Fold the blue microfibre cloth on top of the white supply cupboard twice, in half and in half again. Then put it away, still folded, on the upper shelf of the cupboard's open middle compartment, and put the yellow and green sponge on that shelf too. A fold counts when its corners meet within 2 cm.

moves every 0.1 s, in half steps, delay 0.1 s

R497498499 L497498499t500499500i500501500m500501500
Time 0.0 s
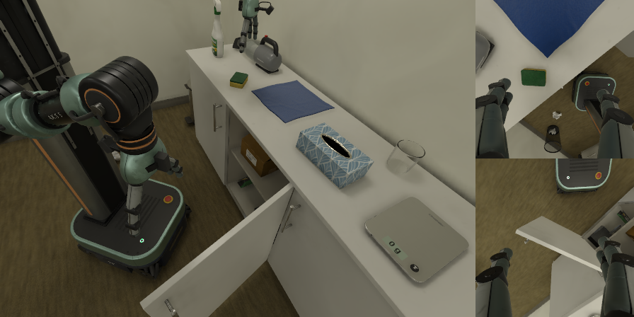C547 R465599316500600500531500595126t500425646i512574647m488574647e394567339 L515585490500600500469500405126t500575645i512426647m488426647e442526523

L510510492500492500500t500491500i500509500m500509500
L529530479499476498500t500488500i500512500m500512500
L542546468501468497500t500489500i500511500m500511500
L545548465501466497500t500497501i500502501m500502501
L544546468501466497500t500486502i500510502m500510502
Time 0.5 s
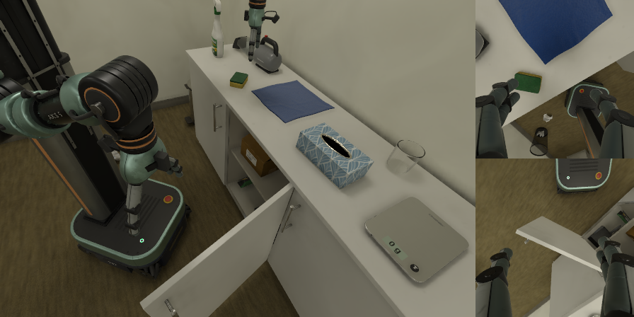C547 R466599316500600500531500595126t500425646i512574647m488574647e394567339 L523594484501600500490500401108t500563646i512438647m488438647e447543507

L542548468501466497500t500500499i500502500m500502500
L542548468501466497500t500500499
L544546470503466497500t500499500i500501500m500501500
L544546470503466497500t500483501i500512501m500512501
L544546468501466496500t500495500i500503500m500503500
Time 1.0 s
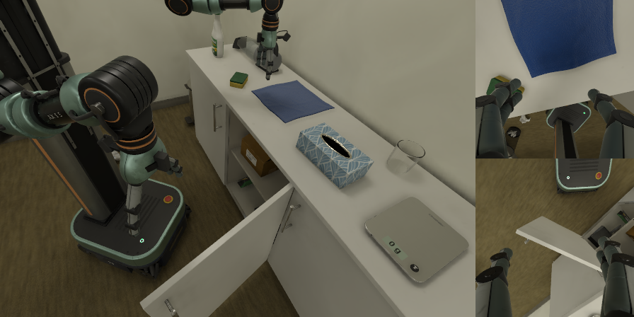C547 R465598316500600500531500595126t500425646i512574647m488574647e394567339 L537609475502600501525500403088t500552647i512446648m488446648e456551487

L544548468501464496500t500505499i500496499m500496499
L543546470501466497500t500512498
L530534477501476497500
L511512490501490497500
hold
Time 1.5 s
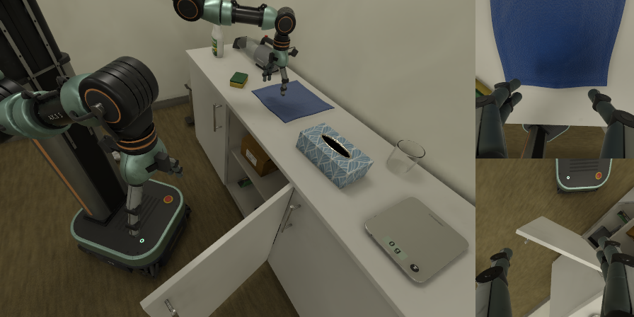C547 R466599316500600500531500595126t500425646i512574647m488574647e394567339 L545618469502600502545501411104t500561645i512440647m488440647e465549474

hold
hold
hold
hold
L497496499
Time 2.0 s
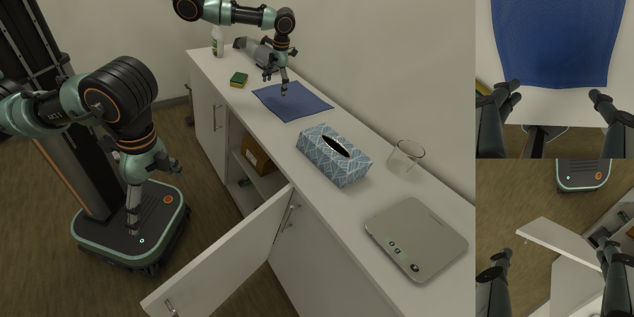C547 R465599316500600500531500595126t500425646i512574647m488574647e394567339 L545618470503600502545500411104t500562645i512440647m488440647e464550474

hold
hold
hold
L497502499
L494532502
L492560503
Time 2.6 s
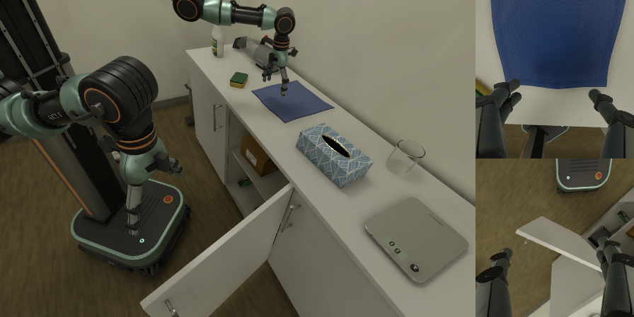C547 R465598316500600500531500595126t500425646i512574647m488574647e394567339 L545621470503600502545500411105t500562645i512440647m488440647e464550474

L492564503
L496550499
L497540499499500498500
L496532501
L498516501
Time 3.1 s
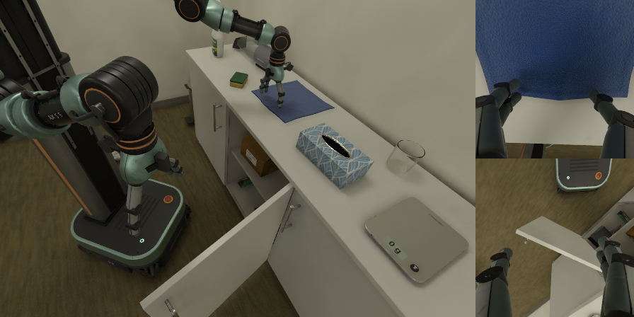C547 R465599316500600500531500595126t500425646i512574647m488574647e394567339 L544635470503600501545500411105t500562645i512440647m488440647e467548470

hold
L497496499
hold
hold
hold
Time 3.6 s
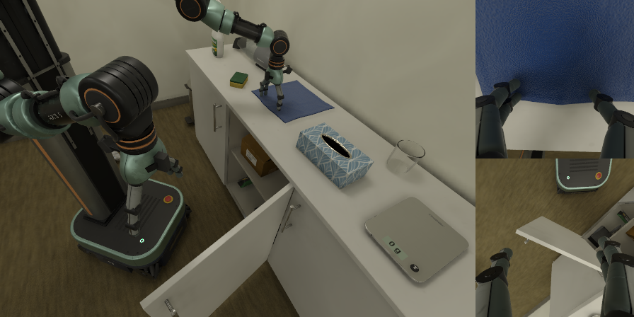C547 R465599316500600500531500595126t500425646i512574647m488574647e394567339 L544636470503600502545500411105t500562645i512440647m488440647e468548469

L498500501
L498502501
L497502499
hold
L497498499
hold
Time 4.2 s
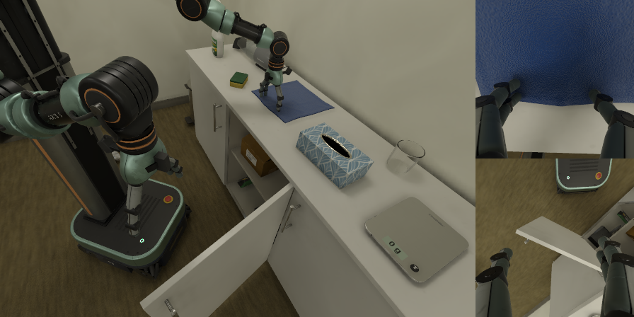C547 R465598316500600500531500595126t500425646i512574647m488574647e394567339 L544637470503600502545500411105t500562645i512440647m488440647e468548469

hold
L497498499
L497500499
L497502499
L497502499
L498502501
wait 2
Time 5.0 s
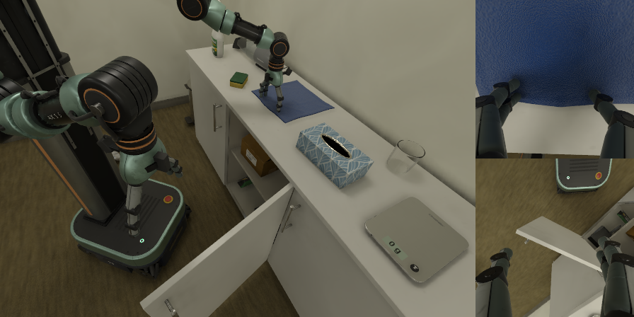C547 R465598316500600500531500595126t500425646i512574647m488574647e394567339 L544638470503600502545500411105t500562645i512439647m488439647e469547468

hold
L495502498i500500499m500501499
L490502497500500500500
L483502493
L475502490i500501500m500501500
L465502485
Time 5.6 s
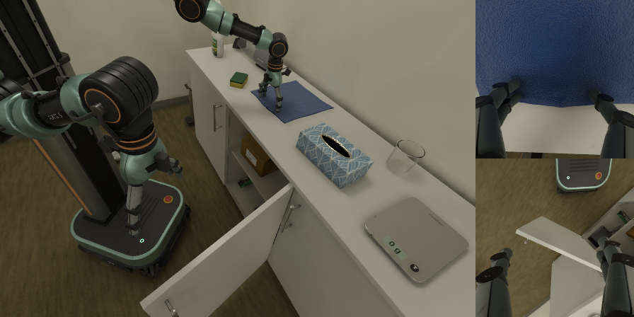C547 R465599316500600500531500595126t500425646i512574647m488574647e394567339 L542638469503600502545500411105t500562645i512439646m488439646e466550469

L457502481t500499501m500501501
L455504480
L455504480
L452504479
L452506479i500500501
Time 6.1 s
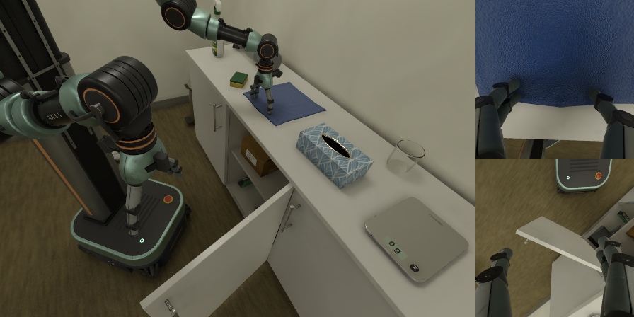C547 R465599316500600500531500595126t500425646i512574647m488574647e394567339 L531638464504600502545500411105t500562646i512440646m488439646e453558472

L457506481m500501501
L462506483t500499500
L468506486m500502501
L476506491
L482506496i500501500
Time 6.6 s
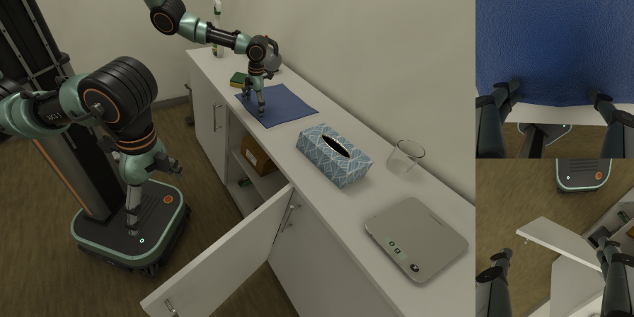C547 R465599316500600500531500595126t500425646i512574647m488574647e394567339 L524638459504600502545500411105t500562646i512439647m488439647e445561472

hold
hold
hold
L499464496t500492500i500508500m500509500
L500432489499498503500t500488500i500512500m500512500
L513434470499496503500i500511500m500511500
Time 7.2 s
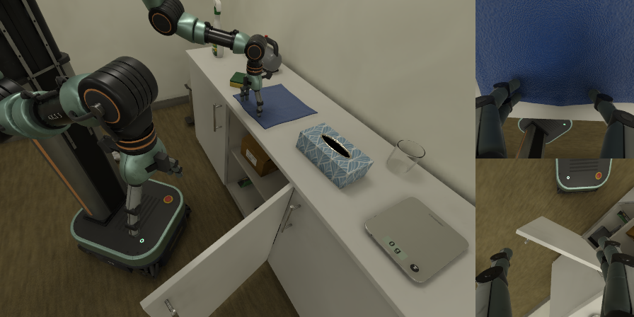C547 R465599316500600500531500595126t500425646i512574647m488574647e394567339 L523633458503600502545500411097t500558646i512443647m488443647e444561473

L525450445499494503500t500493500i500512500m500511500
L537462430499492503500t500496500i500512500m500512500
L541468424499492503500t500496500i500512500m500512500
L539470425497492503500t500494500i500512500m500512500
L535472431497492503500t500492500i500510500m500511500
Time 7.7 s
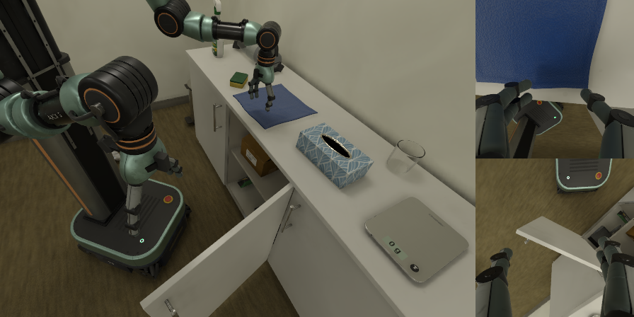C547 R466599316500600500531500595126t500425646i512574647m488574647e394567339 L533621440500600500551500414067t500547646i512462647m488462647e455558459

L521480457t500491500i500505500m500505500
L504492486500498500500t500491500i500504500m500504500
L498498501t500495499i500505499m500505499
Lt500483497i500516497m500515497
Lt500495500i500501500m500501500
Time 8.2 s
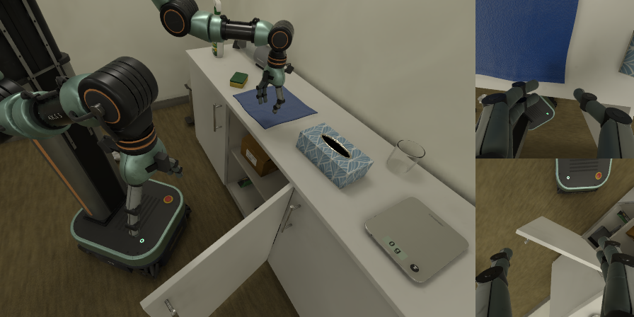C547 R465598316500600500531500595126t500425646i512574647m488574647e394567339 L536618434499600500554500416045t500535645i512472646m488472646e459556454

L498504501t500495500i500502500m500502500
L497534503500504500500t500503501i500493501m500493501
L498562505501510497500
L498566505501508497500
L497556503499506498500
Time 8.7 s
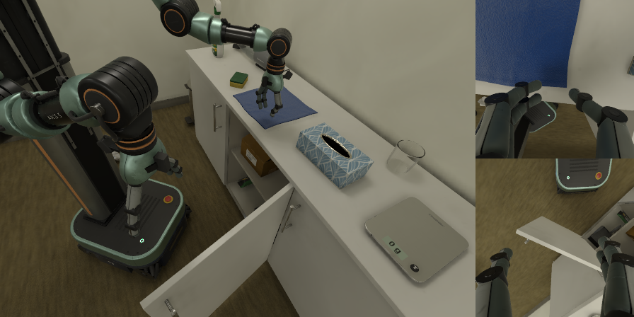C547 R465599316500600500531500595126t500425646i512574647m488574647e394567339 L536629435500600500549500413043t500531645i512471646m488470646e460555453

L499544503
L498534501
L498518501
hold
hold
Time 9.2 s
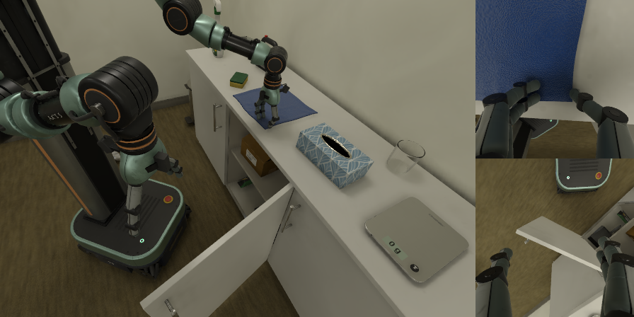C547 R465599316500600500531500595126t500425646i512574647m488574647e394567339 L536637435500600500548500412044t500531645i512470647m488470647e462554452

hold
Lm500500501
Li500499501
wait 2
L497500503t500496500i500505500m500505500
L496502506m500506500
L496504506i500506500
L496504506500500500500t500496500i500505500m500506500
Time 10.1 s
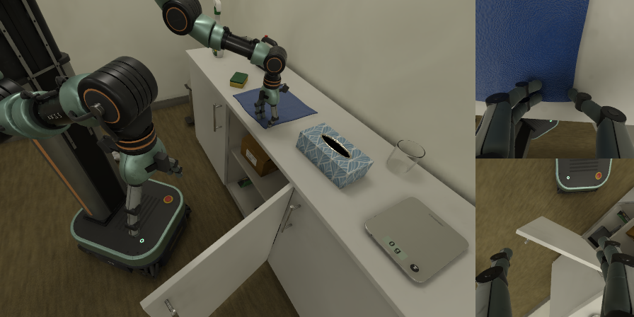C547 R465598316500600500531500595126t500425646i512574647m488574647e394567339 L535637436500600500548500412037t500528645i512474647m488474647e461554453

L496504506t500496500i500505500m500505500
L496504506t500496500i500505500m500505500
L495504504t500496500i500505500m500505500
L493504505t500496500i500505500m500505500
L494504506t500496500i500504500m500504500
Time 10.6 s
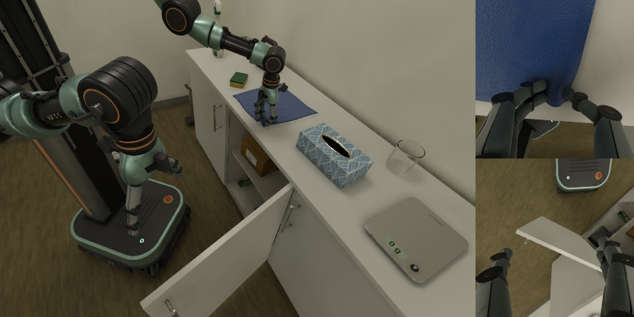C547 R465599316500600500531500595126t500425646i512574647m488574647e394567339 L534638438500600501548500412024t500522645i512481646m488481646e460555454

L493504505t500496500i500504500m500504500
L493504505t500496500i500504500m500504500
L495504504t500496501m500503501
L493504505t500496500i500503501m500503501
L494504506t500496500i500503501m500503501
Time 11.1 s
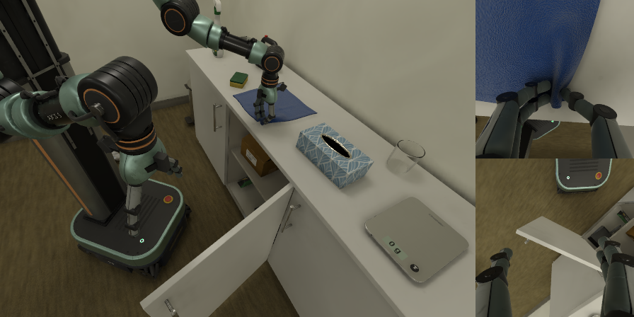C547 R465598316500600500531500595126t500425646i512574647m488574647e394567339 L534638439500600500548500412013t500517646i512487646m488487646e459555455

L494506506t500495500i500503501m500503501
L494506506t500495500i500503501m500503501
Lt500495500i500503501m500503501
L495506504t500495500i500504501m500503501
Lt500495500i500504501m500504501
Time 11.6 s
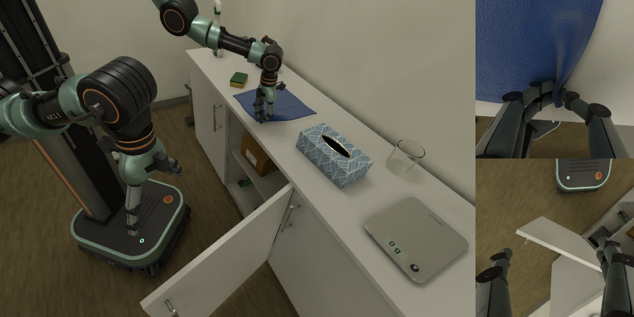C547 R465599316500600500531500595126t500425646i512574647m488574647e394567339 L533638440500600500548500412002t500512646i512492647m488493646e458556456

L496506501t500498499i500505500m500504500
Lt500499499i500506500m500505500
Lt500490496i500506498m500505498
Lt500478490i500514493m500514493
Lt500468482i500521488m500521488
L495486504t500467479i500523486m500523486
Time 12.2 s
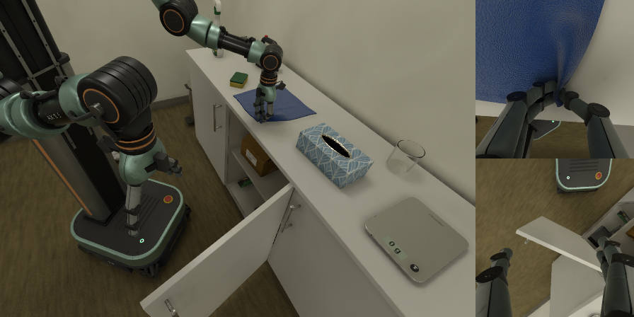C547 R465599316500600500531500595126t500425646i512574647m488574647e394567339 L533638441500600500548500412000t500511646i512495646m488495646e458556456

L489466512m500523487
L483454523
L475452532
L471456540
L469464545
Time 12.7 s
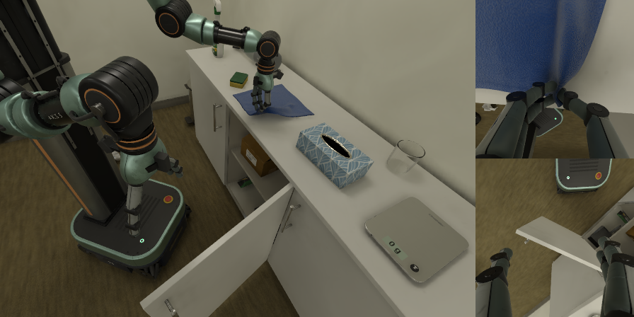C547 R465598316500600500531500595126t500425646i512574647m488574647e394567339 L527626449500600500548500412000t500510646i512495646m488495646e451560465

L466476548
L465484550
L465494552
L464502555
L467512550
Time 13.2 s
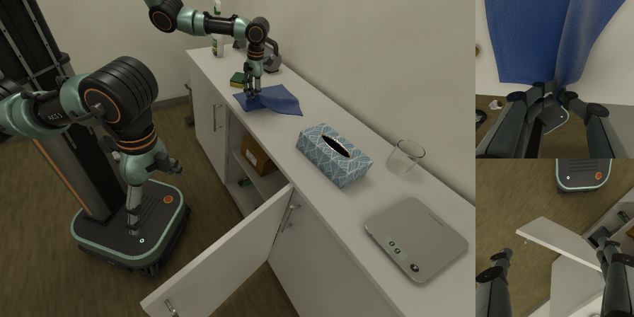C547 R465598316500600500531500595126t500425646i512574647m488574647e394567339 L518624463500600500548500412000t500510646i512495646m488495646e442560480

L468524547
L473538539
L477550531
L484540516
L494518506
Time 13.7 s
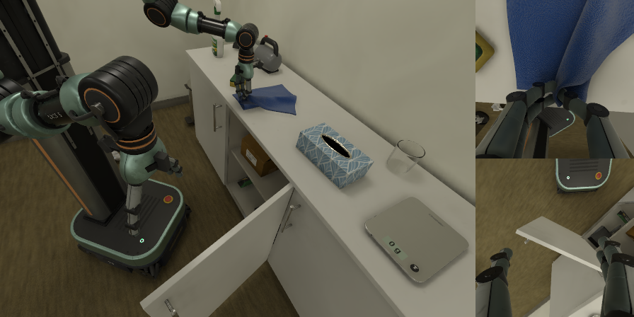C547 R465598316500600500531500595126t500425646i512574647m488574647e394567339 L513634471500600500548500412000t500510646i512495646m488495646e437560487

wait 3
L497498499
hold
L497498497
hold
hold
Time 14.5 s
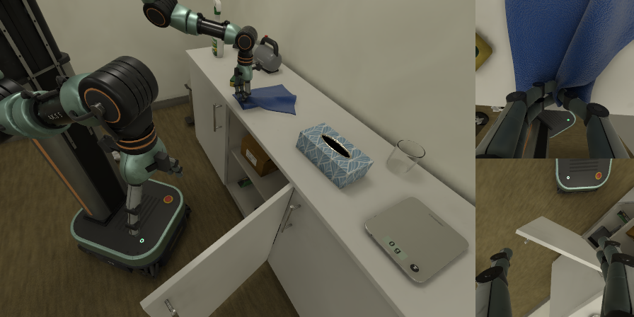C547 R465598316500600500531500595126t500425646i512574647m488574647e394567339 L513635471500600500548500412000t500510646i512495646m488495646e436560486

hold
Lt500473483i500518489m500518489
Lt500491493i500501496m500501496
Lt500513499i500482500m500482500
Lt500522500i500475501m500475501
Lt500525502i500473502m500474502
Lt500515501i500484501m500485501
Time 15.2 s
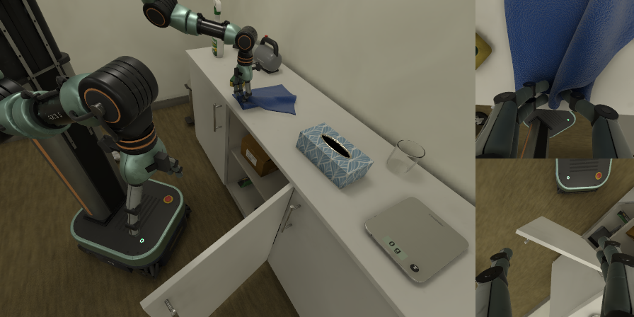C547 R465598316500600500531500595126t500425646i512574647m488574647e394567339 L513635471500600500548500412042t500530645i512471647m488471646e436560486

Lt500505500i500495500m500495500
hold
Lt500499500
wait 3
L498486501
L498466501
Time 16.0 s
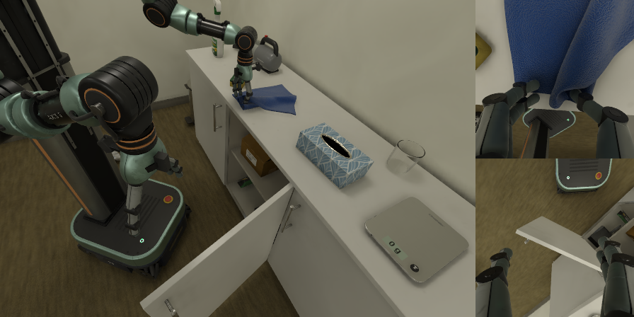C547 R465599316500600500531500595126t500425646i512574647m488574647e394567339 L513634471500600500548500412046t500532645i512469647m488469646e436560487

L505448502500502500500
L518438502500506500500
L535434498502512499500
L556434495504520499500
L568432493502526499500
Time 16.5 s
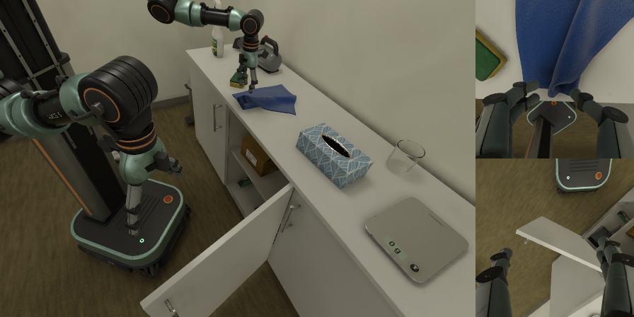C547 R465598316500600500531500595126t500425646i512574647m488574647e394567339 L523616471501600501538501407045t500532645i512469647m488469646e443557489

L567432492502526499500
L567428492502526499500
L562428491502526499500
L562424489502528499500
L562422489500528500500
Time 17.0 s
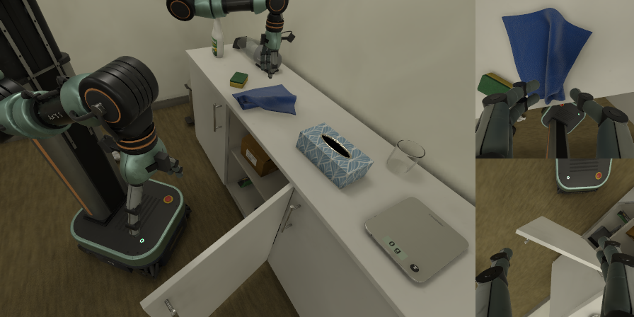C547 R465598316500600500531500595126t500425646i512574647m488574647e394567339 L540599469501600502515502401045t500532645i512469647m488469646e461550481

L557422488501528502500
L555422487501528502500
L553418488500528500500
L551416489498528501500
L549414487498528501500
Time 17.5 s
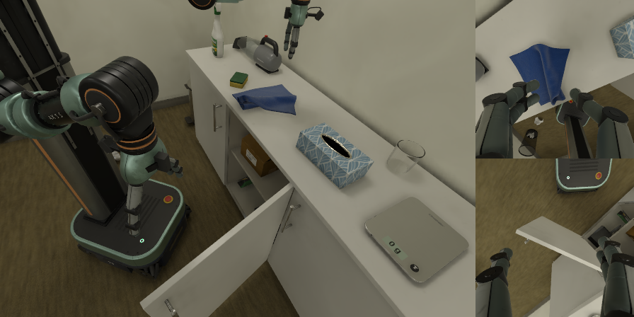C547 R465599316500600500531500595126t500425646i512574647m488574647e394567339 L555577465500600501488501401045t500532645i512469647m488469646e478537472

L547416488498528501500
L535436490498522501500
L515468495
L499490498
hold
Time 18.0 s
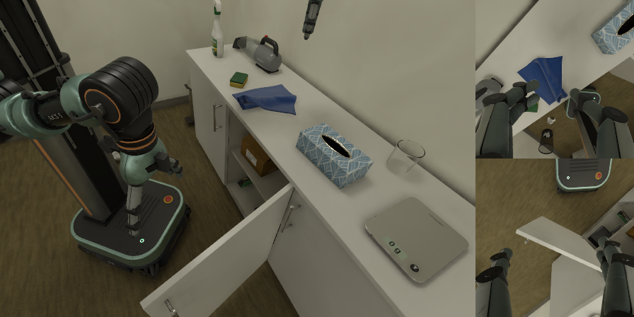C547 R465599316500600500531500595126t500425646i512574647m488574647e394567339 L563564463499600500473500404045t500532645i512469647m488469646e486526467

hold
hold
hold
R497504499 L498504501500502500500
R497514499e502514499 L498512501e501512497
R498526501e504528499 L496522499e501526497
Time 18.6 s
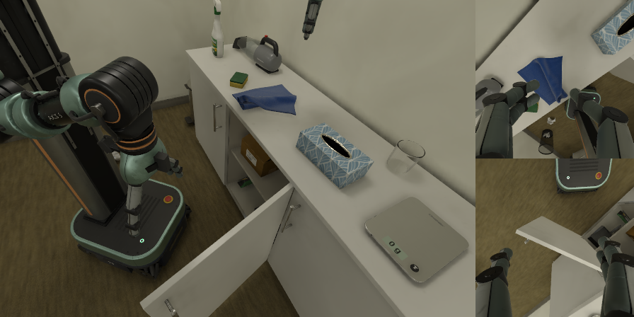C547 R465600316500600500531500595126t500425646i512574647m488574647e394568339 L563566464500600500472500404045t500532645i512469647m488469646e486527467

R498534501e504538499 L497532499e501536497
R500540500e502540499 L497542499e501540497
R497550499e500542500 L497550499e499542498
R497550499e500542500 L497548499e501542497
R497544499e500540500 L497542499e501540497
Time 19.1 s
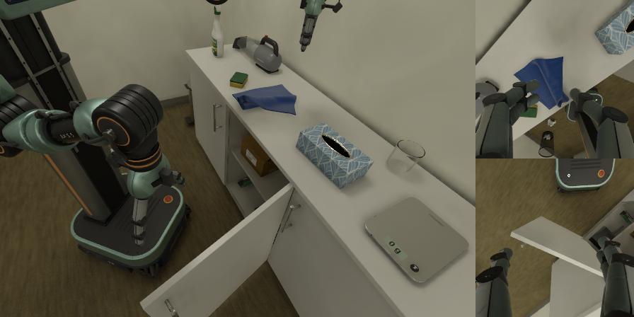C547 R465611316500600500531500595126t500425646i512574647m488574647e393579339 L563577463499600500472500404045t500532645i512469647m488469646e486538467

R498538501e502540499 L496536499e501540497
R498538501e502540499 L496536499e501540497
R498538501e502540499 L498538501e501538497
R497540499e502540499 L498540501e501538497
R497538499e504540499 L497536499e501538497
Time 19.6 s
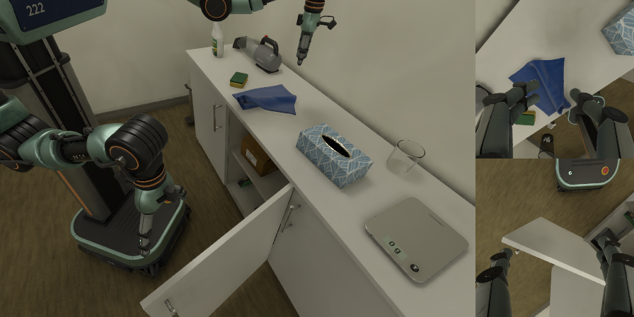C547 R465623316500600500531500595126t500425646i512574647m488574647e393590340 L563589463500600500472500404045t500532645i512469647m488469646e486550467

R499538498e504540499 L497536499e501538497
R500538500e504540499 L497538499e501540497
R498540501e502542499 L496540501e501540497
R498540501e502542499 L496538501e501540497
R497538499e502542499 L497536499e501540497
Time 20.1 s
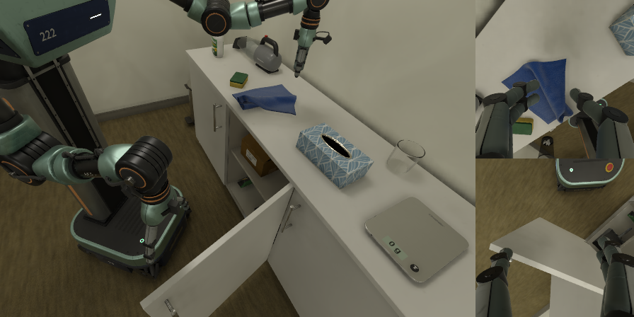C547 R465635316500600500531500595126t500425646i512574647m488574647e393602340 L563601464499600500472500404045t500532645i512469647m488469646e486561467

R497542499e502542499 L497540499e501540497
R497540499e502540499 L497540499e501540497
R498538501e502540499 L497538499e501538497
R498538501e502540499 L497536499e501538497
R498536501e504540499 L498534501e501538497
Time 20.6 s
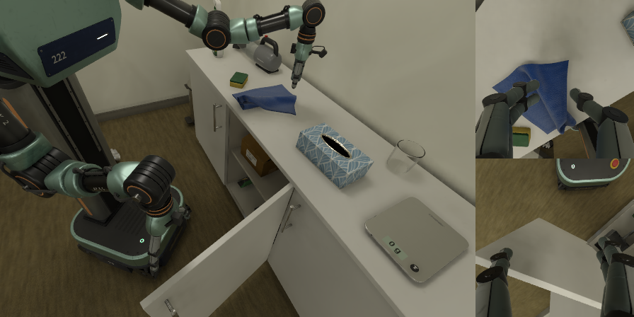C547 R465647316500600500531500595126t500425646i512574647m488574647e393613340 L563613463500600500472500404045t500532645i512469647m488469646e486573467

R497528499e506540498 L498526501e504536499
R499514498e506526498 L498514501e503522497
R497506499 L497504499
R498500501
hold
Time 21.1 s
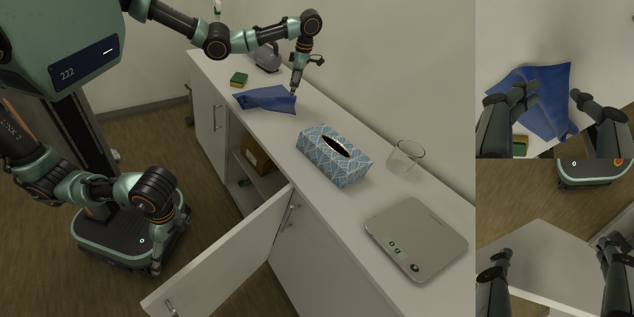C547 R465651316500600500531500595126t500425646i512574647m488574647e394619339 L563617463500600500472500404045t500532645i512469647m488469646e486578467

hold
hold
L502536493502496499500
L507570489501494497500
L507574489499494498500
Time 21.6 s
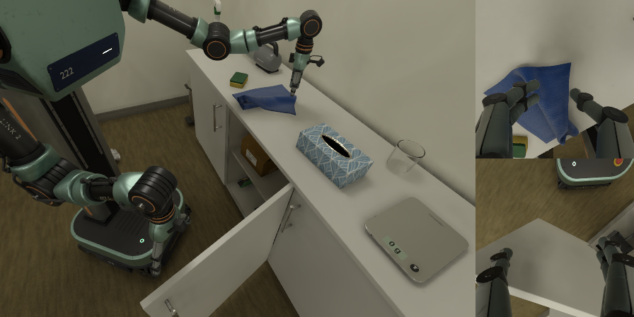C547 R465651316500600500531500595126t500425646i512574647m488574647e394619339 L564624462500600500474500403045t500532645i512469647m488469646e486579466

L506564492
L501548496
L497536499
L497518499
hold
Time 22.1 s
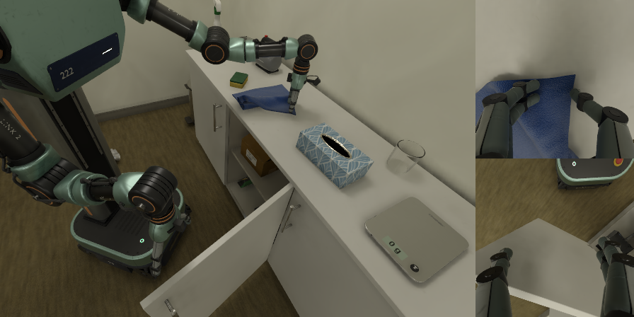C547 R465651316500600500531500595126t500425646i512574647m488574647e394619339 L565637461500600500476500403045t500532645i512469647m488469646e485581464

hold
hold
L498498501
L498502501
L498504501
L497506499
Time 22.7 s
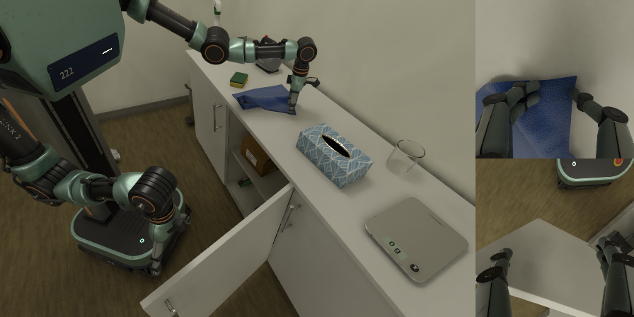C547 R465651316500600500531500595126t500425646i512574647m488574647e394619339 L565638461501600500476500403045t500532645i512470646m488470646e485581464

hold
hold
L498506501t500495500i500504500m500504500
L497506503
L498506505i500504500
L498506505t500495500i500504500m500504500
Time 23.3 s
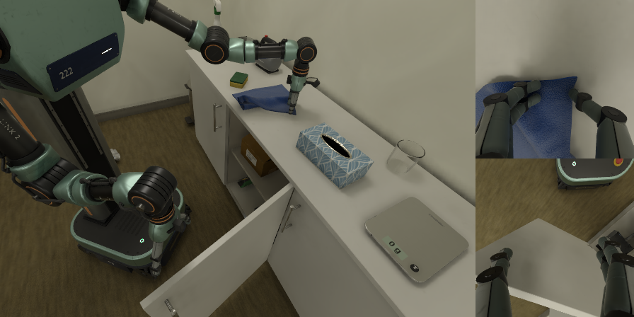C547 R465651316500600500531500595126t500425646i512574647m488574647e394619339 L565638462501600500476501403038t500528645i512473646m488472646e485580464

L498506507t500495500i500504501m500504501
L498506507i500504501
L498506507t500495500i500504501m500503501
L498508507t500495500i500504500m500504500
L498508507i500504500m500504500
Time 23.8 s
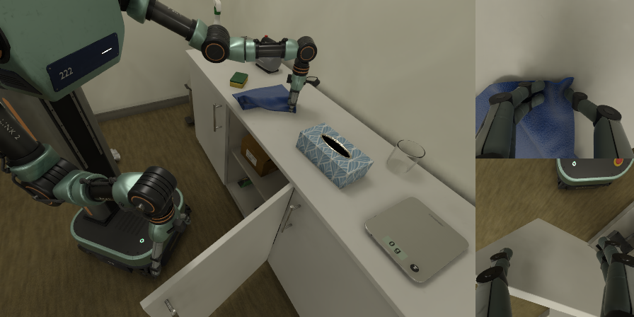C547 R465651316500600500531500595126t500425646i512574647m488574647e394619339 L566638463501600500476500403027t500522645i512478646m488478646e486579465

L498506507t500496500i500504500m500504500
L498506505t500496500i500504501m500503501
L498506505t500496500i500503501m500503501
L498506505t500496500i500503501m500502501
L498508507t500496501i500504501m500503501
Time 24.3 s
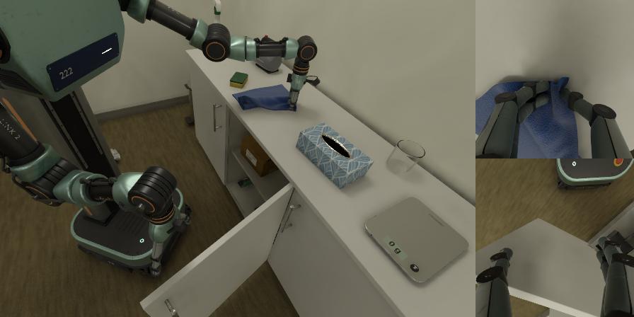C547 R465651316500600500531500595126t500425646i512574647m488574647e394619339 L566638465501600500476500403013t500515645i512486646m488485646e486578465

L498506507t500496500i500504501m500503501
L498506505t500495500i500503501m500503501
L498508505t500495500i500504501m500503501
Lt500495500i500504500m500503501
Lt500495500i500504501m500503501
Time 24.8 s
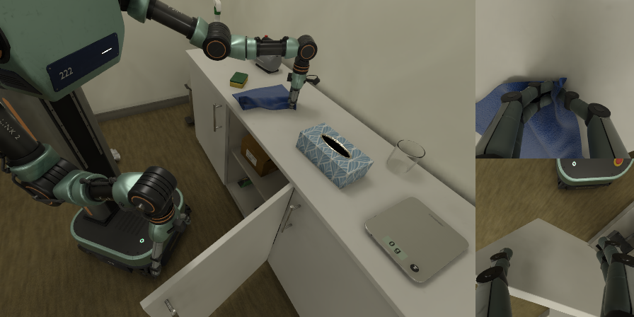C547 R465651316500600500531500595126t500425646i512574647m488574647e394619339 L567638467501600500476500403003t500511646i512491647m488491646e487578466

L496508499t500499499i500505500m500504500
Li500506500m500505500
Li500501500m500506500
L496508499501500502500i500499499
Li500502500m500501500
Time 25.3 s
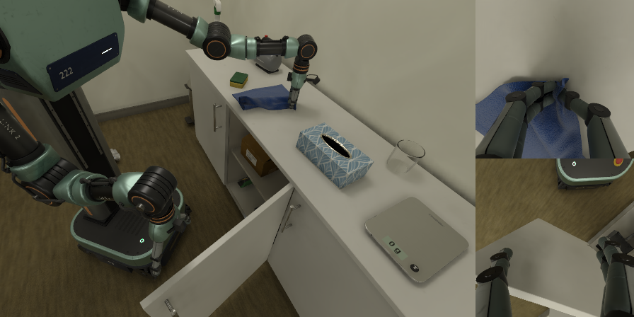C547 R465651316500600500531500595126t500425646i512574647m488574647e394619339 L567637467501600500476501403002t500513646i512493647m488494647e487577466

Lt500486494i500510496m500509496
L495486504500492500500t500475487i500519491m500517491
L488466513498478501500t500468480i500525486m500524486
L482454527498470501500
L480452541500468500500
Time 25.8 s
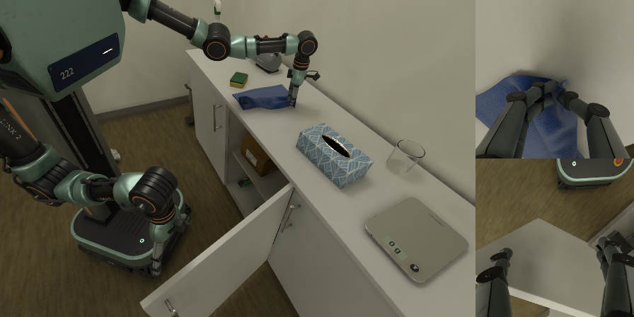C547 R465651316500600500531500595126t500425646i512574647m488574647e394619339 L565631471500600500493500400000t500510645i512495646m488495646e485579469

L483458548500470500500m500522487
L484468557498472501500
L486482562498474501500
L488494563501472502500
L489506565501470502500
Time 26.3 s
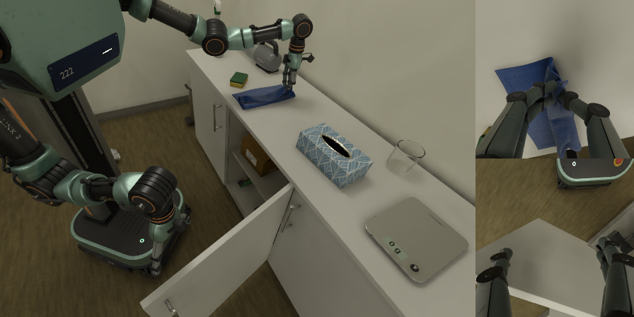C547 R465651316500600500531500595126t500425646i512574647m488574647e394619339 L562625486500600500517500401000t500510645i512496646m488495646e483578480

L491518560500470500500
L495532553500468500500
L499544540500466500500
L500536523500476500500
L497518510502488499500
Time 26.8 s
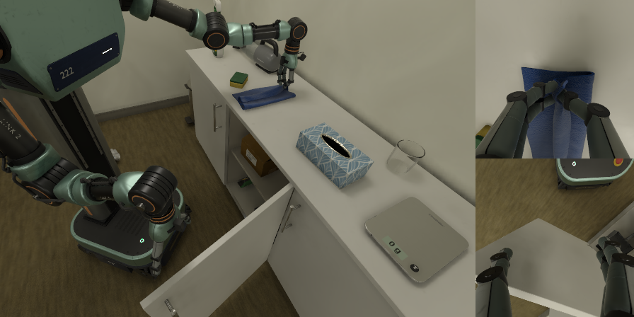C547 R465651316500600500531500595126t500425646i512574647m488574647e394619339 L561635498499600499544500410000t500510645i512496646m488495646e483575484

hold
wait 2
Lt500474484i500518489m500519489
Lt500491493i500502496m500503496
Lt500511499i500483500m500484500
Lt500519501i500476501m500478501
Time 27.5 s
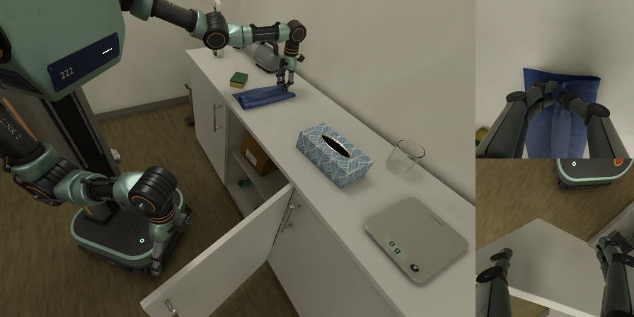C547 R465651316500600500531500595126t500425646i512574647m488574647e394619339 L561635499499600500545500411001t500511644i512493645m488493645e483575484

Lt500522502i500475502m500476502
Lt500514501i500485501m500485501
Lt500505500i500495500m500495500
Lt500499500
Li500501500
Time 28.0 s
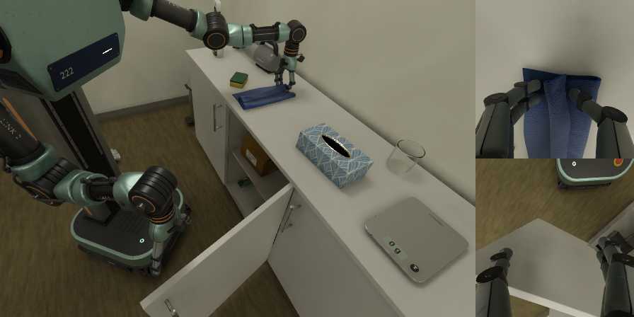C547 R465651316500600500531500595126t500425646i512574647m488574647e394619339 L561635499499600500545500411040t500529645i512471646m488472647e483576484

hold
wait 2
L497484499
L497462499
L494452496499508498500
L489456487499520498500
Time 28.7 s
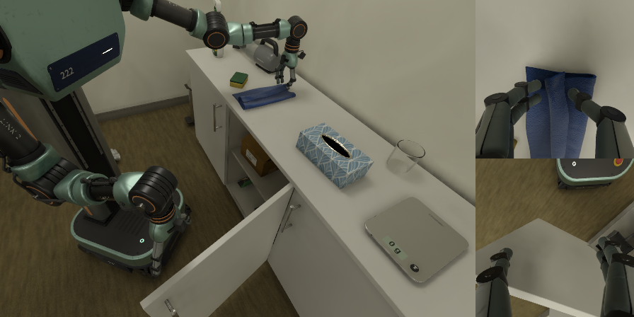C547 R465651316500600500531500595126t500425646i512574647m488574647e394619339 L561628498500600500541500409040t500529645i512472646m488472647e482576485

L486468479500528500500
L488484477498532501500
L488496477498534501500
L486498477500536500500
L486498477500536500500
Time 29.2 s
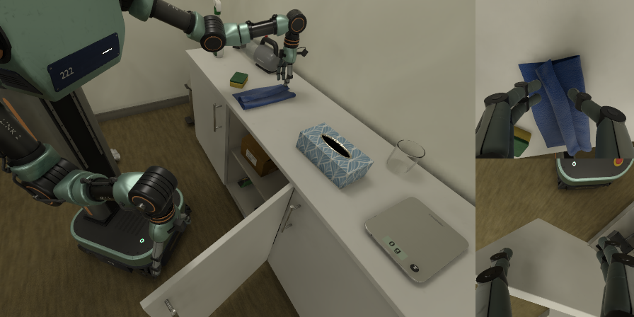C547 R465651316500600500531500595126t500425646i512574647m488574647e394619339 L558625493500600499514499401040t500529645i512472646m488472647e480580486

L486498477500536500500
L486500477500536500500
L486498479500534500500
L486498479500534500500
L486498477500534500500
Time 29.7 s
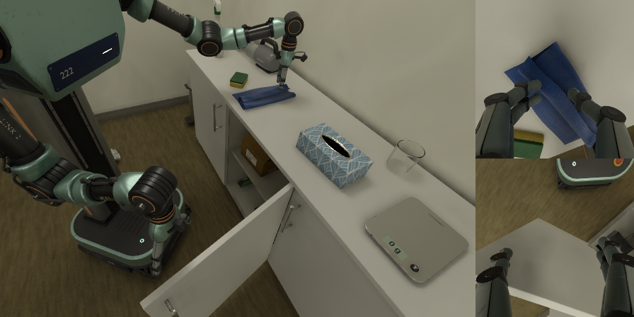C547 R465651316500600500531500595126t500425646i512574647m488574647e394619339 L555626487500600500480500402040t500529645i512472646m488472647e477584486

L486500477500534500500
L488498479500536500500
L488498479500536500500
L486498477500536500500
L486498477500534500500
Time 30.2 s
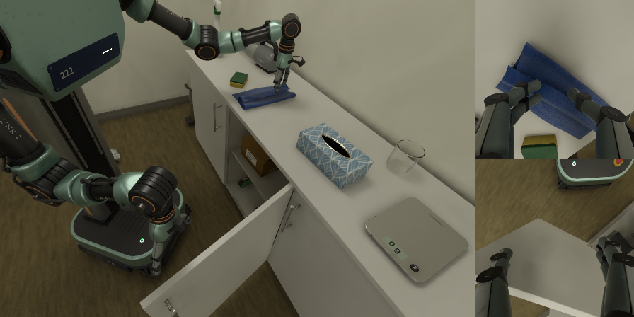C547 R465651316500600500531500595126t500425646i512574647m488574647e394619339 L552626481500600500448500415040t500529645i512472646m488472647e475588485

L486500477500534500500
L486500477500536500500
L486498479498534501500
L486498479498534501500
L488500479500534500500
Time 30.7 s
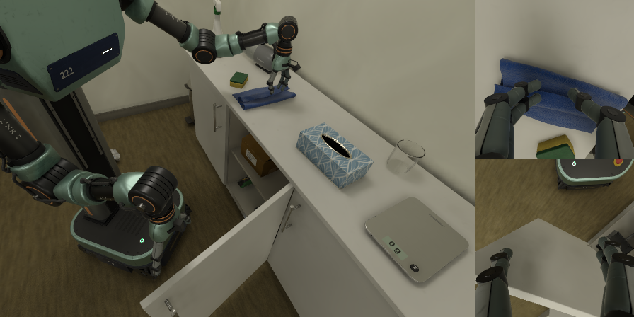C547 R465651316500600500531500595126t500425646i512574647m488574647e394619339 L548626475500600499423499436040t500529645i512472646m488472647e473591484

L487508481500534500500
L485522486500530500500
L482532502500522500500
L480530522
L478520540
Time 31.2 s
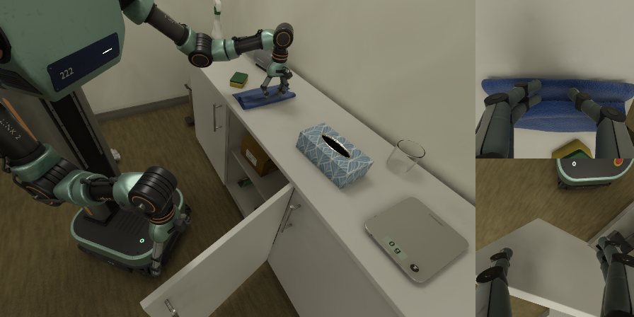C547 R465651316500600500531500595126t500425646i512574647m488574647e394619339 L544633475499600500410499456040t500529645i512472646m488472647e468594486

L474508547
L473500550
L472498552
L474490547
L474476547
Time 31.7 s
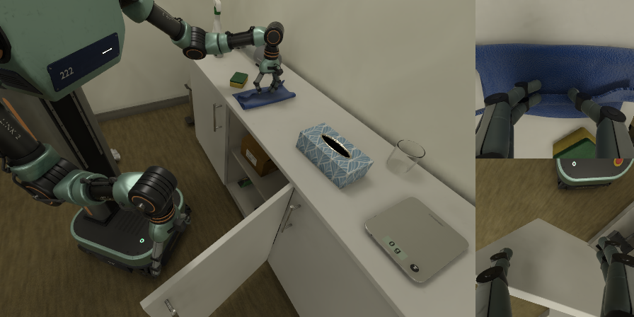C547 R465651316500600500531500595126t500425646i512574647m488574647e394619339 L538634488500600500410499456040t500529645i512472646m488472647e461591500

L493460541499498498500
L528446531501494496500
L562446521500492494500
L586458517501492496500
L586470510500498500500
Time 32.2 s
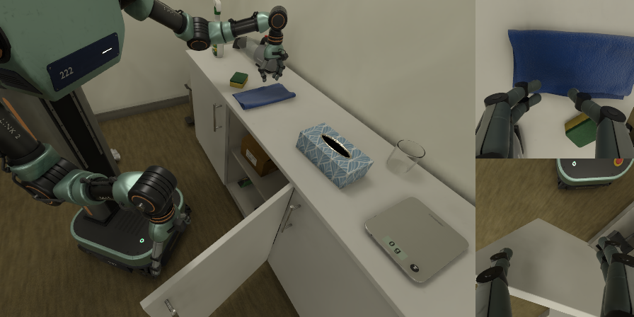C547 R465651316500600500531500595126t500425646i512574647m488574647e394619339 L551621497503600499413502451040t500529645i512472646m488472647e470584498

L570474501501504502500
R497498499 L557474495503508503500
L548476492503508503500
L529484492503506501500
hold
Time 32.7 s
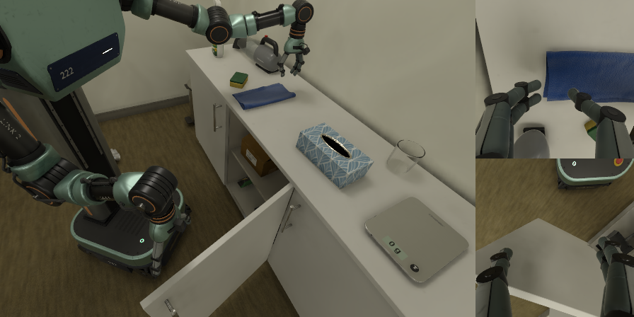C547 R465651316500600500531500595126t500425646i512574647m488574647e394619339 L564617496500600499410499456040t500529645i512472646m488472647e486569483

L498496501
hold
L497502499
L493534498
L489564498
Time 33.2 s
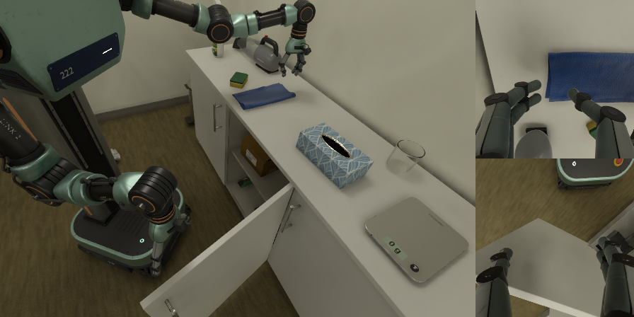C547 R465651316500600500531500595126t500425646i512574647m488574647e394619339 L564620496500600500410500456040t500529645i512472646m488472647e486570483

L489570500500498500500
L491560499
L495546498
L495534498
L497516499
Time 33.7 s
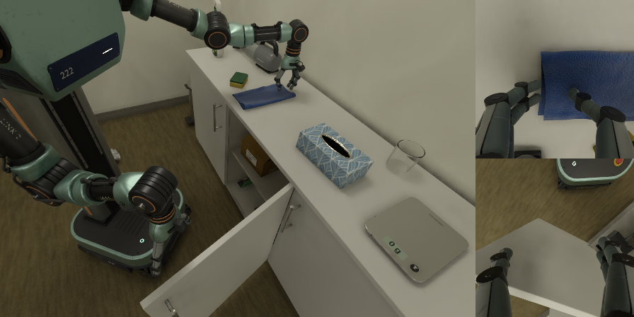C547 R465651316500600500531500595126t500425646i512574647m488574647e394619339 L562636496500600500411499455040t500529645i512472646m488472647e484575482

L497502499502500499500
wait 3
Lt500501500
L497498499
L497502499
L497504499
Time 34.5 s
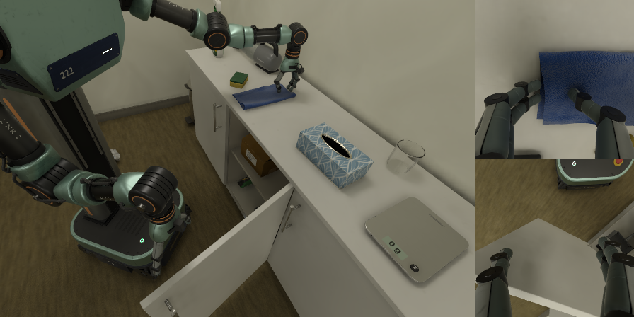C547 R465651316500600500531500595126t500425646i512574647m488574647e394619339 L563637496500600500411500455040t500529645i512472646m488472647e484575481

L496504499
L496504499
hold
L498504501t500501501
hold
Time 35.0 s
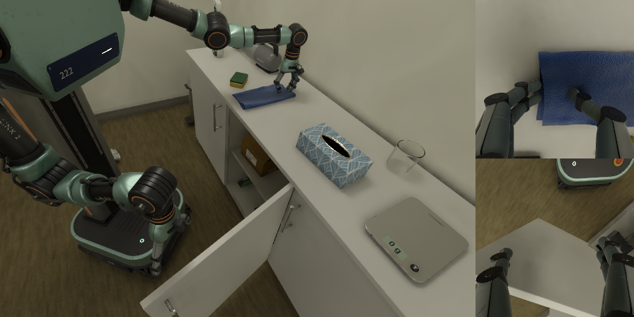C547 R465651316500600500531500595126t500425646i512574647m488574647e394619339 L563637496500600500411500455040t500529645i512472646m488472647e485574481

hold
L496504499t500496500i500505500m500505500
L493504498t500495500
L492506496m500505500
L492506496t500496500i500505500m500505500
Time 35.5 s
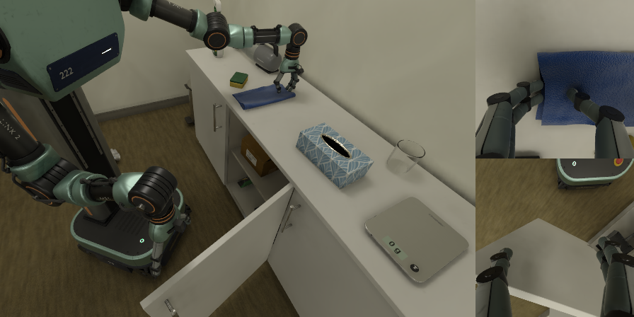C547 R465651316500600500531500595126t500425646i512574647m488574647e394619339 L562637496499600500411500455032t500525645i512476646m488476647e484576482

L492504496t500496500i500505500m500505500
L492506496t500496500m500505500
L492506496t500496501i500505500m500505500
L490506497i500505500m500505500
L490506497t500497501i500505500m500505500
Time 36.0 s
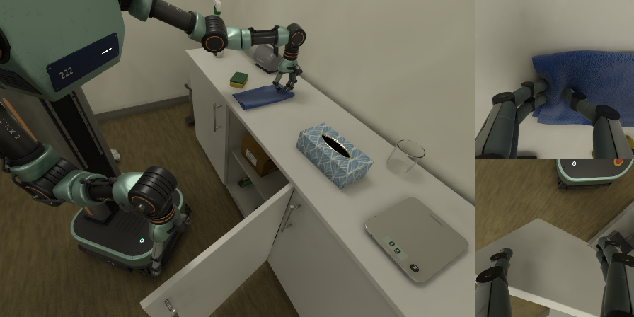C547 R465651316500600500531500595126t500425646i512574647m488574647e394619339 L560637495500600500411500455020t500519645i512482647m488482647e482578483

L492506496t500496500i500505500m500505500
L492506496t500496501i500505500m500505500
L490506497i500505500m500505500
L490506497t500497501i500505500m500506500
L492506496t500496501i500505500m500506500
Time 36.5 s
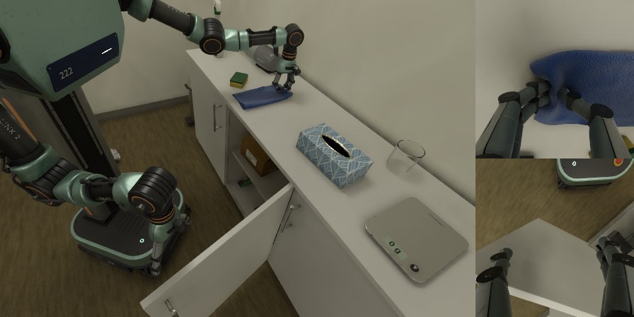C547 R465651316500600500531500595126t500425646i512574647m488574647e394619339 L559637494500600500411500455008t500513645i512488647m488488647e480581484

L493506498t500496501i500506500m500506500
Lt500496500i500506499m500507499
L496508499t500501500i500507499m500508499
Li500508499m500509499
Lm500504498
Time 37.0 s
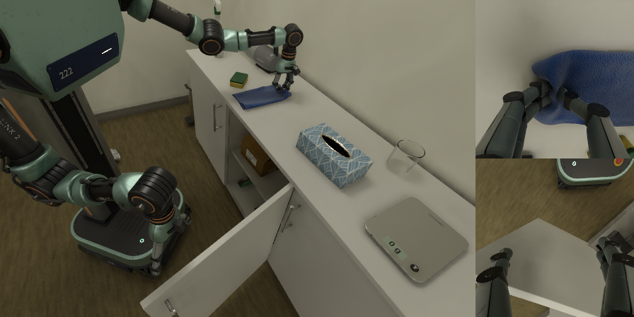C547 R465651316500600500531500595126t500425646i512574647m488574647e394619339 L558637494500600501411500455003t500512646i512491648m488492649e479581484

Li500508499
L495508498t500493498i500507497m500509496
Lt500482492i500515492m500519492
Lt500472484i500523486m500527486
Lt500470482i500525485m500528485
hold
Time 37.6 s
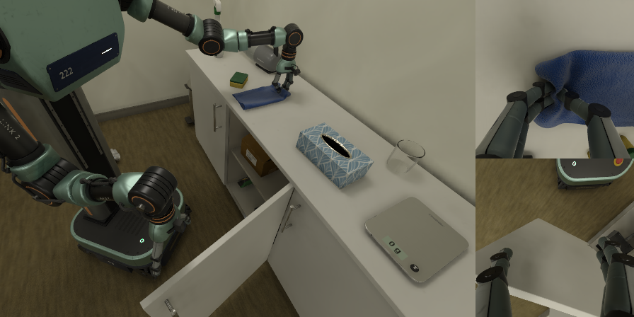C547 R465651316500600500531500595126t500425646i512574647m488574647e394619339 L558637494500600500411500455000t500511645i512495647m488495647e479582484

L498498501m500526485
L490482495499500498500
L477464489501500496500
L462452483500500494500
L454450478500500494500
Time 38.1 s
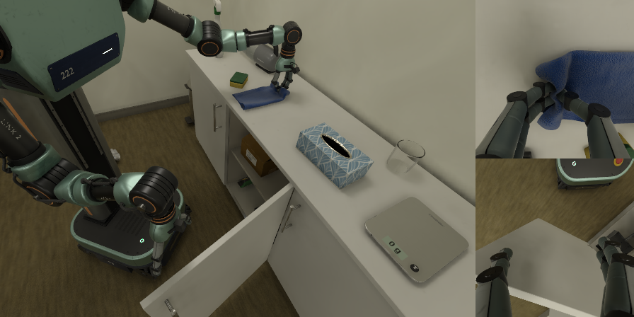C547 R466651316500600500531500595126t500425646i512574647m488574647e394619339 L554631492503600501411503455000t500510645i512496647m488495647e474586489

L450458473501500496500
L448468472501500497500
L445476470499500498500
L443482469499500496500
L441490470
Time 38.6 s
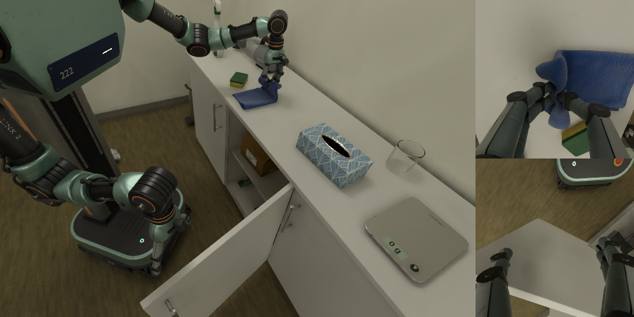C547 R465651316500600500531500595126t500425646i512574647m488574647e394619339 L540623484507600502411507455000t500510645i512496647m488495647e462590500

L440498468499500498500
L443508469501500496500
L445520470501500496500
L454534476501500496500
L464544481500500494500
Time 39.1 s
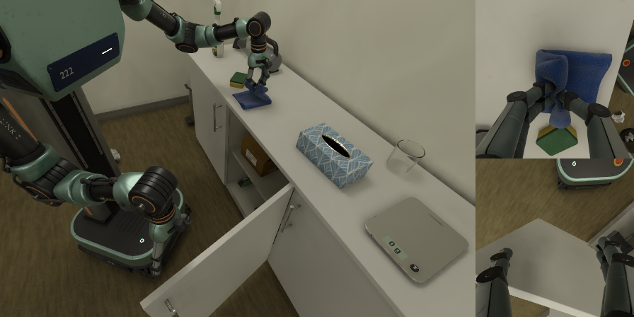C547 R465651316500600500531500595126t500425646i512574647m488574647e394619339 L526626477511599502411511456000t500510645i512496647m488495647e450592508

L477532489
hold
L497500499
hold
hold
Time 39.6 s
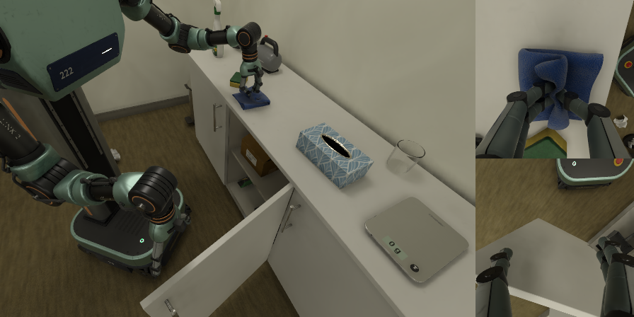C547 R465651316500600500531500595126t500425646i512574647m488574647e394619339 L523632475513599502411513456000t500510644i512495647m488495647e446593510

L503494501
L508490504
L505492502
hold
L498496501
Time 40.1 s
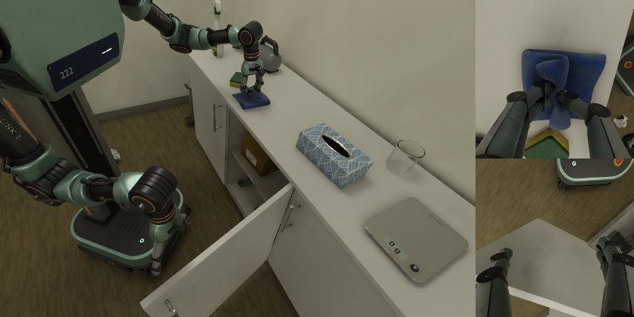C547 R466651316500600500531500595126t500425646i512574647m488574647e394619339 L524631476513599502411513456000t500510644i512495647m488495647e448593509

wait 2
Lt500473483i500523486
Lt500484490i500511492m500513491
Lt500506499i500489499m500490499
Lt500522501i500477500m500478499
Lt500526502i500473501m500474500
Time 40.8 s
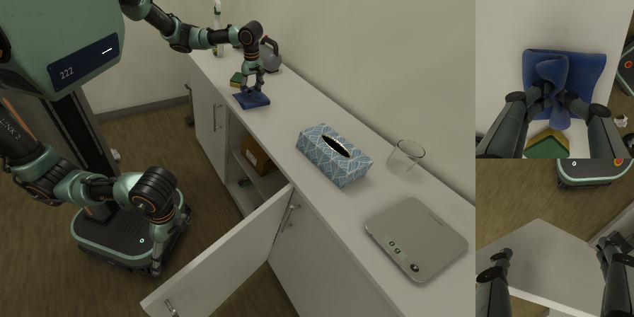C547 R465651316500600500531500595126t500425646i512574647m488574647e394619339 L524631476513599502411513456002t500511643i512492645m488492646e448593509

Lt500522502i500476501m500476500
Lt500509500i500488500m500487500
Lt500502500m500495500
hold
hold
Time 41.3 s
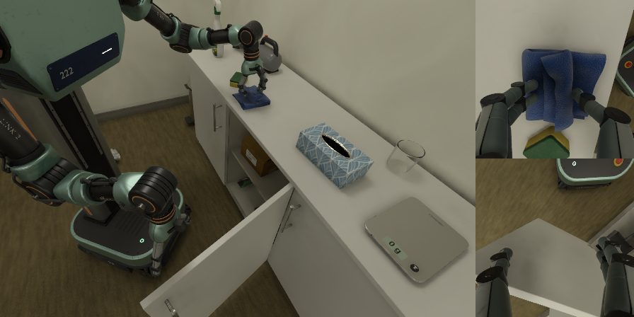C547 R465651316500600500531500595126t500425646i512574647m488574647e394619339 L524631476513599502411513456051t500534645i512467646m488467646e448593509

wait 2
L495498498
L482496491
L467494484
L454494478
L448492474
L452478477
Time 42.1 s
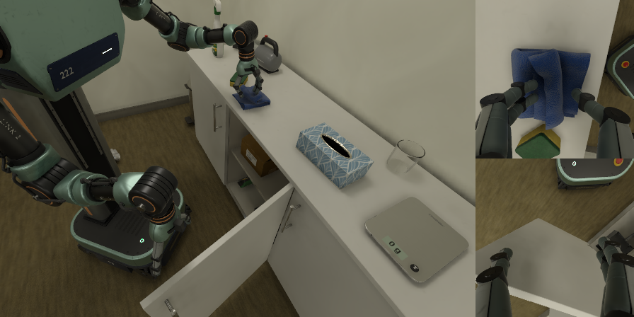C547 R465651316500600500531500595126t500425646i512574647m488574647e394619339 L517630472514599502411513456050t500534645i512467646m488467646e443591513

L464458483502500499500
L498438501507500495500
L527428516513500489500
L524450513510500492500
hold
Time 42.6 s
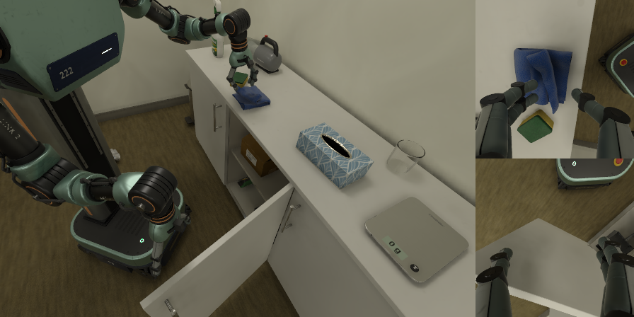C547 R465651316500600500531500595126t500425646i512574647m488574647e394619339 L515617472519598509412521457050t500534645i512467646m488467646e447586515

hold
hold
L498498501
hold
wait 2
L519516517494500513500t500503500i500497500m500497500
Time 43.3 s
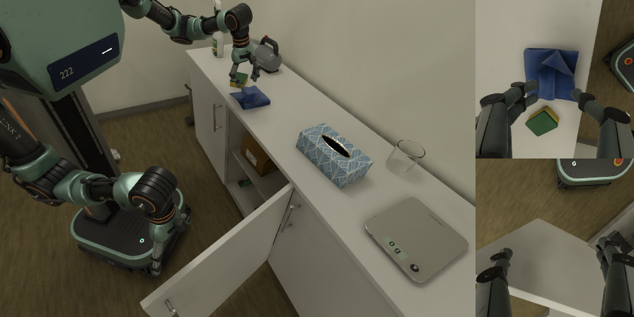C547 R465651316500600500531500595126t500425646i512574647m488574647e394619339 L516616472519598509412521457050t500534645i512467646m488467646e448586515

L539536533488498525500t500505500i500495500m500495500
L544548535485498531500i500496500
L533552527485500529500
L506548511489500518500
L483540495495500510500
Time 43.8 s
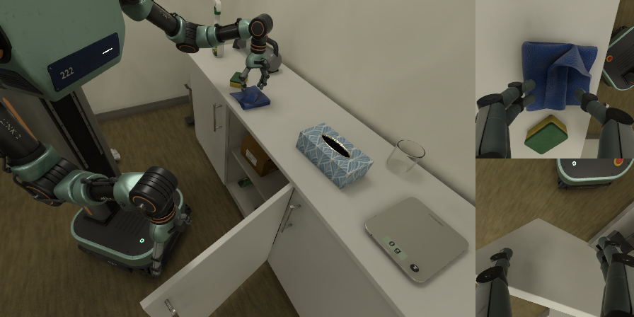C547 R466651316500600500531500595126t500425646i512574647m488574647e394619339 L523630479493600496411492455059t500539645i512463646m488462646e454592506

L468522486
L462506482
L461498480
L459496480
L459496480
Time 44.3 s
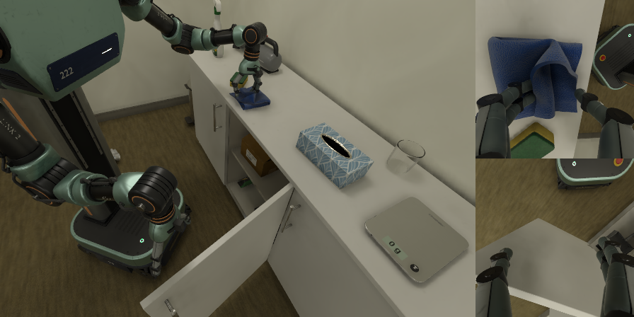C547 R465651316500600500531500595126t500425646i512574647m488574647e394619339 L514632474493600497411492455060t500539645i512463646m488462646e448593509

L459494478
L459482478501500497500
L464468481504500492500
L490450491509500482500
L520438502512500475500
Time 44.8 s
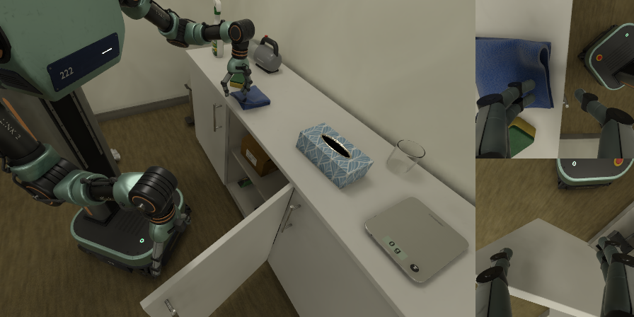C547 R465651316500600500531500595126t500425646i512574647m488574647e394619339 L506626470500600500411500455060t500539645i512463646m488462646e444588516

L544442510514500472500
L551456512514500472500
L532472508511502482500
hold
L498498501499500498500
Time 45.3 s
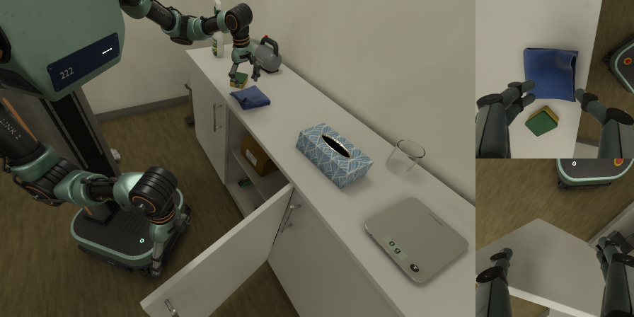C547 R466651316500600500531500595126t500425646i512574647m488574647e394619339 L516616472519598509412521457060t500539645i512463646m488462646e448587514

L498498501
hold
L497504499t500496500i500504500m500504500
L494536500i500503500m500503500
L489566500t500485498i500511499m500511499
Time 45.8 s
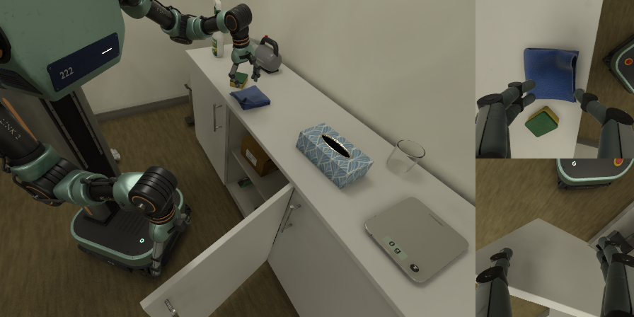C547 R465651316500600500531500595126t500425646i512574647m488574647e394619339 L515622472519598509412521456054t500536645i512465646m488465646e446587515

L489572500503500501500t500498500i500502500m500502500
L494562500t500487498i500510499m500510499
L496550499t500505501i500498501m500498501
L497534499t500504501
L497518499
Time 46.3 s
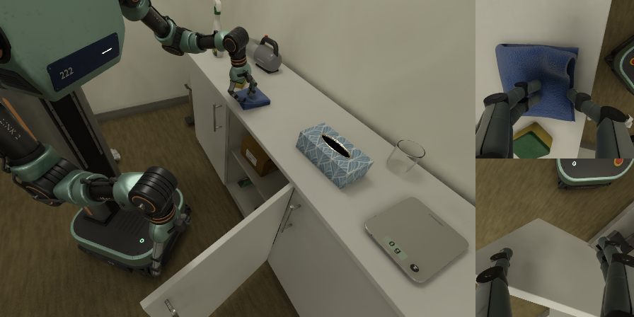C547 R465651316500600500531500595126t500425646i512574647m488574647e394619339 L514636472518598510412521457046t500532645i512469647m488469647e439597509

Lt500504500i500497500
L498500501t500502500
Lt500501500i500498500
Lm500499500
Lt500496500i500504500m500504500
L501500502i500505500m500505500
L503502503t500495500
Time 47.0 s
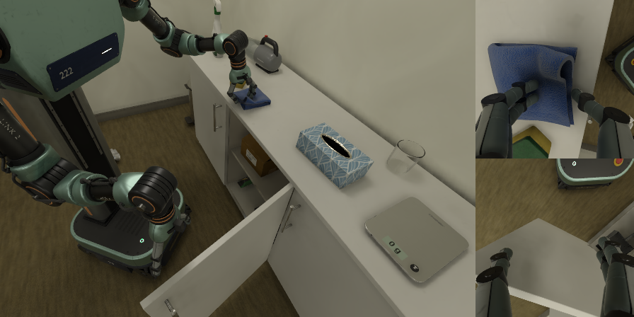C547 R465651316500600500531500595126t500425646i512574647m488574647e394619339 L514636472518598510412521457045t500532645i512469647m488469647e439597509

L505502502t500495500i500505500m500505500
L505502502i500505500m500505500
L505502502t500495500i500505500m500505500
L503502503t500496500i500505500m500505500
L503504503t500496500i500505500m500505500
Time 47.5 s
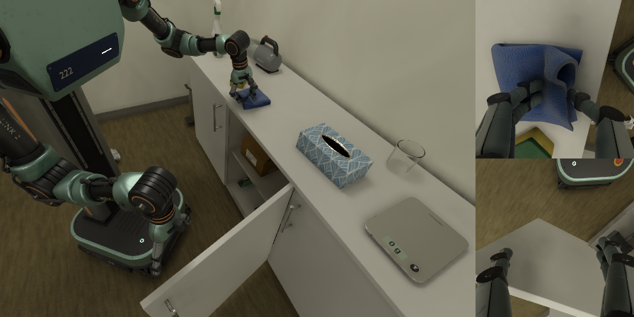C547 R465651316500600500531500595126t500425646i512574647m488574647e394619339 L516637473519598510412521457033t500526645i512476646m488476647e440597508

L505502502t500496500i500505500m500505500
L506502504t500496500i500505500m500505500
L506504504t500496500i500505500m500505500
L505502502t500496500i500504500m500504500
L503502503t500495500i500504500m500504500
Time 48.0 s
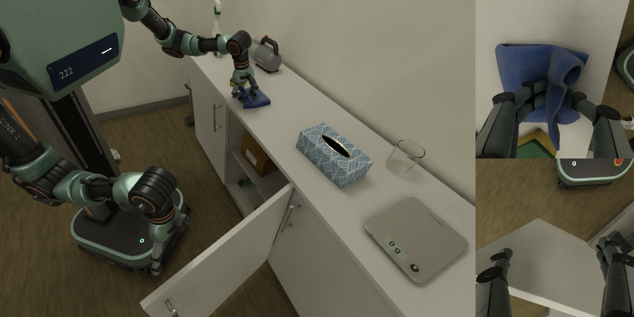C547 R465651316500600500531500595126t500425646i512574647m488574647e394619339 L518637474519598510412521457022t500522645i512482646m488482646e440598508

L503504503t500495500i500504500m500504500
L506504504t500495500
L506504504t500499500i500504501m500504501
L506504504
L506504504i500504500m500504500
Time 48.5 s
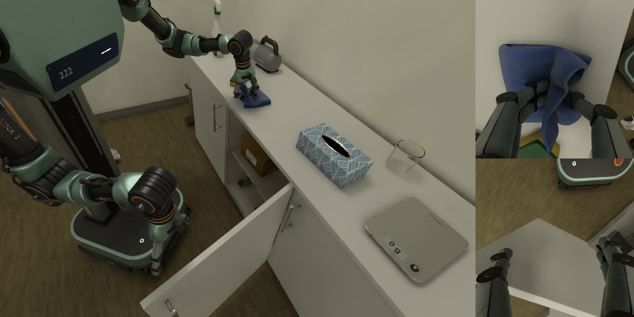C547 R465651316500600500531500595126t500425646i512574647m488574647e394619339 L519637474519598510412521457018t500521646i512486647m488486647e441597508

Li500505500m500505500
L503506503i500505500m500505500
hold
Li500505500m500505500
Li500501500m500501500
Lt500484494i500510496m500509496
L498506501t500472488i500518491m500518491
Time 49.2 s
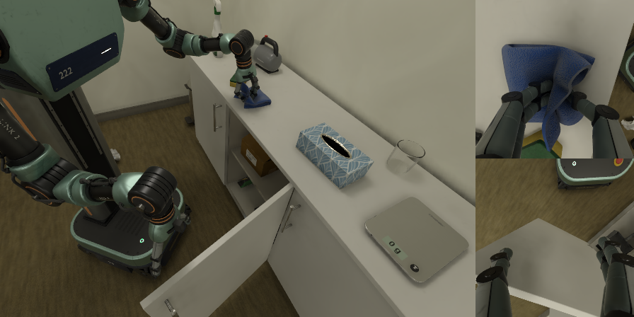C547 R465651316500600500531500595126t500425646i512574647m488574647e394619339 L520636475519598510412521457017t500523647i512489647m488490647e442597507

Lt500465482i500524487m500524487
L498506501
Lt500471484
hold
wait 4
L503474501
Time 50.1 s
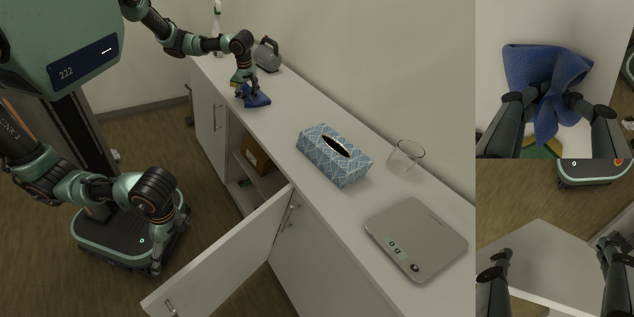C547 R465651316500600500531500595126t500425646i512574647m488574647e394619339 L520636475519598510412522457008t500517644i512491646m488491645e442597507

L506448504
L507432502
L506420494497504497500
L508430468494514489500
L508450444490522484500
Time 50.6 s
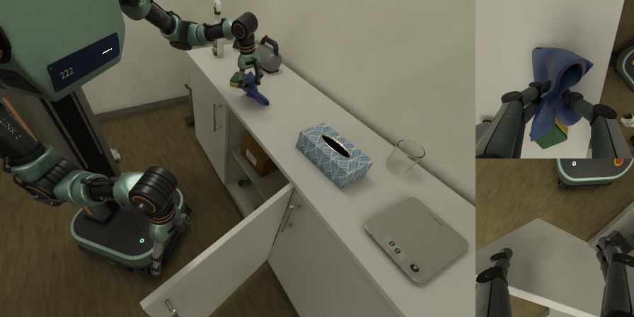C547 R465651316500600500531500595126t500425646i512574647m488574647e394619339 L522620473522597507411523460008t500517644i512491646m488492645e448590511

L508462427488528483500
L504470427490530482500
L498474422490530482500m500522489
L490476423488530483500
L483478421486532484500
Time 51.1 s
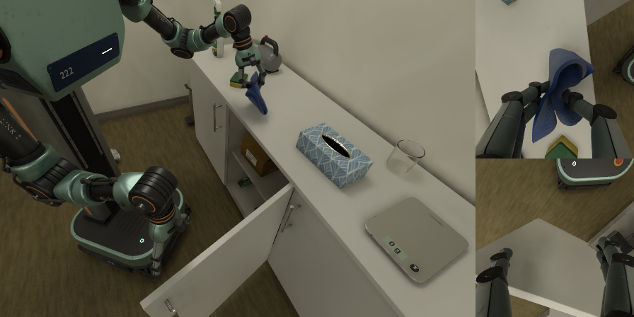C547 R465651316500600500531500595126t500425646i512574647m488574647e394619339 L523611450538591486408536484008t500516644i512491646m488492645e449597503

L477480421487532486500
L472484419487532488500
L465490417485532488500
L458494415483532489500
L455498412484532491500
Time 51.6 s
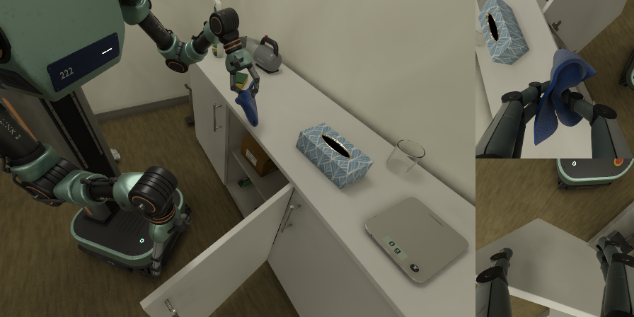C547 R465651316500600500531500595126t500425646i512574647m488574647e394619339 L515608429541584464411545504007t500516644i512491646m488492645e444608490

L452506411482530491500
L454514410482528489500
L463524413485520486500
L475528417486514484500
L484522442492510488500
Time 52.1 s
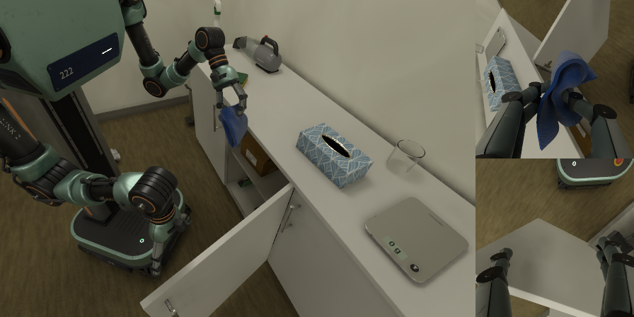C547 R465651316500600500531500595126t500425646i512574647m488574647e394619339 L504614402540572443419557515007t500516644i512491646m488492645e423620458

L493508479
hold
hold
hold
hold
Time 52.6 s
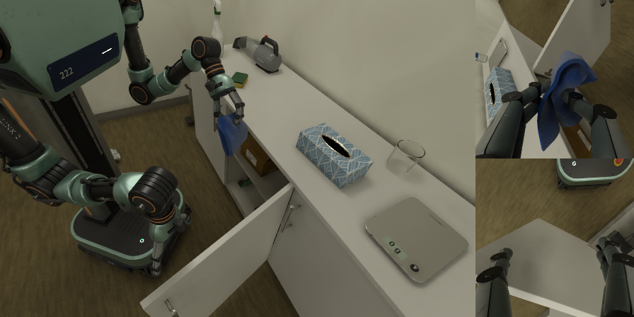C547 R465651316500600500531500595126t500425646i512574647m488574647e394619339 L504614401540571442420558516007t500516644i512491646m488492645e420620453

hold
hold
hold
R498502501 L498502501
R498510501e500512500 L498510501e499512498
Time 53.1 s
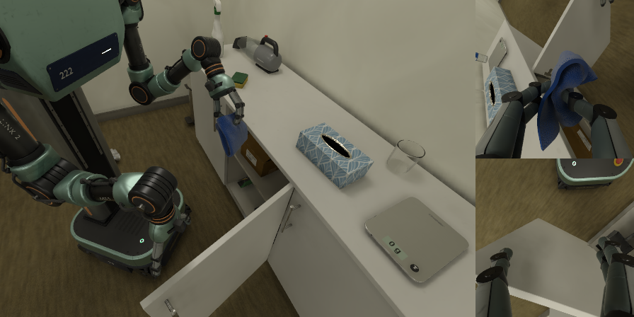C547 R465651316500600500531500595126t500425646i512574647m488574647e394619339 L504615401540571442420558516007t500516644i512491646m488492645e419620453

R498520501e502524499 L498520501e501524497
R498528501e502532499 L498528501e502532499
R500534500e500536500 L500534500e500536500
R498542501e498540501 L498542501e498540501
R498550501e496542501 L498550501e494542502
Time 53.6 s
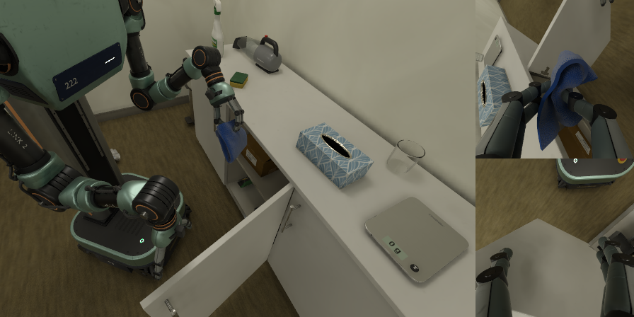C547 R465661316500600500531500595126t500425646i512574647m488574647e394628339 L504624401540571442420558516007t500516644i512491646m488492645e419629453

R498546501e498540501 L498546501e494540502
R498542501e500540500 L498540501e498540501
R500538500e500540500 L498536501e500540500
R500534500e502540499 L498534501e502540499
R500536500e502540499 L498536501e502540499
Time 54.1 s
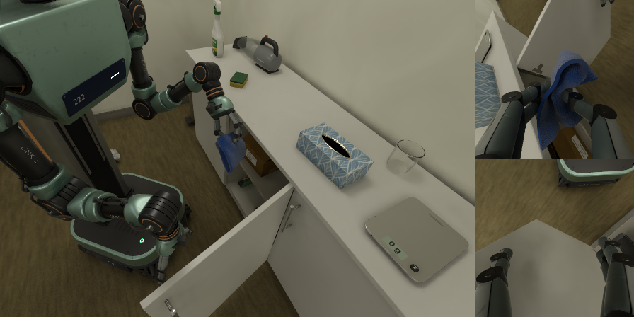C547 R465673316500600500531500595126t500425646i512574647m488574647e394639339 L504636401540571442420558516007t500516644i512491646m488492645e418640453

R498538501e500540500 L500540500e500540500
R498538501e500540500 L500538500e501540502
R498536501e500540500 L498536501e503540501
R500534500e502540499 L498534501e502540499
R500540500e500540500 L498540501e500542500
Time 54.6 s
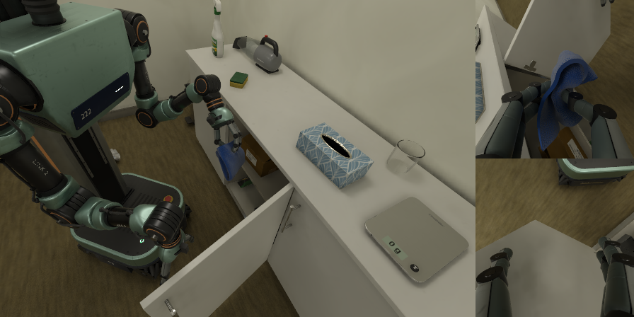C547 R465684316500600500531500595126t500425646i512574647m488574647e394650339 L504648401540571442420558516007t500516644i512491646m488492645e418651453

R498540501e500540500 L498538501e500540500
R498536501e500540500 L498536501e503540501
R498538501e500540500 L498538501e501540502
R500538500e500540500 L500538500e501540502
R498540501e500540500 L498540501e500540500
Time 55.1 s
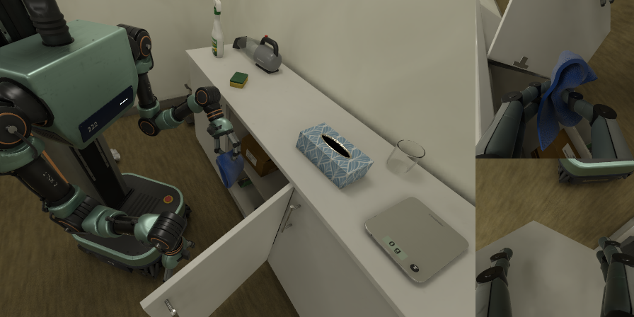C547 R465695316500600500531500595126t500425646i512574647m488574647e394661339 L504658401540571442420558516007t500516644i512491646m488492645e418662453

R500536500e502540499 L498536501e502540499
R498536501e502540499 L498536501e502540499
R498540501e500540500 L500540500e501540502
R498540501e500540500 L500538500e501540502
R500538500e500540500 L498538501e501540502
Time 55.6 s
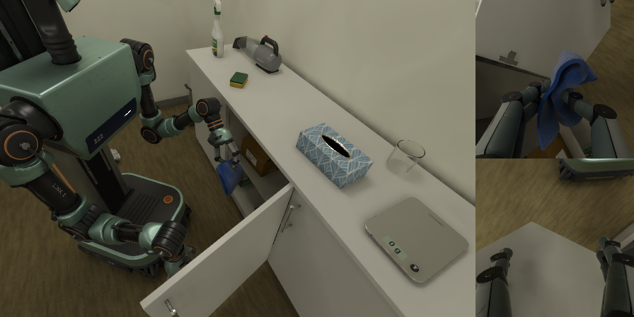C547 R465706316500600500531500595126t500425646i512574647m488574647e394672339 L504669401540571442420558516007t500516644i512491646m488492645e418673453

R500536500e502540499 L498538501e500540500
R500536500e502540499 L498536501e500540500
R498538501e500542500 L498536501e502542499
R498536501e500542500 L498536501e504542501
R500530500e504540499 L500530500e506540500
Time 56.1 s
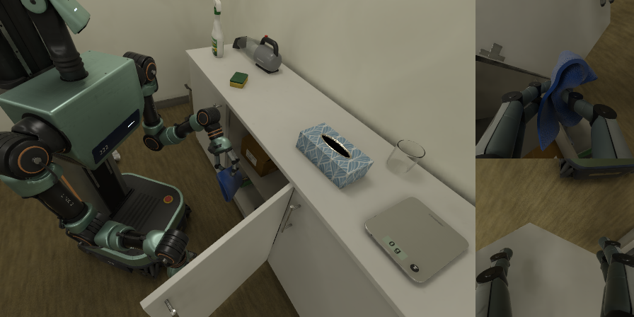C547 R465716316500600500531500595126t500425646i512574647m488574647e394683339 L504680401540571442420558516007t500516644i512491646m488492645e419684453

R500524500e504536499 L500524500e508536499
R498516501e502524499 L500514500e506524498
L498506501
hold
R500500500
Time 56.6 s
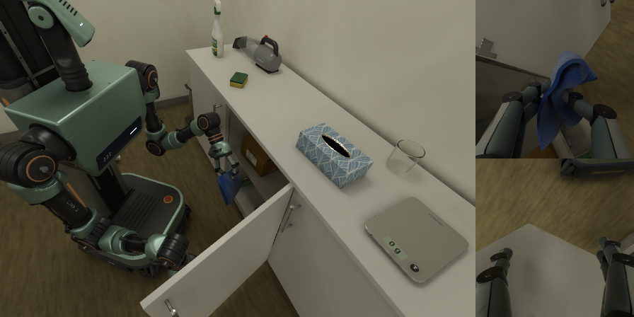C547 R465720316500600500531500595126t500425646i512574647m488574647e394688339 L504683401540571442420558516007t500516644i512491646m488492645e420690453

hold
hold
hold
hold
L538502506499488492500
L576506512497474486500
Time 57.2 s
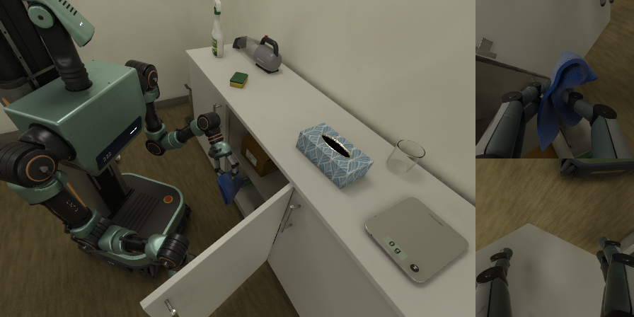C547 R465720316500600500531500595126t500425646i512574647m488574647e394688339 L507684402543570444421559513007t500516644i512491646m488492645e420690453

L590510515499470484500
L591510517500468483500
L589510520500468483500
L588510522502470482500t500474486
L590512526504470480500
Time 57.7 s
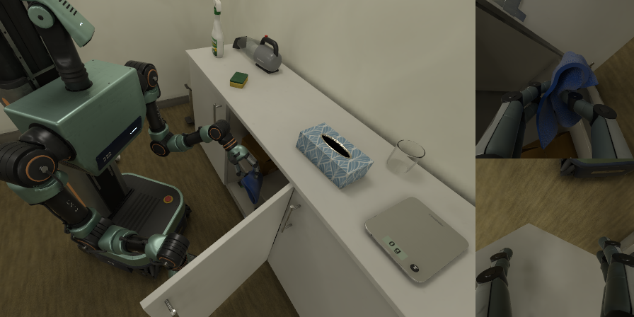C547 R465720316500600500531500595126t500425646i512574647m488574647e394688339 L533687407567562459429570491007t500515643i512491646m488491646e427689451

L588510527505470479500
L588510527507472478500
L588510529509474478500
L590510528512474479500
L593512525512472481500m500524487
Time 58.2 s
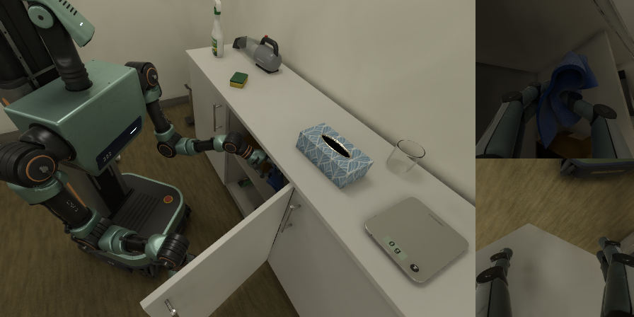C547 R465720316500600500531500595126t500425646i512574647m488574647e394688339 L561691415586549486449584481006t500514643i512490646m488490647e437686447

L594516520510474486500
L594520516506474492500
L598520513499474496500
L596520507492476501500
L589516505484478501500
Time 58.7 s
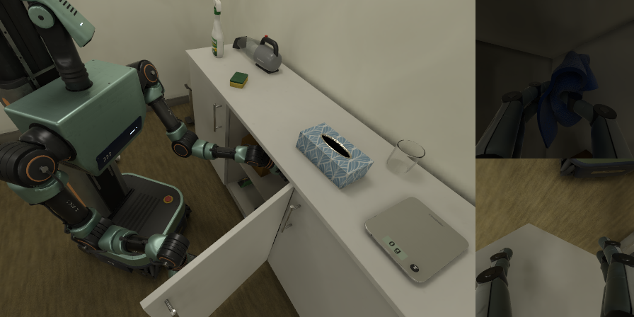C547 R465720316500600500531500595126t500425646i512574647m488574647e394688339 L585697418589545504457586472006t500514643i512490646m488490647e458676441

L580514504477482500500
L561520504480488505500
L539532503491494512500
L515538501498498513500
L497538499501502515500
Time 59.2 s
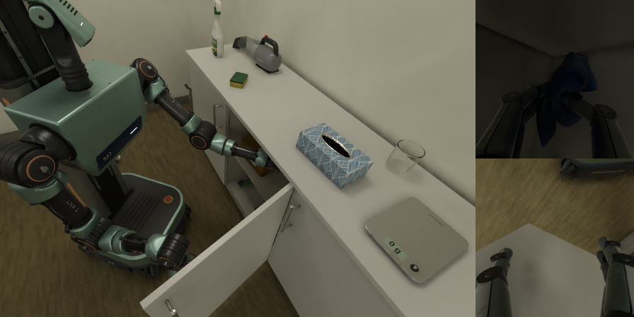C547 R465720316500600500531500595126t500425646i512574647m488574647e394688339 L599705419585552507455580459006t500514643i512491646m488490647e474661439

L486536496503504514500
L483532495503504514500
L479536495503502516500
L482532496503502514500
L486522496501502510500
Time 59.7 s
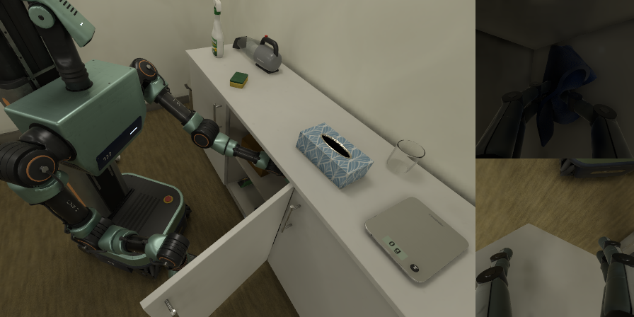C547 R465720316500600500531500595126t500425646i512574647m488574647e394688339 L595716418578563507443574464007t500515643i512491646m488491647e476659438

hold
L496500499
hold
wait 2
L489494498
L477488495t500480490i500516492m500516491
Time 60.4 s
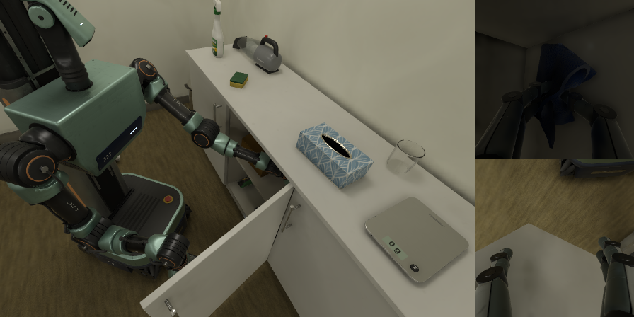C547 R465720316500600500531500595126t500425646i512574647m488574647e394688339 L593716417577564506442573464007t500515643i512491646m488491647e475661438

L464488489499498498500t500500499i500495499m500496498
L453490487499498496500t500519502i500476501m500476500
L442488486499498496500t500524502i500473500m500473500
L438482486498500494500t500526502i500472500m500472500
L428470487498500494500t500514501i500485500m500485500
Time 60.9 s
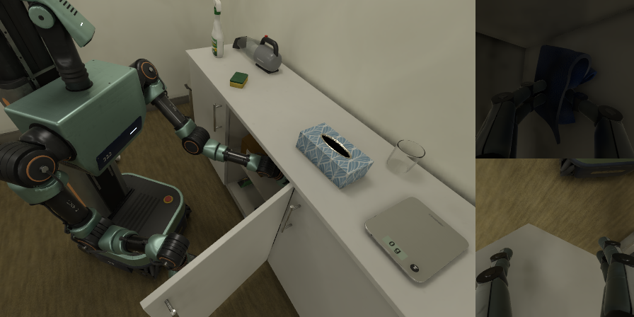C547 R465720316500600500531500595126t500425646i512574647m488574647e394688339 L582714414578563506444574463045t500532645i512470647m488470647e460674437

L422460489499498496500t500504500i500495500m500495500
L450470496t500498500i500501500m500501500
hold
hold
hold
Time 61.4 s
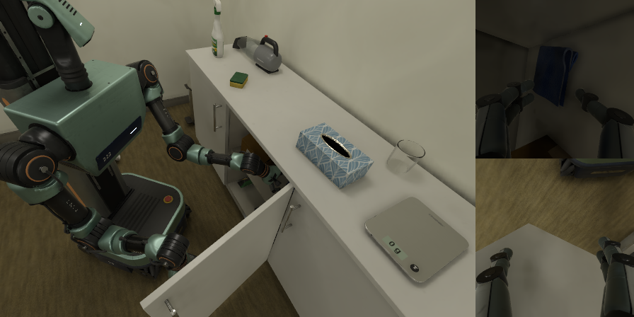C547 R465720316500600500531500595126t500425646i512574647m488574647e394688339 L569708413579561506446575462061t500539646i512461646m488461647e449680436

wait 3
L500496500
hold
L500498500
hold
hold
L466482518496510499500t500509500i500492500m500492500
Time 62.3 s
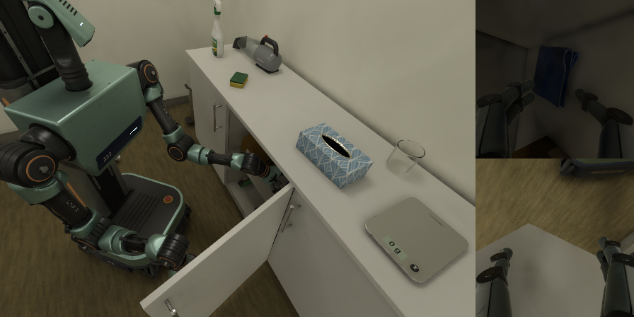C547 R465720316500600500531500595126t500425646i512574647m488574647e394688339 L570708413579561507446575462060t500539646i512462646m488461647e449680436

L432468534494520500500t500512500i500488500m500488500
L411468531495526504500
L408476515497530510500
L405486508498532513500
L407490507498530513500
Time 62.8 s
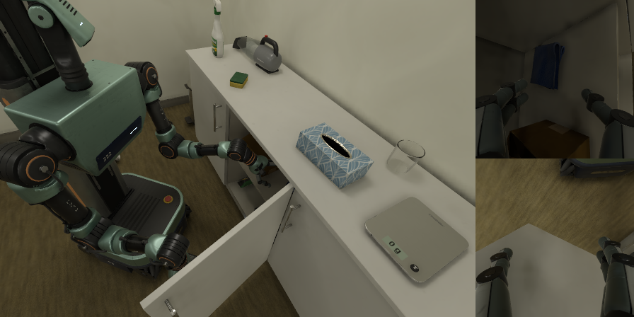C547 R465720316500600500531500595126t500425646i512574647m488574647e394688339 L547702418574565485434570473083t500551646i512450647m488450647e432688449

L408494511501530515500
L407498513503530516500
L407500518506530517500
L408502521506528517500
L408502528507526521500
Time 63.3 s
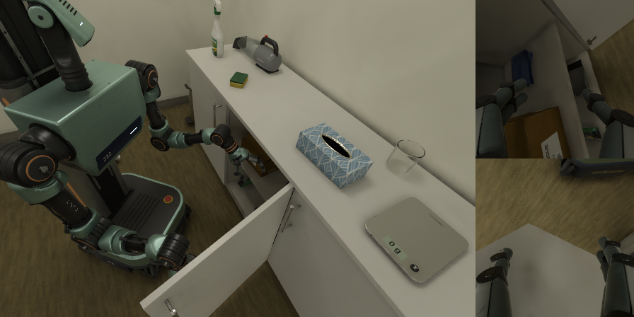C547 R465720316500600500531500595126t500425646i512574647m488574647e394688339 L524701421560574471421561493084t500551646i512450647m488450647e420689467

L410502533510526522500
L411504537514524521500
L418504537514520521500
L447502525509512514500
hold
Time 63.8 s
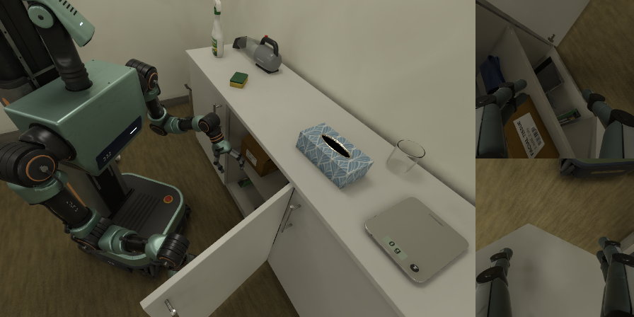C547 R465720316500600500531500595126t500425646i512574647m488574647e394688339 L501702430540586469413546516084t500551646i512450647m488450647e417684488

L496500501501502502500
hold
hold
hold
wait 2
L501500502
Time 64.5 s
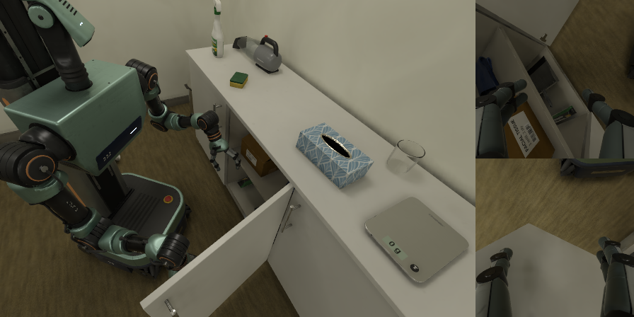C547 R465720316500600500531500595126t500425646i512574647m488574647e394688339 L500703431538587469412545517084t500551646i512450647m488450647e417683489

hold
hold
hold
R498496501 L498496501
R498490501e500492500 L498490501e502494499
R500482500e500482500 L500480500e501484497
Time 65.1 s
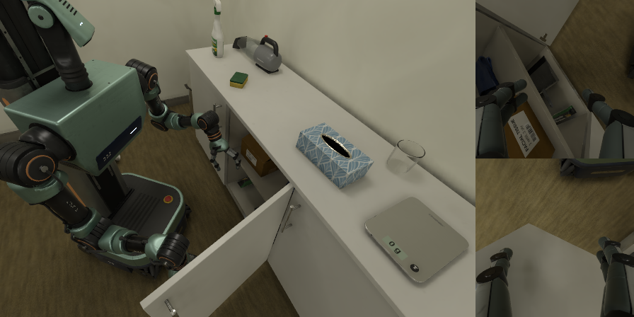C547 R465719316500600500531500595126t500425646i512574647m488574647e394688339 L500701431538587469412545517084t500551646i512450647m488450647e417683489

R500474500e500472500 L499472498e501474497
R500466500e500466500 L498466501e499466498
R498458501e500460500 L498458501e502462499
R498450501e502458499 L498450501e506458500
R500450500e504458499 L498448501e507458502
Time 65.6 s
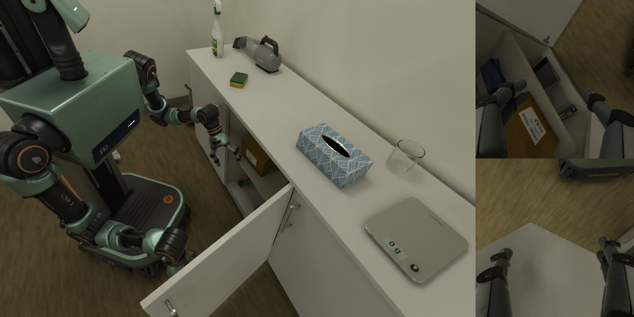C547 R465709316500600500531500595126t500425646i512574647m488574647e394678339 L500692431538587469412545517084t500551646i512450647m488450647e418673489

R500452500e504458499 L500452500e504458501
R498456501e500460500 L500458500e502460499
R498458501e500460500 L499458498e501460497
R500458500e499458498 L497456499e501460497
R499456498e499458498 L498456501e502460499
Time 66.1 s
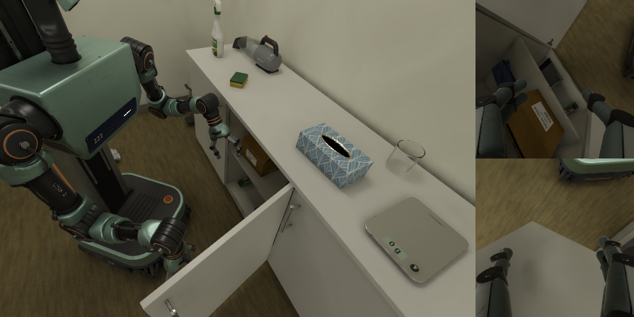C547 R465697316500600500531500595126t500425646i512574647m488574647e395667339 L500679431538587469412545517084t500551646i512450647m488450647e418662489

R499458498e499458498 L498460501e500458500
R498458501e500460500 L498458501e502460499
R498460501e500460500 L500458500e501460497
R498458501e500460500 L500458500e502460499
R500454500e500458500 L498454501e502458499
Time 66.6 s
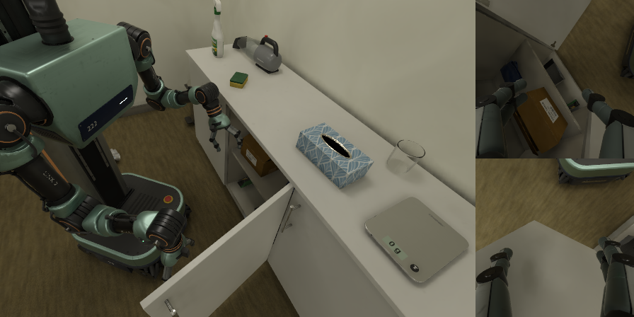C547 R465686316500600500531500595126t500425646i512574647m488574647e395655339 L501668431538587469412545517084t500551646i512450647m488450647e418650489

R500456500e500458500 L498456501e499458498
R498458501e500458500 L497458499e501460497
R498460501e500460500 L497460499e499460498
R498460501e500460500 L498458501e502462499
R500458500e501460497 L500458500e502460499
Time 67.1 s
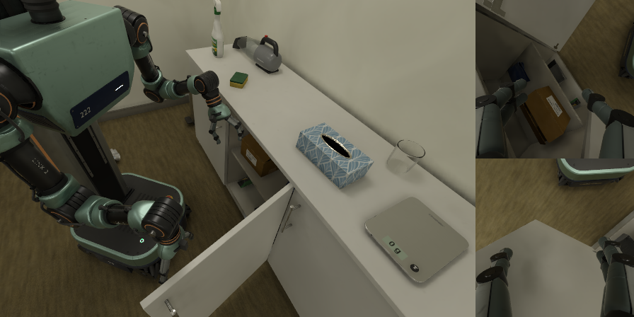C547 R465675316500600500531500595126t500425646i512574647m488574647e395644339 L500657431538587469412545517084t500551646i512450647m488450647e418639489

R499458498e501460497 L500458500e502460499
R497460499e499460498 L498460501e499460498
R498458501e500458500 L498458501e500458500
R498458501e500458500 L498458501e501460497
R500458500e500460500 L498460501e501462497
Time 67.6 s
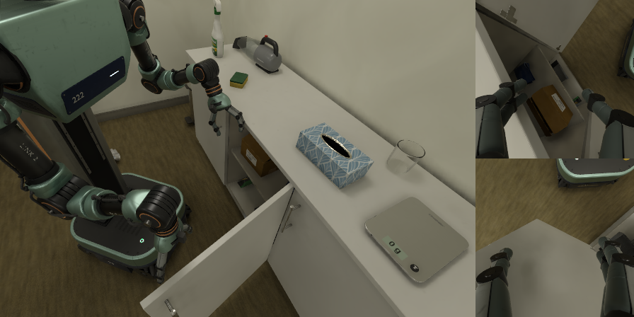C547 R465663316500600500531500595126t500425646i512574647m488574647e395633339 L501646431538587469412545517084t500551646i512450647m488450647e418628489

R500458500e500460500 L497458499e501462497
R498458501e500460500 L497458499e501460497
R498464501e498460501 L498464501e499460498
R498474501e496462501 L498472501e494464496
R498482501e497474499 L498480501e496474495
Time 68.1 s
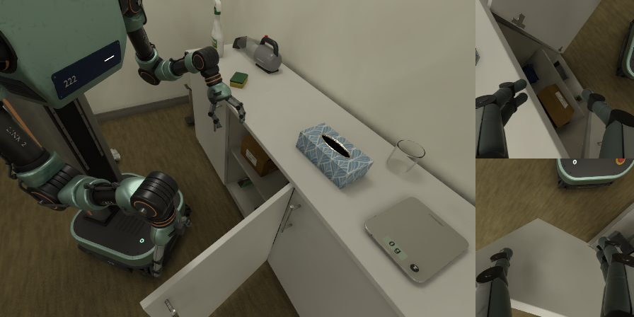C547 R465654316500600500531500595126t500425646i512574647m488574647e394622339 L501636431538587469412545517084t500551646i512450647m488450647e417617489

R497490499e499490498 L498490501e499490498
hold
hold
hold
R500498500 L498490530514498504500
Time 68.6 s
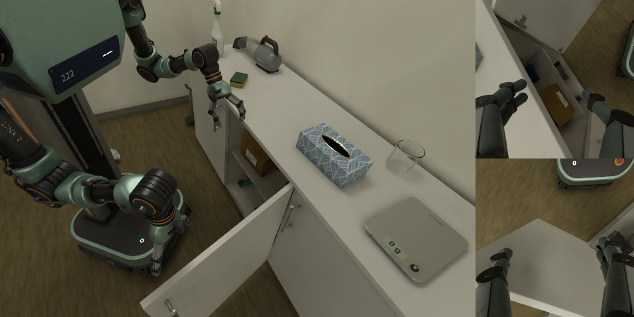C547 R465653316500600500531500595126t500425646i512574647m488574647e394621339 L501635431538587469412545517084t500551646i512450647m488450647e417616489

L498484562527498505500
L502480578531498504500
L505476581533498503500
L509476581534496501500
L514476584534494501500
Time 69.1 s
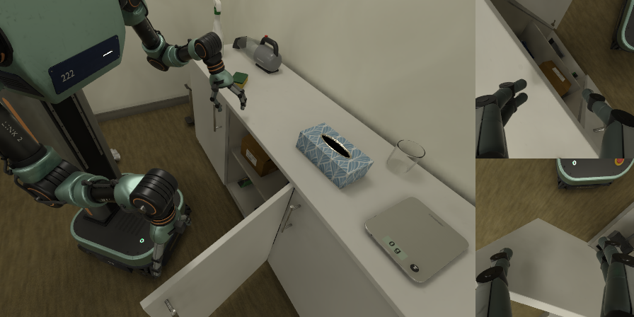C547 R465653316500600500531500595126t500425646i512574647m488574647e394621339 L502630452536593496410536527084t500551646i512450647m488450647e427606504

L520476586534494499500
L523476590534496499500
L521480590532496501500
L519484591533496503500
L513486591532496506500
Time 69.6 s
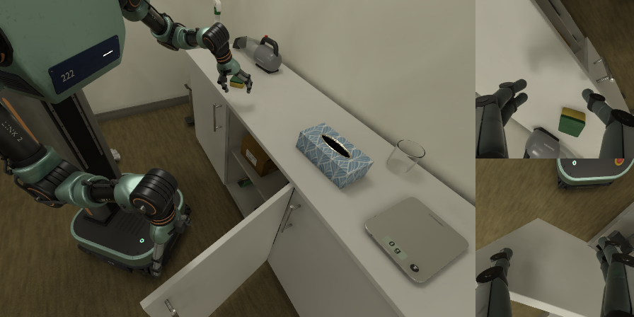C547 R465653316500600500531500595126t500425646i512574647m488574647e394621339 L508625477535590526409526532084t500551646i512450647m488450647e436590518

L508484590532496508500
L501482587532496512500
L495480584532496512500
L489476578530496513500
L488474570528496514500
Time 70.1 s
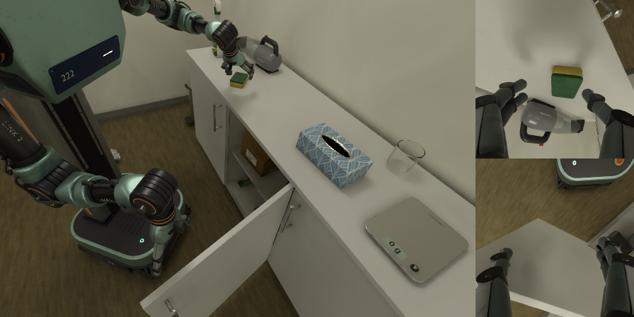C547 R465653316500600500531500595126t500425646i512574647m488574647e394621339 L509621501525581553406506534084t500551646i512450647m488450647e439573527

L492482543518498509500
L495492515
hold
hold
hold
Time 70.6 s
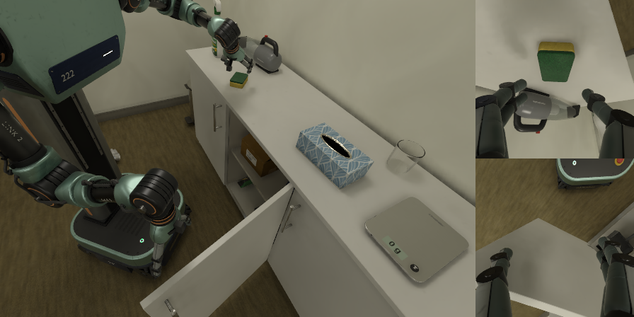C547 R465653316500600500531500595126t500425646i512574647m488574647e394621339 L508619507521578559406500533084t500551646i512450647m488450647e441568529

hold
hold
L495496498
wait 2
L498498501
hold
L499500485493496498500t500490500i500509500m500508500
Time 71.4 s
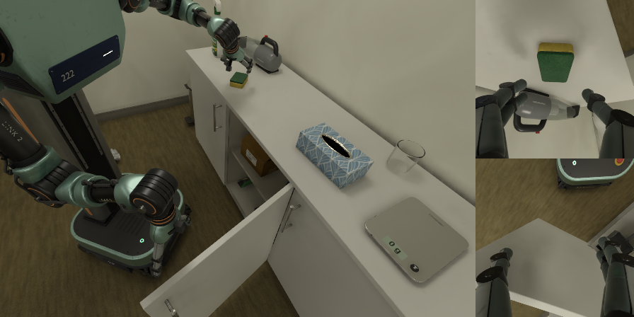C547 R465653316500600500531500595126t500425646i512574647m488574647e394621339 L508619507521578559406500533084t500551646i512450647m488450647e441567529

L499506462481492494500t500487500i500512500m500512500
L502512444471490491500i500512500m500512500
L502512438469488490500i500512500m500512500
L503510435469488490500t500495500i500512500m500512500
L504510433469488490500i500502500m500502500
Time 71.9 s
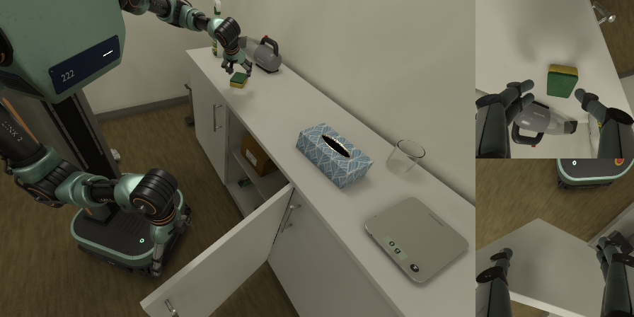C547 R465653316500600500531500595126t500425646i512574647m488574647e394621339 L508622494522588543404512524058t500539646i512464647m488463647e440578525

L504510433469488490500t500490498i500505499m500506499
L505508428469488490500t500497500i500503500m500503500
L505506428469486490500t500495500i500505500m500505500
L507504428470486492500t500494499i500505499m500505499
L506504426470486492500t500480495i500514497m500514497
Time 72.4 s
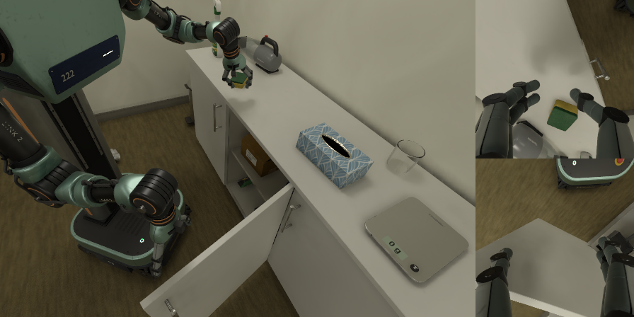C547 R465653316500600500531500595126t500425646i512574647m488574647e394621339 L510625472527595516404526504042t500530645i512471646m488471646e440592515

L505504424470484492500t500496500i500503500m500503500
L505502424471484491500t500504501i500498501m500498501
L505500422471484491500
L502500421470484493500t500506501
L500500422468484494500
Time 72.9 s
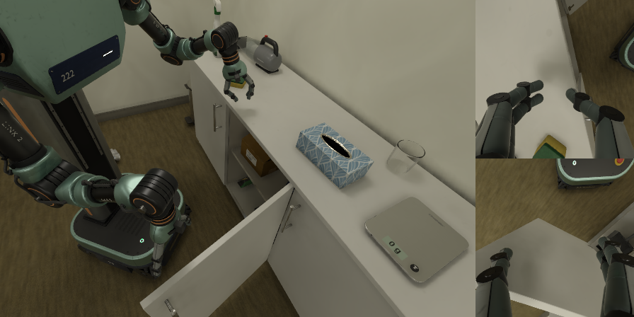C547 R465653316500600500531500595126t500425646i512574647m488574647e394621339 L512626453532595496406531483037t500528645i512473646m488473646e438607498

L498498422468482494500
L497496425471482495500
L495496424471484497500
L493494426470484498500
L490494429470482498500
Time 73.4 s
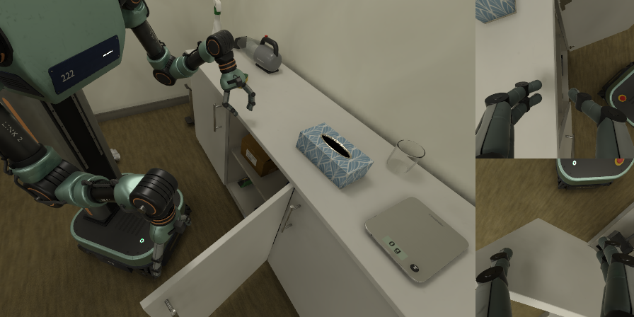C547 R465653316500600500531500595126t500425646i512574647m488574647e394621339 L512626431537589475412525460039t500529645i512473646m488473646e432618478

L487494432470482500500
L486492435468484500500
L485492439470484500500
R498498501 L489494455477488500500
L495496479489494500500
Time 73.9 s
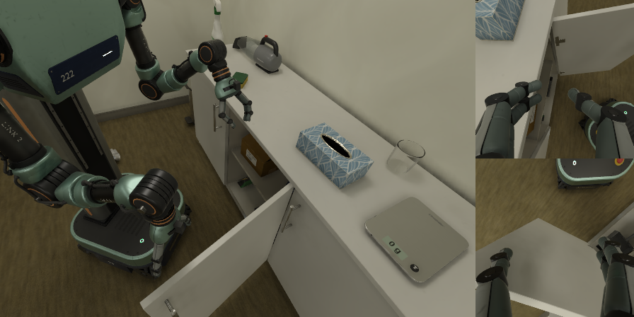C547 R465653316500600500531500595126t500425646i512574647m488574647e394621339 L509624413543580458420511441039t500529645i512473646m488473646e422622460

hold
hold
hold
hold
hold
R498502501 L498502501
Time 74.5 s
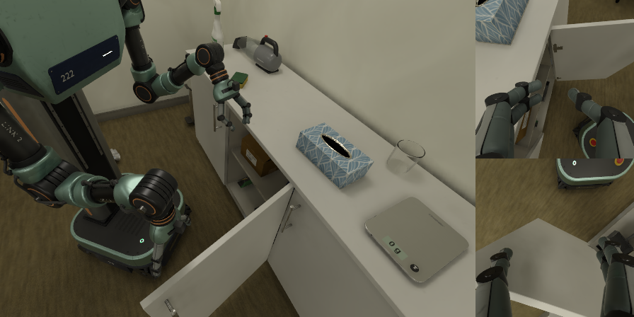C547 R465653316500600500531500595126t500425646i512574647m488574647e394621339 L508624411543579456421510439039t500529645i512473646m488473646e421622459

R498508501e500510500 L498508501e501510504
R498516501e502520499 L498516501e503520503
R498524501e502528499 L498522501e505528502
R500528500e502532499 L498528501e503532501
R500536500e502538499 L498536501e503538501
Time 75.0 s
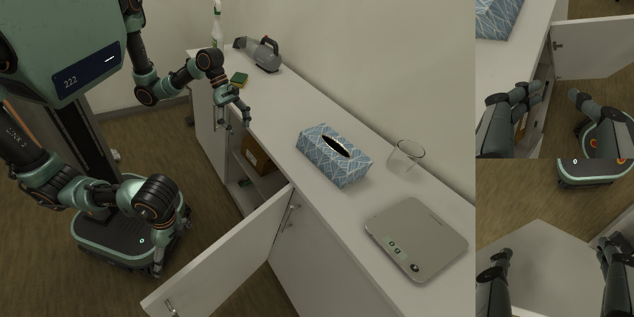C547 R465658316500600500531500595126t500425646i512574647m488574647e394626339 L508629411543579456421510439039t500529645i512473646m488473646e421628459

R498542501e500542500 L498544501e501542502
R498548501e498542501 L500548500e496542501
R498550501e498542501 L498548501e496542501
R498544501e500540500 L498542501e498540501
R498540501e500540500 L498540501e500540500
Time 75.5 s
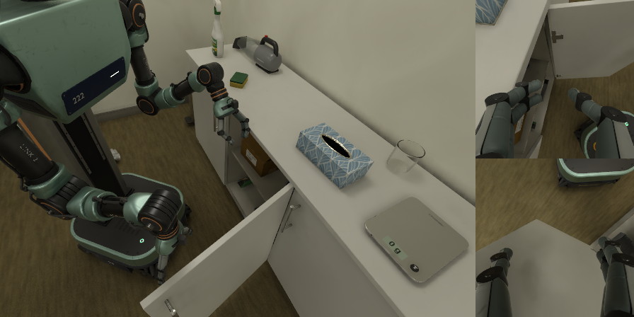C547 R465673316500600500531500595126t500425646i512574647m488574647e394638339 L508643411543579456421510439039t500529645i512473646m488473646e420639460

R500536500e502540499 L498538501e500540500
R500538500e502542499 L497540499e500542500
R500540500e500542500 L497542499e500542500
R498538501e500540500 L498538501e503540501
R498540501e500540500 L498538501e503540501
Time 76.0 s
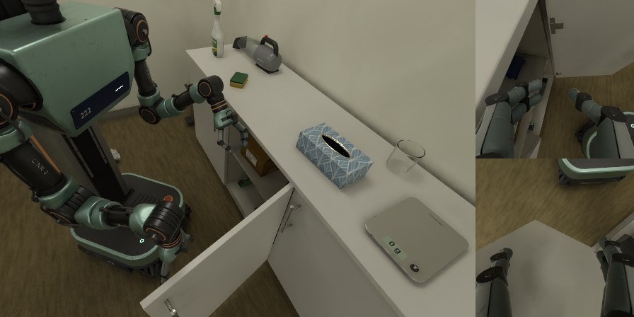C547 R465684316500600500531500595126t500425646i512574647m488574647e394649339 L508655411543579456421510439039t500529645i512473646m488473646e420650460

R498538501e500540500 L500538500e503540501
R498538501e502540499 L500538500e503540501
R500534500e502538499 L498534501e503538501
R500538500e500540500 L498540501e501540502
R498540501e500542500 L498542501e501542502
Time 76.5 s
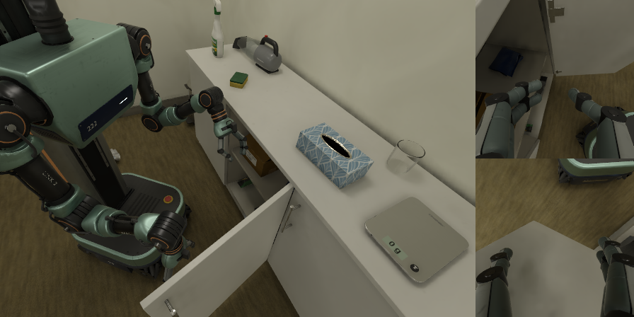C547 R465694316500600500531500595126t500425646i512574647m488574647e394660339 L508665411543579456421510439039t500529645i512473646m488473646e420661460

R498538501e500542500 L498538501e503542501
R500540500e500542500 L498538501e502542499
R500540500e502540499 L500538500e502542499
R498540501e500540500 L499540498e500540500
R498538501e500540500 L497540499e500540500
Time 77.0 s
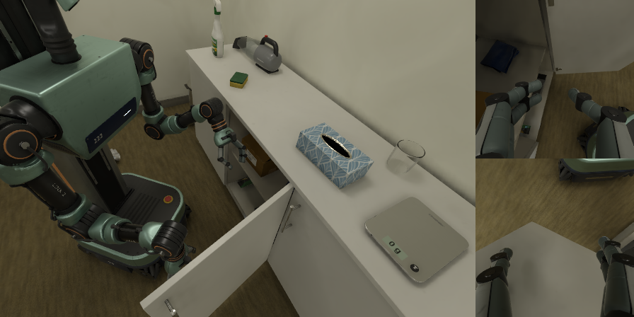C547 R465705316500600500531500595126t500425646i512574647m488574647e394671339 L508676411543579456421510439039t500529645i512473646m488473646e420673460

R500536500e502540499 L498536501e503540501
R500538500e502540499 L498538501e503540501
R500540500e500540500 L500540500e501540502
R498540501e500540500 L500540500e501540502
R498540501e500542500 L498540501e501540502
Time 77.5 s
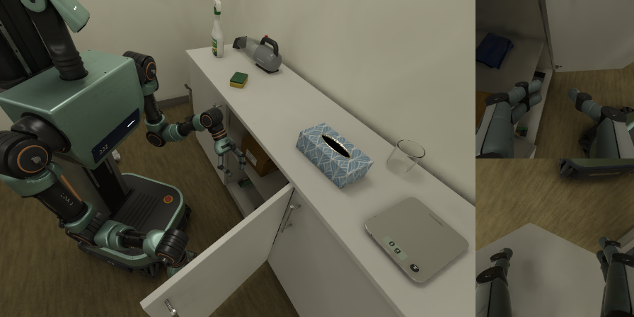C547 R465717316500600500531500595126t500425646i512574647m488574647e394683339 L508688411543579456421510439039t500529645i512473646m488473646e420684460

R500536500e500540500 L498536501e503540501
R500538500e500540500 L498538501e502540499
R500538500e500540500 L500538500e502540499
R498538501e500540500 L499538498e502540499
R498536501e500540500 L497536499e503540501
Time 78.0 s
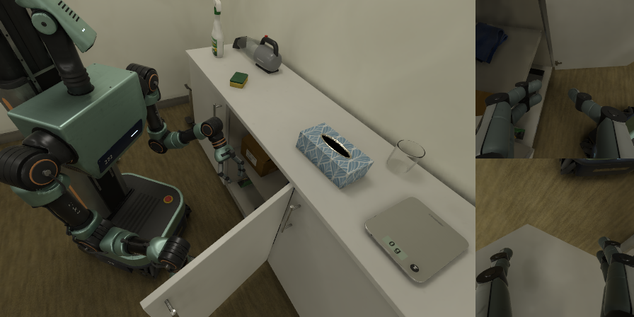C547 R465729316500600500531500595126t500425646i512574647m488574647e394694339 L508700411543579456421510439039t500529645i512473646m488473646e420695460

R498538501e500540500 L498538501e501540502
R500538500e500540500 L498538501500500500500e503540501
R500534500e502540499 L500534500e506542500
R500526500e504540499 L500526500e510540499
R498518501e502528499 L500518500e506528500
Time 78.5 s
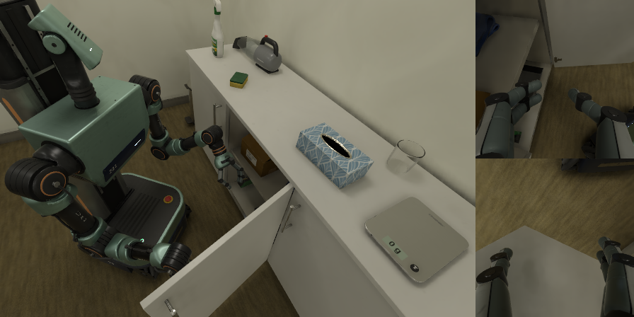C547 R465737316500600500531500595126t500425646i512574647m488574647e394705339 L508708411543579456421509439039t500529645i512473646m488473646e421706459

R498510501e502514499 L500510500e503514501
R500504500
hold
hold
hold
L540500494495488498500
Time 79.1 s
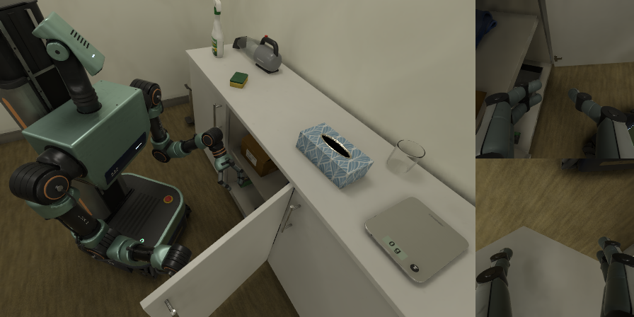C547 R465739316500600500531500595126t500425646i512574647m488574647e394707339 L508710411543579456421509439039t500529645i512473646m488473646e421708459

L581502489490474495500
L596500490488468496500
L595494492489468493500
L595490494490468491500
L592488497490470491500
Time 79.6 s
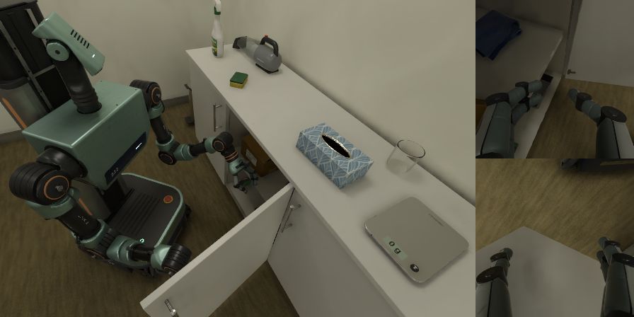C547 R465739316500600500531500595126t500425646i512574647m488574647e394707339 L531709409556573461438506422039t500529645i512473646m488472646e434706452

L589486501492470488500
L590486503494468487500
L591484504493468486500
L588482510495468485500
L590484515495468487500
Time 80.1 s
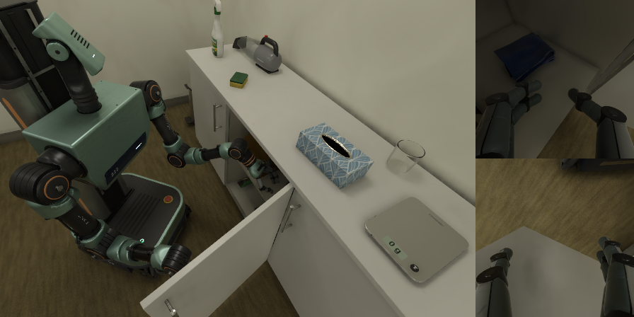C547 R465739316500600500531500595126t500425646i512574647m488574647e394707339 L556706410573564475464505407039t500529645i512473646m488472646e446701446

L591486519495468487500
L591490525496468489500
L592496532497466492500
L585506542497466497500
L580512553496468499500
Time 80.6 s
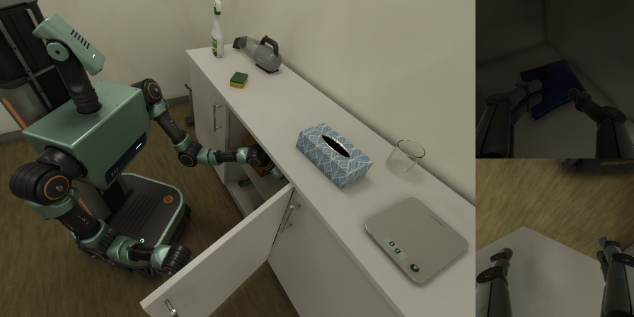C547 R465739316500600500531500595126t500425646i512574647m488574647e394707339 L582704416582557497493503400039t500529645i512473646m488472646e463692442

L569518563495468504500
L555520566494470506500
L530512543496480506500
L510502518
hold
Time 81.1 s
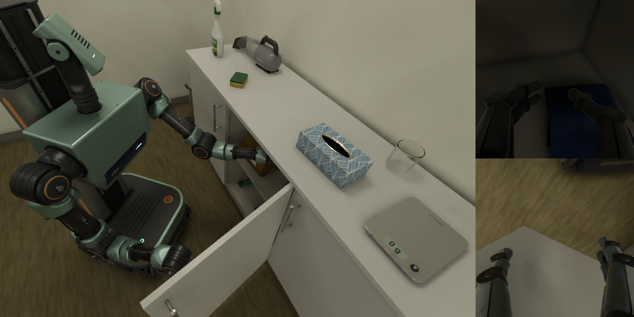C547 R465739316500600500531500595126t500425646i512574647m488574647e394707339 L596709430579561513517499401039t500529645i512473646m488472646e474682444

L498498501
L500500500
L506514500503496508500
L513526500505494515500
L511528500505496513500
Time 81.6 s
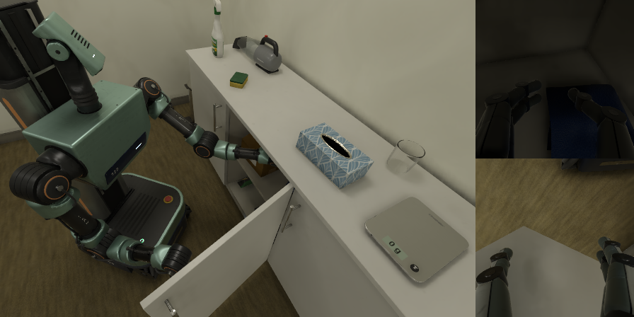C547 R465739316500600500531500595126t500425646i512574647m488574647e394707339 L598713430574565517519503402039t500529645i512473646m488472646e477678442

L503526501
L498524501501498502500
L498522501
L498510501
L498502501
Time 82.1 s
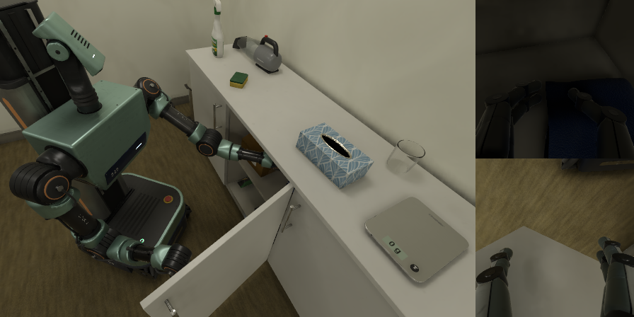C547 R465739316500600500531500595126t500425646i512574647m488574647e394707339 L598718430572567518520504402039t500529645i512473646m488472646e479675441

hold
Lt500500501
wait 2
L498502501
L498504501
Lt500501500
L499504503500500500500
hold
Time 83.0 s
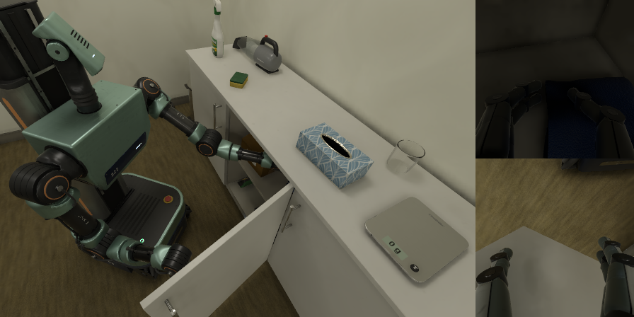C547 R465739316500600500531500595126t500425646i512574647m488574647e394707339 L598719430573566518520504402039t500528646i512473646m488472646e479675441

hold
hold
L500502500t500495500i500504500m500505500
L499502496498498501500
L500502494497496499500t500495500i500504500
L501502496497496499500t500495500i500504500m500505500
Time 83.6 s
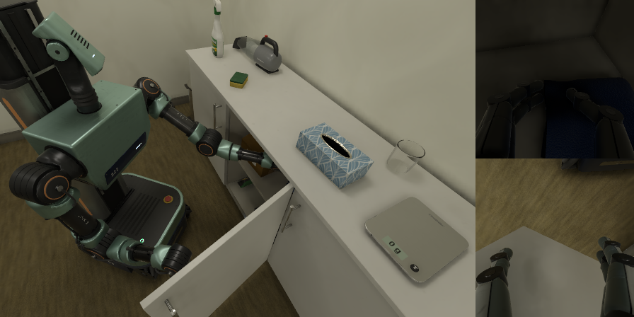C547 R465739316500600500531500595126t500425646i512574647m488574647e394707339 L598719429573566518522502402030t500524645i512476646m488477646e479675441

L499502496497496499500t500495500i500504500m500505500
L499504496498498501500t500495500i500504500
L500504494t500495500i500504500m500505500
L500504494t500495500i500504500m500505500
L500506494t500496500i500504500m500505500
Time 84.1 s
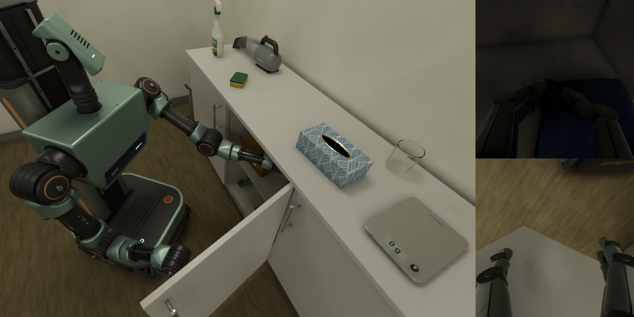C547 R465739316500600500531500595126t500425646i512574647m488574647e394707339 L599719428573566518523501403018t500517645i512481646m488483647e480673440

L500506494t500496500i500505500m500505500
L498506494t500496500i500505500m500505500
L498508494t500496500i500505500m500505500
L497508492t500496500i500505500m500506499
L499508492t500496500i500505500m500507499
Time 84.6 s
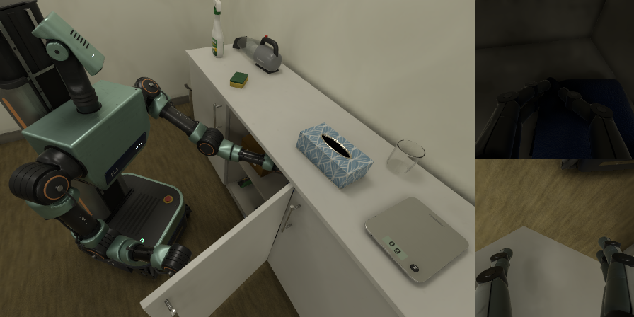C547 R465739316500600500531500595126t500425646i512574647m488574647e394707339 L599719426573566518523501403010t500513645i512486647m488485648e481672438

Lt500496500i500506500
L498508494t500495500i500506499m500507499
L497508497t500495500i500507499m500507499
Lt500494500i500507499m500508499
Lt500499499m500503498
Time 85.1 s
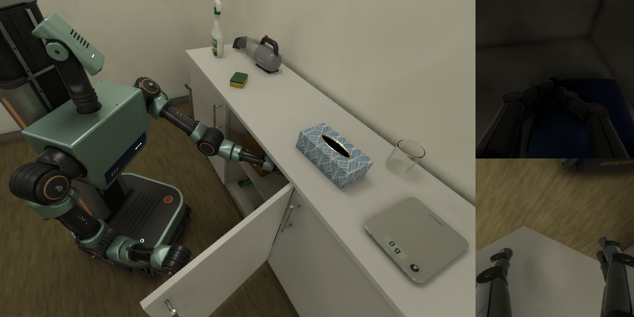C547 R465739316500600500531500595126t500425646i512574647m488574647e394707339 L599719426573566518523501403005t500510647i512490648m488486648e481671438

Li500507499m500503498
Li500508499
Li500508499
Lt500491496i500508496m500508497
L497492499500500500500t500479490i500516491m500517493
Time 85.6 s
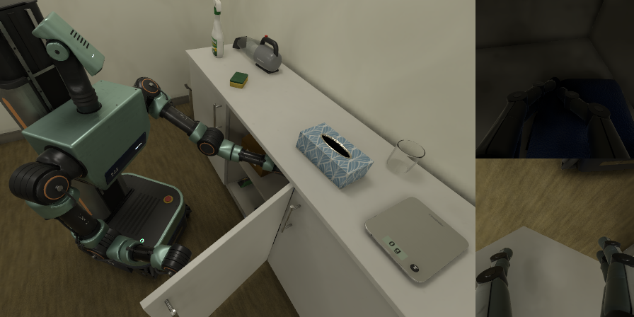C547 R465739316500600500531500595126t500425646i512574647m488574647e394707339 L599719426573566518523501403004t500511646i512494648m488487647e481671438

L492478494501500496500t500470482i500524485m500525488
L488462489501500491500t500469481i500525485m500525488
L487450486500500489500t500471482i500524486m500523488
L485446482502500487500t500477487i500519490m500518492
L482446479504498486500t500483491i500514492m500513494
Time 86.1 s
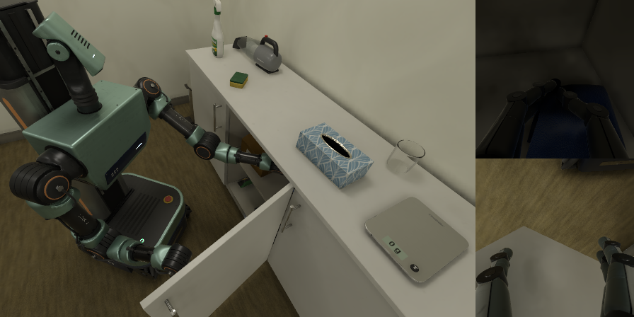C547 R465739316500600500531500595126t500425646i512574647m488574647e394707339 L597709422578560518523500403000t500509645i512495647m488490646e476678437

L481446477505498483500t500486493i500512494m500510496
L481446475504500482500
L484456478505500483500t500485493
L492476490
hold
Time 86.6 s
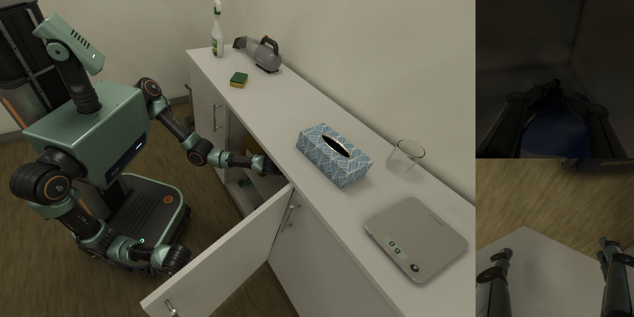C547 R465739316500600500531500595126t500425646i512574647m488574647e394707339 L593698417585549521524500403001t500509645i512494647m488489646e470682432

hold
hold
hold
hold
L500498500
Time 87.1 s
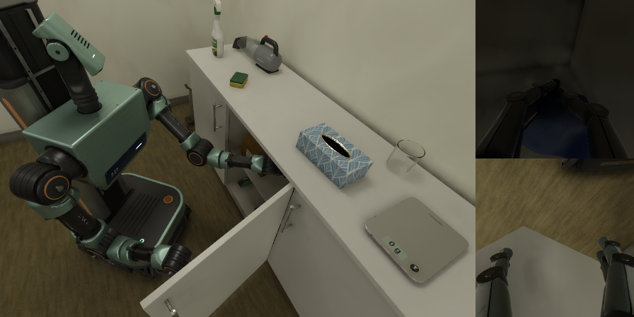C547 R465739316500600500531500595126t500425646i512574647m488574647e394707339 L593698417585549521524500403001t500509645i512494647m488489646e470682432

hold
hold
L507512514498500505500
L514528527496500512500
L518534532496500514500
L517532530496502512500
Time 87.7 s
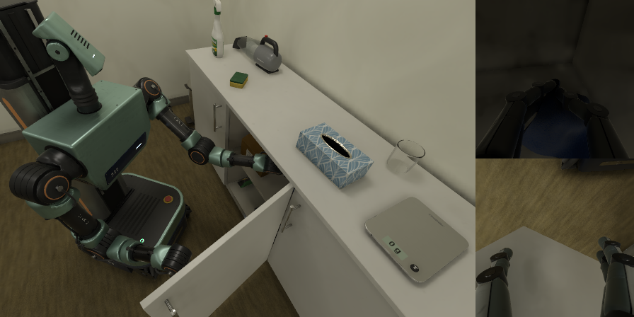C547 R465739316500600500531500595126t500425646i512574647m488574647e394707339 L596703422581555520524500403001t500509645i512494647m488489646e474680436

L513532525496502512500
L510532522496500512500
L508530518497500510500
L507530514497500510500
L506530513497500510500
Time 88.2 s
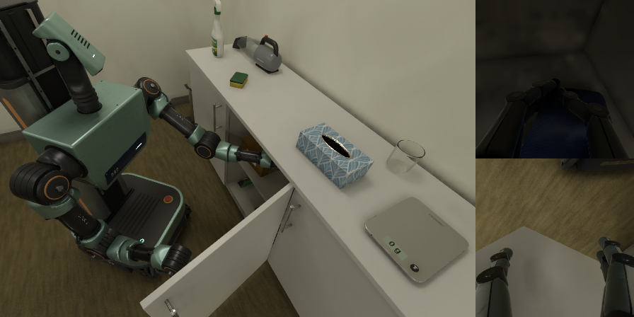C547 R465739316500600500531500595126t500425646i512574647m488574647e394707339 L599713427575564518524500403001t500509645i512494647m488489647e479675439

L506526511498500507500
L503516508499500504500
hold
hold
hold
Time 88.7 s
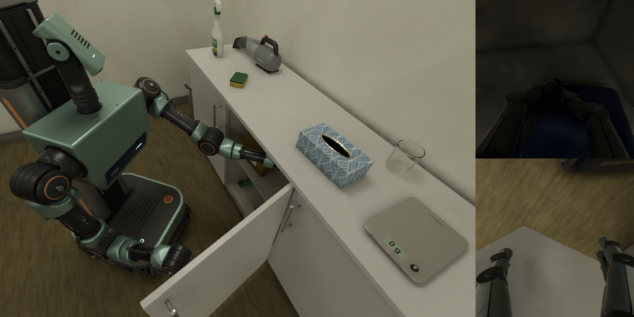C547 R465739316500600500531500595126t500425646i512574647m488574647e394707339 L600717429572567517524500403001t500509645i512494647m488489647e481672440

L497498503t500486493i500512494
L496496508t500495497i500503497m500503498
L497496510t500512500i500486500m500489500
L496498508t500523501i500477500m500479500
L496498506t500525501i500473500m500478500
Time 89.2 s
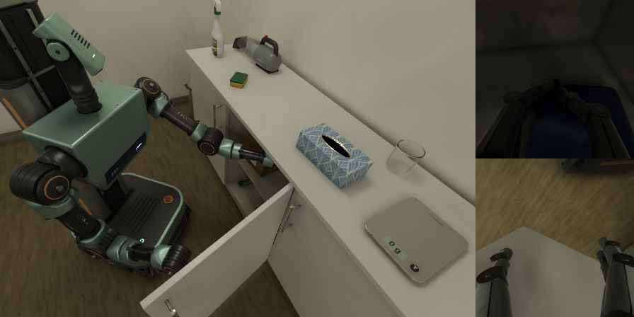C547 R465739316500600500531500595126t500425646i512574647m488574647e394707339 L599717430572567518524500403027t500523646i512480647m488477647e480673441

L496496508i500481500m500485500
L497494510t500508500i500491500
L497492510t500502500i500498500m500498500
L495476510
L491458510
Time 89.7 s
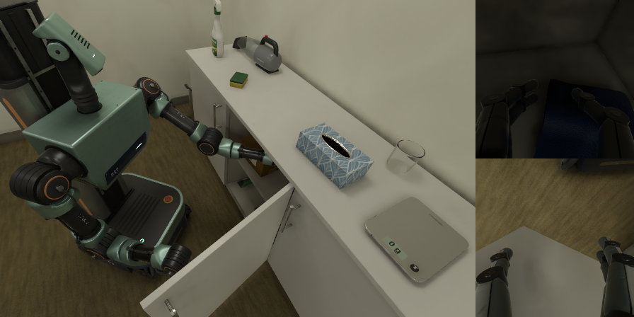C547 R465739316500600500531500595126t500425646i512574647m488574647e394707339 L599715433572567517524500403051t500535646i512467647m488467647e479675443

L473450501502500495500
L451454492502500489500
L426468481505500483500
L413478475506500481500
L442490484504500486500
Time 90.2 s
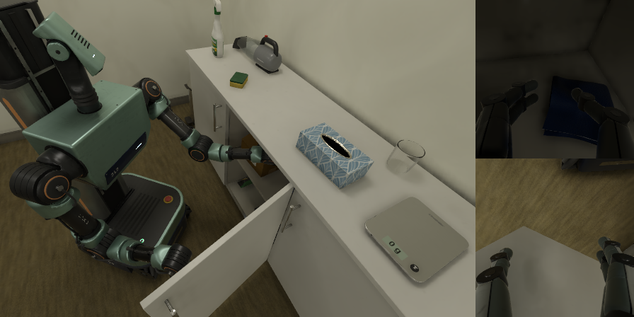C547 R465739316500600500531500595126t500425646i512574647m488574647e394707339 L582704429580557519523500403050t500535646i512467647m488467647e464691442

L479496495
hold
hold
L479504465495512504500t500503500i500496500m500496500
L457508430491524505500t500512500i500488500m500488500
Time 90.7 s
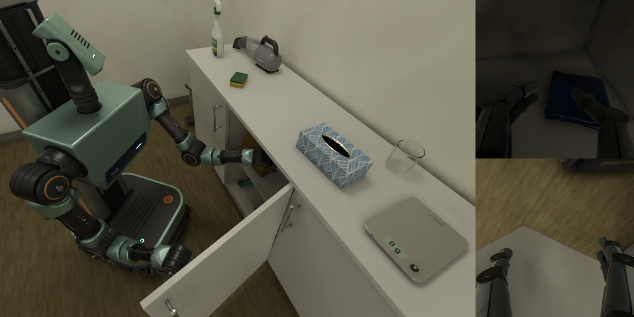C547 R465739316500600500531500595126t500425646i512574647m488574647e394707339 L578705424581558513517498401053t500536646i512466647m488465647e460693441

L443508427490528508500t500517500i500483500m500483500
L434508438489528510500
L426508452489530512500
L420506466492530513500
L414504479495530515500
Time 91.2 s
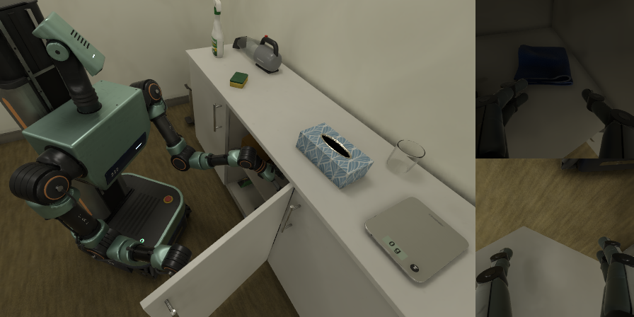C547 R465739316500600500531500595126t500425646i512574647m488574647e394707339 L561707410575565489493490401084t500551646i512450647m488450647e447700439

L409504489495530517500
L408504498499532515500
L408506504501532515500
L408506511503532514500
L412506514506530513500
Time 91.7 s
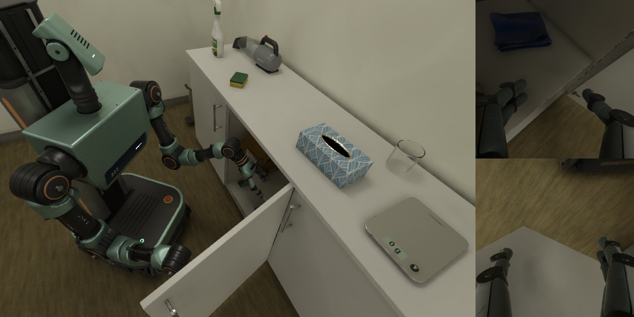C547 R465739316500600500531500595126t500425646i512574647m488574647e394707339 L535709409560574469466487407084t500552646i512450647m488450647e435706448

L412508520508530512500
L413510524508532512500
L414512528510532511500
L416516532513530512500
L420520537515530512500
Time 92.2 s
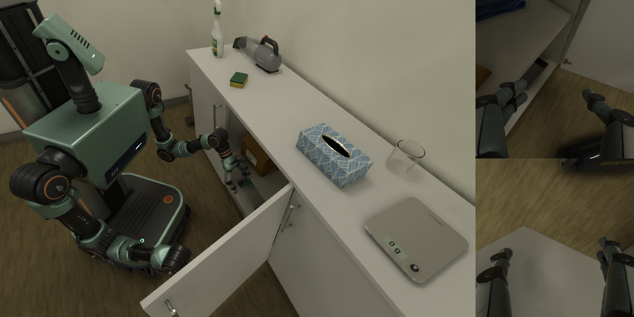C547 R465739316500600500531500595126t500425646i512574647m488574647e394707339 L511713416542582461442491419084t500552646i512450647m488450647e425708463

L427522540514528510500
L456514526509516507500
L484504510
hold
hold
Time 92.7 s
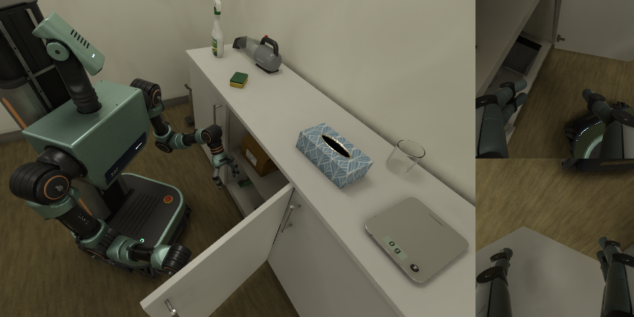C547 R465739316500600500531500595126t500425646i512574647m488574647e394707339 L501716421532587462433493426084t500552646i512450647m488450647e422706475

hold
R500496500 L500494500
R500488500e500490500 L500488500e501490502
R500480500e500480500 L500480500e499480503
R498474501e498472501 L498474501e498472501
R498468501e498468501 L498468501e498468501
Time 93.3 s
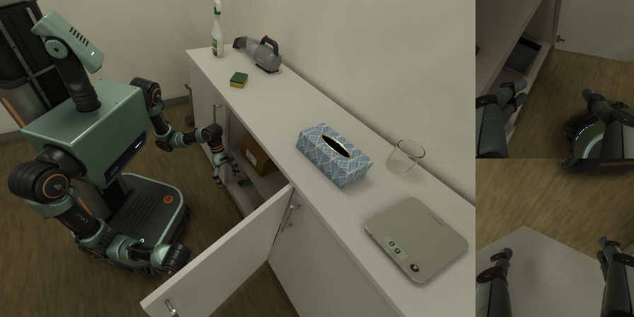C547 R465736316500600500531500595126t500425646i512574647m488574647e394703339 L501713421532587462433493426084t500552646i512450647m488450647e422703475

R500460500e500462500 L500460500e500462500
R500454500e502458499 L500454500e504460501
R498450501e504460499 L498450501e507458502
R498452501e502460499 L498452501e504460501
R500454500e502460499 L500454500e504460499
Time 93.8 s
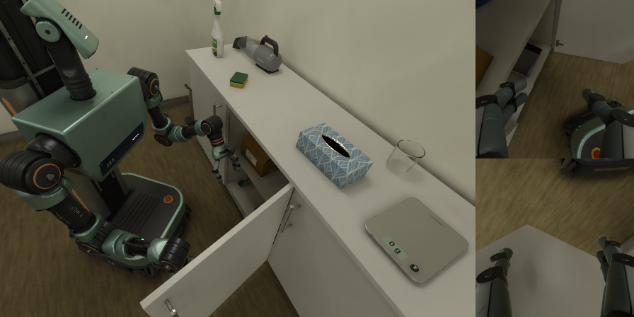C547 R465723316500600500531500595126t500425646i512574647m488574647e395692339 L501700421532587463433493426084t500552646i512450647m488450647e423692475

R500456500e502460499 L499456498e502460499
R500460500e499460498 L499460498e500460500
R498458501e499458498 L498458501e500458500
R497458499e499460498 L498458501e501458502
R500460500e500460500 L498460501e500460500
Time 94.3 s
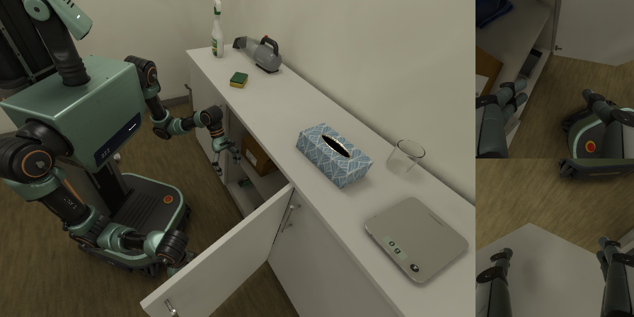C547 R465712316500600500531500595126t500425646i512574647m488574647e395681339 L501689421532587462433493426084t500552646i512450647m488450647e423680475

R500456500e502458499 L500456500e502460499
R500458500e500458500 L500458500e500458500
R498458501e500460500 L498458501e500460500
R498458501e500460500 L498458501e500460500
R498458501e500458500 L499458498e500460500
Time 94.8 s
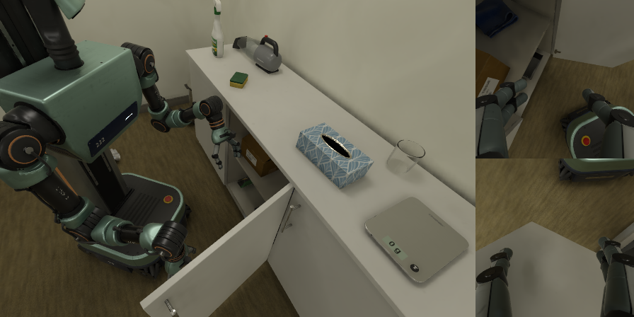C547 R465700316500600500531500595126t500425646i512574647m488574647e395670339 L501677421532587462433493426084t500552646i512450647m488450647e423669475

R500456500e499458498 L499456498e502458499
R500458500e499460498 L498458501e500460500
R500458500e500460500 L498458501e501460502
R498460501e500460500 L498460501e500460500
R498458501e500460500 L500456500e502458499
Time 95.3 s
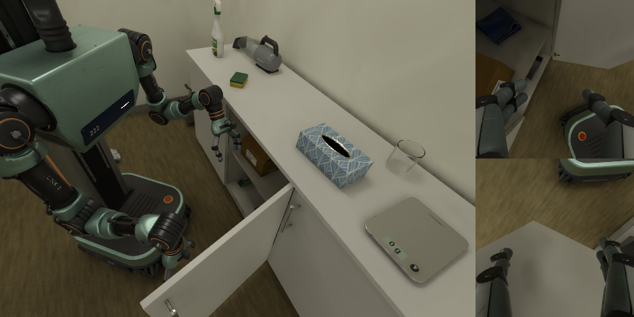C547 R465690316500600500531500595126t500425646i512574647m488574647e395658339 L501667421532587462433493426084t500552646i512450647m488450647e423658475

R498458501e499458498 L500458500e500458500
R500458500e499458498 L498458501e500458500
R499456498e501458497 L498456501e500458500
R497456499e500458500 L497456499e502458499
R498456501e500458500 L497456499e500458500
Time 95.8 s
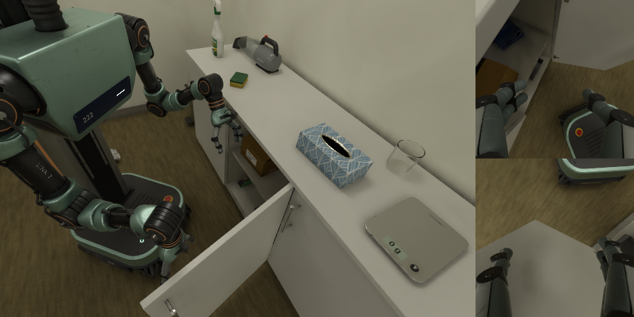C547 R465677316500600500531500595126t500425646i512574647m488574647e395647339 L501654421532587462433493426084t500552646i512450647m488450647e423646475

R498460501e500460500 L498458501e500460500
R500458500e502460499 L500458500e503460501
R500458500e500460500 L500460500e500460500
R498458501e500460500 L498460501e500460500
R498458501e500460500 L498456501e500460500
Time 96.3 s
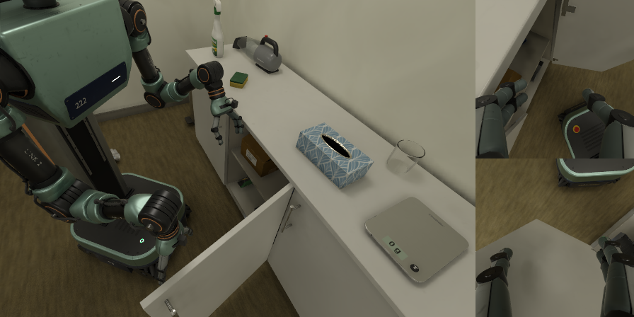C547 R465667316500600500531500595126t500425646i512574647m488574647e395636339 L501644421532587462433493426084t500552646i512450647m488450647e423635475

R498458501e500460500 L498458501e500460500
R500460500e500460500 L498458501e500460500
R500460500e500460500 L498460501e500460500
R498464501e498462501 L497466499e497462499
R498470501e496460501 L499470498e493460498
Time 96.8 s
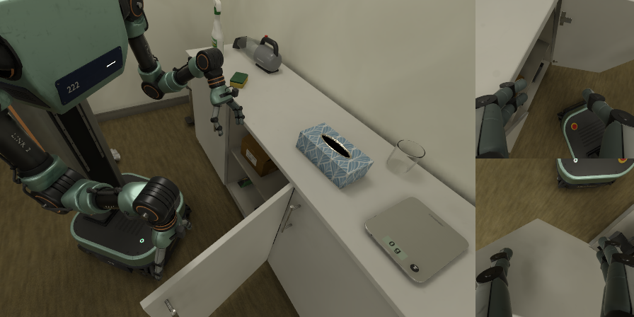C547 R465656316500600500531500595126t500425646i512574647m488574647e395625339 L501633421532587462433493426084t500552646i512450647m488450647e423624475

R498480501e496472501 L498478501e496472499
R498486501e500484500 L498486501e498484501
R498492501 L498492501
hold
hold
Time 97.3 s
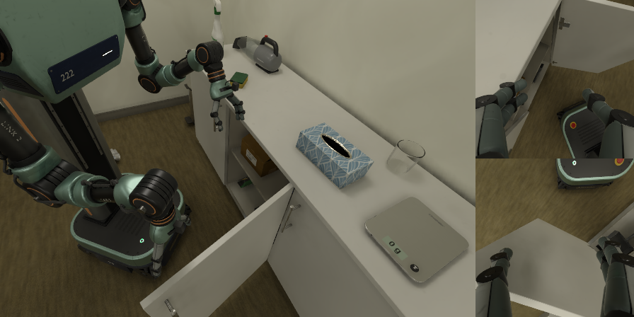C547 R465653316500600500531500595126t500425646i512574647m488574647e394621339 L501630421532587462433493426084t500552646i512450647m488450647e422620475

hold
L514498529511512500500
L529498558523522500500
L531496572527522499500
L523494572527522499500
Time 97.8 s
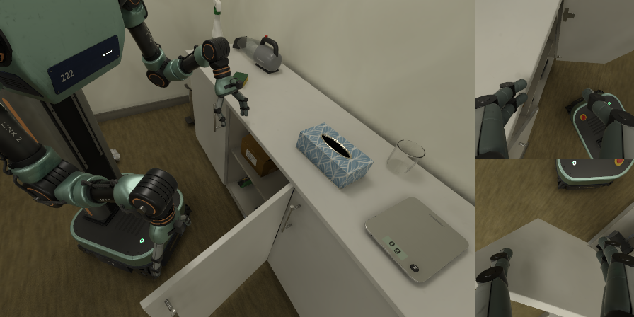C547 R466653316500600500531500595126t500425646i512574647m488574647e394621339 L506630431528591471424503435084t500552646i512450647m488450647e431615486

R497498499 L517492574529524498500
L512492570528524496500
L507490569527524497500
L504492566527522499500
L502492565528522501500
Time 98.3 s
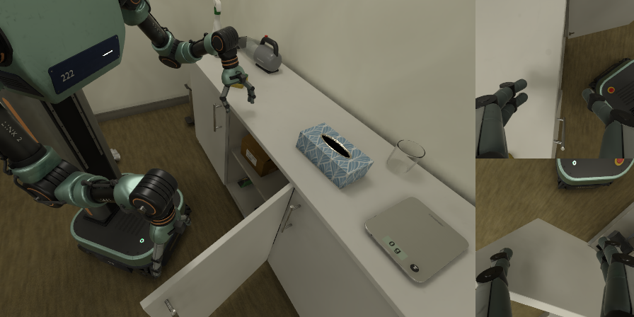C547 R465653316500600500531500595126t500425646i512574647m488574647e394621339 L510628451526596490412519456084t500552646i512450647m488450647e438603504

L497492565530524500500
L496494561528524501500
L495494559529524503500
L495492559529522503500
L493492560529522505500
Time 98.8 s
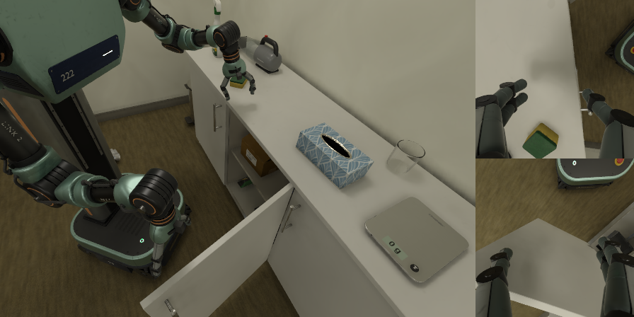C547 R465653316500600500531500595126t500425646i512574647m488574647e394621339 L509627471524596512404526486084t500552646i512450647m488450647e439592515

L491492558529522505500
L493490558530522507500
L493488558528520507500
L495488559528520507500
L494488557530518508500
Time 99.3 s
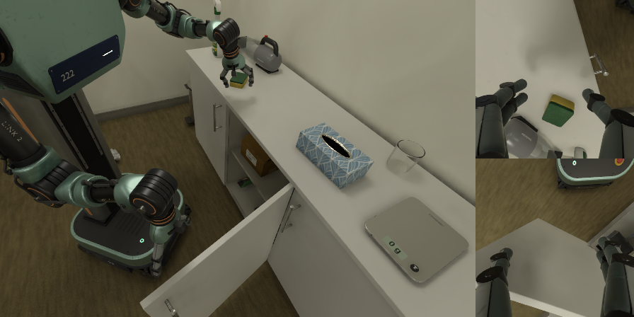C547 R465653316500600500531500595126t500425646i512574647m488574647e394621339 L508625487523591533403520513084t500552646i512450647m488450647e440580524

L494484557531518510500
L494482557531516510500
L495480559531516510500
L494478557531514510500
L498478554529514511500
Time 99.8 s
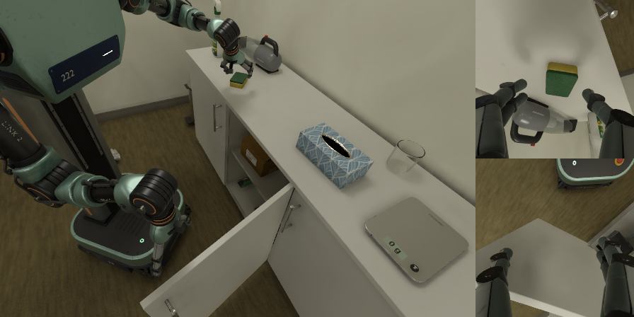C547 R465653316500600500531500595126t500425646i512574647m488574647e394621339 L508620502521582554405506530084t500552646i512450647m488450647e440572528

L497486533518508509500
L498492511
hold
hold
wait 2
L495496498
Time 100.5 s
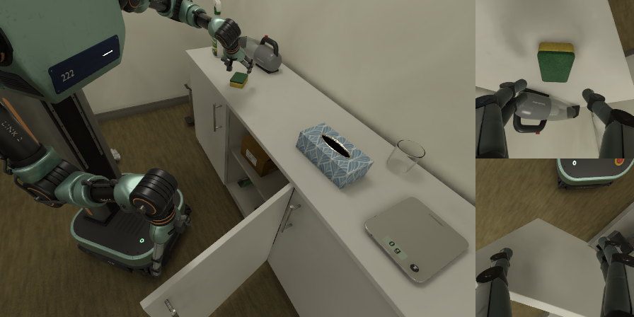C547 R465653316500600500531500595126t500425646i512574647m488574647e394621339 L508619507520578559406499533084t500552646i512450647m488450647e440569529

hold
L496498499
hold
hold
hold
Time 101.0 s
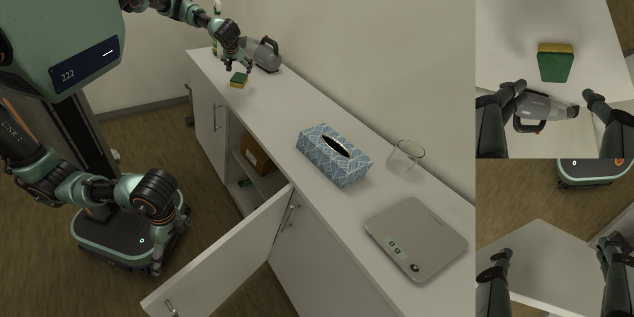C547 R465653316500600500531500595126t500425646i512574647m488574647e394621339 L508619507520578559406499533084t500552646i512450647m488450647e440569529

L505526513501500497500
L509554525
L507560521
L505546513
L501540510
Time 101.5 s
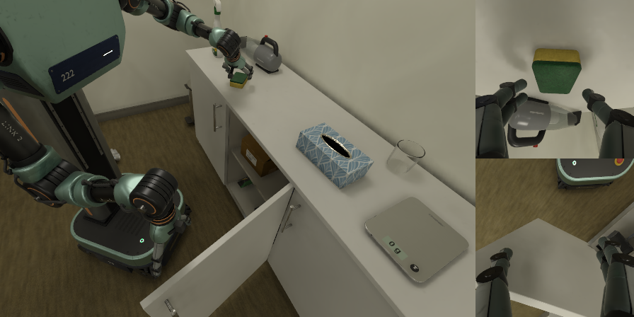C547 R465653316500600500531500595126t500425646i512574647m488574647e394621339 L510631511521578559406500533085t500552646i512450647m488450647e435579525

L500536506
L499522503
hold
hold
hold
Lt500490500i500508500m500508500
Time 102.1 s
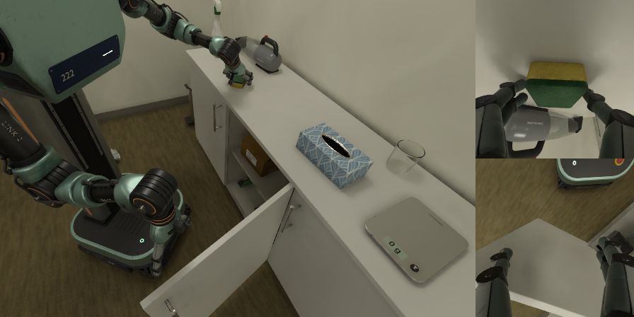C547 R465653316500600500531500595126t500425646i512574647m488574647e394621339 L510636512521578559406500533085t500552646i512450647m488450647e433585523

Lt500486500i500511500m500512500
L498498501i500511500m500512500
Li500510500m500505500
Li500505500m500505500
Lt500500499i500500499m500501500
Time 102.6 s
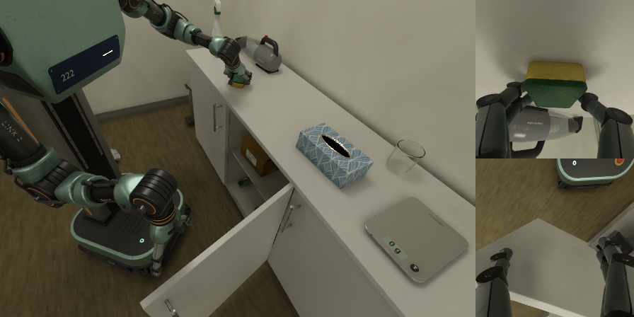C547 R465653316500600500531500595126t500425646i512574647m488574647e394621339 L510636512521578559406500533061t500539646i512462647m488461647e433584523

Lt500488498i500509499m500510499
Lt500475493i500519496m500519496
Lt500467490i500526494m500525494
Lt500474492i500522495m500521495
Lt500485497i500514498m500514498
Lt500495500i500508500m500507500
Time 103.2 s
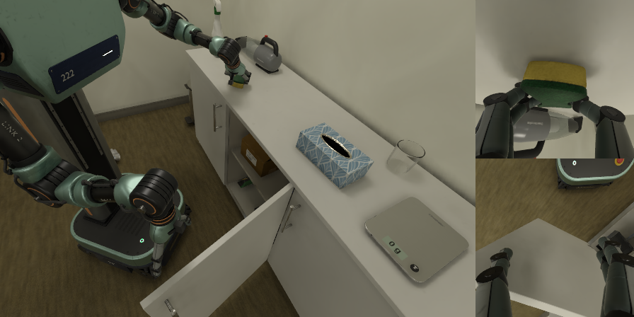C547 R465653316500600500531500595126t500425646i512574647m488574647e394621339 L510636512521578559406500533026t500520642i512476644m488476644e433584523

Lt500498501i500505500m500504501
Lt500498501i500504500m500503501
Lt500498500i500504499m500503500
Lt500498500i500503500m500503500
Lt500498499
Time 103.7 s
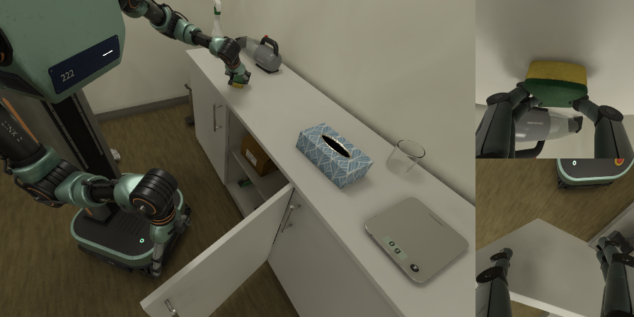C547 R465653316500600500531500595126t500425646i512574647m488574647e394621339 L510636512521578559406500533035t500526645i512473647m488474647e433584523

Li500503500m500503500
Lt500497499m500503499
Lm500503499
L496480495t500496500i500504499m500503499
L494448489
L493428481i500504499
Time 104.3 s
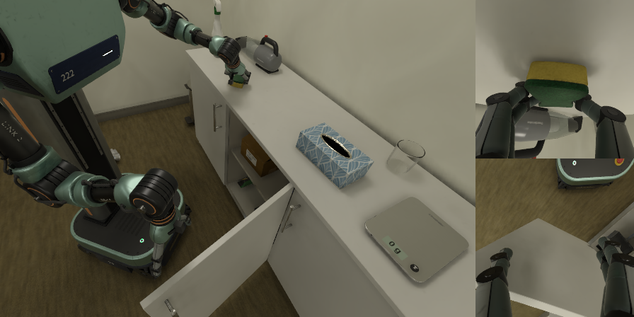C547 R465653316500600500531500595126t500425646i512574647m488574647e394621339 L510633511521578559406500533041t500530646i512472647m488472647e435579526

L495424472496502499500t500495499i500504499
L499442454487504498500m500503499
L501468430478508497500
L504488414471512495500
L504498409469516496500
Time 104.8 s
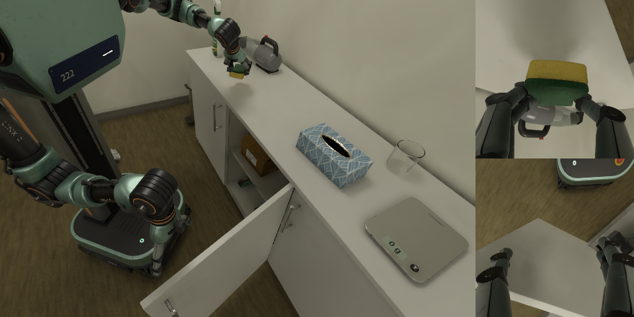C547 R465653316500600500531500595126t500425646i512574647m488574647e394621339 L510619496526585546408508538042t500531646i512471647m488472647e441573527

L504500409469518496500
L503502410471520497500
L499502413473522497500
L498502416475522494500
L494502417475524494500
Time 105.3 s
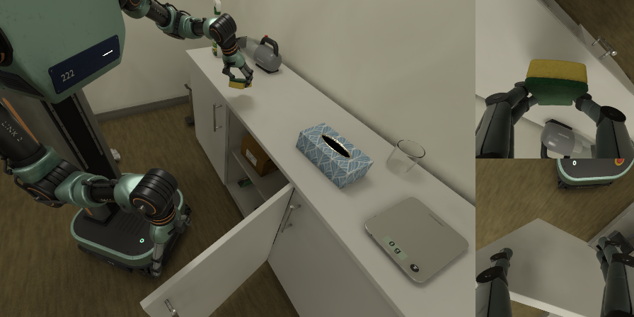C547 R465653316500600500531500595126t500425646i512574647m488574647e394621339 L511620473534592519416521550042t500531646i512471647m488471647e440588519

L491504419475526496500
L487508420477526495500
L484510425478526493500
L481514428478528493500
L479518429478528493500
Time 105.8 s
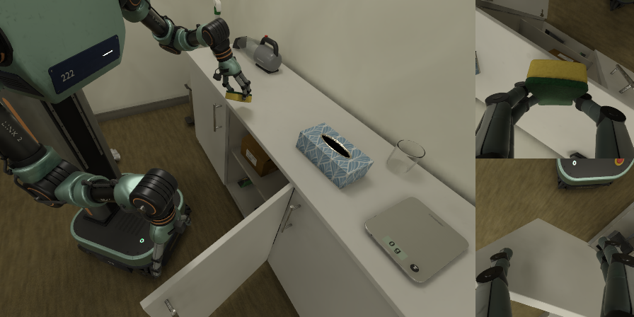C547 R465653316500600500531500595126t500425646i512574647m488574647e394621339 L507623449540591486433539564042t500531646i512471647m488471647e434598511

L477522434480528492500
L474526437482528491500
L468536439483528489500
L464552440485528486500
L467564442489528487500
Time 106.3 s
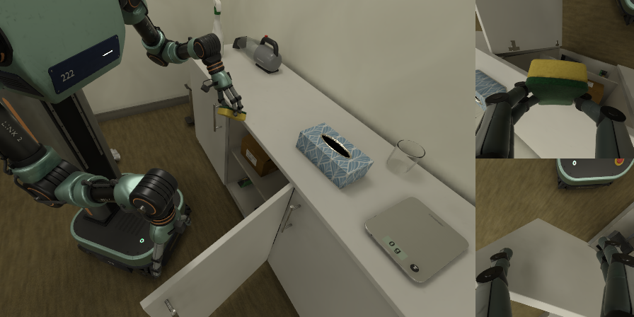C547 R465653316500600500531500595126t500425646i512574647m488574647e394621339 L501631432541584463453553571042t500531646i512471647m488471647e417609501

L473572440494526489500
L482556453497518492500
L490528478
hold
hold
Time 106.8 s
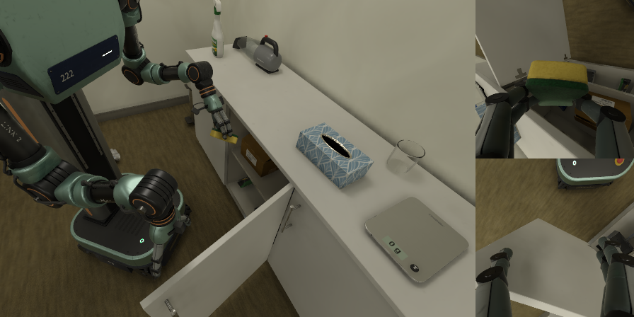C547 R465653316500600500531500595126t500425646i512574647m488574647e394621339 L496645421540579453469559574042t500531646i512471647m488471647e404617484

hold
hold
hold
L500498500
hold
L500498500
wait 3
R498506501e500508500 L498506501e503508501
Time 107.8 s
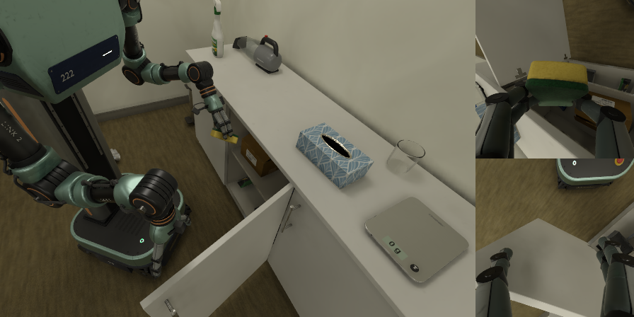C547 R465653316500600500531500595126t500425646i512574647m488574647e394621339 L496645421539579453469559574042t500531646i512471647m488471647e404617484

R498522501e500522500 L498522501e503522501
R498536501e500536500 L498536501e500536500
R500548500e498542501 L498546501e499542498
R500550500e498542501 L498550501e499542496
R498544501e498540501 L499546498e499542498
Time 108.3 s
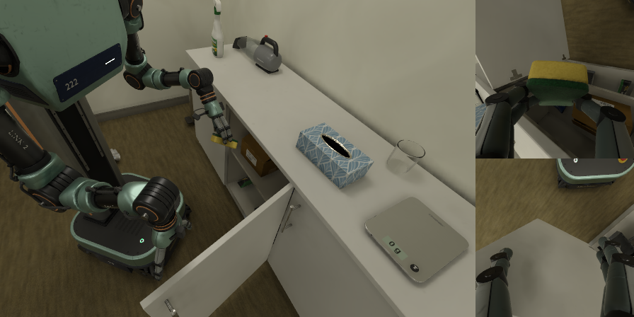C547 R465662316500600500531500595126t500425646i512574647m488574647e394630339 L496654421539579453469559574042t500531646i512471647m488471647e404626483

R498538501e500540500 L499538498e502540499
R498536501e500540500 L498536501e503540501
R498538501e500542500 L498538501e503542501
R500538500e500542500 L498538501e503542501
R500534500e501542497 L500534500e505542502
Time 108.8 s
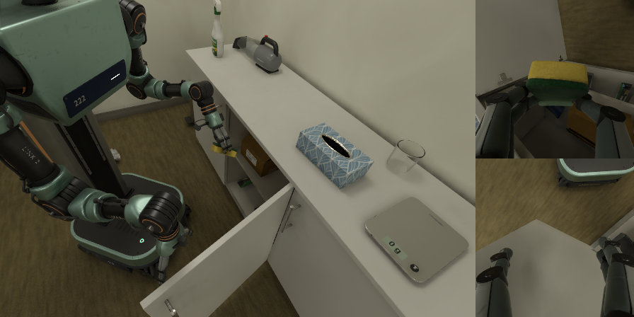C547 R465674316500600500531500595126t500425646i512574647m488574647e394641340 L496666421539579453469559574042t500531646i512471647m488471647e404637483

R500522500e503536497 L500522500e508536504
R497508499 L498508501
hold
hold
hold
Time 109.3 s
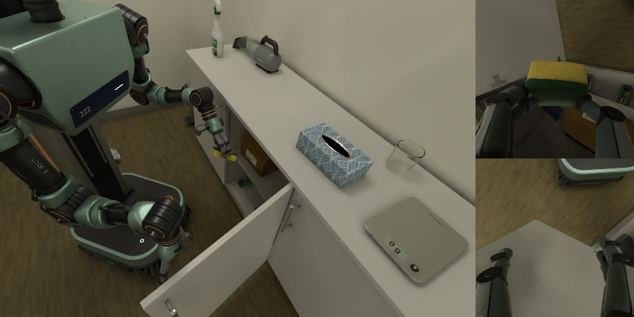C547 R465678316500600500531500595126t500425646i512574647m488574647e394646339 L496670421540579453469559574042t500531646i512471647m488471647e404642484

hold
L525522504513504494500
L548546509524508485500
R500500500 L550550504528512484500
L541544496528512482500
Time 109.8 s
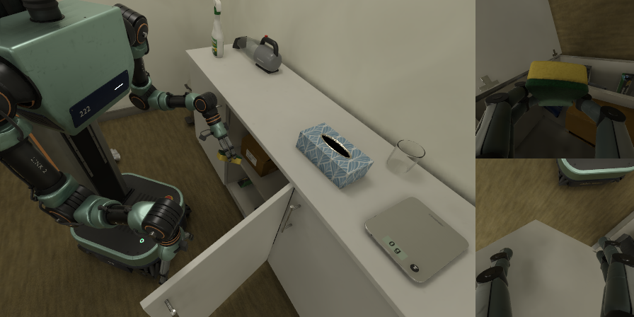C547 R465678316500600500531500595126t500425646i512574647m488574647e394646339 L504678423544582462478550584042t500531646i512471647m488471647e407645474

L547544490527510480500
L557550488527508480500
L569558486525508481500
L574558487526508483500
L578556486526510483500
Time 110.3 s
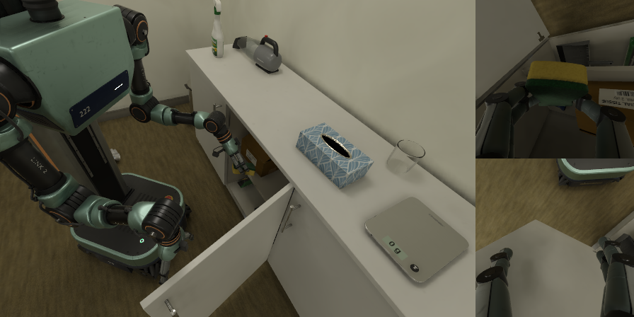C547 R465678316500600500531500595126t500425646i512574647m488574647e394646339 L524694419556580479495528596042t500531646i512471647m488471647e414647457

L579554483526512483500
L574550481526514483500
L571546479524516485500
L567540479523516486500
L566536477521516488500
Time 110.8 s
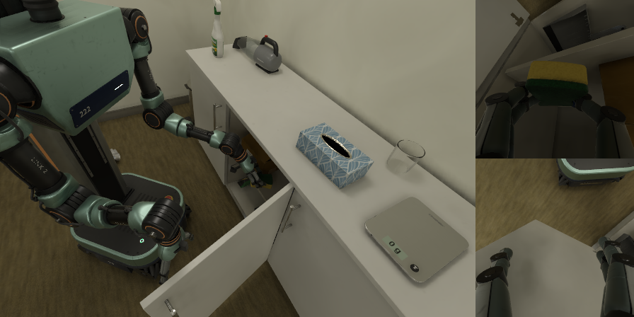C547 R465678316500600500531500595126t500425646i512574647m488574647e394646339 L544708413565575488512505599042t500531646i512471647m488471647e431645447

L557532482515512495500
L551528489508506499500
L544526493503502503500
L542524494500500506500
L537520496500500506500
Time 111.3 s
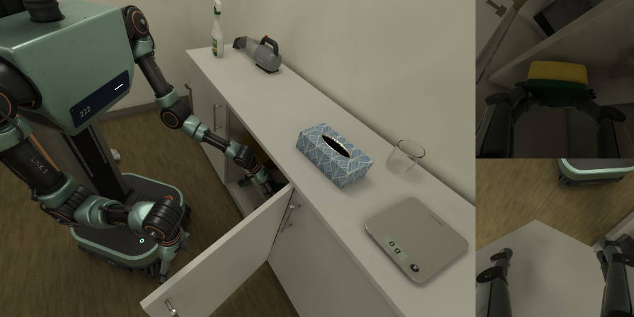C547 R465678316500600500531500595126t500425646i512574647m488574647e394646339 L556715410564576490517500599042t500531646i512471647m488471647e451637441

L535518496499500504500
L525514498501500504500
hold
hold
hold
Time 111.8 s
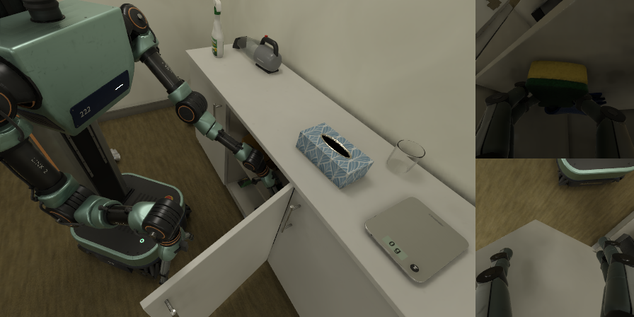C547 R465678316500600500531500595126t500425646i512574647m488574647e394646339 L562718409562578490517499599042t500531646i512471647m488471647e464629438

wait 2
Lt500495499i500504499
Lt500500499i500499499m500498500
Lt500510500i500489500m500489501
Lt500516499i500484499m500483500
Lt500515499i500485499m500484499
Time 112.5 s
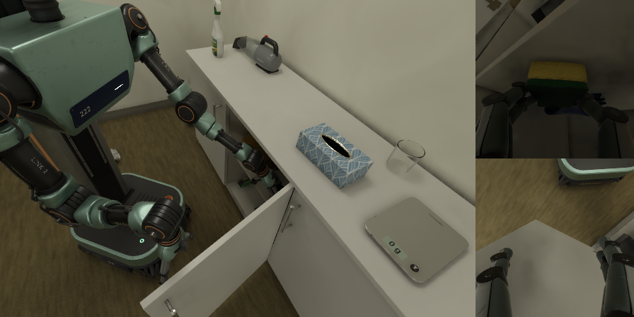C547 R465678316500600500531500595126t500425646i512574647m488574647e394646339 L562719409562578490517499599065t500542646i512459647m488460648e464629438

Lt500511499
Lt500504500i500495500m500495500
Li500499500m500499500
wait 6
L496496501
L488488502499500496500
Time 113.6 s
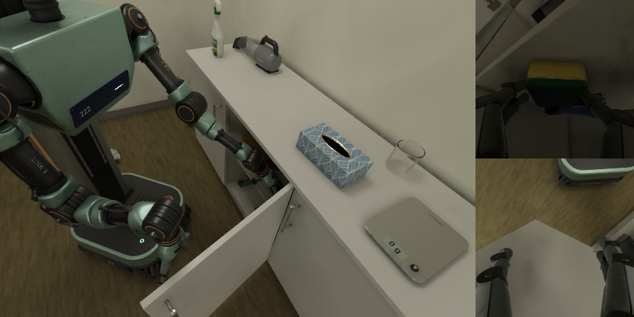C547 R465678316500600500531500595126t500425646i512574647m488574647e394646339 L562718409562578490517499599079t500549646i512453647m488453647e463629438

L476478504497500492500
L470472506497500492500
L463468509497500492500
L450464509499498492500
L434460512499498492500
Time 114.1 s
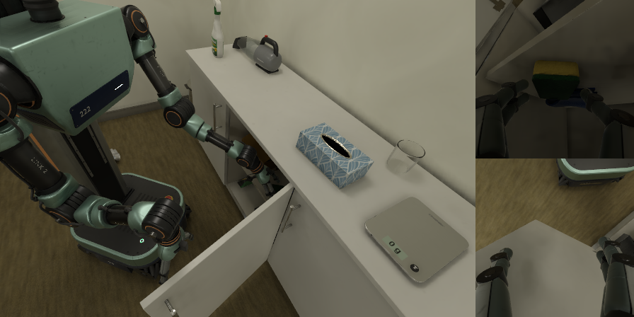C547 R465678316500600500531500595126t500425646i512574647m488574647e394646339 L553711411567574489516500599078t500549646i512453647m488453647e443641443

L423456516
L414460526
L412464539
L413468549
L418472556
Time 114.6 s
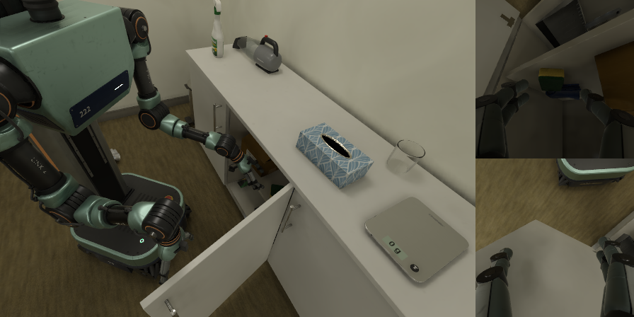C547 R465678316500600500531500595126t500425646i512574647m488574647e394646339 L530701420568572489516500599078t500549646i512453647m488453647e416647451

L432476549
L464486525
hold
hold
L500500500
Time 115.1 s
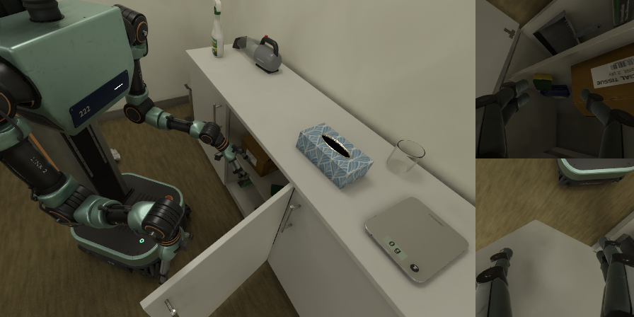C547 R465678316500600500531500595126t500425646i512574647m488574647e394646339 L521698426568572489516500599078t500549646i512453647m488453647e406647457

hold
hold
L498500501
hold
hold
hold
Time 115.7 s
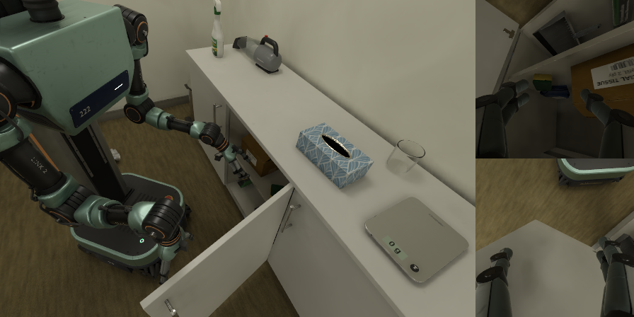C547 R465678316500600500531500595126t500425646i512574647m488574647e394646339 L521698426568572489516500599078t500549646i512453647m488453647e406647457

hold
hold
hold
hold
hold
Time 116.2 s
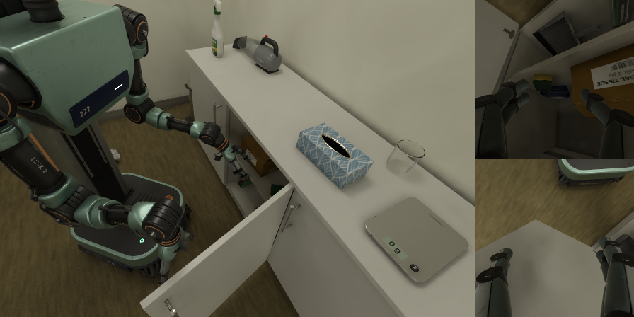C547 R465678316500600500531500595126t500425646i512574647m488574647e394646339 L521698426568572489516500599078t500549646i512453647m488453647e406647457

done
